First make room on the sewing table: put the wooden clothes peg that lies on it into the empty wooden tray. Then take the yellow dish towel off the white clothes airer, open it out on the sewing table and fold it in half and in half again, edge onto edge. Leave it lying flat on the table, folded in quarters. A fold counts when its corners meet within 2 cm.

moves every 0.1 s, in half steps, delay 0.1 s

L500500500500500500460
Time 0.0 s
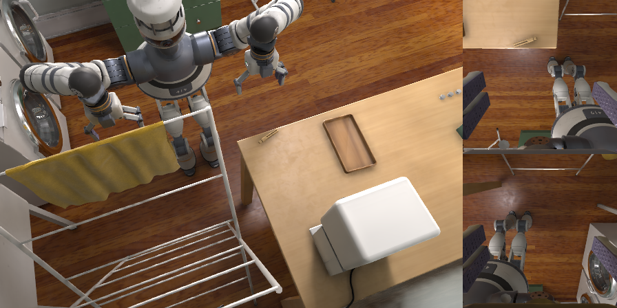C565 R418703369500600500406500466120e365677398 L521703407500600500406500466120e545677462

R500494500497506495500 L502510501500504500460
R499486498495514490500e487506501 L504524501500512500460
R497476497492522485500e481510501 L508538502500520500500
R495472495490526483500e477512502 L510546503500524500460
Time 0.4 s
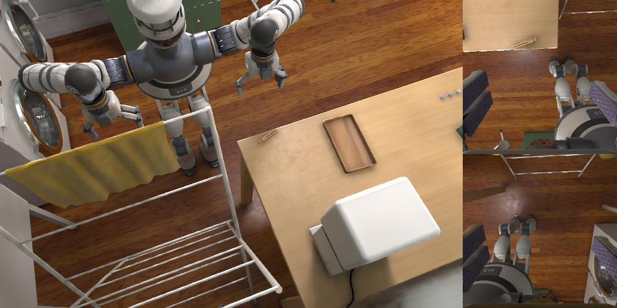C565 R418701369504600497404504472120e364677398 L522706407500600500404500471107e546678462

R497468497489530480500e476512504 L510550503500524500464
R497468497488530478500e476512504 L511550505500524500500
R495470495488530478500e478512504 L509550505500524500500
R495468495490530478500e480510505 L510550503500526500500
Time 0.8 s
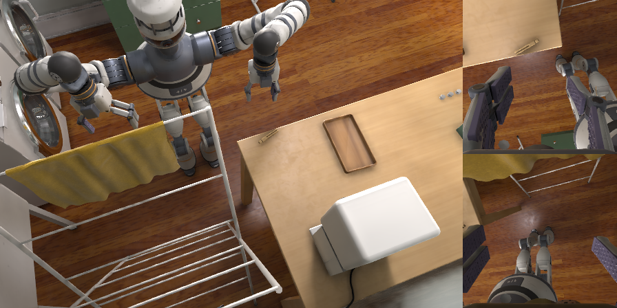C565 R417695368517598487402516492120e360679398 L524716408500600500401500489061e551683464

R497468495489528480500e482508503 L510550503500526500500
R497468495487528480500e482508503 L512550503500526500500
R495470495487530480500e482510503 L512552503500526500500
R495470495490530478500e484510504 L510552503502524501500
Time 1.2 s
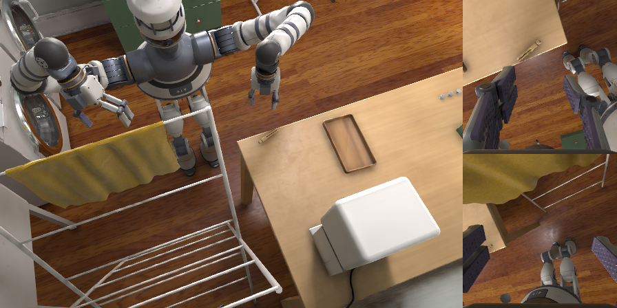C565 R416688367527593474405531511120e356681399 L526727409500600500400500507060e556689465

R495468496490530478500e488506505 L510550503500524500500
R495468496489530480500e491506504 L510550503500526500500
R495468495487530480500e491504504 L511550505500526500500
R495466495487528480500e493502504 L510550503500524500500
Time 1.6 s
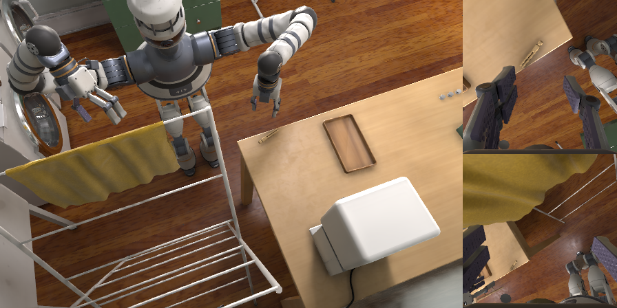C565 R415681366533586460415546528120e353683400 L528738409500600500403500525059e559695466

R495468495487528480500e493502502 L510550503500524500500
R495470495489530480500e496502501 L510550503500524500500
R495468495489530480500e497500503 L511550505500526500500
R495468495489530480500e499500502 L511552505500526500500
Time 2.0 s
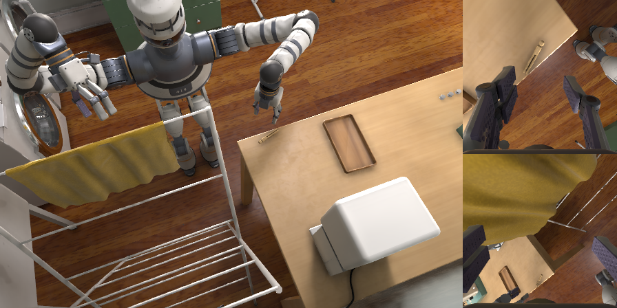C565 R414675365535576446431560540120e352683401 L530748410500600500409500542060e562700468

R495468496487530480500e501498502 L512550503500526500500
R495466496487528480500e501496502 L510548503500524500500
R495468496487528480500e504496501 L510550503500524500500
R493468494489530480500e506494502 L510550503499526502500
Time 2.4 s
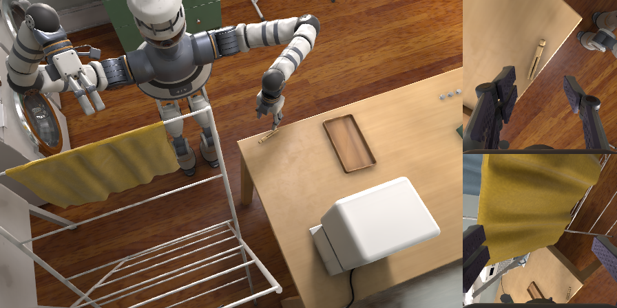C565 R413668364533566433449573547120e352683401 L532759411500600500418500558060e564706469

R495468495489530480500e508492500 L510552503500526500500
R495466495488530478500e510492501 L512552503498524499500
R495468496487528480500e511492499 L510550503498524499500
R493472496488528482500e513492499 L509546505500524500500
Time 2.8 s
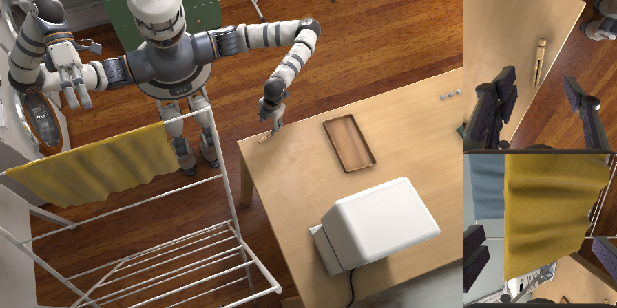C565 R412661363527556421472582549120e353681402 L534769411500600500430500571059e566710470

R495472496490524485500e512488501 L508538502500520500500
R495480496491522487500e513492499 L508536502500516500500
R496484499495514490500 L506524502498512499500
R499494498497506495500
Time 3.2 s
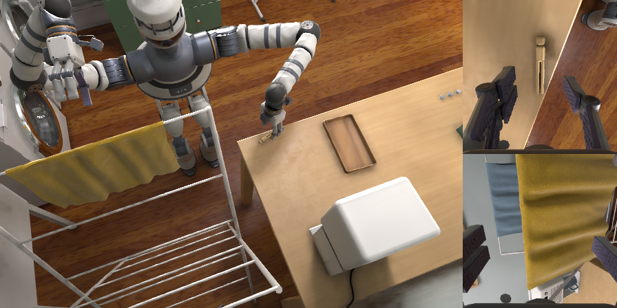C565 R411657362519549415487587547120e356679402 L536777411500600500440500580060e567714471

R500498500
hold
hold
L500520500502498501480
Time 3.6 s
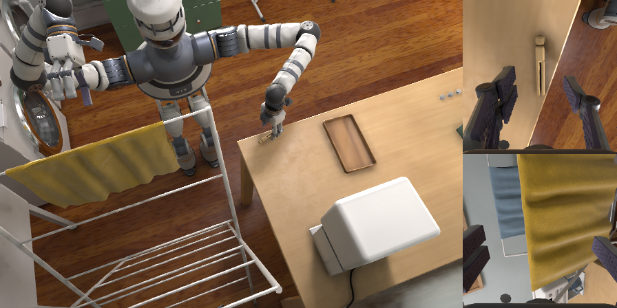C565 R410656362518547414491588546120e356679402 L536778412500600500442500581060e567715472

L498538499
L498544499500498500500
L498536499
L498522499
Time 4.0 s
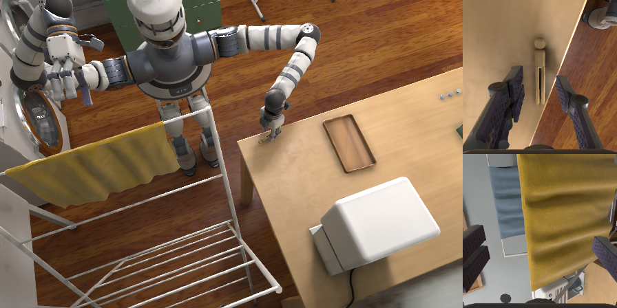C565 R411656362518547414490588546120e356679402 L536784412500600501441499581041e567716470

L500508500
hold
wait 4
L500502500
L500506500
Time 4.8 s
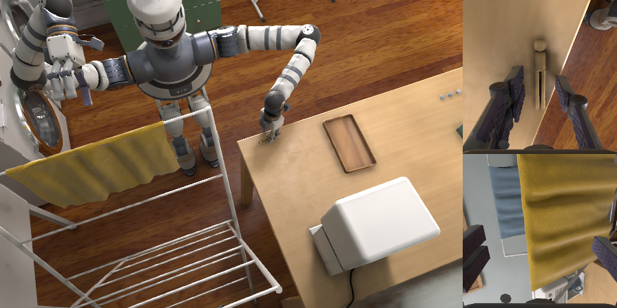C565 R410656362518547414490588546120e356679402 L536787412500600500441500581039e567717470

L500510500
L500512500
L500510500
L500510500
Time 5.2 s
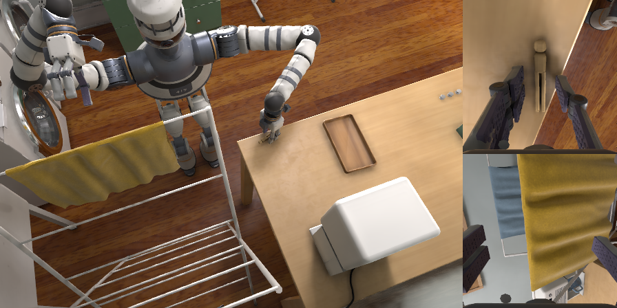C565 R410656362518547414490588546120e356679402 L536789412500600500441500581039e567717470

L500510500
L500510500
L500510500
L500500500
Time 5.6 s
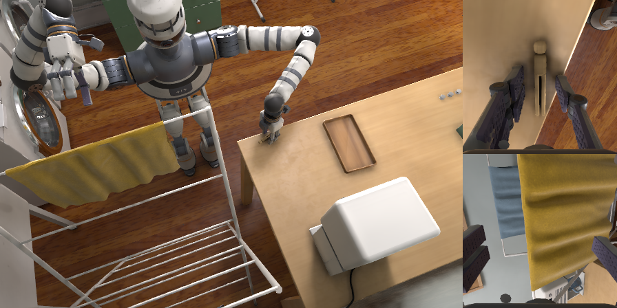C565 R410656362518547414490588546120e356679402 L536790412500600500441500581039e567718469

hold
hold
hold
hold
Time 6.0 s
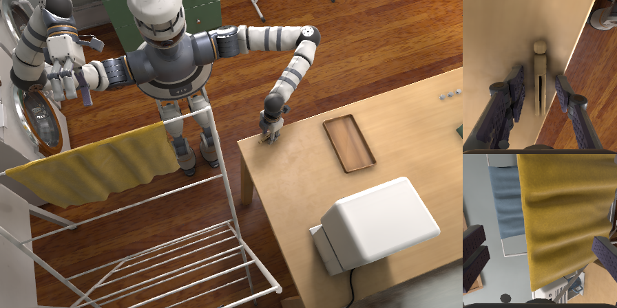C565 R411656362518547414490588546120e356679402 L536790412500600500441500581040e567718469

hold
L500500500500498500461
L500498500
hold
hold
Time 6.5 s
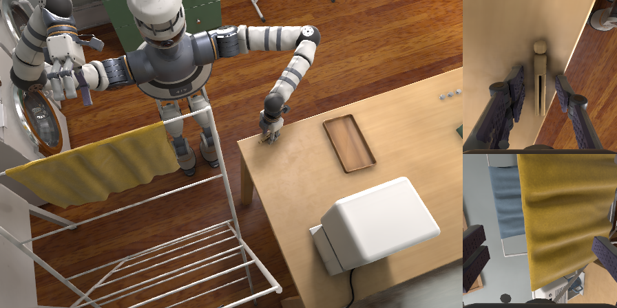C565 R411656362518547414490588546120e356679402 L536790412500600500440500580038e567718469

hold
hold
hold
hold
L508470500
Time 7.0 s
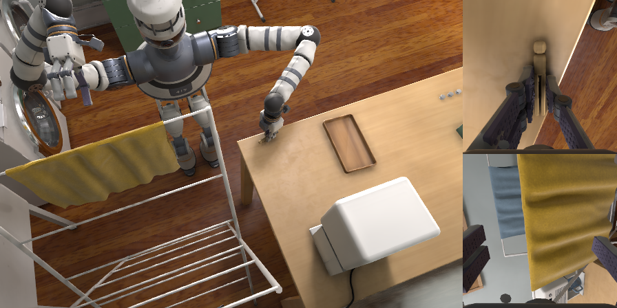C565 R411656362518547414490588546120e356679402 L536790412500600500440500580013e567718469

L521438500
L537420500502492501500
L554426501502484501500
L566450500502474501500
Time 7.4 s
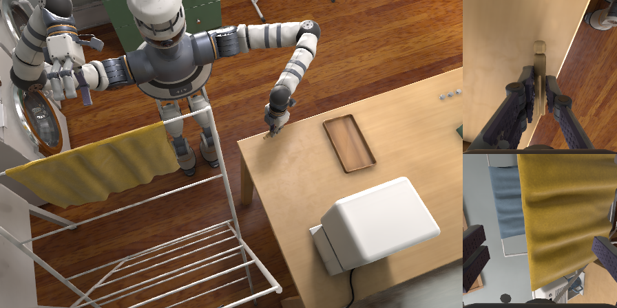C565 R410656362518547414490588546120e356679402 L541778412500600500437500578013e567715473

L572478502502466499500
L574496503501462498500
L577498501501460498500
L577498501501460498500
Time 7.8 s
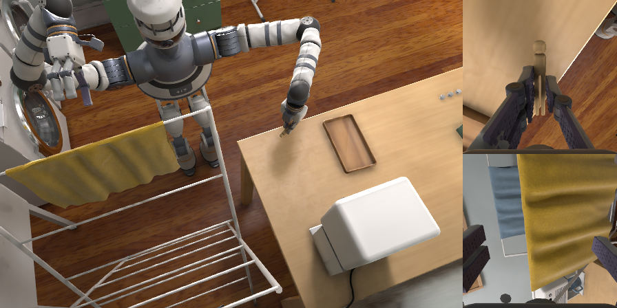C565 R410656362518547414490588546120e356679402 L556773412499600500421499561013e568716478

L576498503501460498500
L576498503501460498500
L579498502501460498500
L577500501501460498500
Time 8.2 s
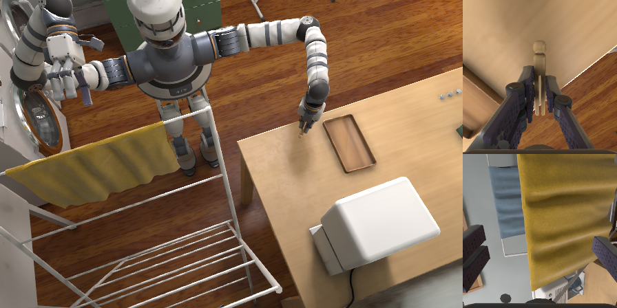C565 R410656362518547414490588546120e356679402 L571773412499600500407498537013e568717479

L577500501501462498500e502506492
L577498501499460498500
L576498503501460496500
L577498501501460496500
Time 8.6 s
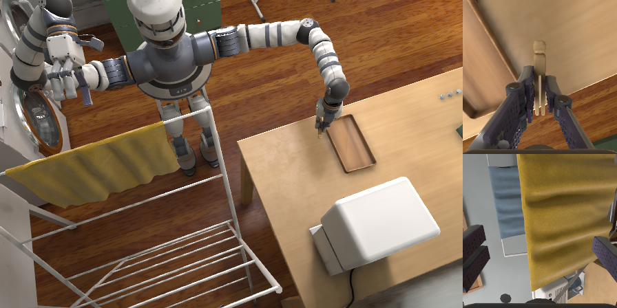C565 R411656362518547414490588546120e356679402 L585772412498600500401498514013e568717477

L577500501501462498500
L577500501499462498500
L577504501499462496500
L568524503501468496500
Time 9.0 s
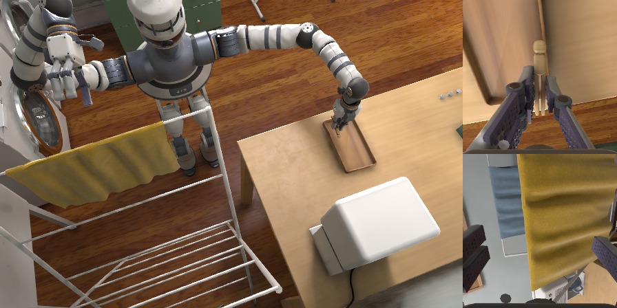C565 R411656362518547414490588546120e356679402 L602772412498600500401498483013e567716471

L558546502501478498500
L541560501501488498500
L527560499
L517552499
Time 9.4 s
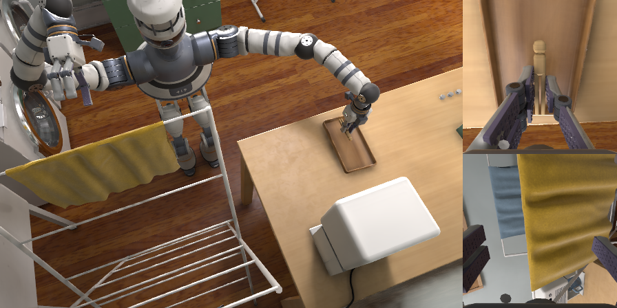C565 R411656362518547414490588546120e356679402 L612781413498600501405499470013e566719461

L513540499499500498500
L508524500
hold
hold
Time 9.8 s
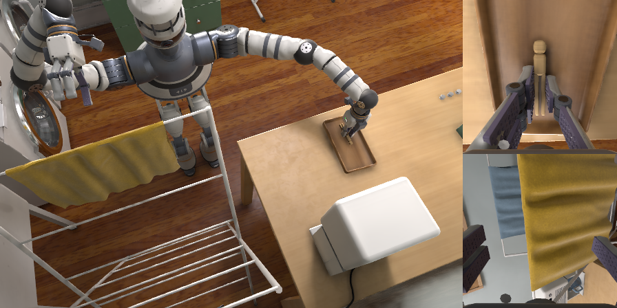C565 R411656362518547414490588546120e356679402 L614788412499600500405500470013e566723458

hold
L500502500
L500506500
L500508500
L500510500
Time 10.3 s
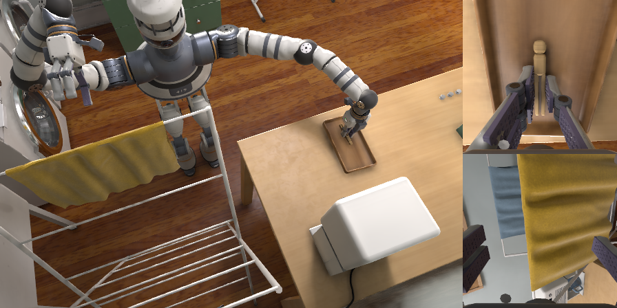C565 R411656362518547414490588546120e356679402 L614789412500600500405500470013e566723458

L500500500
hold
hold
hold
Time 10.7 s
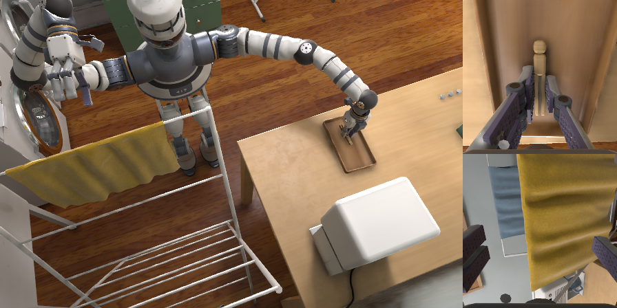C565 R411656362518547414490588546120e356679402 L614789412500600500405500470013e566723458

hold
hold
L500500500500500500527
hold
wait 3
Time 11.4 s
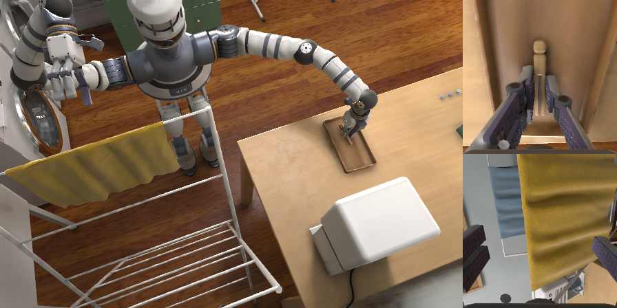C565 R410656362518547414490588546120e356679402 L614789412500600500405500470016e566723458

hold
hold
hold
L490470497
L477438493
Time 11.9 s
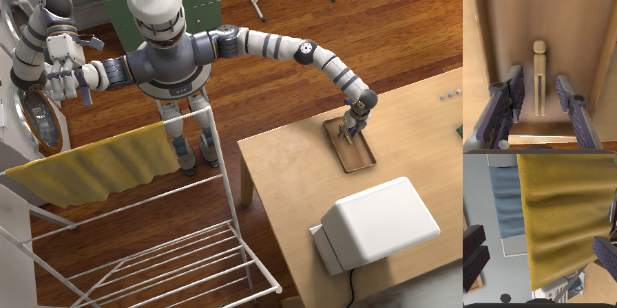C565 R410656362518547414490588546120e356679402 L614789412500600500405500470040e566723458

L458418488500496500500
L438420484500490500500
L419436479500482500500
L405452475501476502500
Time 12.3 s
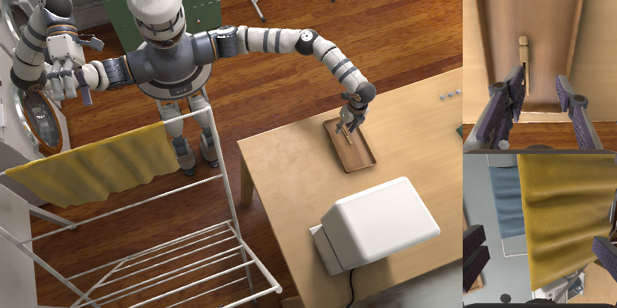C565 R410656362518547414490588546120e356679402 L608777411500600500405500468040e566715465

L398462471501474502500e498482514
L396464470501474502500e497488510
L396464472501472502500
L396464472499472504500
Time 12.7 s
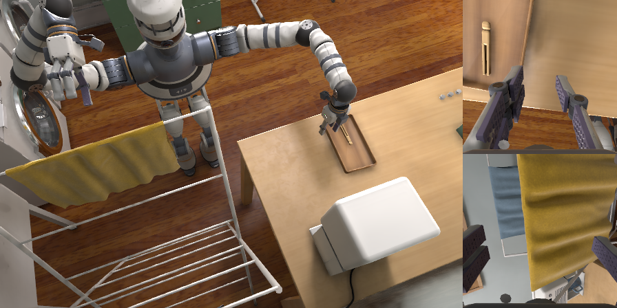C565 R411656362518547414490588546120e356679402 L587766405501600500413501451040e566711469

L394470472496472507500
L392474469493472510500
L390480469487470515500
L390482469485470516500
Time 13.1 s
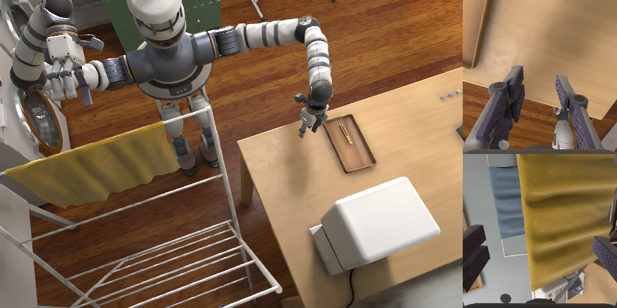C565 R411656362518547414490588546120e356679402 L565760399499600497424497435040e565706468

L390484469482470518500e497492497
L395484468483470516500e497492497
L404488472485472516500e496494493
L417488476487478515500e495494488
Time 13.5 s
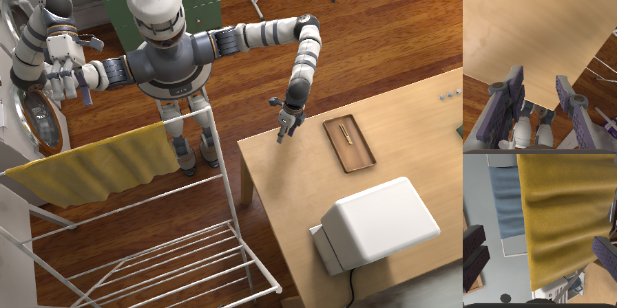C565 R410656362518547414490588546120e356679402 L546757393492599487439485423040e563704467

L448494485491486510500e497496495
L479496494
hold
hold
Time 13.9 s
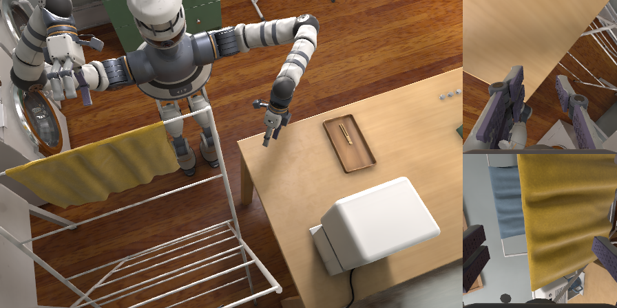C565 R410656362518547414490588546120e357679402 L532755390488597478451475416040e563702466

hold
R500500500500500500460 L480498490490502505500
R500500500500500500460 L457496482480502513500
R500500500500500500460 L443494475472502517500
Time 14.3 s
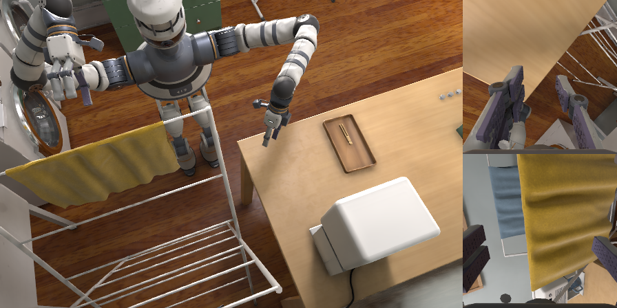C565 R411656362518547414490588546120e356679402 L531755389486596475451472417040e563703466

L435492473469502520500
L431492472467504522500
R500500500500500500460 L431492472467504522500
R500500500500500500460 L432492470467504522500
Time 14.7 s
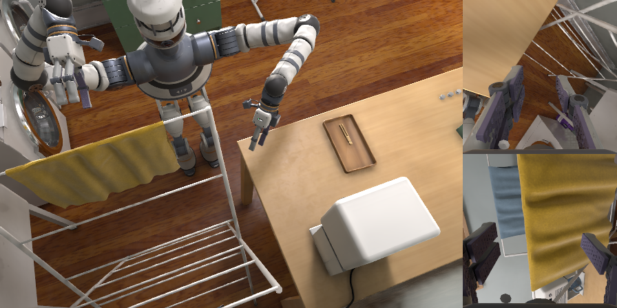C565 R411656362518547414490588546100e356679402 L520753384476588460455453425040e564705468

R501500498500500500465 L431492472467502522500e506518500
R502502492 L432488474466504524500e507524498
R504504485 L434484475466506524500
R505506474 L440482477466508524500
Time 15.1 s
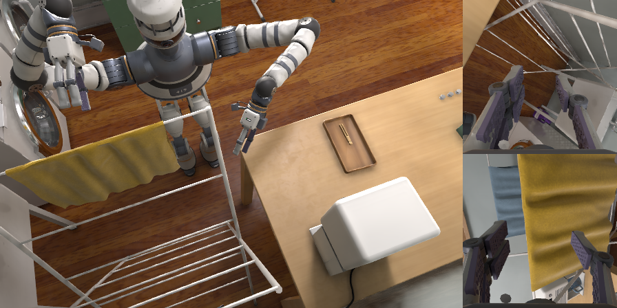C565 R411656362518547414490588546078e357679401 L506752378463572442461431439040e565708468

R507504467 L443480480466508524500
R509506463 L445480482468508524500
R510506463 L442478483468510524500
R508506465 L442478483469512522500
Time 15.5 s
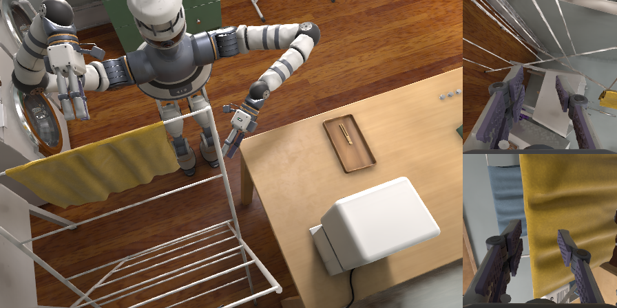C565 R412657355518548414490588547045e357680400 L493748373449548428473412461040e566711465

R508506465 L442478483469510522500
R508508465e507510483 L444480484468508524500
R508508465 L451482484468506524500e492624471
R507512467 L461488485466502524500e481644480
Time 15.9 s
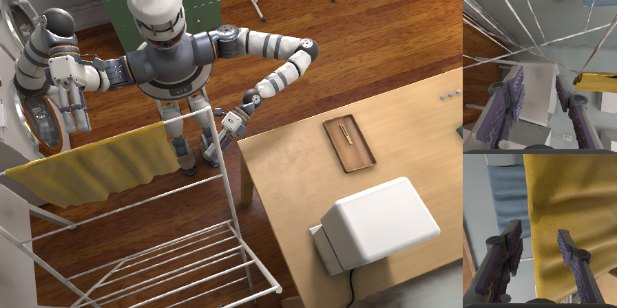C565 R414658348518548414490588547045e359682397 L481743370438524425485403482040e566726458

R507514469 L470494487466498526500e465666492
R506518471 L476500489466494526500e443684504
R506518471 L481500488468492526500e416686516
R504518472 L483500487468490526500e396670522
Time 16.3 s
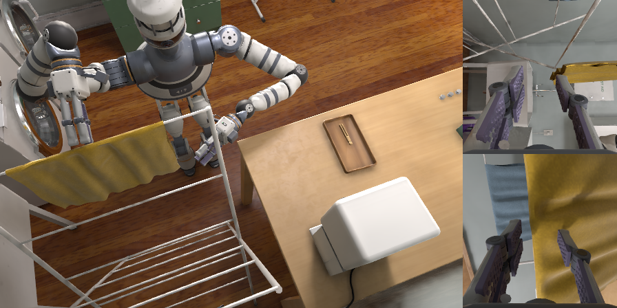C565 R415661342518548414490588547045e359684394 L474742367436500423499400501040e560756456

R506518473 L485502487468488524500e387644526
R506518473 L484504489469488522500e390614522
R505514474 L484504491473490521500
R504514478 L484504491476492520500
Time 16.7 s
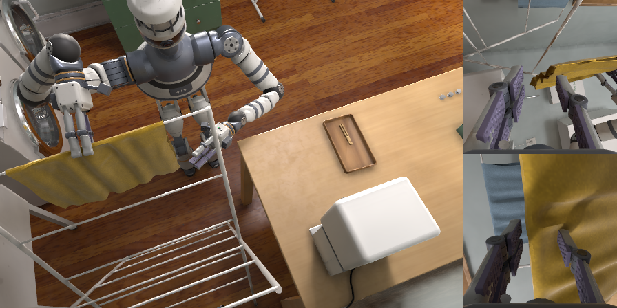C565 R417665336518547414490588546045e359686392 L470742365443471423515404525040e540784459

R503510482 L485502494479494517500
R502510486 L489502495484494512500
R501508488 L492502498489496509500
L496500499492498506500
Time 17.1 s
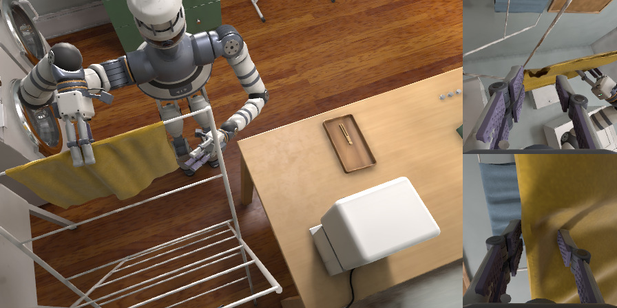C565 R417667332518547414490588546045e360687391 L467742363451453426524412540040e526793461

hold
hold
hold
hold
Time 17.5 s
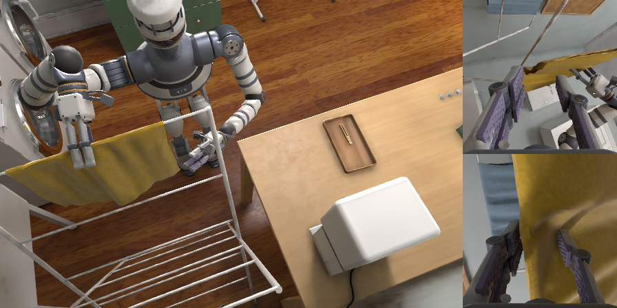C565 R417668331518547414490588546045e360688391 L467742363453449427526414543040e524794461

R500502500
R499506502
R499510504
R500510506
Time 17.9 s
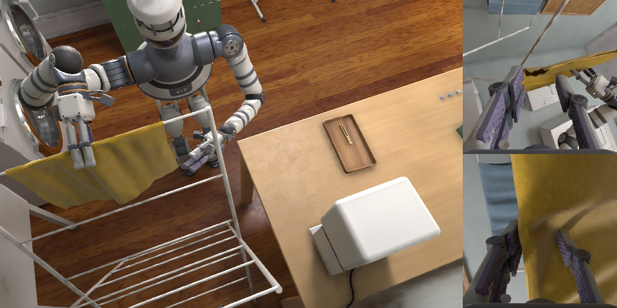C565 R417668331518547414490588546045e359688391 L467742363453450427526414543040e524794461

R500510506
R499510504
R500500500
hold
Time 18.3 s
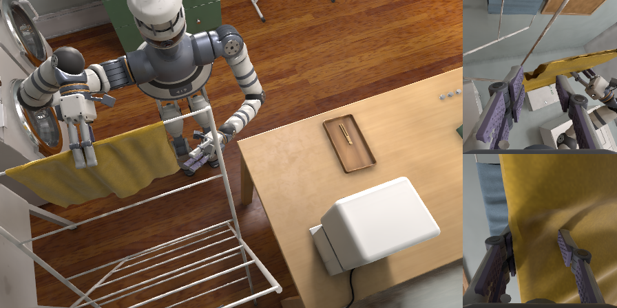C565 R417670332518547413490588546046e358689391 L467742363453450427526414543040e524794461

hold
hold
hold
hold
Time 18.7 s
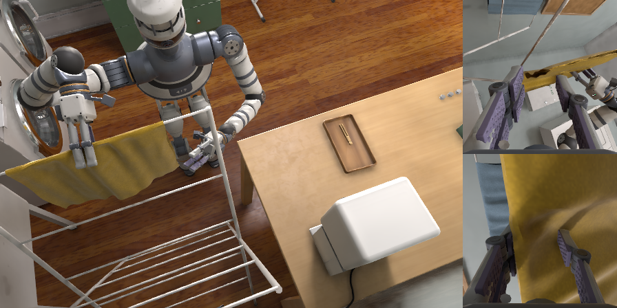C565 R417670332518547414490588546045e358688391 L467743363453450427526414543040e524794461

hold
hold
R498496508
R496492515
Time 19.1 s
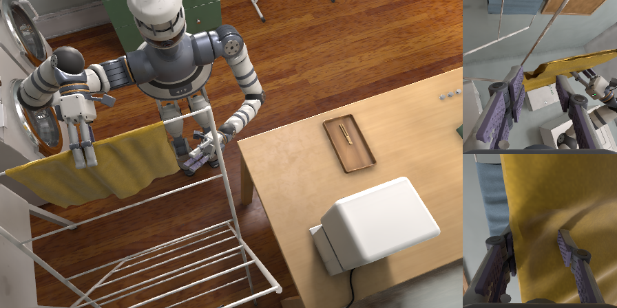C565 R417670332518547414490588546045e358688391 L467742363453450427526414543040e524794461

R496488522498502499500
R495488524
R495488524
R494488521
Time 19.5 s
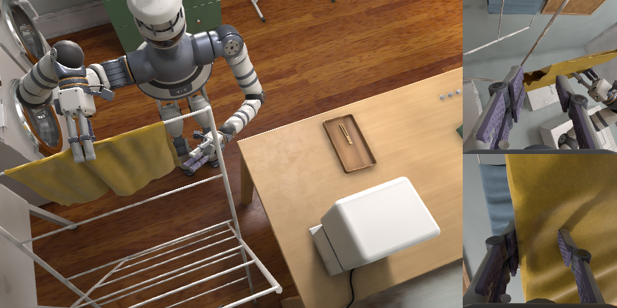C565 R417668336518546413491589545045e358687392 L467742363453450427526414543040e524794461

R494490521
R494490521
R498492516
hold
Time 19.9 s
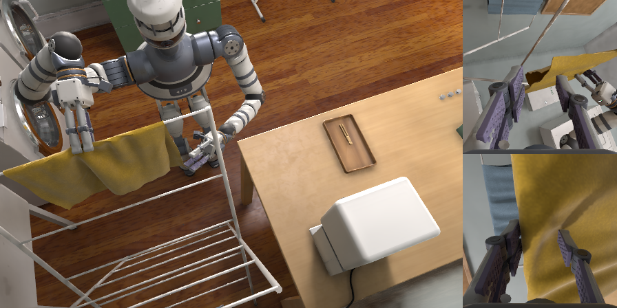C565 R415665340518546413491589545046e357686394 L467742363453450427526414543040e524794461

hold
hold
hold
hold
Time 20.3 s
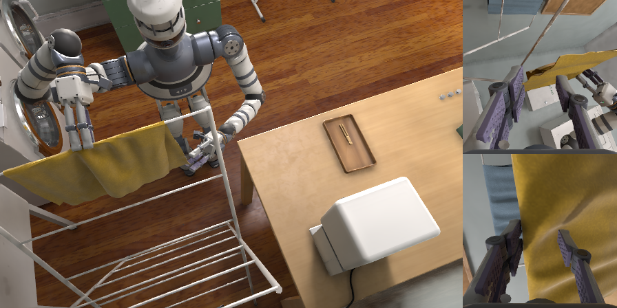C565 R415665341518546413491589545045e357685394 L467742363453450427526414543040e524794461

R502498484
R505496468502498501500
R508506459
R509516461
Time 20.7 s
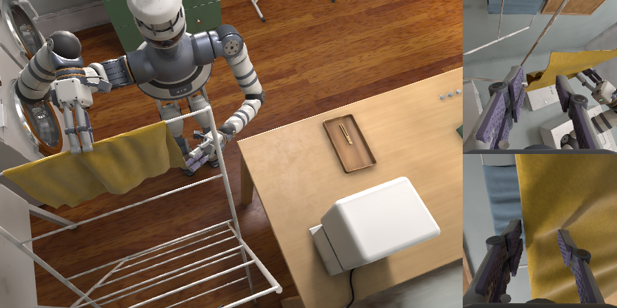C565 R416664338518547414490588546045e358685394 L467742363453450427526414543040e524794461

R506522471
R502520484
R502514494
hold
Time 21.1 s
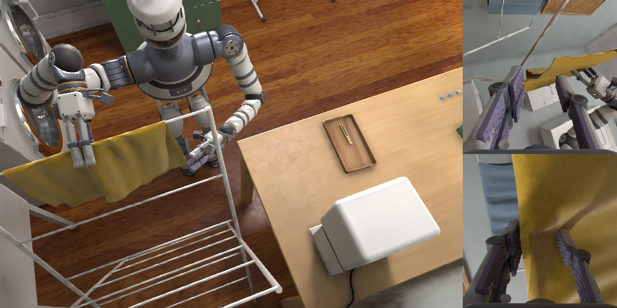C565 R417668332518547414490588546045e359687392 L467742363453450427526414543040e524794461

hold
hold
hold
R499502502
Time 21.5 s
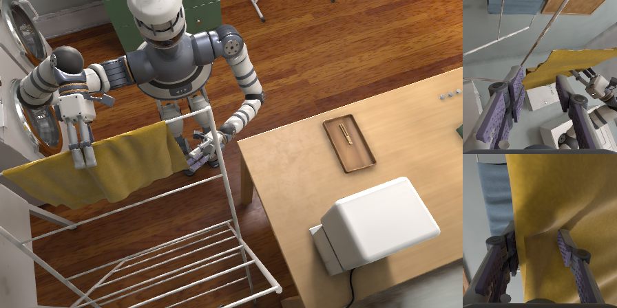C565 R417669331518547414490588546045e358687392 L467742363453450427526414543040e524794461

R499506504
R499510504
R499512504
R500500500
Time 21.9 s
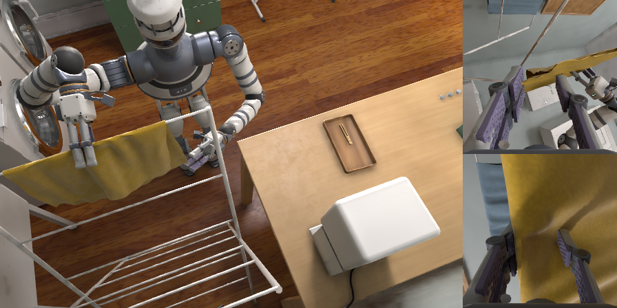C565 R417670332518547414490588546045e358688392 L467742363453450427526414543040e524794461

hold
R501500498
hold
hold
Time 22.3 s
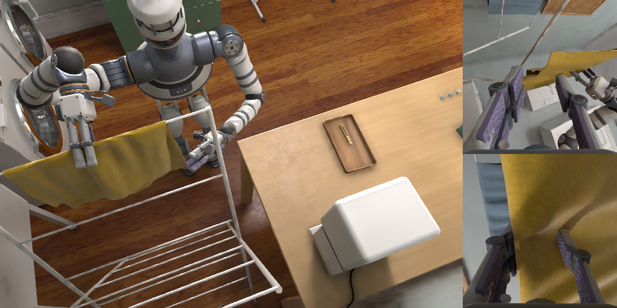C565 R417670332518547414490588546045e358688392 L467743363453450427526414543040e524794461

hold
hold
R500500500
R498496508
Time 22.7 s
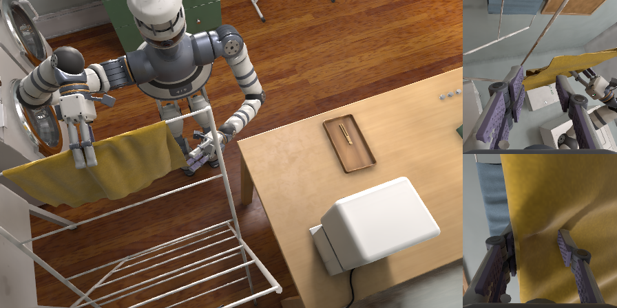C565 R417670332518547414490588546045e358688392 L467742363453450427526414543040e524794461

R496492515
R494488521
R495488524500502500500
R495488524
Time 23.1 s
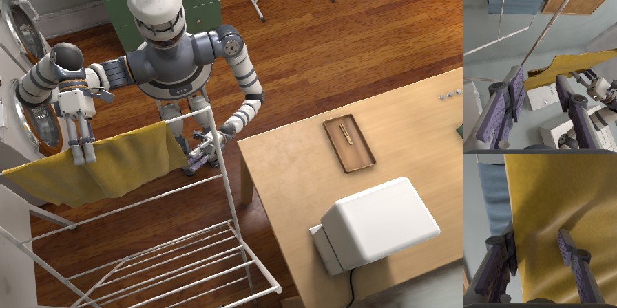C565 R417669334518547414490588546045e357687393 L467742363453450427526414543040e524794461

R496488522
R496488522
R496490522
R496494513
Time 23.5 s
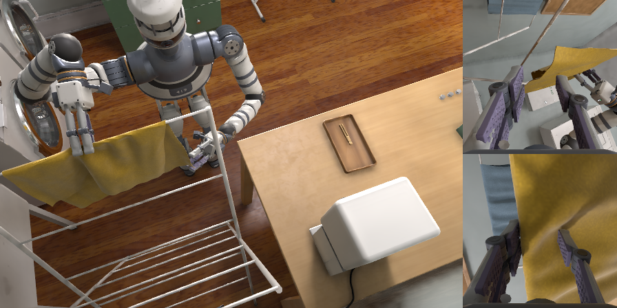C565 R416666339518547413490588546045e357685395 L467742363453450427526414543040e524794461

R498498506
hold
hold
hold
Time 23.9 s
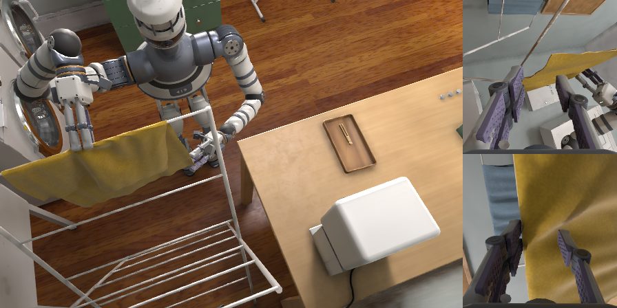C565 R415665341517547413490588546046e357685395 L467743363453450427526414543040e524794461

hold
hold
hold
hold
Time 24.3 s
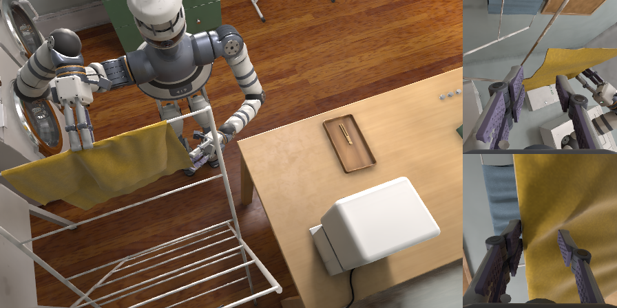C565 R415665341517547413490588546046e357685395 L467742363453450427526414543040e524794461

hold
hold
hold
hold
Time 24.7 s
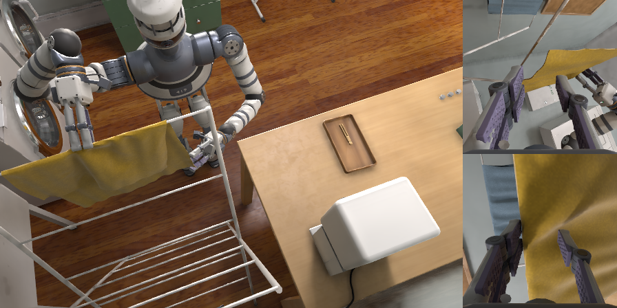C565 R415665341517547413490588546046e357685395 L467742363453450427526414543040e524794461

hold
hold
hold
hold
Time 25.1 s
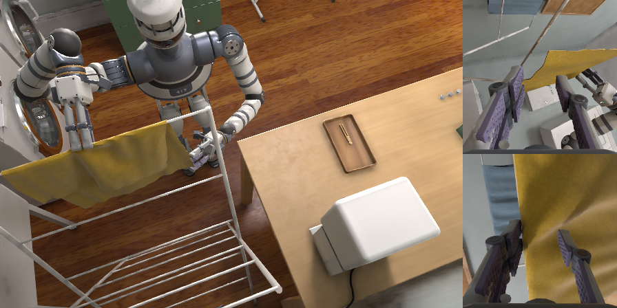C565 R415665341517547413490588546046e357685395 L467742363453450427526414543040e524794461

hold
hold
hold
hold
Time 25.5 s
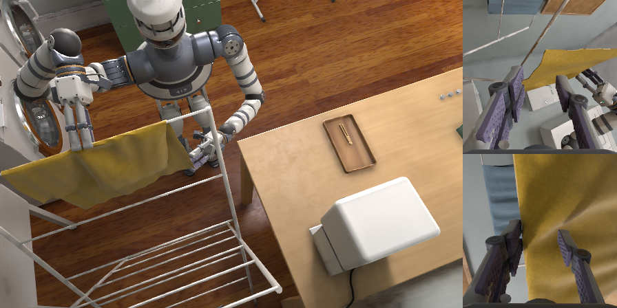C565 R415665341517547413490588546046e357685395 L467742363453450427526414543040e524794461

hold
hold
hold
hold
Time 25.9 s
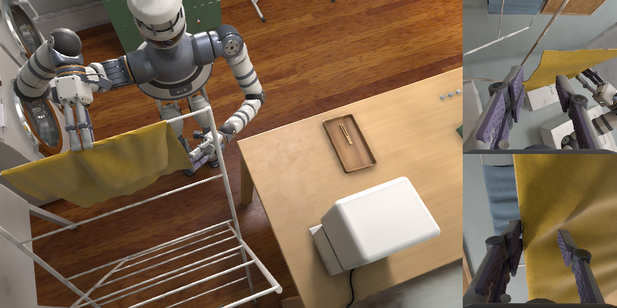C565 R415665341517547413490588546046e357685395 L467742363453450427526414543040e524794461

hold
hold
hold
hold
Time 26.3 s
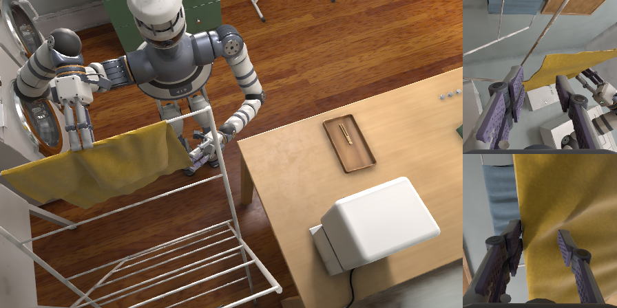C565 R415665341517547413490588546045e357685395 L467742363453450427526414543040e524794461

hold
hold
hold
hold
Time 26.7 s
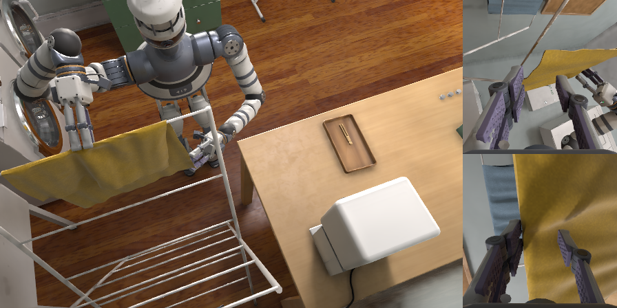C565 R415665341517547413490588546045e357685395 L467742363453450427526414543040e524794461

hold
L516498496500500500520
L531496492
L535492487502500501500
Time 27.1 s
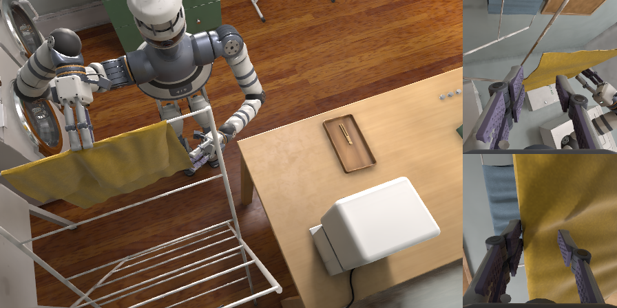C565 R415665341517547413490588546046e357685395 L467742363453450427526414543040e525794461

L524488480
L507482475
L491478473e495490465
L483474472e488492463
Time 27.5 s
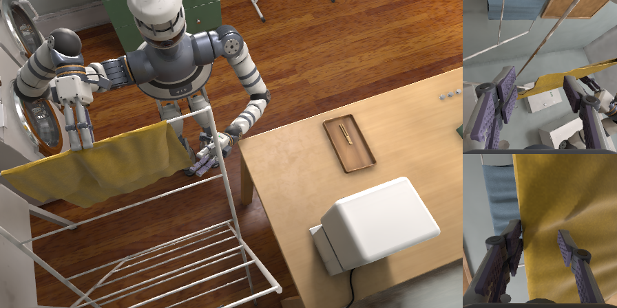C565 R415665341517547413490588546046e357685395 L473740360453450427527413542060e529791458

L483474472e483494464
L486476477e482496470
L488478482e484496475
L493486490e492498485
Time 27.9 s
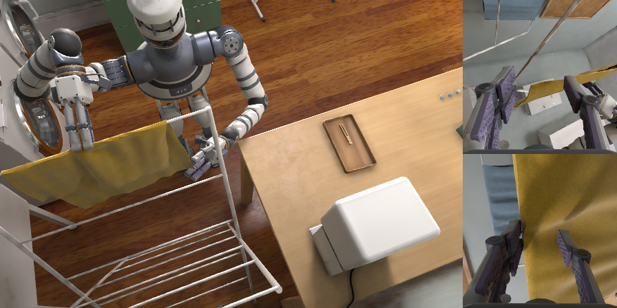C565 R415665341517547413490588546046e357685395 L469735354453450427527413542060e526789451

Le495500495
L500500500
hold
hold
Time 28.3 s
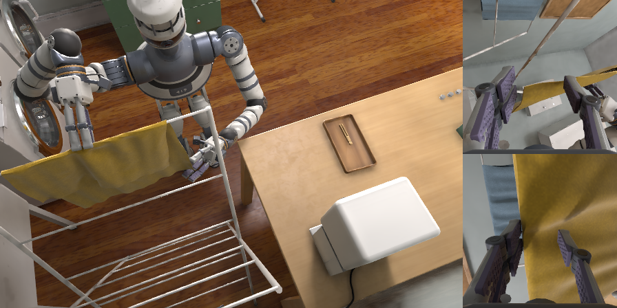C565 R415665341517547413490588546045e357685395 L468733352453450427527413542060e525789449

L500500500500500500460
L500500500500500500460
L500500500500500500460
hold
L500500500500500500460
L500500500500500500490
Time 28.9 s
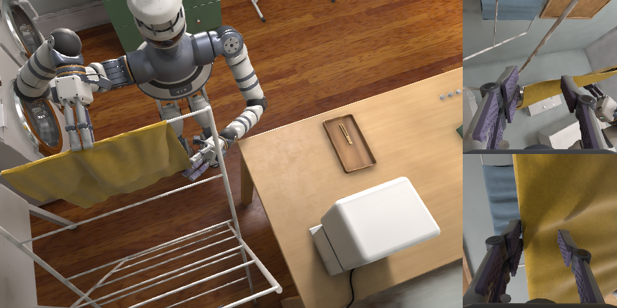C565 R415665341517547413490588546046e357685395 L468733352453450427527413542043e525789449

L500500500500500500490
L500500500500500500490
L500500500500500500490
L500500500500500500490
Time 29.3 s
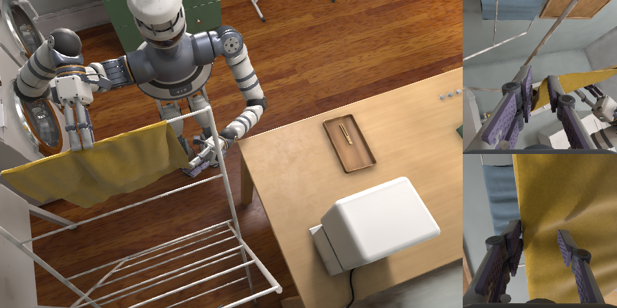C565 R415665341517547413490588546046e357685395 L468733352453450427527413542019e525789449

L500500500500500500493
hold
hold
hold
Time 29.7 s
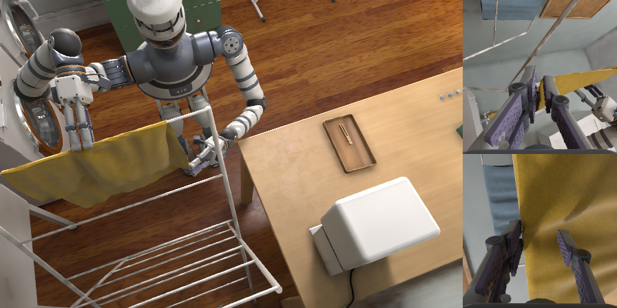C565 R415665341517547413490588546046e357685395 L468733352453450427527413542009e525789449

L500500500500500500495
hold
hold
hold
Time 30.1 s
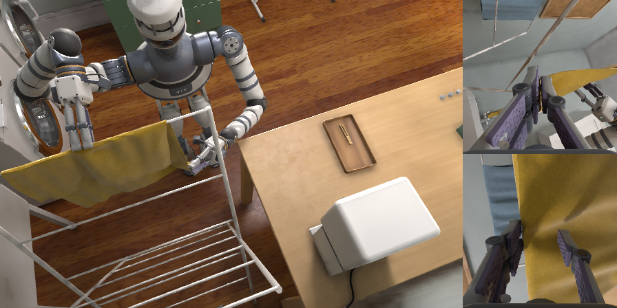C565 R415665341517547413490588546046e357685395 L468733352453450427527413542002e525789449

hold
hold
hold
hold
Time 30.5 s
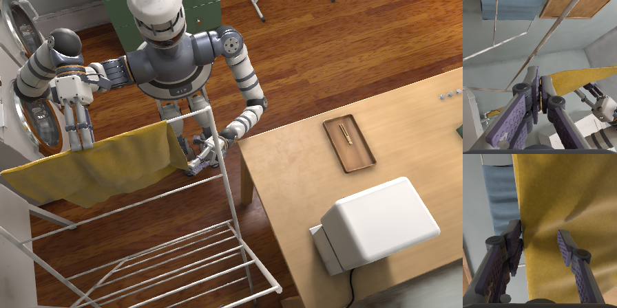C565 R415665341517547413490588546046e357685395 L468733352453450427527413542002e525789449

hold
hold
hold
hold
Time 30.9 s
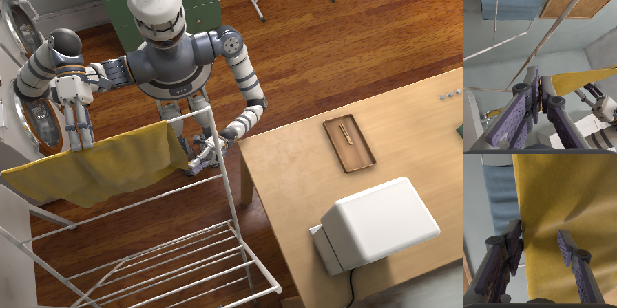C565 R415665341517547413490588546046e357685395 L468733352453450427527413542002e525789449

hold
hold
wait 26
R501504496
R501508488
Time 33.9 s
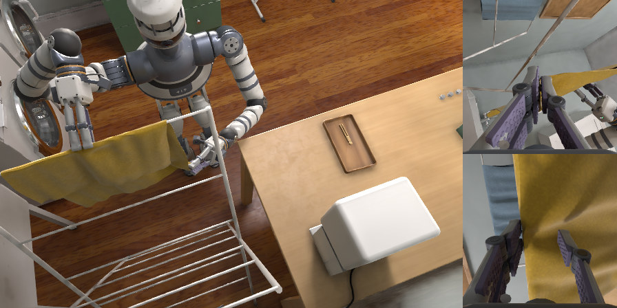C565 R415665341517547413490588546046e357685395 L468733352453450427527413542002e525789449

R504512480
R505514476
R504512480
R501506488
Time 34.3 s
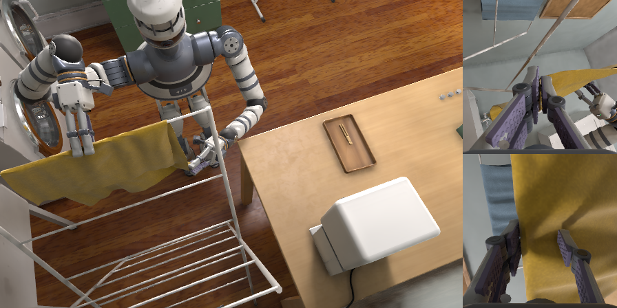C565 R416667337517547413490588546045e357685394 L468733352453450427527413542002e525789449

hold
hold
hold
hold
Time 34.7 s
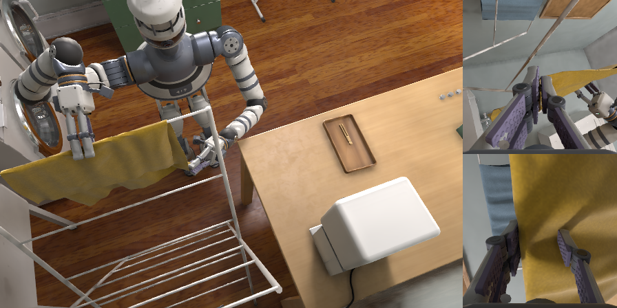C565 R416667336517547414490588546045e357686394 L468733352453450427527413542002e525789449

hold
hold
hold
hold
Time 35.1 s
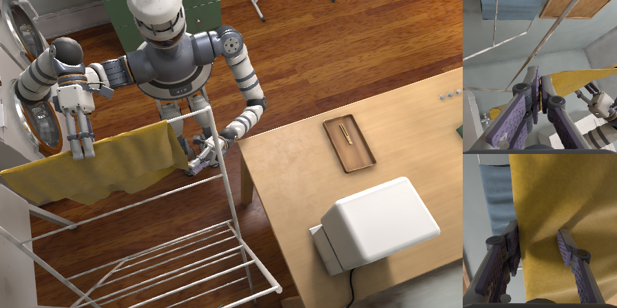C565 R416667336517547414490588546045e357686394 L468733352453450427527413542002e525789449

hold
R499478512500500500515
R493462525499498498500
R479486531493490496500e469518508 L500500500
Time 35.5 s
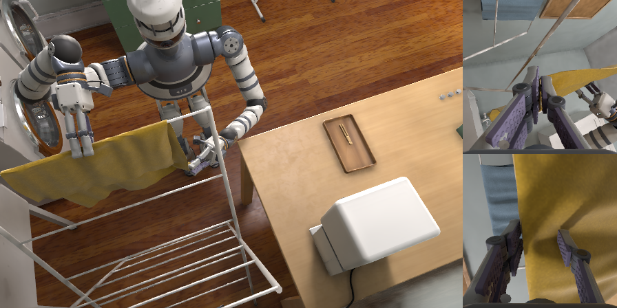C565 R416666337517547414491588546045e358685394 L468733352453450427527413542002e525789449

R462530524486482492500e432568497
R450564508481476488500e403606504
R448578500481472488500
R449586496480470490500
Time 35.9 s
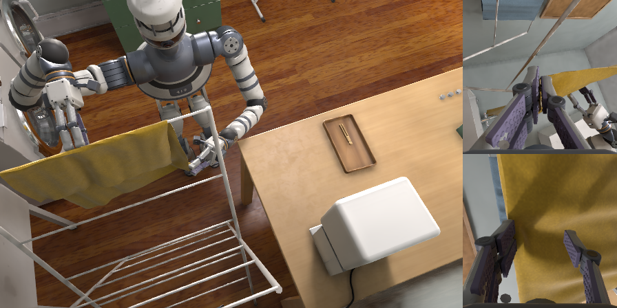C565 R408671342532535412491594534060e346696396 L468733352453450427527413542002e525789449

R450586494481470488500
R447586497481470488500
R446586499481468488500
R448588500479468488500
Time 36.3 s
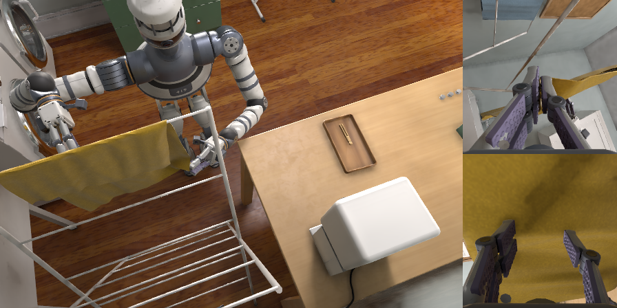C565 R398688341551519416493598518060e327720410 L468733352453450427527413542002e525789449

R449586498479470488500
R452586499477478487500
R459586497477488485500
R474588495477504485500
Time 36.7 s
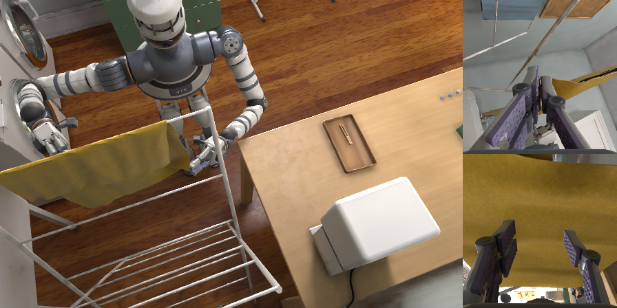C565 R388705341567501425500600501060e320737432 L468733352453450427527413542002e525789449

R490588493477520487500
R501588496477526487500
R504584501477524487500
R500586500477526487500e495462482
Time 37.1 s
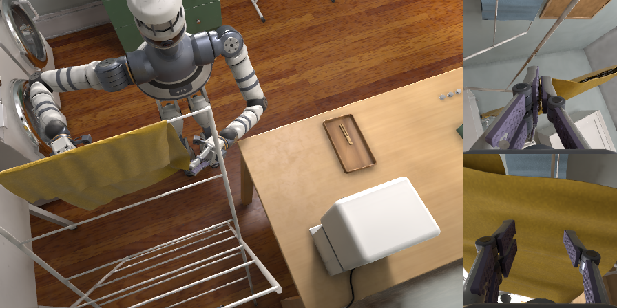C565 R386723340556481419508598483060e320742444 L468733352453450427527413542002e525789449

R497584497477528485500
R497582497479528486500
R499576496481526488500
R501568496482522491500
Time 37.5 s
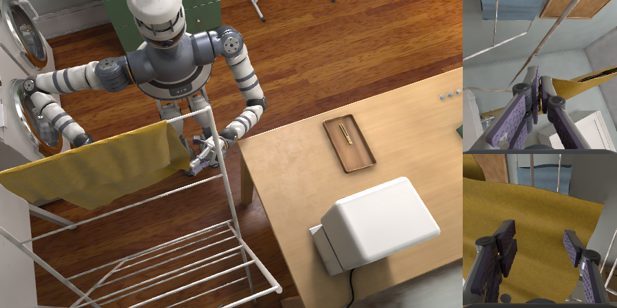C565 R386740340537463415513593465060e320737436 L468733352453450427527413542002e525789449

R501558496484518491500
R501546496486516492500
R501534496489514495500
R501518496
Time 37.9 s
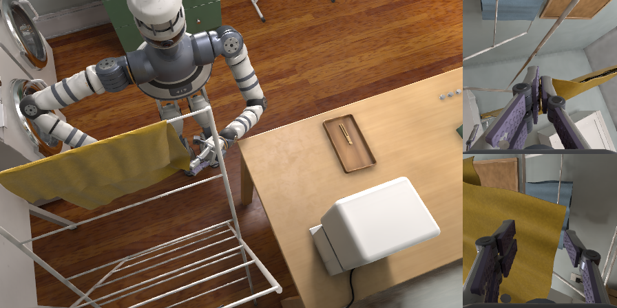C565 R386751340526453416513588455060e326734412 L468733352453450427527413542002e525789449

hold
R502498499499500498500
hold
hold
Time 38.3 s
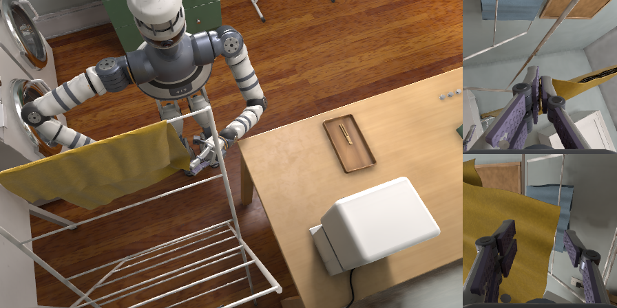C565 R386754340522450416513587452060e330733404 L468733352453450427527413542002e525789449

R501498498
hold
hold
R501498498
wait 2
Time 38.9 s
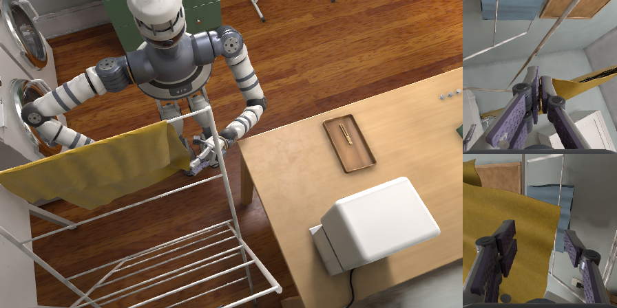C565 R386753339522450416513586451060e330733403 L468733352453450427527413542002e525789449

hold
R496504486
R492506471
R494504463502502501500
R496496463e504500495
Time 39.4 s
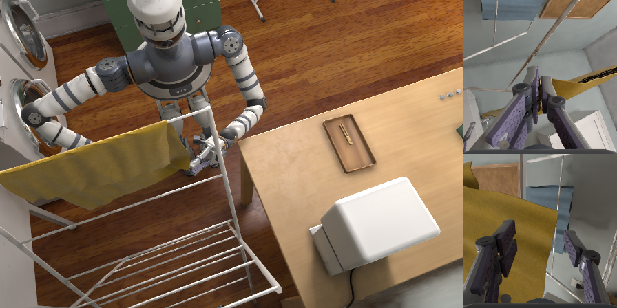C565 R385754337522450417513586451060e331733402 L468733352453450427527413542002e525789449

R501486469
R504480472
R505478476500500500500
R506482481
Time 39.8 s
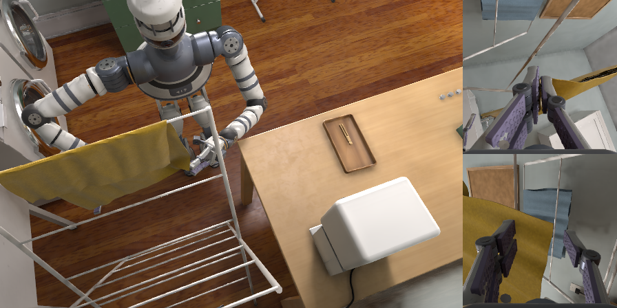C565 R385751330522450416513587452060e331732401 L468733352453450427527413542002e525789449

R503490488
hold
hold
R500500500
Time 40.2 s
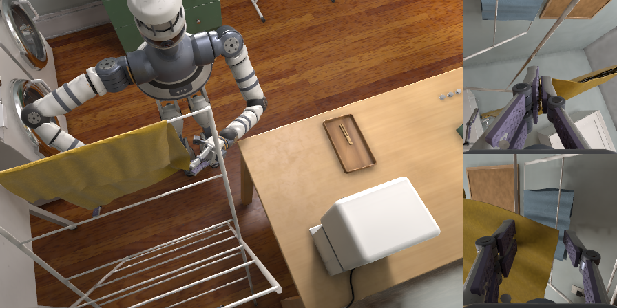C565 R386749327522450416513587452060e331732401 L468733352453450427527413542002e525789449

hold
hold
hold
R499502502
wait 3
R500500500500500500460
R500500500500500500460
R500500500500500500460
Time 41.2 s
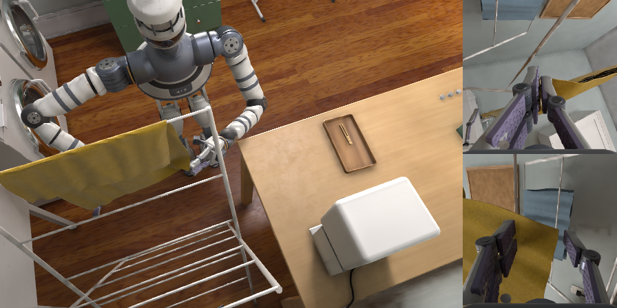C565 R386749327522450416513587452060e331732401 L468733352453450427527413542002e525789449

hold
hold
R500500500500500500460
R500500500500500500479
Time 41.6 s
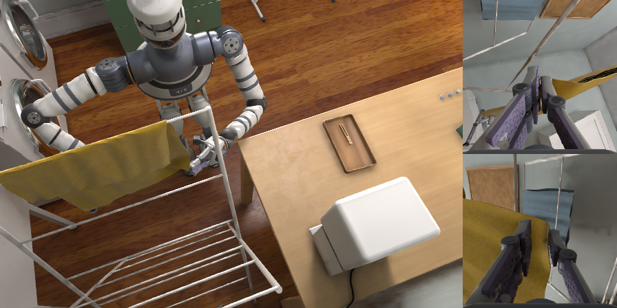C565 R386749327522450416513587452014e331732401 L468733352453450427527413542002e525789449

hold
hold
hold
hold
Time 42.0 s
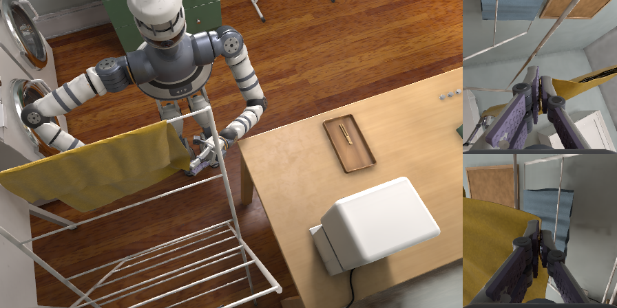C565 R386749327522450416513587452002e331732401 L468733352453450427527413542002e525789449

hold
hold
hold
hold
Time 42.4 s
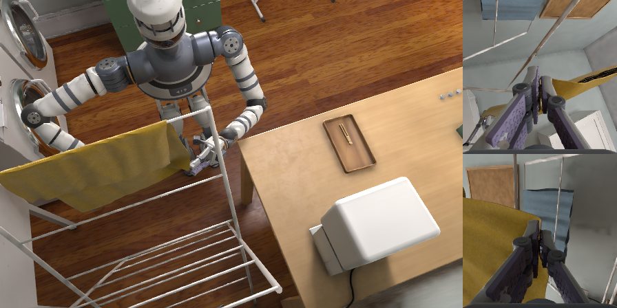C565 R386749327522450416513587452002e331732401 L468733352453450427527413542002e525789449

R498502499502500501500 L499504502502498499500
R495508505511494505500 L497518510510498495500
R492518512520490510500 L494536521520498489500
R490524520527486514500 L490548528525500484500e504514537
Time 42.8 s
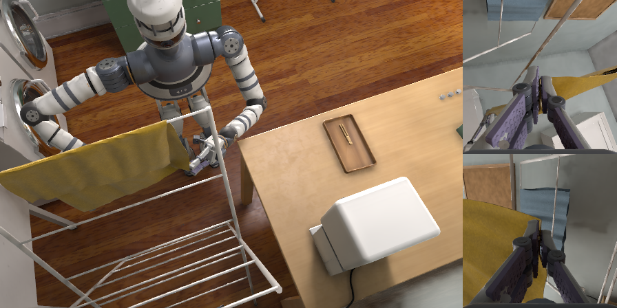C565 R385750328524455414512589456002e330732403 L468735353453455424524411538002e525790450

R490528522529484515500 L489552530528500483500e500514535
R487528523531482515500 L489554530530500482500e501512534
R487528523531482515500 L491552531530498482500e502508530
R487528523533482516500 L489552530528498481500e502506523
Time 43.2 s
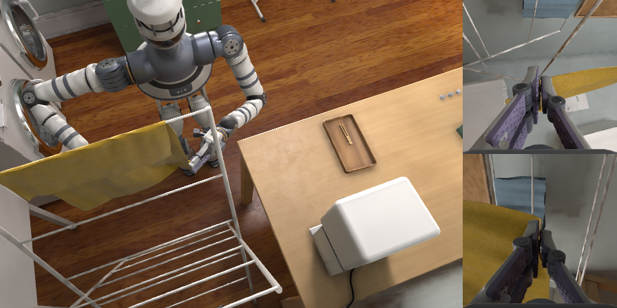C565 R383756332537476410506597476002e322737424 L466746360449477417512403519002e525793458

R488528521533482516500 L490554528528498483500e501504519
R488528521531482515500 L490554528530498484500
R487528523531484515500 L491552531530498482500
R487530523531486515500 L491554531530500482500
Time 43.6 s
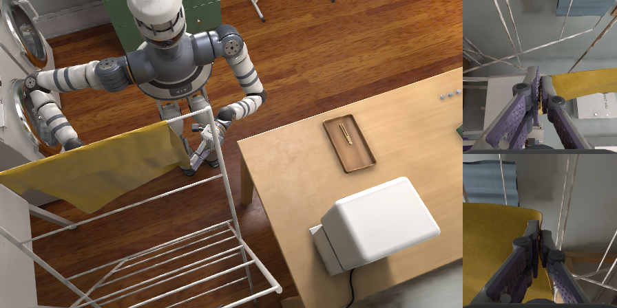C565 R381761336549500413497600499002e320738440 L464757366449501414500400499002e525794462

R490530522533486516500 L495552532530500482500
R501534519532490518500 L503550534532500482500
R517538521532494520500 L511548534533500480500e532480488
R524540524532498520500 L517546534533500480500e550468479
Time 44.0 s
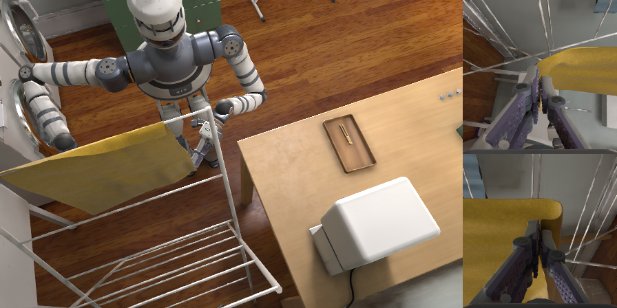C565 R379767340555523419486597518002e319729443 L464766372451522416489402481002e526794463

R528540525530498519500 L521542535532500482500e557460475
R529540521528498518500 L522538533530500484500e553460476
R524534517524500517500 L521532527527500485500e545460475
R514520510516500511500 L512520516517502490500e528472483
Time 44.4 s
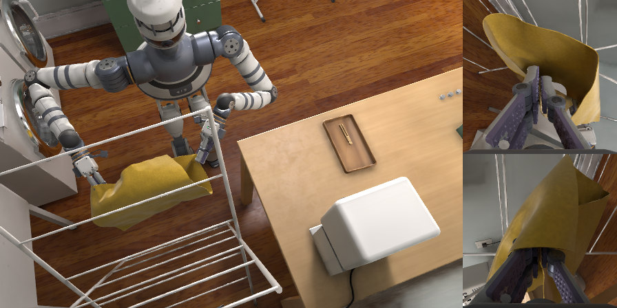C565 R385776345550548428472587540002e319737443 L468776381457548424476412459002e536787460

R505508505
hold
hold
hold
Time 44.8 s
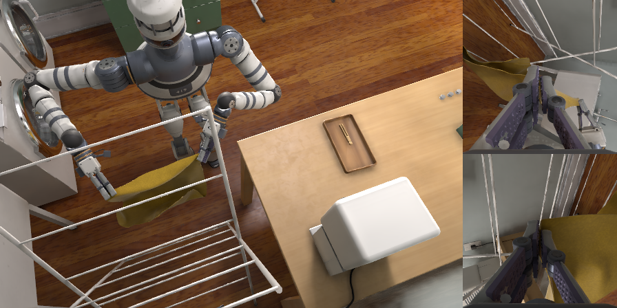C565 R386778346548553430470585543002e319737441 L469778382457553427473415454002e540784458

hold
hold
hold
hold
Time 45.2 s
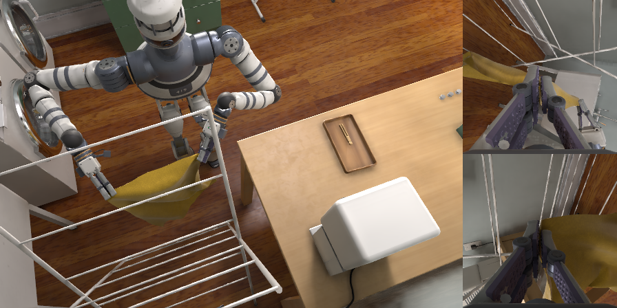C565 R386778346549553430470585543002e319737441 L469778382457553427473415454002e540784458

hold
hold
hold
hold
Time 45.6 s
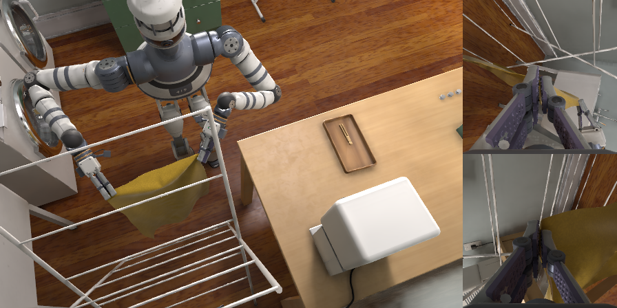C565 R386778346549553430470585543002e319737441 L469778382457553427473415454002e540784458

hold
hold
hold
hold
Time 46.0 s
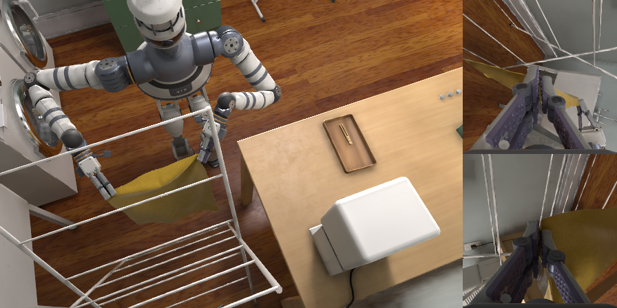C565 R386778346549553430470585543002e319737441 L469778382457553427473415454002e540784458

hold
hold
hold
hold
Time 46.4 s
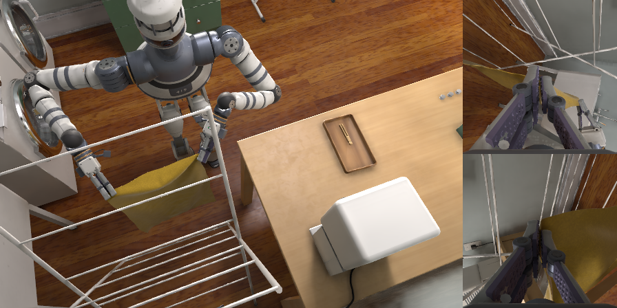C565 R386778346549553430470585543002e319737441 L469778382457553427473415454002e540784458

hold
hold
hold
hold
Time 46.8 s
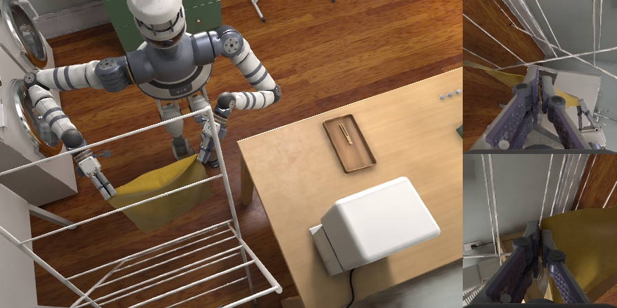C565 R386778346549553430470585543002e319737441 L469778382457553427473415454002e540784458

hold
hold
hold
hold
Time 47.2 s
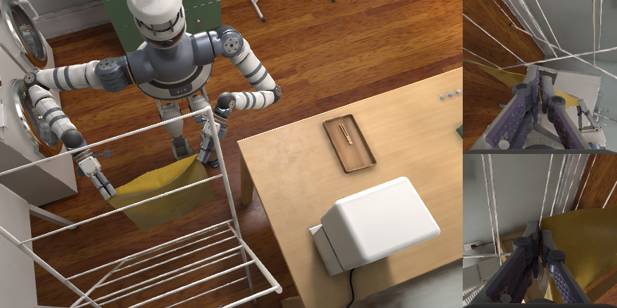C565 R386778346549553430470585543002e319737441 L469778382457553427473415454002e540784458

hold
hold
hold
hold
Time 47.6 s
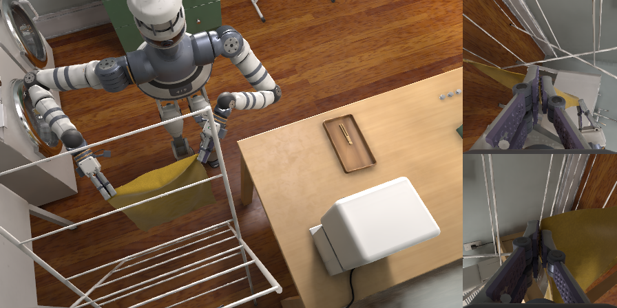C565 R386778346549553430470585543002e319737441 L469778382457553427473415454002e540784458

hold
hold
hold
hold
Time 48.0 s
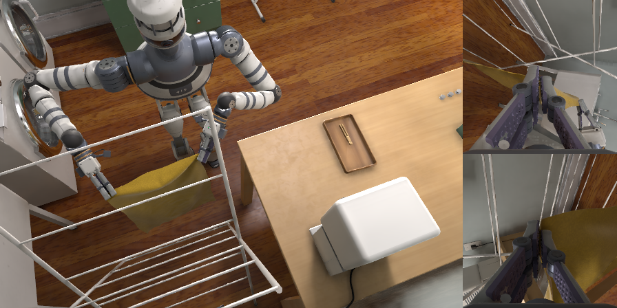C565 R386778346549553430470585543002e319737441 L469778382457553427473415454002e540784458

hold
hold
hold
hold
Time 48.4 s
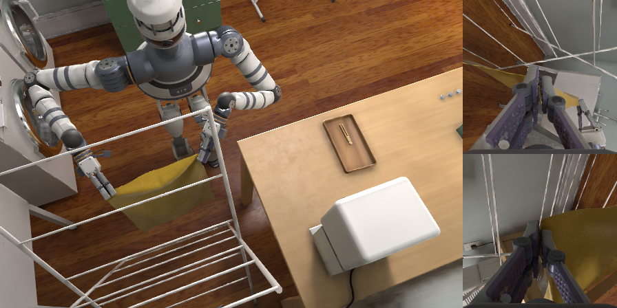C565 R386778346549553430470585543002e319737441 L469778382457553427473415454002e540784458

hold
hold
hold
hold
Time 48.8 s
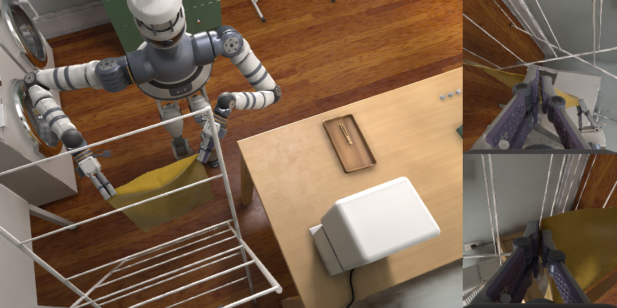C565 R386778346549553430470585543002e319737441 L469778382457553427473415454002e540784458

hold
hold
hold
hold
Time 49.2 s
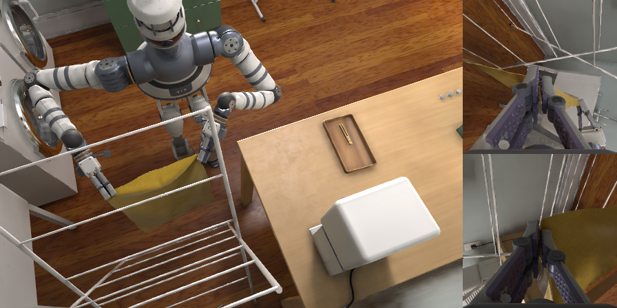C565 R386778346549553430470585543002e319737441 L469778382457553427473415454002e540784458

hold
R510500501510502501500 L504500507510500495500e513478477
R521498500520502502500 L510498517520502487500e528454454
R529498500528502504500 L516496523528504481500e535432435
R531498501530502502500 L517496528533506480500e534422433
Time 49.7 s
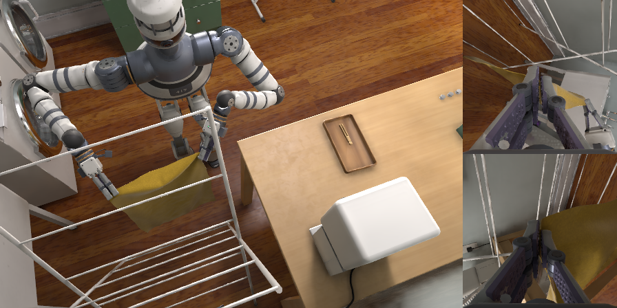C565 R388778346548558434470582549002e319736438 L470777383459559430469419449002e542780454

R533498501532502503500 L519498528535506479500e531414434
R535496500532502503500 L519496528535506479500e521414440
R535498500535502502500 L519496528536504477500e512420445
R535496502535502502500 L518496530538504477500e506420450
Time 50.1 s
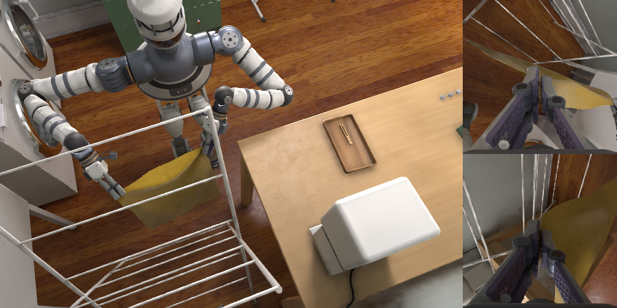C565 R396777347545574450469566569002e321733425 L474777390468580449456440433002e548764441

R534496504532502503500 L518496532537504479500e504418457
R540498507532502503500 L523496536535504479500e506420466
R555498520530502504500 L539496546535496481500e516420488
R573498535529502506500 L554496557534488483500e526428510
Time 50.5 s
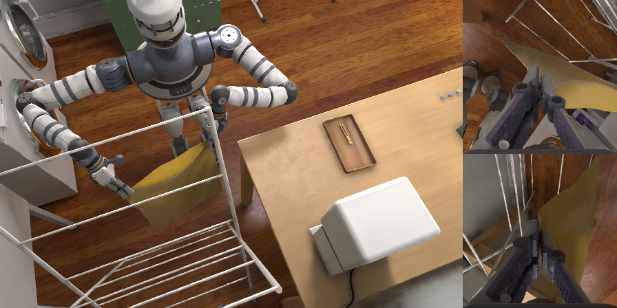C565 R402777347544583466470549581002e326729411 L478776395479593468448462424002e550748433

R586496548526500510500 L568496567532482482500e533434528
R592498556526498510500 L577498572530478484500e537446544
R593498560520498502500 L590500563522478488500e547466570
R594500564514498496500 L601500554515482492500e554486595
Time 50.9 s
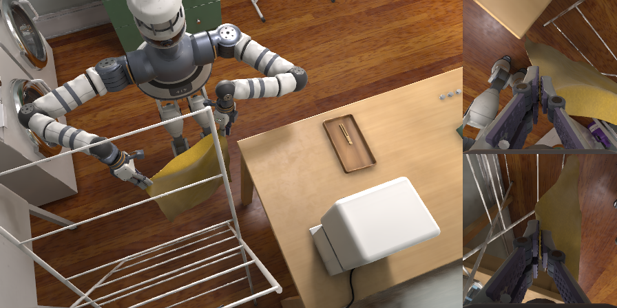C565 R421776357538591484468529590002e336723395 L493776409494599489456487411002e556735438

R591500566509496490500 L608500543509484496500e552492615
R589500567506496487500 L610500538504484499500e541492626
R587500567506496487500 L613500534502486499500e529490631
R584500564504496487500 L607500533501486498500e517488623
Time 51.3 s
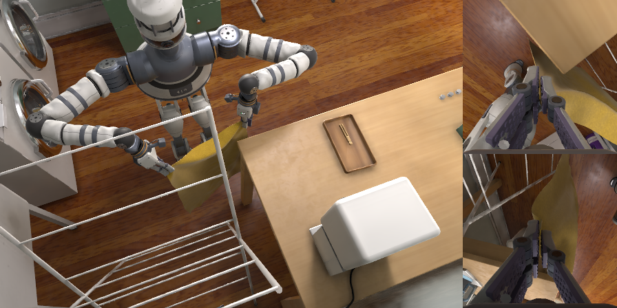C565 R440776371543590490468526591002e347720385 L515776418497600493466492406002e567732461

R565500548503496488500 L582500526501490498500
R543500531e531510480 L553500517501492498500
R527498520502498494500e521534485 L537498510
R529500523501496496500e524582482 L535500510501496498500
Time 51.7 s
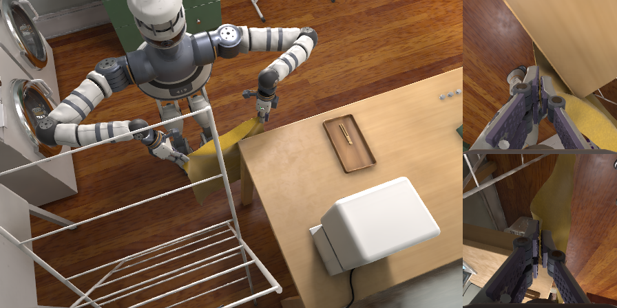C565 R452776379548587492467526591002e357719378 L530776422497600493472492404002e569730480

R527500520501498496500e529628485 L534502512501496498500
R527502516501500496500e539638495 L532502511500494500500
R534502520502500494500e562644503 L542500512498492499500
R557500535e608658514 L566498517496490499500
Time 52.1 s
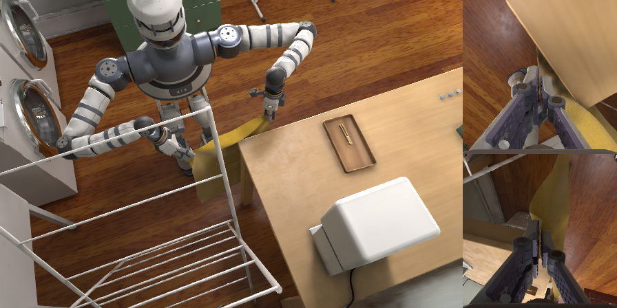C565 R458776384550586494466526591002e363740375 L537776424498600492475492403002e568729487

R574504548502502494500e641654530 L587502525494488500500
R586502556502502494500e656626545 L604500530492486500500
R593502560500500494500e650590551 L610500531492484500500
R596500563500500494500e634558555 L612498530492484500500
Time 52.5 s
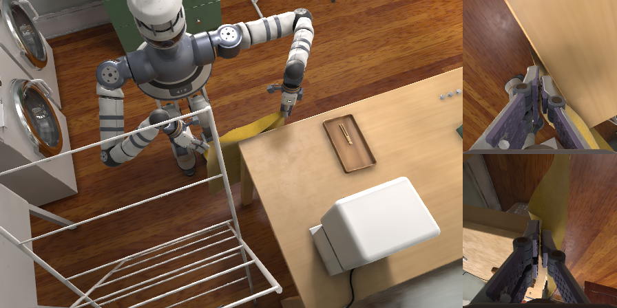C565 R472776393554584496467525591002e388769380 L555776429498599488484487402002e565727501

R596500563500498494500e616536554 L612500530492484500500
R594500562500498494500e601522554 L612500530492482500500
R594500556500498492500e588512548 L611500528490482499500
R595498531498500493500e572496533 L606500516486482498500
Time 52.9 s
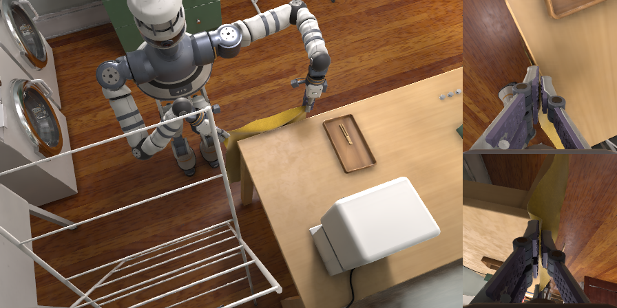C565 R492777406556583497467525591002e413777391 L578776435498598482496482402002e562725510

R593500502495498495500e556482516 L597500503486484498500
R587498481491498493500 L584500491485486496500
R570500474491500493500 L566500486487488496500
R540498482 L538500492491492495500
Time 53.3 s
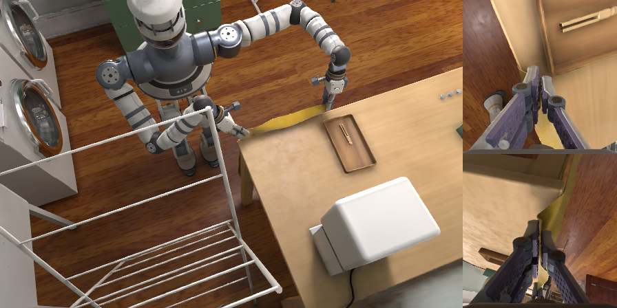C565 R508777406558581496467528590002e426774395 L595776436500596473505473404002e562725510

L514498496497496497500
hold
hold
hold
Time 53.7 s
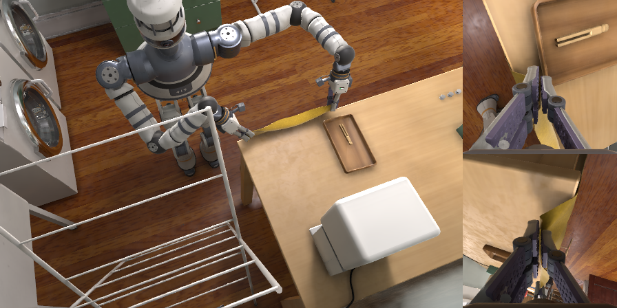C565 R513776404560580494468531590002e428773395 L600776435502595470508470405002e562726509

hold
hold
E505503
E526515
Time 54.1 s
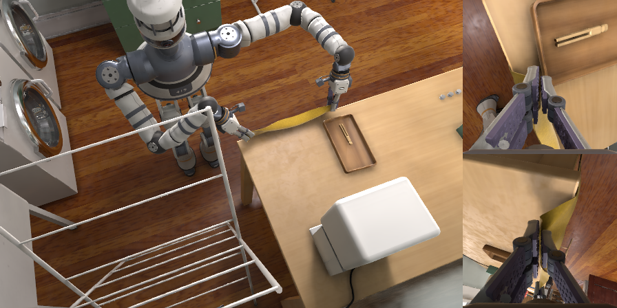C565 R513776404560580494468531590002e428773395 L600776435503595470508469405002e562726509

E558533
E591551
E613563
E617565
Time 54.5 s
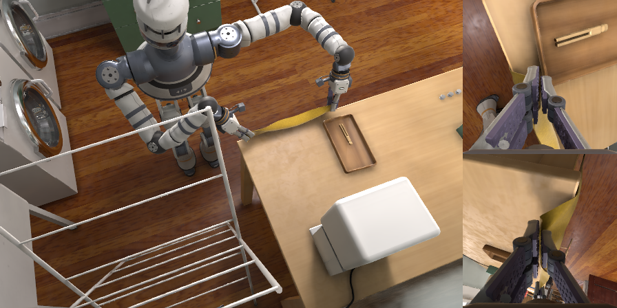C565 R513776404560580494468531590002e428773395 L600776435503595470508470405002e562726509

E601557
E569539
hold
hold
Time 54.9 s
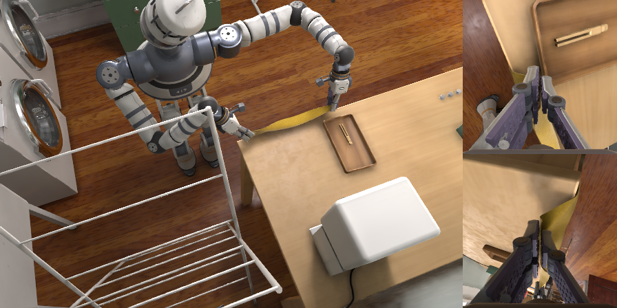C565 R513776404560580494468531590002e428773395 L600776435503595470508470405002e562726509

hold
hold
hold
hold
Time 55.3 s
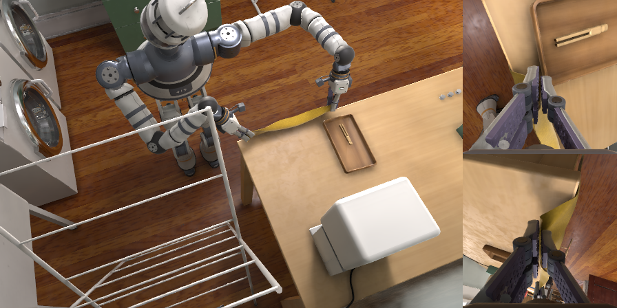C565 R513776404560580494468531590002e428773395 L600776435503595470508469405002e562726509

hold
hold
hold
hold
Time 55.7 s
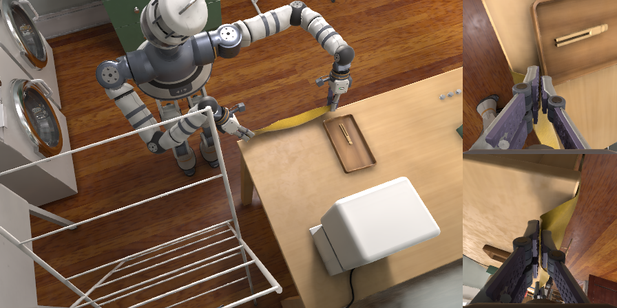C565 R513776404560580494468531590002e428773395 L600776435503595470508469405002e562726509

hold
hold
hold
hold
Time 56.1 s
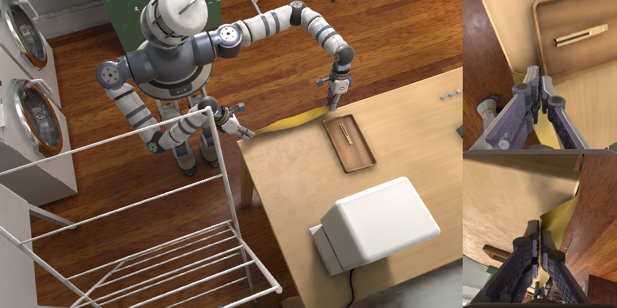C565 R513776404560580494468531590002e428773395 L600776435503595470508469405002e562726509

hold
hold
hold
hold
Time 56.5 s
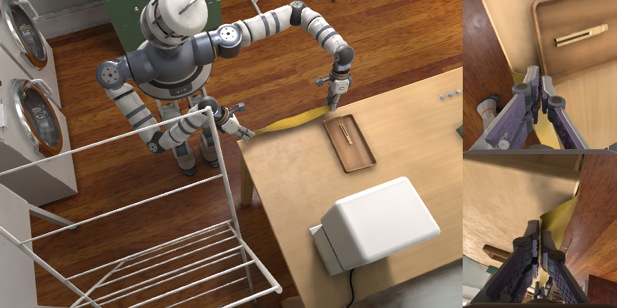C565 R513776404560580494468531590002e428773395 L600776435503595470508470405002e562726509

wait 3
R508500480488496504500 L508500480492494498500
R516498460474494508500 L515500458483490497500
R523496445466492511500 L519498446477486494500
R522496444464492511500 L520498445474484494500
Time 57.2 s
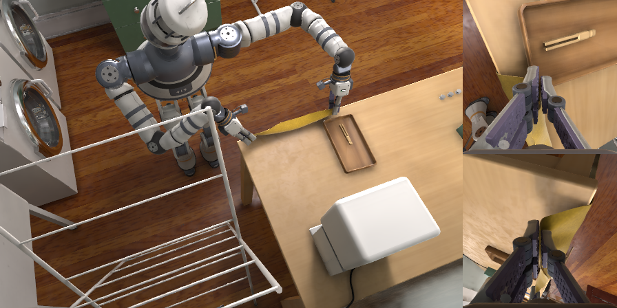C565 R516776399557581486464539585002e429770393 L602776430505593463511463408002e563726508

R522496441462490509500e508446470 L522496444474484494500
R522496441462490509500 L522496441474484494500
R522494441464490511500 L522498441474484494500
R524494443464492511500 L521498442474484494500
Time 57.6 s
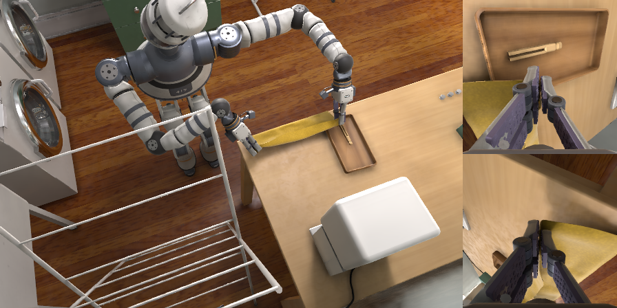C565 R520776387552580469455556570002e431759388 L606775418514585449520447418002e564727506

R526496436462492509500 L523498435471484493500
R526498429463494503500 L526500429473486492500
R529502419469498494500e494474485 L529504419473490492500
R532506412477500487500e490486485 L533506414473492489500
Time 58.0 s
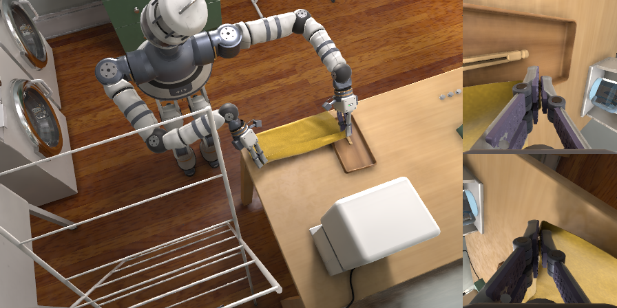C565 R525775373549573452449568552002e434752386 L611775404523573436525432431002e565728501

R532508410480500482500e490500492 L534508411475494488500
R531508408481502479500e492508498 L532508410475494488500
R531506408481502479500e498508504 L533506407475494488500
R532510410481502479500e505500504 L532510410476494490500
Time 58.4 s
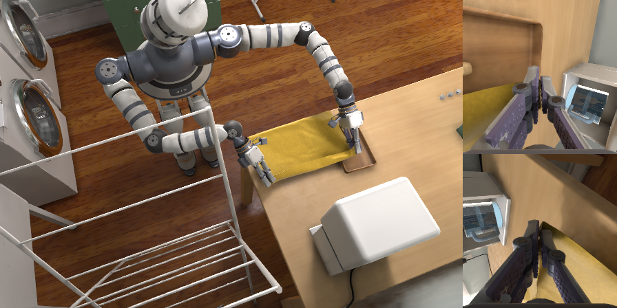C565 R531777357555562444456579544002e433750385 L616777388529561426523421443002e568732489

R532510410481502479500e513492505 L535508410475494488500
R532506412481502479500e524482510 L535506413475494488500
R526490419482502481500e529470514 L531492418475494488500
R522468434483502483500e530462516 L527472433478494489500
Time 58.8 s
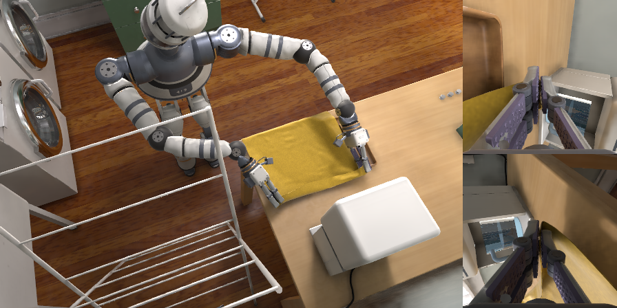C565 R539779336561544435469590532002e437748387 L623778367535544418518410460002e568738473

R511438463485504486500e513460501 L518442463482496491500
R503418493488504489500 L508418490487498492500
R498406508492504491500 L500402507489498495500
R497402509493502493500 L497402509489498495500e508466529
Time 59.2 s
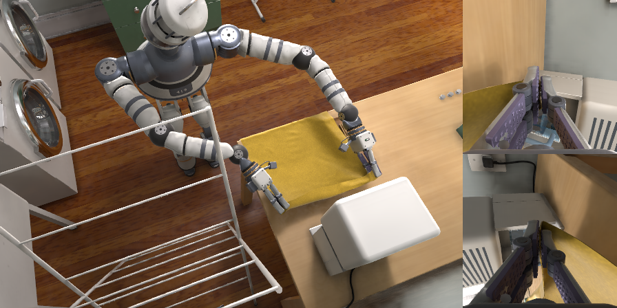C565 R541768330563533430477594524002e439740387 L626768361539533414514406470002e567739466

R497404507494502495500 L495404511492500496500e505476528
R498406508494502495500 L496406512492500496500
R497406509495502493500 L495404513493500497500
R497404509495500496500 L494406516494500499500
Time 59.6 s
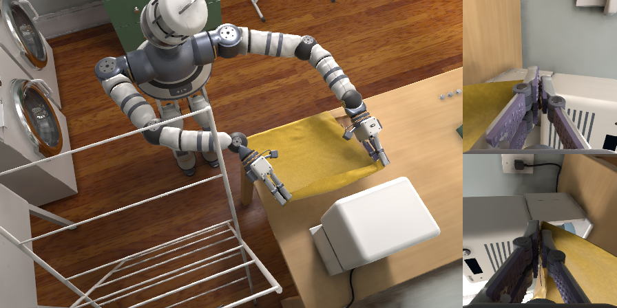C565 R540746332563527427482596520002e437731384 L625746363540527412511404476002e568732472

R497406509495500496500 L492406517496500498500
R497408509 L492406517495500496500
R498414508497500495500e499464503 L493414515
R497422507e501468504 L495424513494502499500
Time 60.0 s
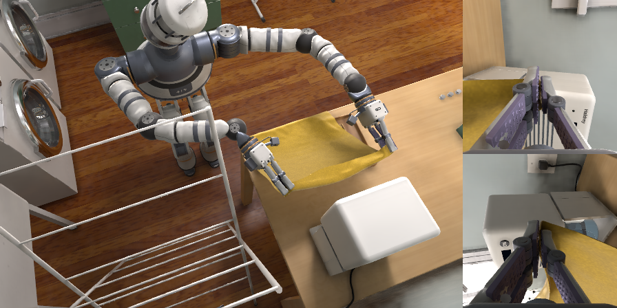C565 R539727334563523426485597518002e436721384 L624727367541523412510403479002e569727476

R499436506496500498500 L497436509
R499446506496500498500 L498446508496500498500
R499474503 L498472504
hold
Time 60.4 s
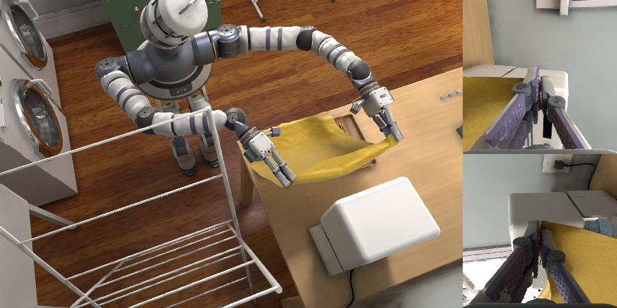C565 R539714335564521426486598516002e436715385 L623715369541521411509402481002e569724476

R500500500499500498500
hold
hold
hold
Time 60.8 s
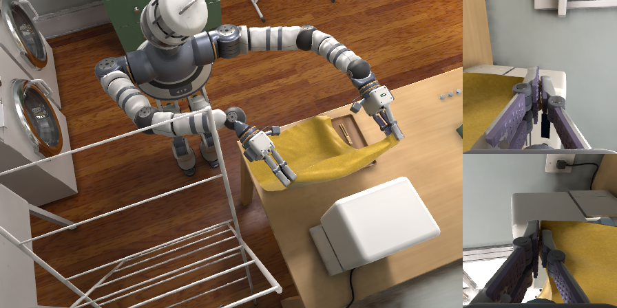C565 R539714335564520426487598515002e436715385 L623714369541521411509402481002e569724476

hold
hold
hold
hold
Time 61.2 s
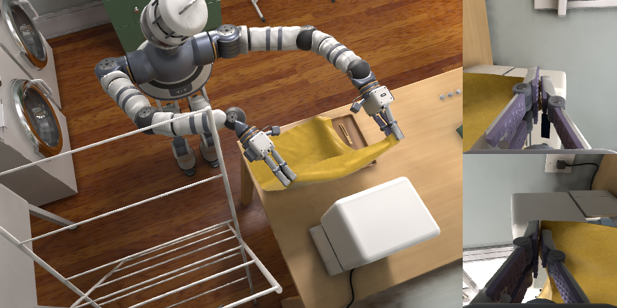C565 R539714335564520426487598515002e436715385 L623714369541521411509402481002e569724476

hold
hold
hold
hold
hold
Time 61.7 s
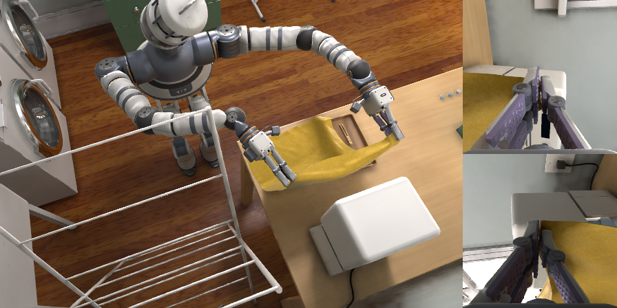C565 R539714335564520426487598515002e436715385 L623714369541521411509402481002e569724476

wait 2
R497516517507500507500 L497516514509508503500
R493534536515502514500 L492532527519516506500
R491546550520502518500 L490542538525522507500
R489550551522502519500 L488546540526524509500
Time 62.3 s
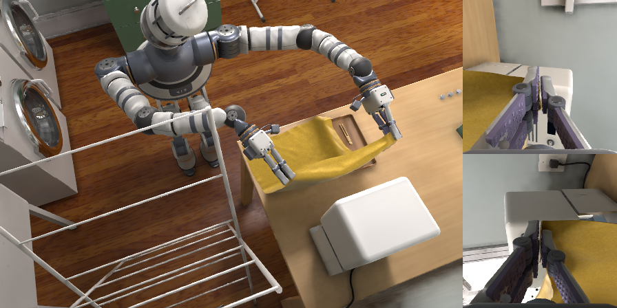C565 R538717339563526427483596520002e436714385 L622717372536527411510404475002e569724478

R489552551524502520500 L488548540527524508500
R490554553524502520500 L486548539530524508500
R487556555525500522500e512510506 L483550546532522507500
R483558556526500523500 L481554550533518506500
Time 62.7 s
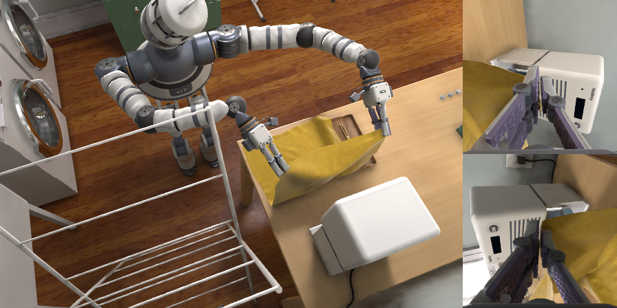C565 R536726348558542431473591532002e437714385 L620725379522542412509409459002e569724479

R481560557527498525500 L479556554535516505500
R479560558527498525500 L477556555535514505500
R478562559527496525500 L476558558537514504500
R476562558529496524500 L478558556537514501500
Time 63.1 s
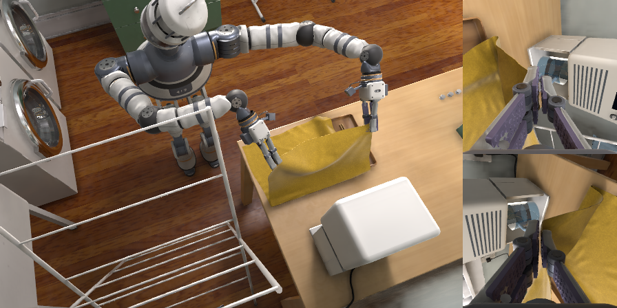C565 R532739360550564442458576549002e438716386 L616738390509564424506423436002e569724482

R478562556529496524500e515520507 L478558556537514504500
R478562559527498525500e517524510 L476560557537514504500
R478562559526500523500 L475560559536510502500
R475564559525502522500 L474558557533506502500
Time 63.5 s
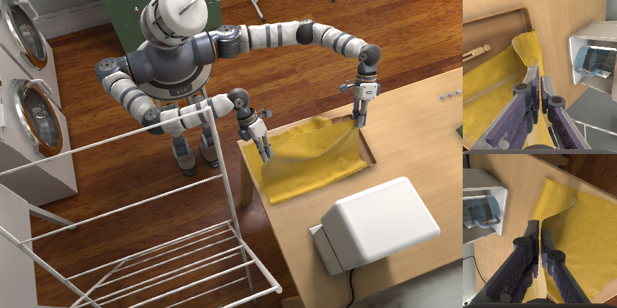C565 R528752372539581457445558560002e440720387 L611749402501581441500441419002e569724484

R472566558522504519500 L472560558529498504500
R474566557520506518500 L471560556527494503500
R474562554517508515500e510534508 L471556554523492501500
R478554549516508513500e508534509 L474550550520492501500
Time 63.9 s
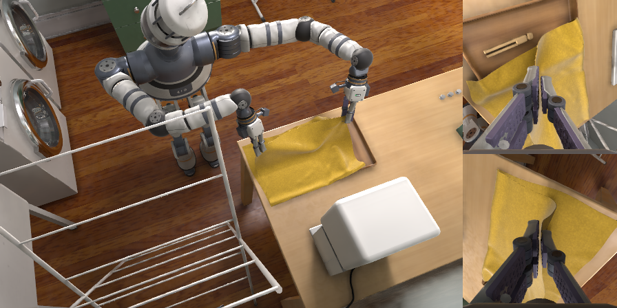C565 R523765384527591469441541569002e442725388 L606761413500591458501458409002e568726490

R480546541512506511500 L478542542516492501500
R483538531510504510500 L484536533514494503500
R491522518 L489520520
hold
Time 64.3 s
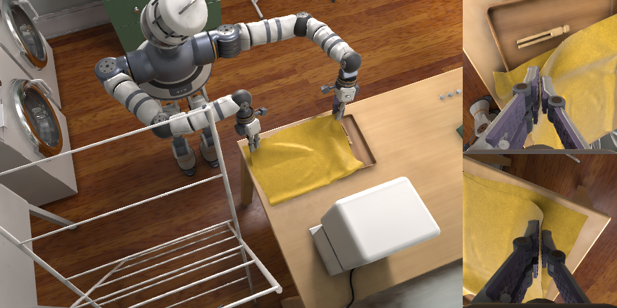C565 R519775392519595476441530575002e443730389 L601770422502595469506469405002e567728497

hold
R500500500
hold
hold
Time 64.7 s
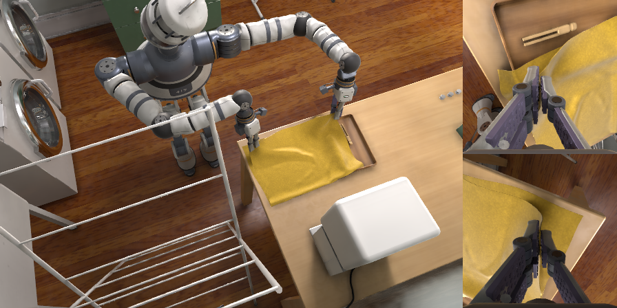C565 R518776393518596477441529575002e443731390 L601771423502595470506470405002e566728498

hold
hold
hold
hold
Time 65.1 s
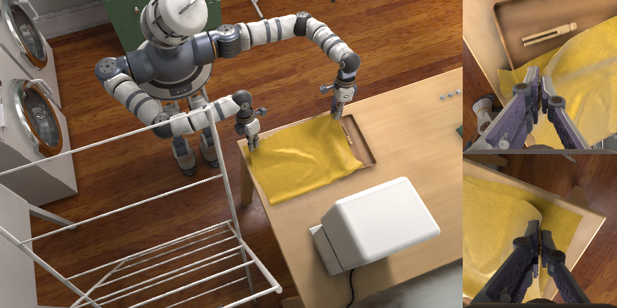C565 R518776393518596477441529575002e443731390 L601771423502595470506470405002e566728497

hold
R494516509504504502500 L495516511504496499500
R491532518505506504500 L491530518507494500500
R489542522505506504500 L488538525507494500500
R489540522504504502500 L487536523506494501500
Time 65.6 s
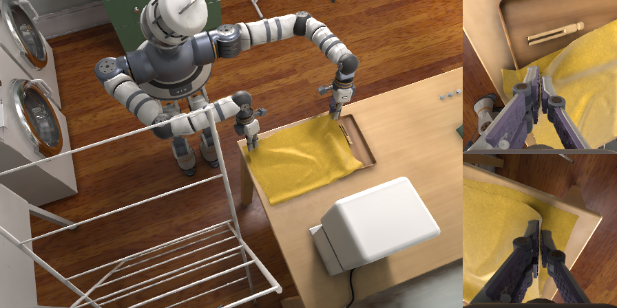C565 R517779395516596478443527577002e443732390 L600774424502596473508473404002e566728499

R489536520506504501500e497528499 L489532522506494501500
R491528516504504502500 L491526518506494501500
R496516508504504502500 L495514511
R498506504 L498506504
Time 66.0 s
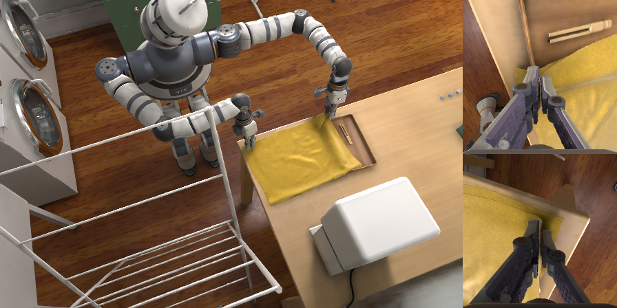C565 R515786399514597480445524580002e443737390 L597781429503597477512476404002e565729502

hold
hold
hold
R500498500500500500540 L500498500500500500536
R500498500500500500540
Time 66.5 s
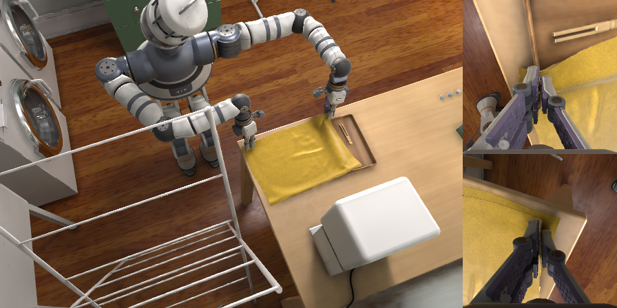C565 R515787399514597481445524580002e443738390 L597781429503597477513477404002e565729503

R500496500500500500540 L500496500
R500496500500500500540 L500496500
R500494500500500500540 L500494500
R500494500500500500540 L500494500
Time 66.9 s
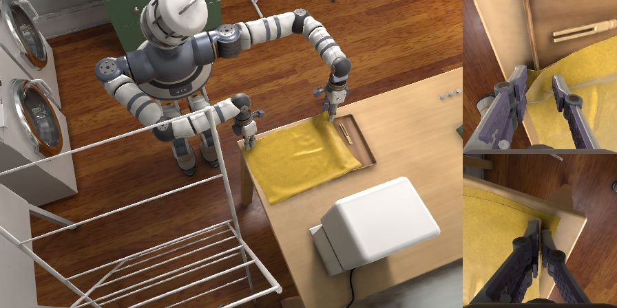C565 R515787399514597481445524580006e443737390 L597781429503597477513477404038e565729503

R500492500500500500536 L500492500
R500490500 L500490500
R500480500 L500480500
R500468500 L500468500
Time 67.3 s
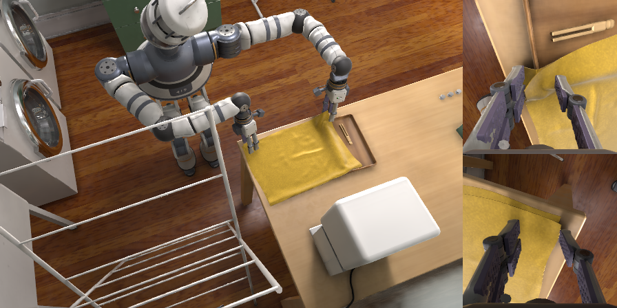C565 R515785399514597481445524580049e443736390 L597779429503597477513477404038e565729503

R500454500 L502452499
R500448500e504476502 L500448500
R500464500 L500466500
L500486500
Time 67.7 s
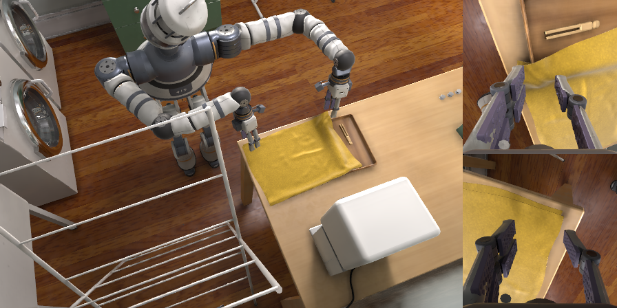C565 R515778399514597481445524580060e444732390 L597772429503597477513476404038e565728502

hold
hold
hold
R504502499499488498460 L482504474502510499503
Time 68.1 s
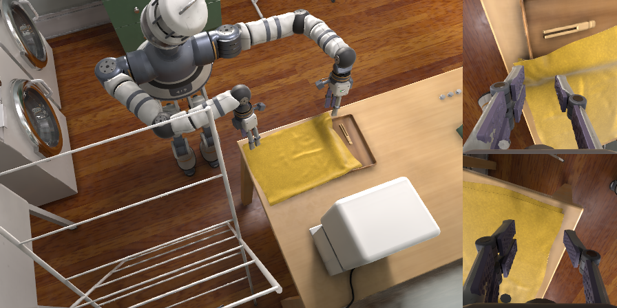C565 R515775399514597481445524580060e444731390 L597769430503597477513477404038e565728501

R506502498498478494460 L464506447502522496503
R508504497497468492460 L447508427505532494503
R509504496497466492500 L441508422507534493503
R512504499498464494500e484512487 L439510418507536493503e512498429
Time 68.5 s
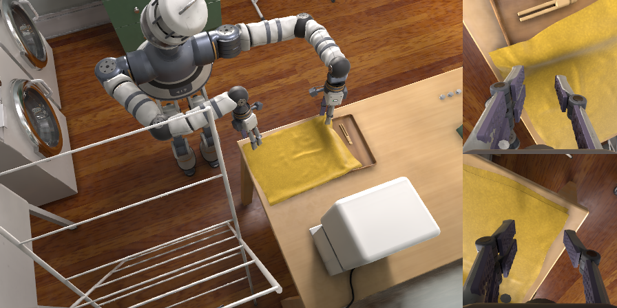C565 R516775399521596482433527569057e442731388 L589770419503598479496479402041e567727495

R511504498499464491465e484516487 L439510415505536494500e508502424
R511504498499462491500e483514485 L439510415505538494500
R511502498497462492500e484508487 L438508414505538494500
R509506499497462492500 L438510417505536494500
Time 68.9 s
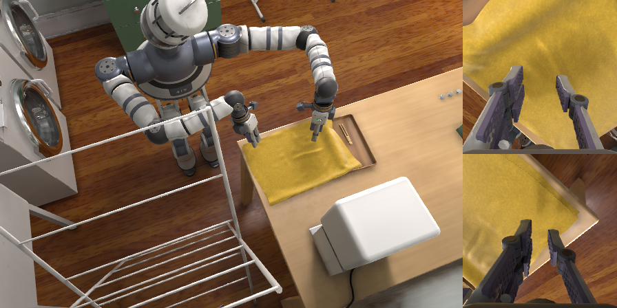C565 R518776399529595486421532552020e439733386 L578771403503598483474484405041e569727479

R511502498498464489500 L439508415505536494500
R511504498499464491500 L440508417505536494500
R510504500499464491500 L439508415505536494500
R509504499497462492500e487514492 L439508415504536495500
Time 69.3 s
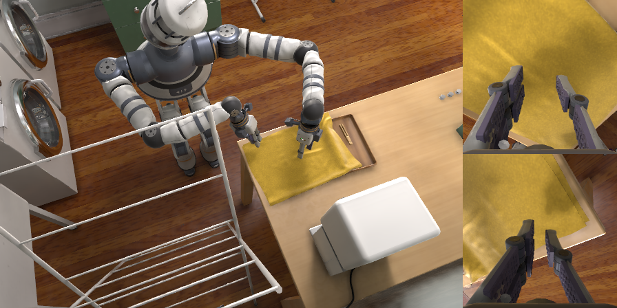C565 R521777398538592495411538526014e436735383 L564774384503599488446492416041e567726460

R509504499497462492500e488516494 L439510415504536492500
R511504498499464491500e489514495 L439510415504536492500
R511502498499464491500e491512497 L438508414504538492500
R511502498499462491500 L439508415504538492500
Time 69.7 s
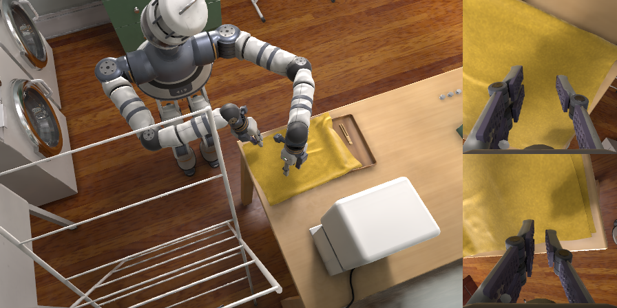C565 R523778398543590503410542505014e433738382 L553776369505599491429497430041e558726441

R510504500497462492500 L440510417504536492500
R509504499496466491500 L444508419503534493500
R509506499497468492500 L448508424503532493500
R506516498498474494500 L458520439501526494500
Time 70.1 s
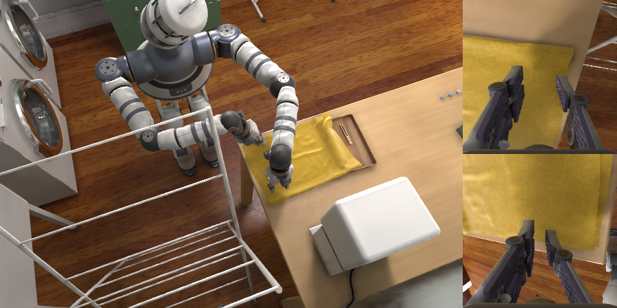C565 R525778398546588513414548480014e432739382 L541777352507600494413503451041e543725423

R506528501499482496500 L471534457499518496500
R503536501e498528504 L486544476
R500536500499496498500 L498542489499502498500
R500524500 L503528498
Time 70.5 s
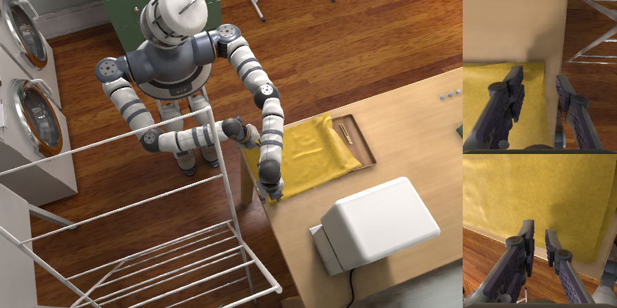C565 R526784398546587518419550468014e432743382 L533785343509599495407506464041e529727414

R500508500500500500500
hold
hold
R500502500 L502502499
R500504500 L504504499
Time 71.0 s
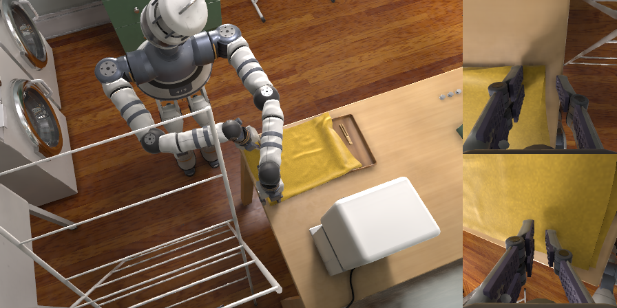C565 R526786398546587519420550468014e432745382 L534787343509599494407506463041e529729414

R500506500 L504506499
R500506500 L503506501
R500506500 L500506500
R500506500 L500506500
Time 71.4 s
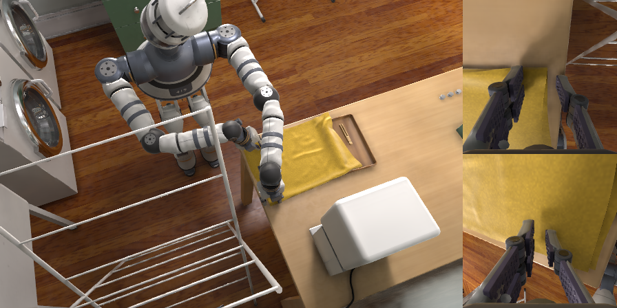C565 R526787398546587519420550468014e432745383 L534788343509599494407506463041e529729413

R500506500 L500506500
R500506500 L500506500
R500506500 L500506500
R500506500 L500508500
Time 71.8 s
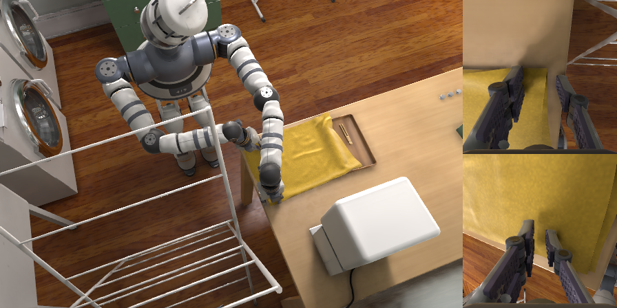C565 R526788398546587519420550468014e432746383 L534789343509599494407506463041e529730414

R500506500
hold
hold
hold
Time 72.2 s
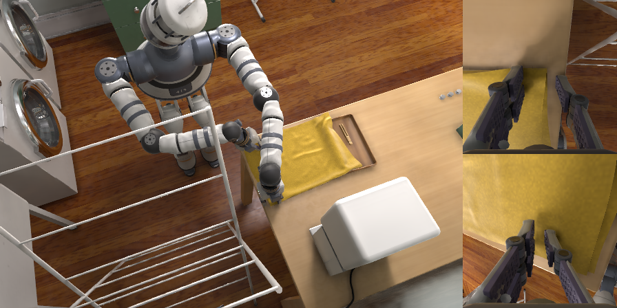C565 R526789398547587518420550468013e432746383 L534790343509599494407506463041e529730414

L500506500502500499460
hold
hold
hold
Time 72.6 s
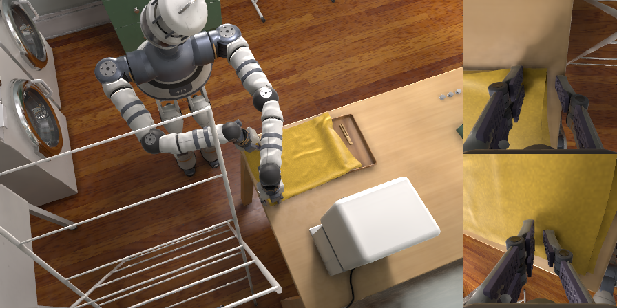C565 R526789398546587518420550468013e432746383 L534790343509599494407506463041e528730413

hold
hold
hold
hold
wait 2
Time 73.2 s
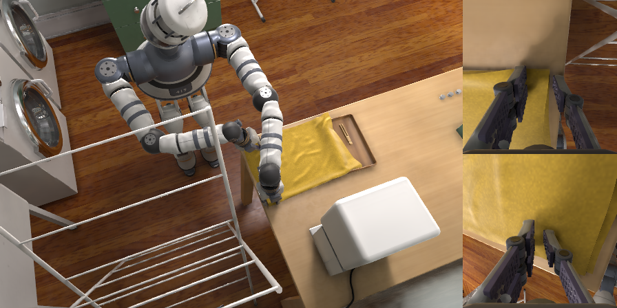C565 R525789398546587518420550468013e432746383 L534790343509599494407506463033e528730413

hold
hold
hold
L502506499
hold
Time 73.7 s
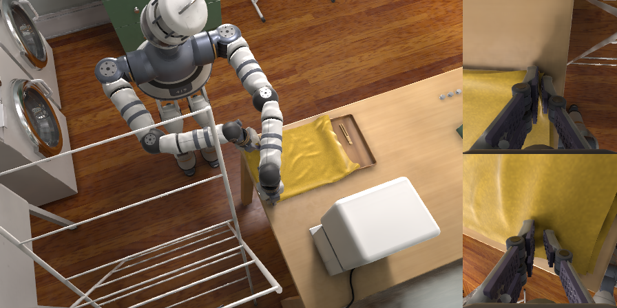C565 R526789398546587518420550468013e432746383 L534790343509599495407507463003e528730413

hold
hold
L502508499
hold
L502506499
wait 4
R493504497500498500500
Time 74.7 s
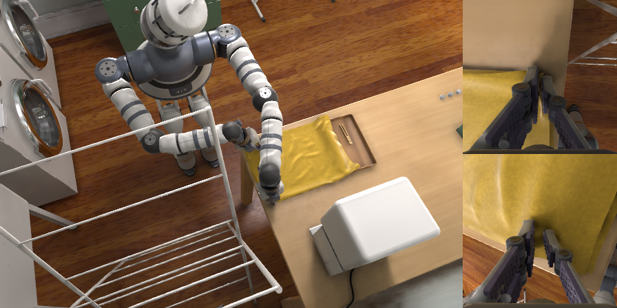C565 R526789398547587518420550468013e432746383 L534790343509599495407507464003e528730413

R484504494500492500500
R475504493500488500500
R473502492500486500500
R472502490500486500500
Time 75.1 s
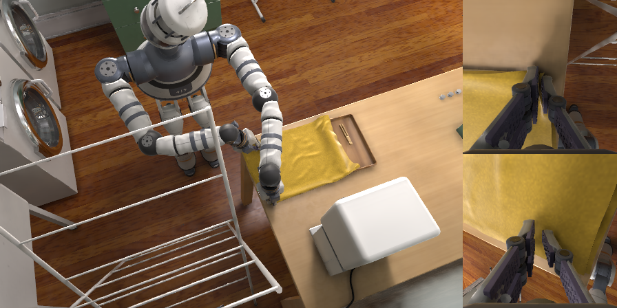C565 R522789397546586521422550463013e429746381 L534790343509599495407507464003e528730413

R473504492501486502500
R478504493501488502500
hold
hold
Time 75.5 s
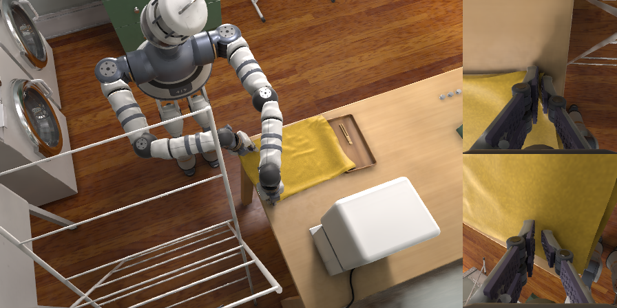C565 R517789396544586525425550457013e425747379 L534790343509599495407507464003e528730413

hold
hold
hold
R491474497501502494540
R478450493503504486540e456498479
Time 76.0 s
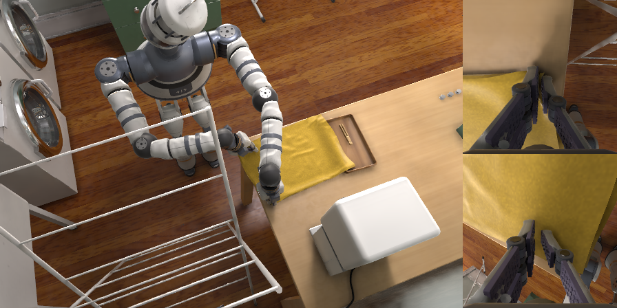C565 R517789396544586525425550457013e425747379 L534790343509599495407507464003e528730413

R457456486505508475540e417520472
R440484483506510467540e385544475
R429500481507512464539e371554485
R430506483508512465500e372554501
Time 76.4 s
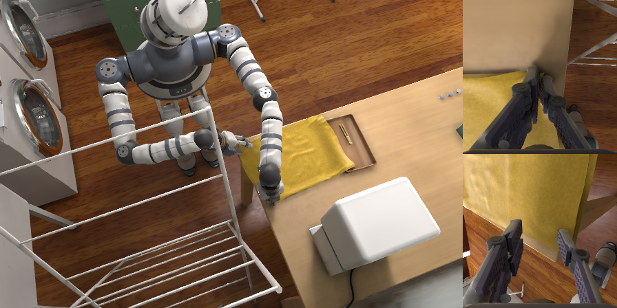C565 R507782393561576524434565462054e410750374 L534790343509599495407507464003e528730413

R450522488507508471500e401554515
R474540494506506477500
R494550499503504483500
R503544501502504489500
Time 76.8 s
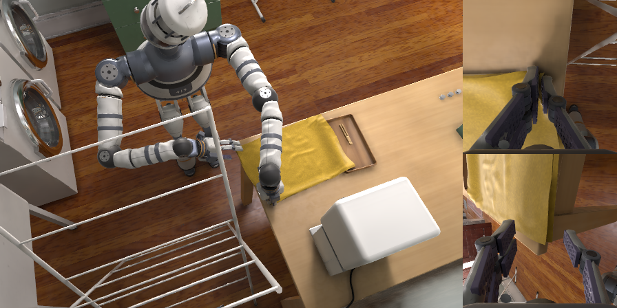C565 R498788391575562522445578469060e389761376 L534790343509599495407507464003e528730413

R504528502
hold
hold
hold
R511504502
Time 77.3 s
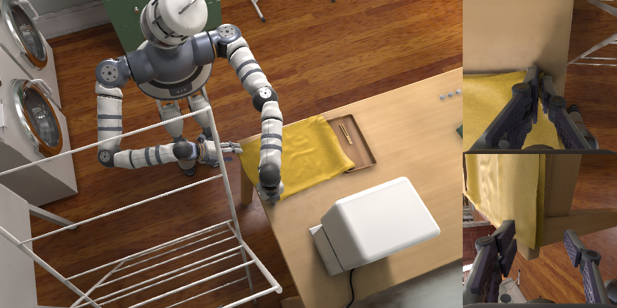C565 R499792391578559521448580470060e387765378 L534790343509599495407507464003e528730413

R521506505
R526508509
R523506509
R513504505
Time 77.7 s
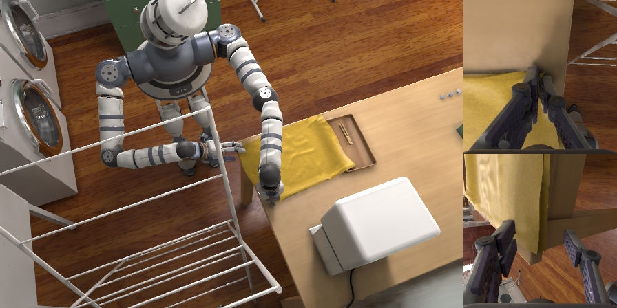C565 R502793392578559521447580470060e390765378 L534790343509599495407507464003e528730413

R507502503
hold
hold
hold
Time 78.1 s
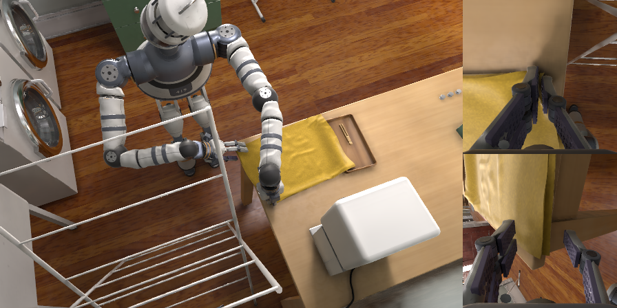C565 R504794393578559521447580470060e392766378 L534790343509599495407507464003e528730413

R499500498500500500460
R497498499500500500460
R500496500500500500460
R500494500
R500492500500500500460e499504503
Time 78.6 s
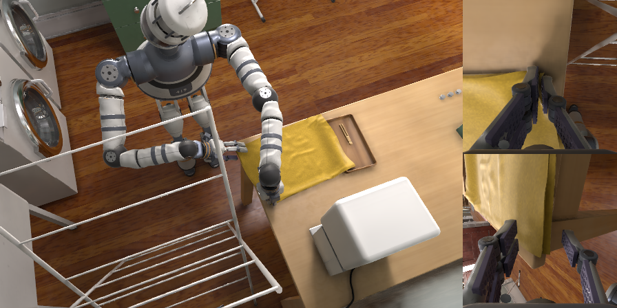C565 R504793393578559521447580470047e392766378 L534790343509599495407507464003e528730413

R500494500500500500464
R502496499
hold
hold
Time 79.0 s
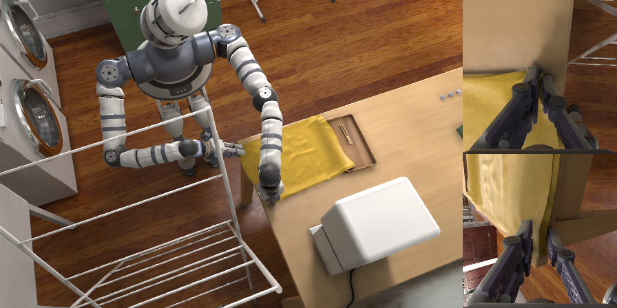C565 R504792393578559521447580470011e392766379 L534790343509599495407507464003e528730413

hold
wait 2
R504482502494498512500 L506488501499496503500
R508462502486496522500 L512470504498492504500
R511446502482496530500 L516452506496490505500
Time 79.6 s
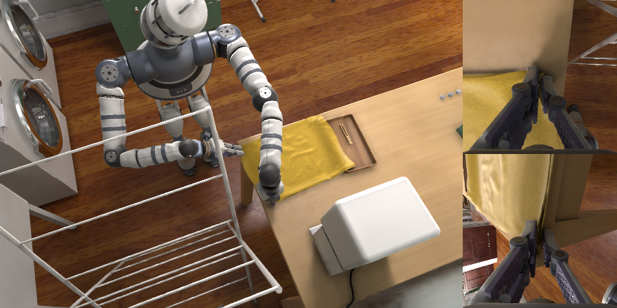C565 R504791393576561521446578469007e393765378 L534789343509599495407506463003e528730413

R511444502482496534500 L516448509496488505500
R510442500482496534500e577420486 L516446506497488507500
R511444502482496534500e577420496 L516448506499488506500
R511444502479496534500e578418504 L516448506499488506500
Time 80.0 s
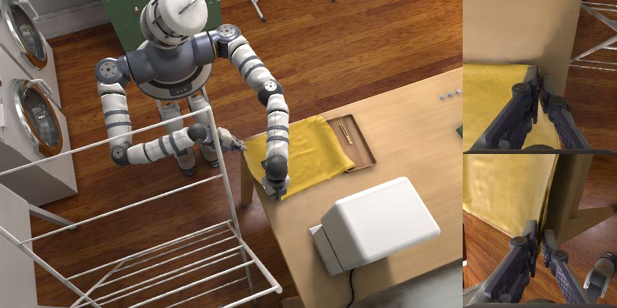C565 R506780393560579514431560458007e407749373 L538779344506600493410502455003e532724416

R511442502479496534500e578414514 L516446506497488507500
R511442502478496532500e574418522 L517450508497488507500
R512442499479494529500 L520448511495486506500
R510450500474488523500 L528454520493482507500
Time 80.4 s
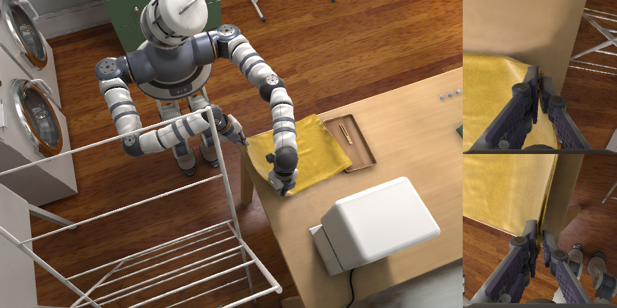C565 R508768394540592504422536449007e422732375 L541768345502600491414497448003e534719417

R511456502471482515500 L535456527491482511500
R510462500468480510500 L539462532490480514500
R511464498468478507500 L540462530490478514500
R512464499470478506500e523466523 L540464530491478511500e542498544
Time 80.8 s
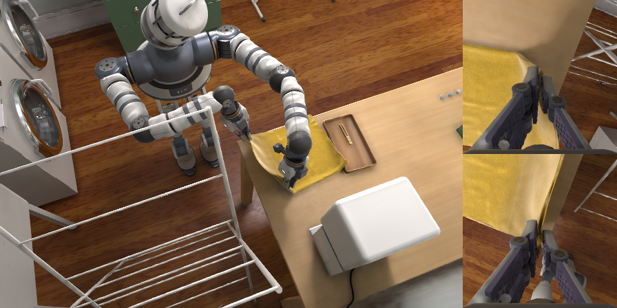C565 R511758394528595489425514436007e432719381 L548759350497599485422488438003e543716424

R510464500470478506500 L539464532491480511500
R512462499468478507500 L540464533489478512500
R510464500468478507500 L542464532489478512500
R510464500468478507500 L542464532489478512500
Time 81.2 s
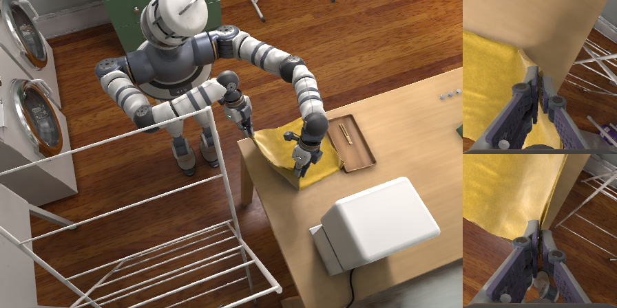C565 R513751394526593473436496424002e436712386 L556751356492597476434477428003e552715434

R512464499468478507500 L540464530489480512500
R512462499470478509500e508454529 L539462532489480512500
R510462500470478509500e505454528 L539462532489478512500e523500540
R510462500470478506500 L537462533488478511500
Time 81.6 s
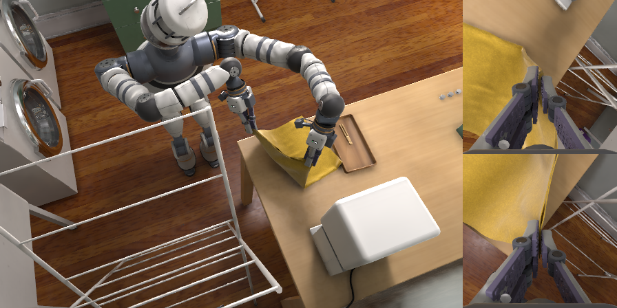C565 R515743394527586457449475418002e439703391 L564743363488594467448466422003e558713443

R510466500470478506500 L534468535486480512500
R507458500469478504500 L524458539480482509500
R506458501468478503500 L515460546475482505500
R504458502467480501500 L510460549472482505500
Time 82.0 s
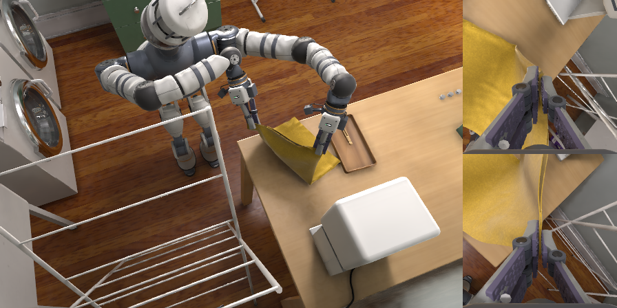C565 R517735394531577444464455418002e439696396 L571735370486588455463453420003e563714455

R504458502467480501500e491478508 L507460549470484506500
R504458502470478502500 L505460550467484505500
R504458502470478502500 L505460550467484505500
R504460502467480501500 L505460550467484505500
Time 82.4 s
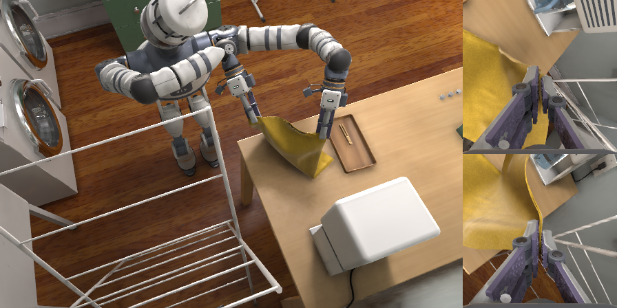C565 R518726394540563433476437426002e437691398 L573727380492576436474436428003e568718474

R504456502467480501500 L507458549469484504500
R504456502470480502500e482480502 L505458550469482504500
R504458502470478502500e484490494 L505458550469482504500
R504460502467478501500e484492494 L508458550469484504500
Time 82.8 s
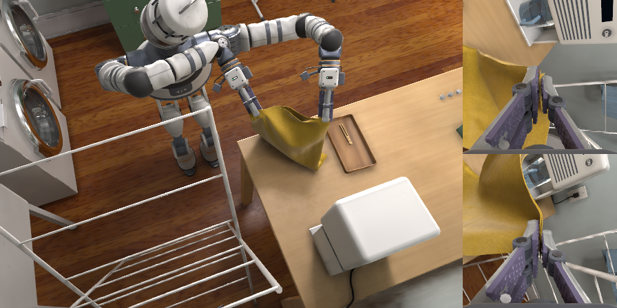C565 R519718395549547427487421440002e434686400 L574718390499559420485420441003e567723492

R504458502467478501500e481486496 L508458550467484505500
R504458502467480501500 L506458551467484505500
R505456504468480500500 L505456550469484504500
R504460502470478502500 L508460550471484503500
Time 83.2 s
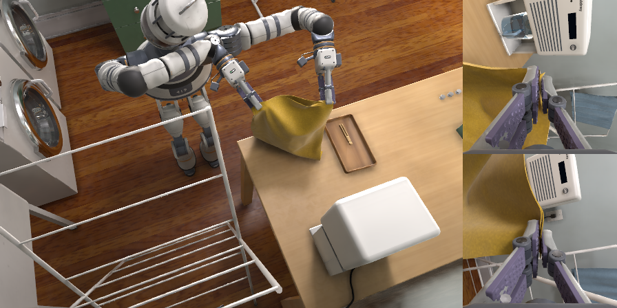C565 R519709395560531426496409459002e430683399 L575709401509540409494409460003e563728507

R504458502470478502500 L508460550469482504500
R502460503470480502500 L506462547471484503500e467520552
R503464505474484501500 L505466543473486504500
R502472503478486500500 L505472533478490503500
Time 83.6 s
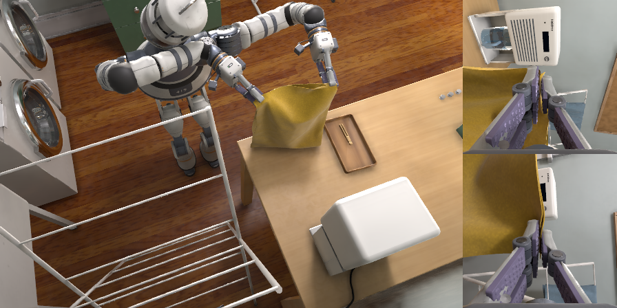C565 R520701396571516431502402479003e424679399 L577701411519520404500402480003e557733518

R503478501483488500500 L505476525482492502500
R500488500490492500500 L503486515490494500500
R500496500
hold
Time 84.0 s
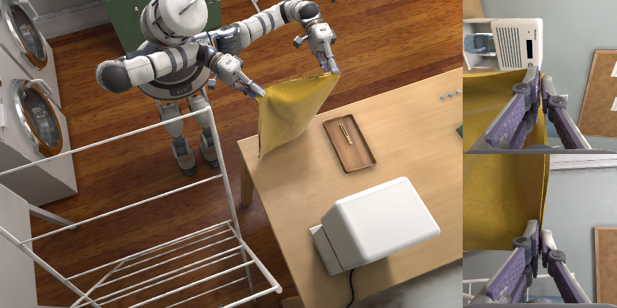C565 R521696396576508436503400491003e421678398 L578697417525509404503400492003e554735523

hold
hold
hold
hold
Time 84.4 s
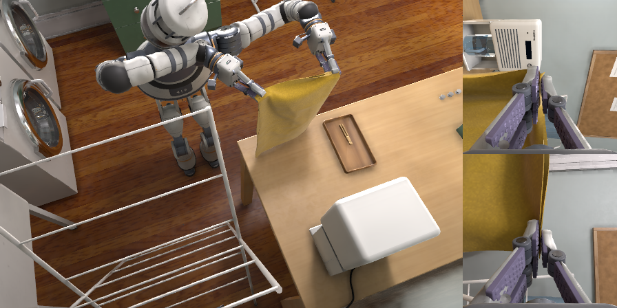C565 R521696396576508436503400491003e421678398 L578696417526508404502400492003e553735523

hold
hold
hold
hold
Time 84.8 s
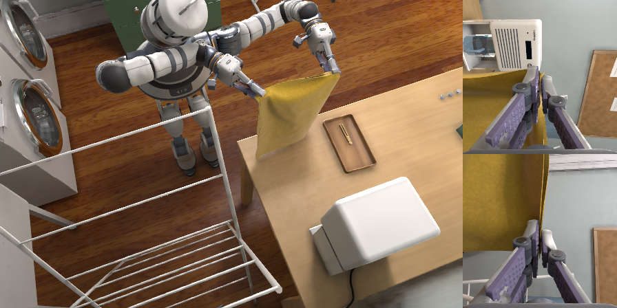C565 R521696396576508436503400491003e421678398 L578697417526508404502400492003e553735523

hold
hold
hold
hold
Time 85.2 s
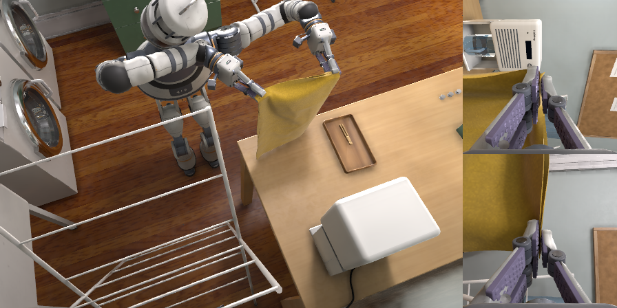C565 R521696396576508436503400491003e421678398 L578697417526508404502400492003e553735523

hold
hold
hold
hold
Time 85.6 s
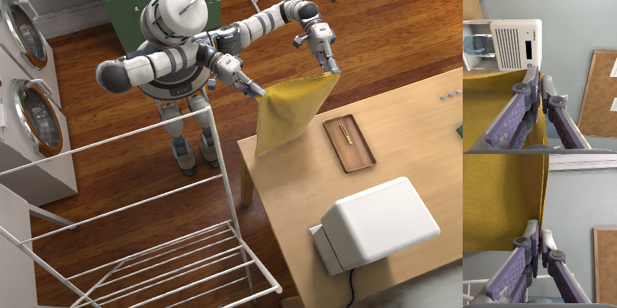C565 R521696396576508436503400491003e421678398 L578697417526508404502400492003e553735523

hold
hold
hold
hold
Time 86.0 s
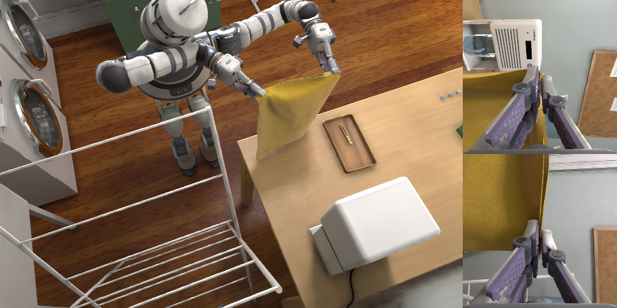C565 R521696396576508436503400491003e421678398 L578697417526508404502400492003e553735523

hold
hold
hold
hold
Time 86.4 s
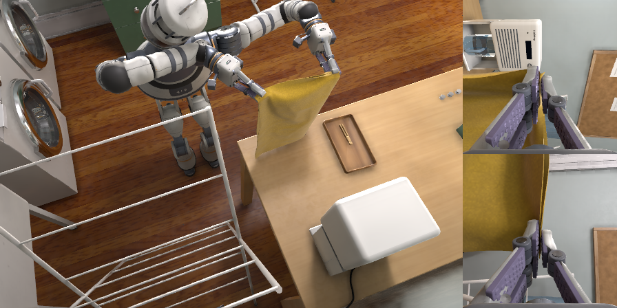C565 R521696396576508436503400491003e421678398 L578697417526508404502400492003e553735523

hold
hold
hold
hold
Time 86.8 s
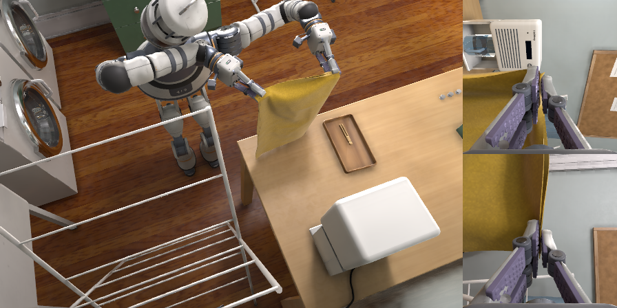C565 R521696396576508436503400491003e421678398 L578697417526508404502400492003e553735523

hold
hold
hold
hold
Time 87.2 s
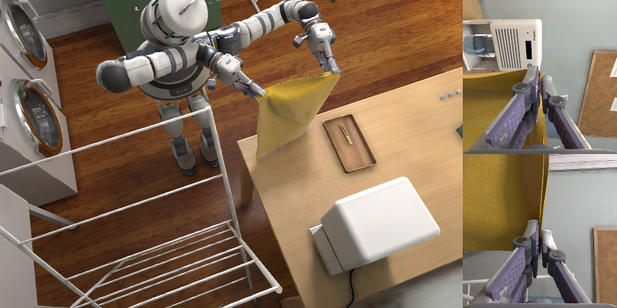C565 R521696396576508436503400491003e421678398 L578697417526508404502400492003e553735523

hold
hold
hold
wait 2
R510510486512506506500 L507510485512500506500
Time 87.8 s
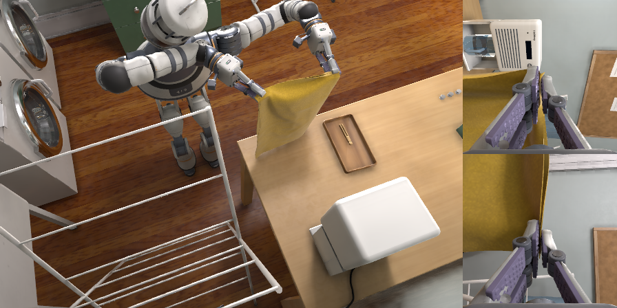C565 R521696396576508436503400491003e421678398 L578697417526508404502400492003e553735523

R517522471522512511500e520514498 L515522473524500510500
R521530464529516514500e528518498 L520528462531500513500
R521530464529516514500e529518500 L520528462531500513500
R522528458523514513500e525520497 L520526455526500509500
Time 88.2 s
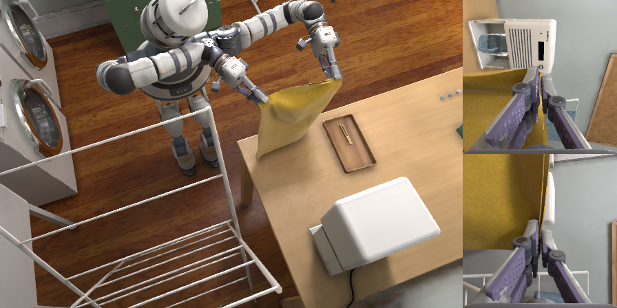C565 R523699392572519433507402481003e424680398 L580699413524520405507402481003e558731517

R522528451517510510500 L523528448519500506500
R524526442508506504500 L522526441
R521522439501504502500 L522522441
R521522439497504499500 L522520441497498499500
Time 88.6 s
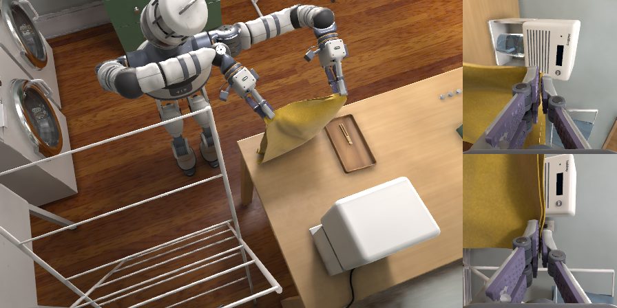C565 R528705382563535431513407465003e429684397 L585706402522537410513407465002e564727506

R521520442e513526486 L522520441496498498500
R522522441496502501500e515530487 L522520441
R521520439496504501500e518530490 L521520439
R521520439e516528491 L520520440497500499500
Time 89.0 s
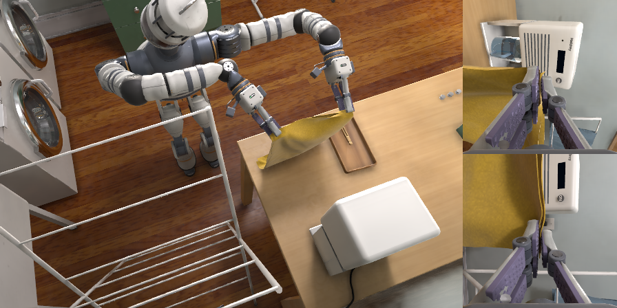C565 R533710369561534429512407466003e432689395 L589710389523536410512407466002e566725498

R521520442497502499500e519530492 L521520442496500498500
R521526442497502499500 L522524444
R521532442 L522530444497498499500
R519534446 L520534448
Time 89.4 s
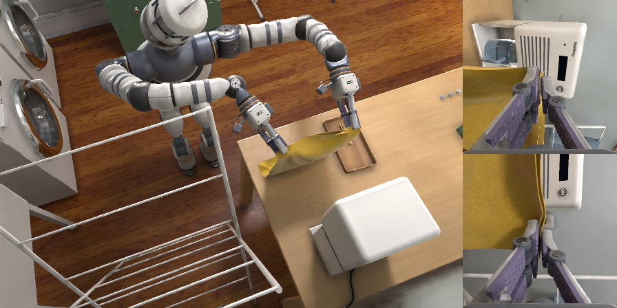C565 R537715357559534427512406467003e436696393 L593715377522535409512407466002e568725489

R516540450 L518540451
R518542451 L519542453
R517546454 L518544456
R513550462501500502500 L516550463500500500500
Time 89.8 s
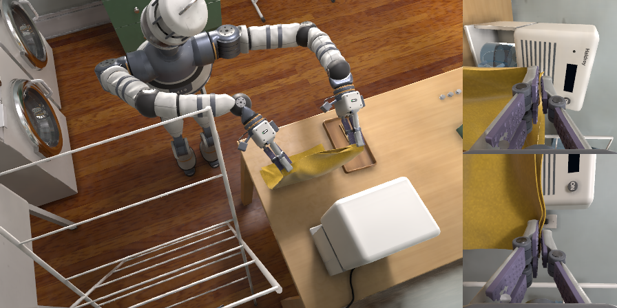C565 R541722346559533426512406467003e440703393 L597723367523535409512406467002e569725481

R510556472504500502500 L512556472503500501500
R506562481506500501500e513542494 L509560482506498501500
R505564487506500501500 L504562488507498503500
R504558492507500503500 L502556492507500503500
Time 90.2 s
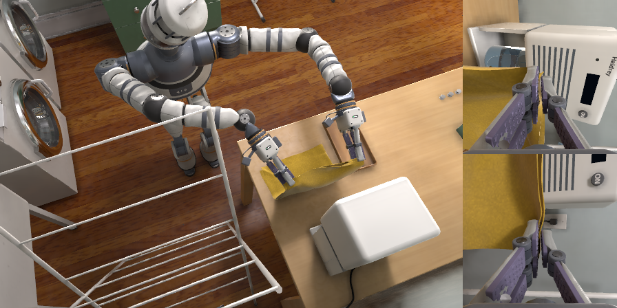C565 R543732340559535427513407465003e443710392 L599732360522536410513407466002e569727476

R502548496505500504500 L501548494
R501526497 L503526498503500501500
hold
hold
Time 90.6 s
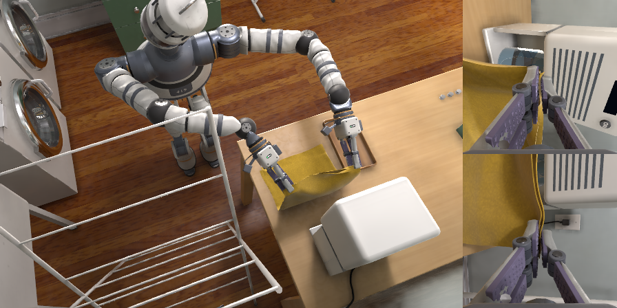C565 R544743338558539428514409462003e444716392 L600743359522540411514408462002e569728474

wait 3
R500500500
hold
R497512507509498503500 L497510507509498503500
R497526517522496507500 L494526519523494506500e499502498
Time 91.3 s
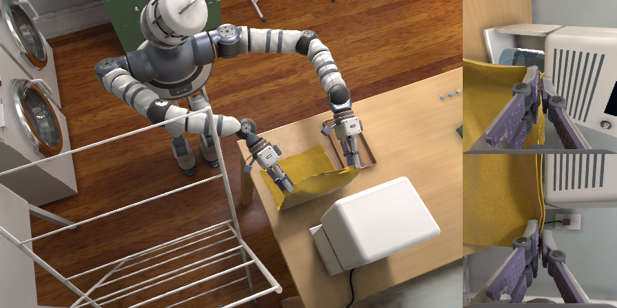C565 R544743338558539428514409462003e444716392 L600743359522540411514409462002e569728474

R496536522531496510500 L490536528532492507500
R495540525534494511500 L492540530535492508500
R495542528535494512500 L490540531536492509500
R494542526535494512500 L491540533537490508500
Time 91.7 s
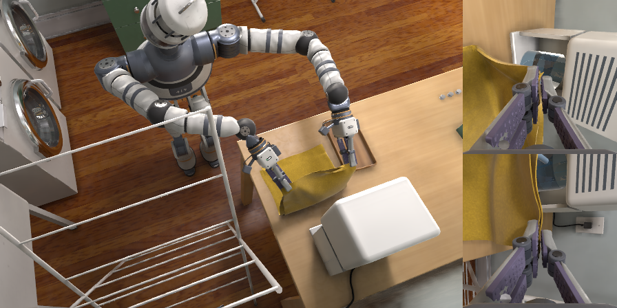C565 R543750342557554439520418446003e444716392 L599750364524557421520418447002e569728474

R491544533537494511500 L488544540538490510500
R487548538534494511500 L486550543537494511500
R485554545534494511500e496524491 L482554551536496514500
R482558549535494512500 L480558555535496515500
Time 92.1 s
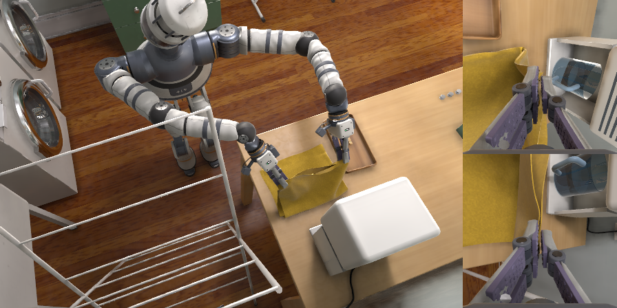C565 R541759349555572457529435429003e445719392 L596758371524576439529435430002e568726471

R481558550534494511500 L478556556535496515500
R481550547533494509500 L479552554533496513500
R482548541530494508500 L482548549531498513500
R485540535526496509500 L485542542525498512500
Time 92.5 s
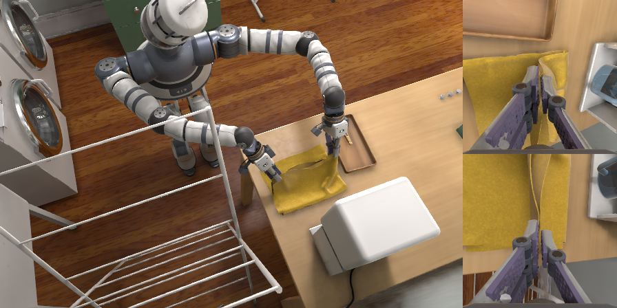C565 R538769358551582475535453419003e443724390 L593768381518588457535453419002e569727472

R491526523516498506500 L489528527516498509500
R495512511
L499502503503500501500
R500500500
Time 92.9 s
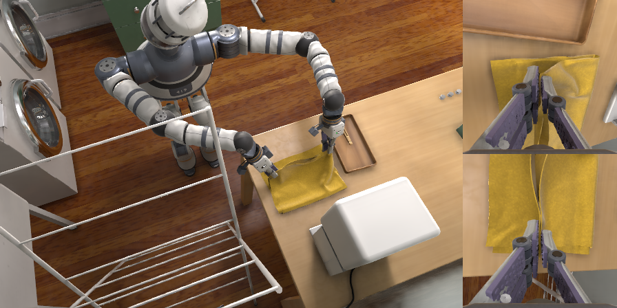C565 R536776364548587489539467414003e443727390 L590775388513594470539467414002e568727471

hold
hold
hold
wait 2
R495512511502500503500 L495512511503500501500
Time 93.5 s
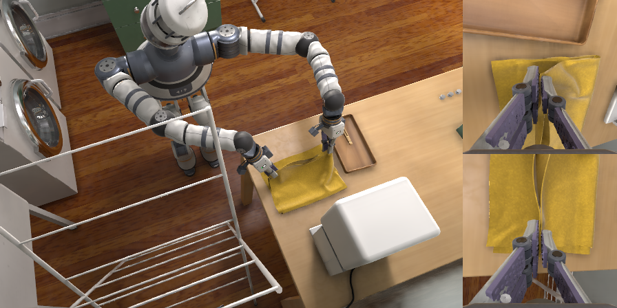C565 R536776364548587489539467414003e443727390 L590775388513595470539468414002e568727471

R489524522505500507500 L489524520506500501500
R485530527505502507500 L485530525507500503500
R485528527505502507500e492514491 L485528525508500504500
R485528527506500508500 L487530526
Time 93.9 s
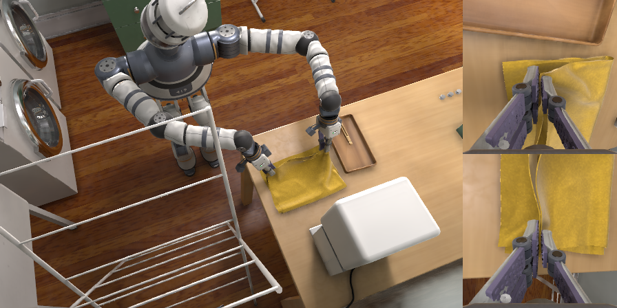C565 R534780367546588490539470413003e442728388 L588779391513595473539470413002e569728473

R487528526506500508500 L488530525507500503500
R487524523505500507500 L489526522505500504500
R489520520503500505500 L492520517505500504500
R494512512 L495512511
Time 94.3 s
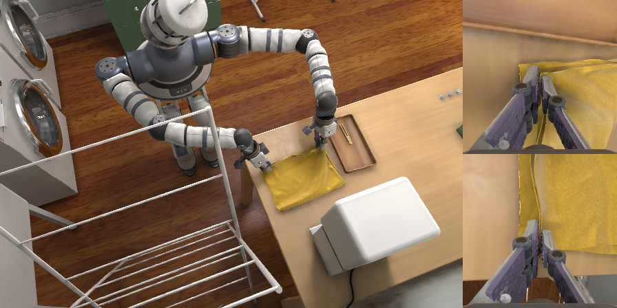C565 R531786373541591493540475412003e441730387 L586785397510597477540475412002e569729476

L498504504
hold
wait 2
R500498500500500500540 L500500500500500500540
R500498500500500500540 L500498500500500500540
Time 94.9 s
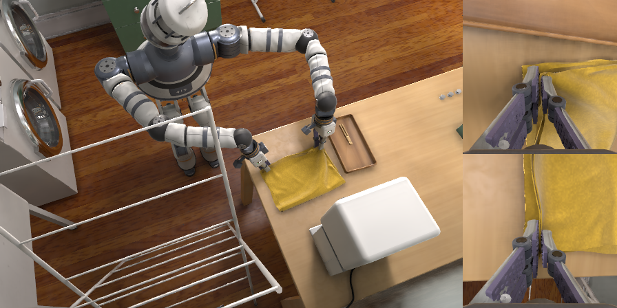C565 R531787374540591493540476412003e441731387 L585786398510597478540476411002e569729477

R500496500500500500540 L500496500500500500540
R500496500500500500540 L500496500500500500540
R500494500500500500540 L500496500500500500540
R500494500500500500530 L500494500500500500540
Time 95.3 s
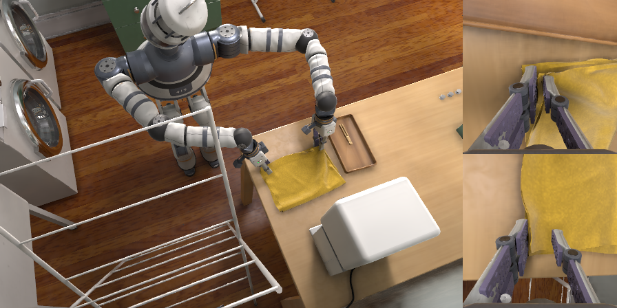C565 R531786374540591493540476412030e441730387 L585786398510597478540476411008e569729477

R500494500 L500492500500500500533
R500490500 L500490500
R500478500 L500480500
R500466500 L500466500
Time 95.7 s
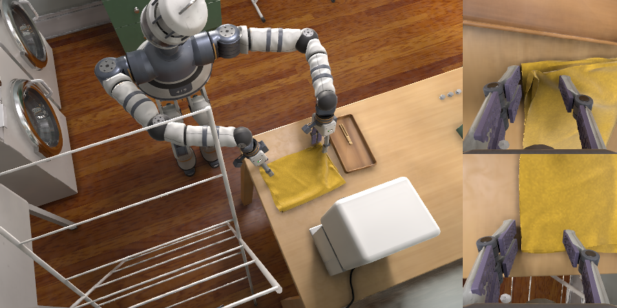C565 R531784374540591493540476412060e441730387 L585784398510597478540476411057e569728477

R500454500 L500452500
R500450500 L500448500e500494493
R500464500 L500464500
R500486500 L500488500
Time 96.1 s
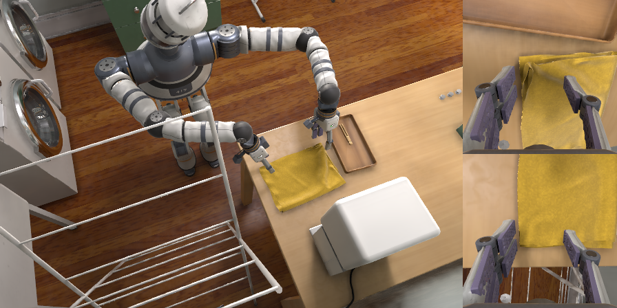C565 R531775374540591493540476412060e441725387 L585774398510597477540475412060e569727477

hold
hold
hold
L502506492500500500460
L505512482500500500460
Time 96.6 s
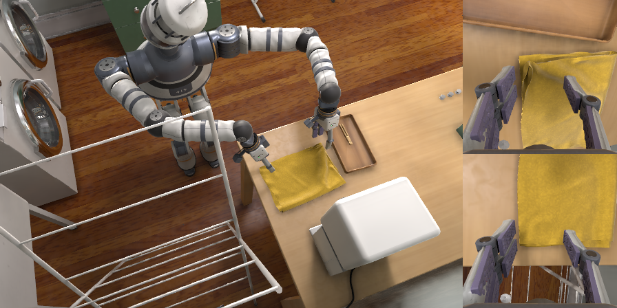C565 R531774374540591493540476412060e441724387 L585774398510597478540476412060e569727477

L505518475502500499460
L506522474
L506524474499500498460
L505526479497500499478
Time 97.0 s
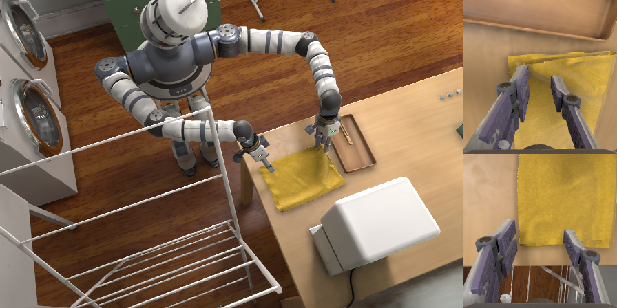C565 R531774374540591493540476412060e441724387 L586778392510597479540476411020e569727472

L502524489
L498524501500500500500
L496524512
L495524521
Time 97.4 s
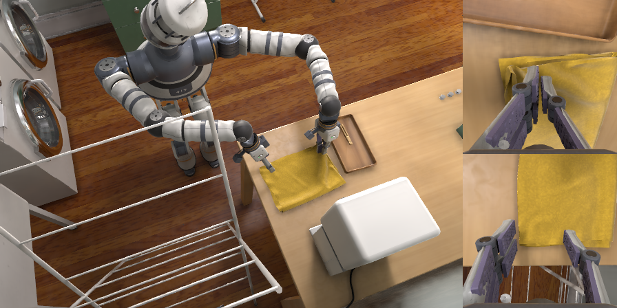C565 R531774374540591493540476412060e441724387 L587783391510597478540476411003e568728470

L494520523
L494516523
L497512524
L499510523
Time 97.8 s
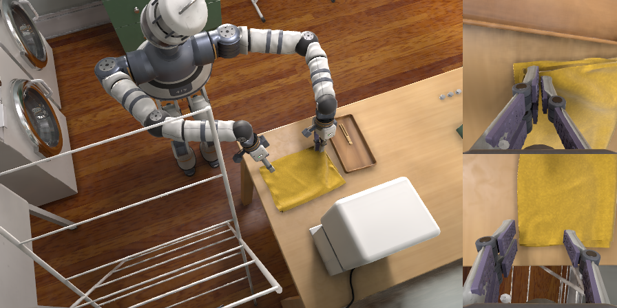C565 R531774374540591493540476412060e441724387 L586787396510597478540476411003e569729474

L499508520
L497508514
L498506508
L499506503
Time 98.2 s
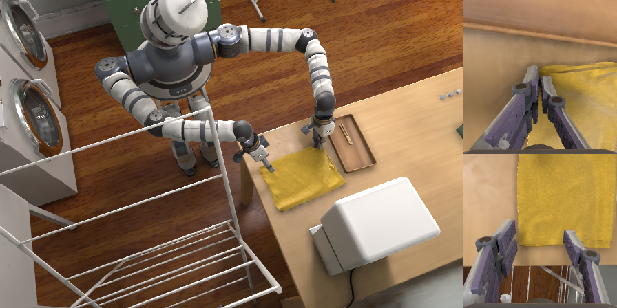C565 R531774374540591493540476412060e441724387 L585788399510597478540476411003e569730478

hold
L500500500
L498490501
L500478500
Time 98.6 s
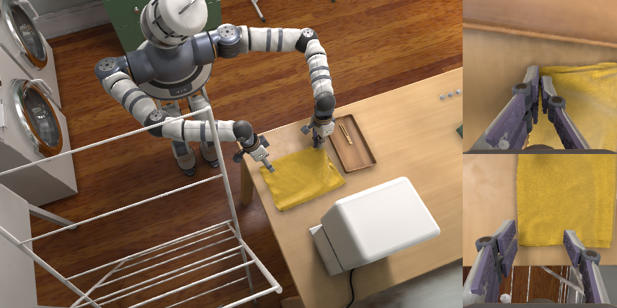C565 R531774374540591493540476412060e441724387 L585789399510597478540476411002e569730479

L500464500
L501452497
L499444496
L501444494
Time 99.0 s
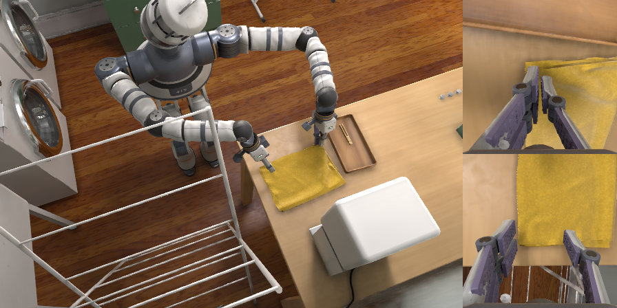C565 R531774374540591493540476412060e441724387 L585781399510597478540476411003e569728479

L501462497
hold
hold
hold
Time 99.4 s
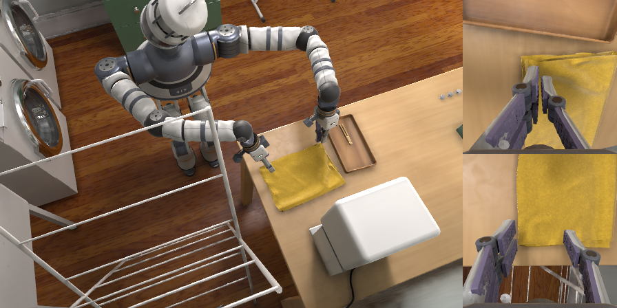C565 R531774374540591493540476412060e441724387 L585774399510597478540476411003e569726478

L502506472
L506514442e497508439
L507520425
L505524426
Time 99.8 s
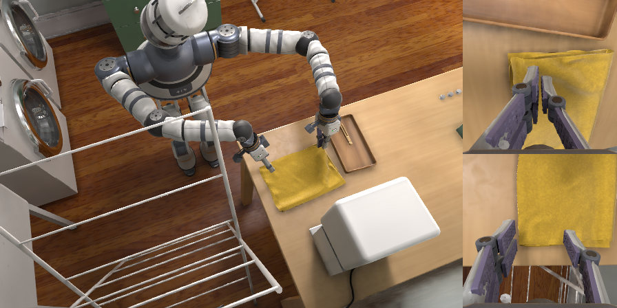C565 R531774374540591493540476412060e441724387 L586776391509597479540477411003e569727472

L505526433
L506532442
L507532461
L507530478
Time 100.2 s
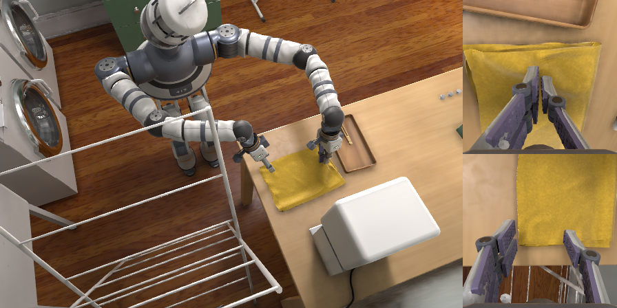C565 R531774374540591493540476412060e441724387 L587782379509597479540477411003e566728458

L507526493
L510522500
L511518502
L511514502
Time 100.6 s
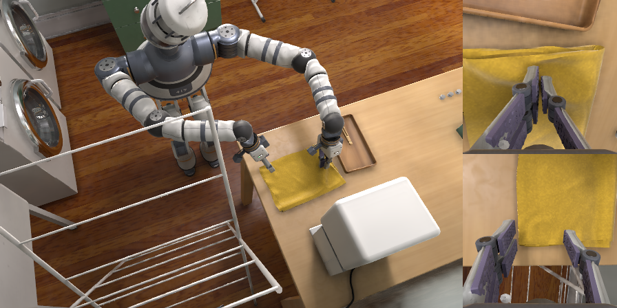C565 R531774374540591493540476412060e441724387 L588786377510597478540476411003e565730455

L510510500
L508508502
hold
hold
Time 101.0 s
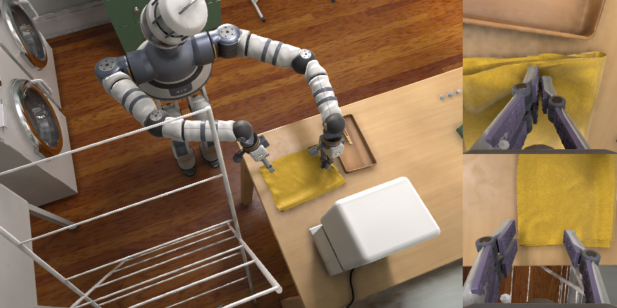C565 R531774374540591493540476412060e441724387 L591789377510597478540476411003e565731454

L501490502
L501480502
L503464505
L502452511
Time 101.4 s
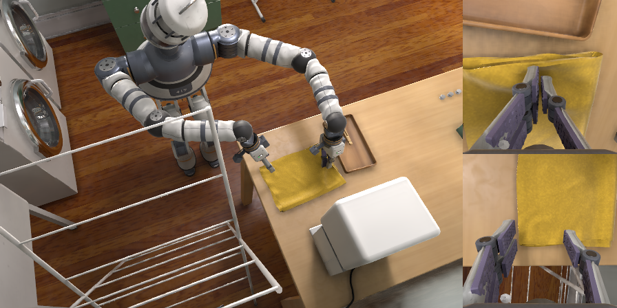C565 R531774374540591493540476412060e441724387 L591786378510597478540476411003e565730455

L506442523e506486520
L507444532
L507464524
hold
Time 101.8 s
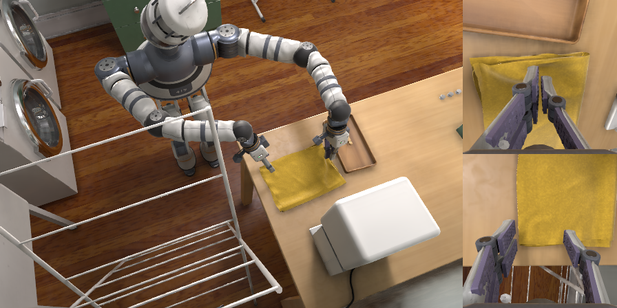C565 R531774374540591493540476412060e441724387 L592775382510597478540475412003e566727459

L501500502
hold
hold
R484486516e484498484 L507486527500500500540
R468472532 L513472557500500500540
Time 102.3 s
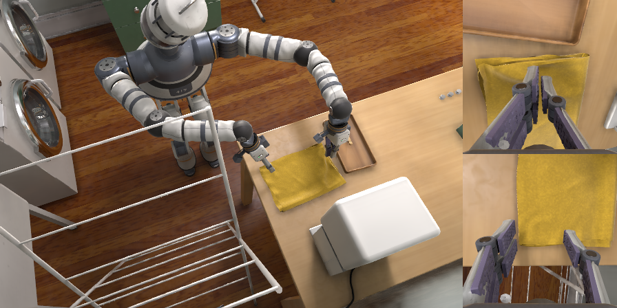C565 R531774374540591493540476412060e441724387 L592775383510597478540476411003e566726460

R456460545 L518460582500500500540
R450458551 L519458591500500500540
R450460551 L520458593501500502540
R454462549e467474484 L519460587501500502525
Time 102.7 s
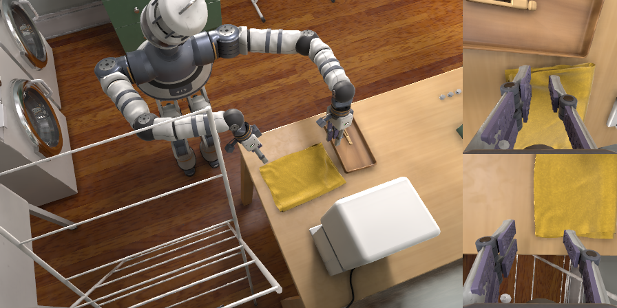C565 R524768381541591492540475412060e432719381 L595769395511597478539475411022e569725473

R459464543e472482488 L518466575
R466470535e480484492 L514472563
R480484521e489484498 L509482538
Re497494499
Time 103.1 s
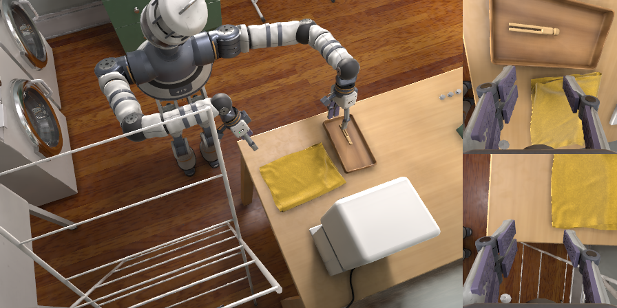C565 R515760391541591492540475412060e426714379 L599760413511597477539475412060e568724486

hold
R500500500
hold
L498500501
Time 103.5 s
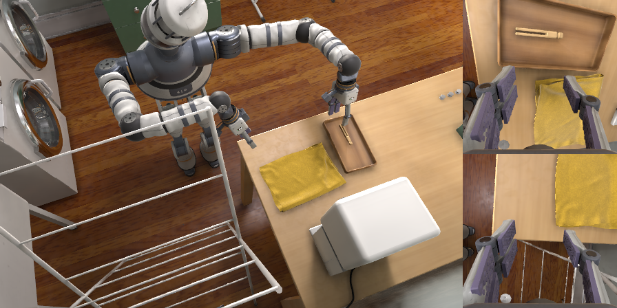C565 R514759392540591493540476412060e426713379 L600760415510597478540476411060e568725486

hold
hold
hold
L491514487500500500460
L480530470500500500460
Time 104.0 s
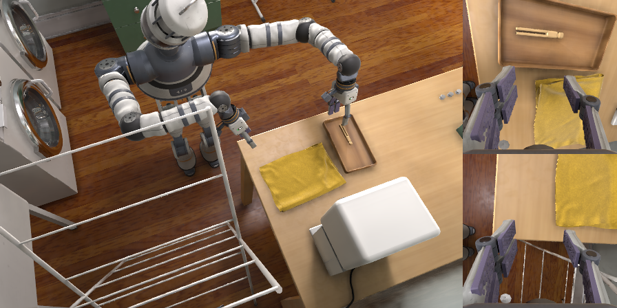C565 R514759392540591493540476412060e426713379 L599760415510597478540476411060e568725487

L467546455500500500460
L460550450
L456554447500500500460
L456556450
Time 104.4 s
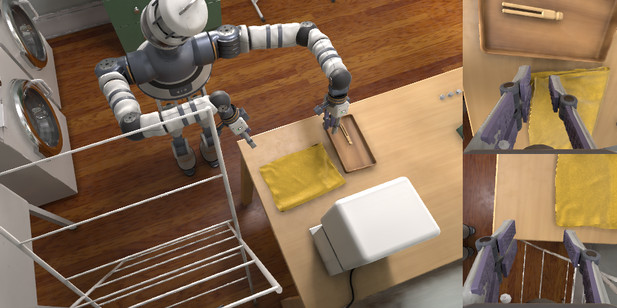C565 R514759392540591493540476412060e426713379 L592769406510597479540476411019e569726483

L463556460
L472554470
L483548485
L492538496
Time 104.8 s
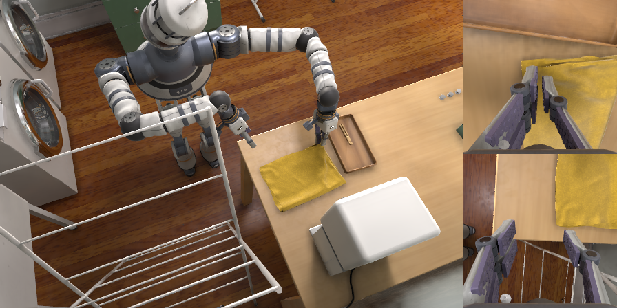C565 R514759392540591493540476412060e426713379 L585780398510597479540477411003e569727477

L499532506
L504526509
L505520511
L504516509
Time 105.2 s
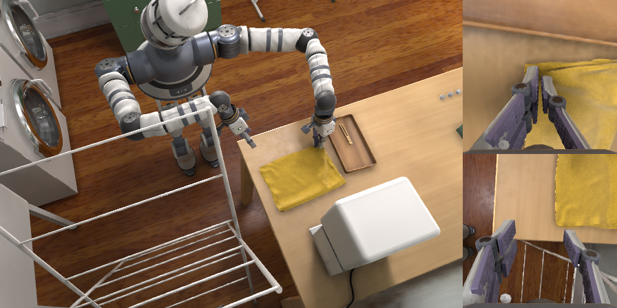C565 R514759392540591493540476412060e426713379 L585787399510597479540476411003e569729478

L503512508
L503510505
L502508503
L501502502
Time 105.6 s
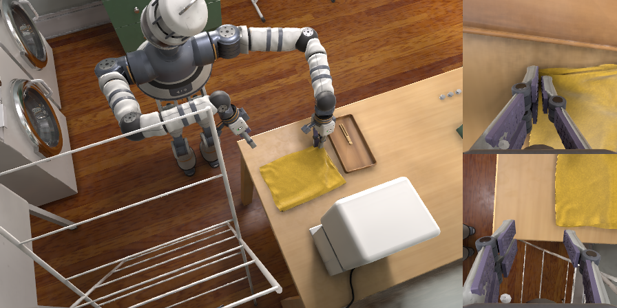C565 R514759392540591493540476412060e426713379 L586789400510597478540476411003e569729479

L500490500
L500478500
L501458502
L505440507
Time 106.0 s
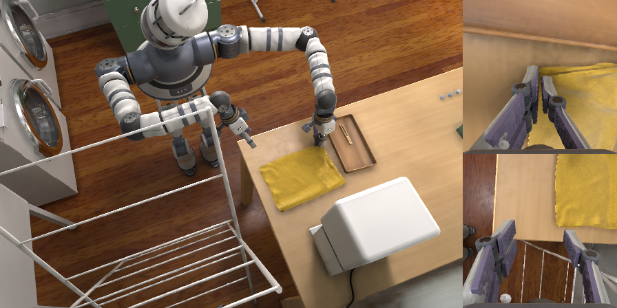C565 R514759392540591493540476412060e426713379 L586786400510597478540476411003e569729479

L514426517
L524420527
L525420536
L526428541
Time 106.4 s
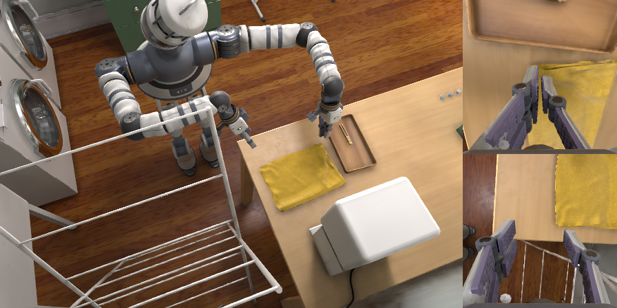C565 R514759392540591493540476412060e426713379 L589771405510597478540476412003e569726482

L519446535
L514464527
L507482514
L503492505500500500500
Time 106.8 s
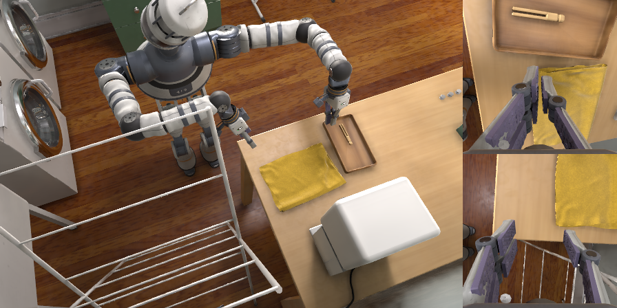C565 R514759392540591493540476412060e426713379 L593761411510597478540476412003e568724486

hold
hold
hold
L503492505500500500540
L505482511500500500540
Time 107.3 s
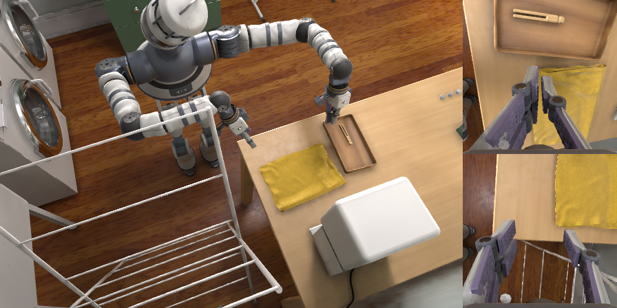C565 R514759392540591493540476412060e426713379 L593760411510597478540476412003e568724486

L506476515500500500540
L506478515500500500540
L504486509500500500540
L502494503500500500540
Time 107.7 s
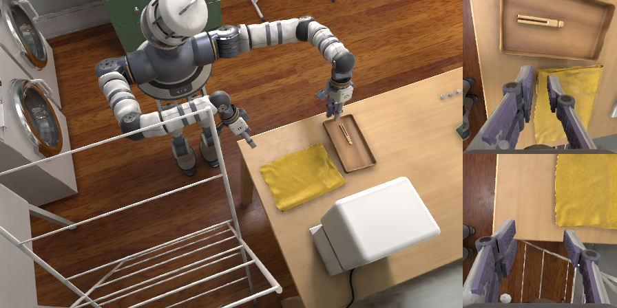C565 R514759392540591493540476412060e426713379 L594756414510597477540475412030e568723487

L501500502502500499518
hold
hold
hold
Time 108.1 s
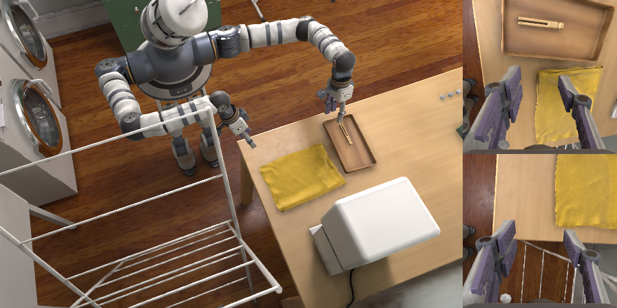C565 R514759392540591493540476412060e426713379 L594755415511597478540476411054e568723487

hold
hold
hold
hold
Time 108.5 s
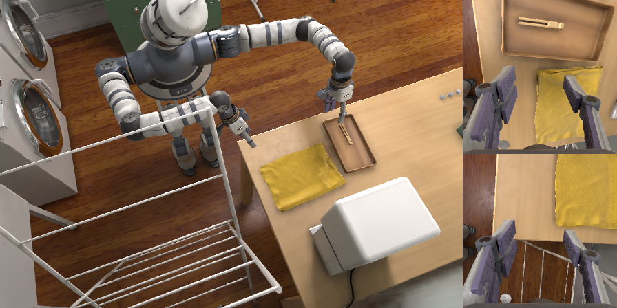C565 R514759392540591493540476412060e426713379 L594755415511597478540476411060e568723487

hold
hold
hold
hold
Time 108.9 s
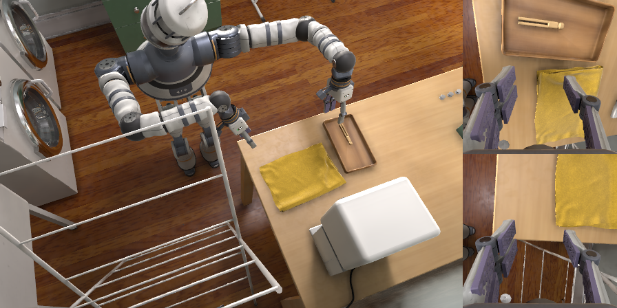C565 R514759392540591493540476412060e426713379 L594755415511597478540476411060e568723487

done
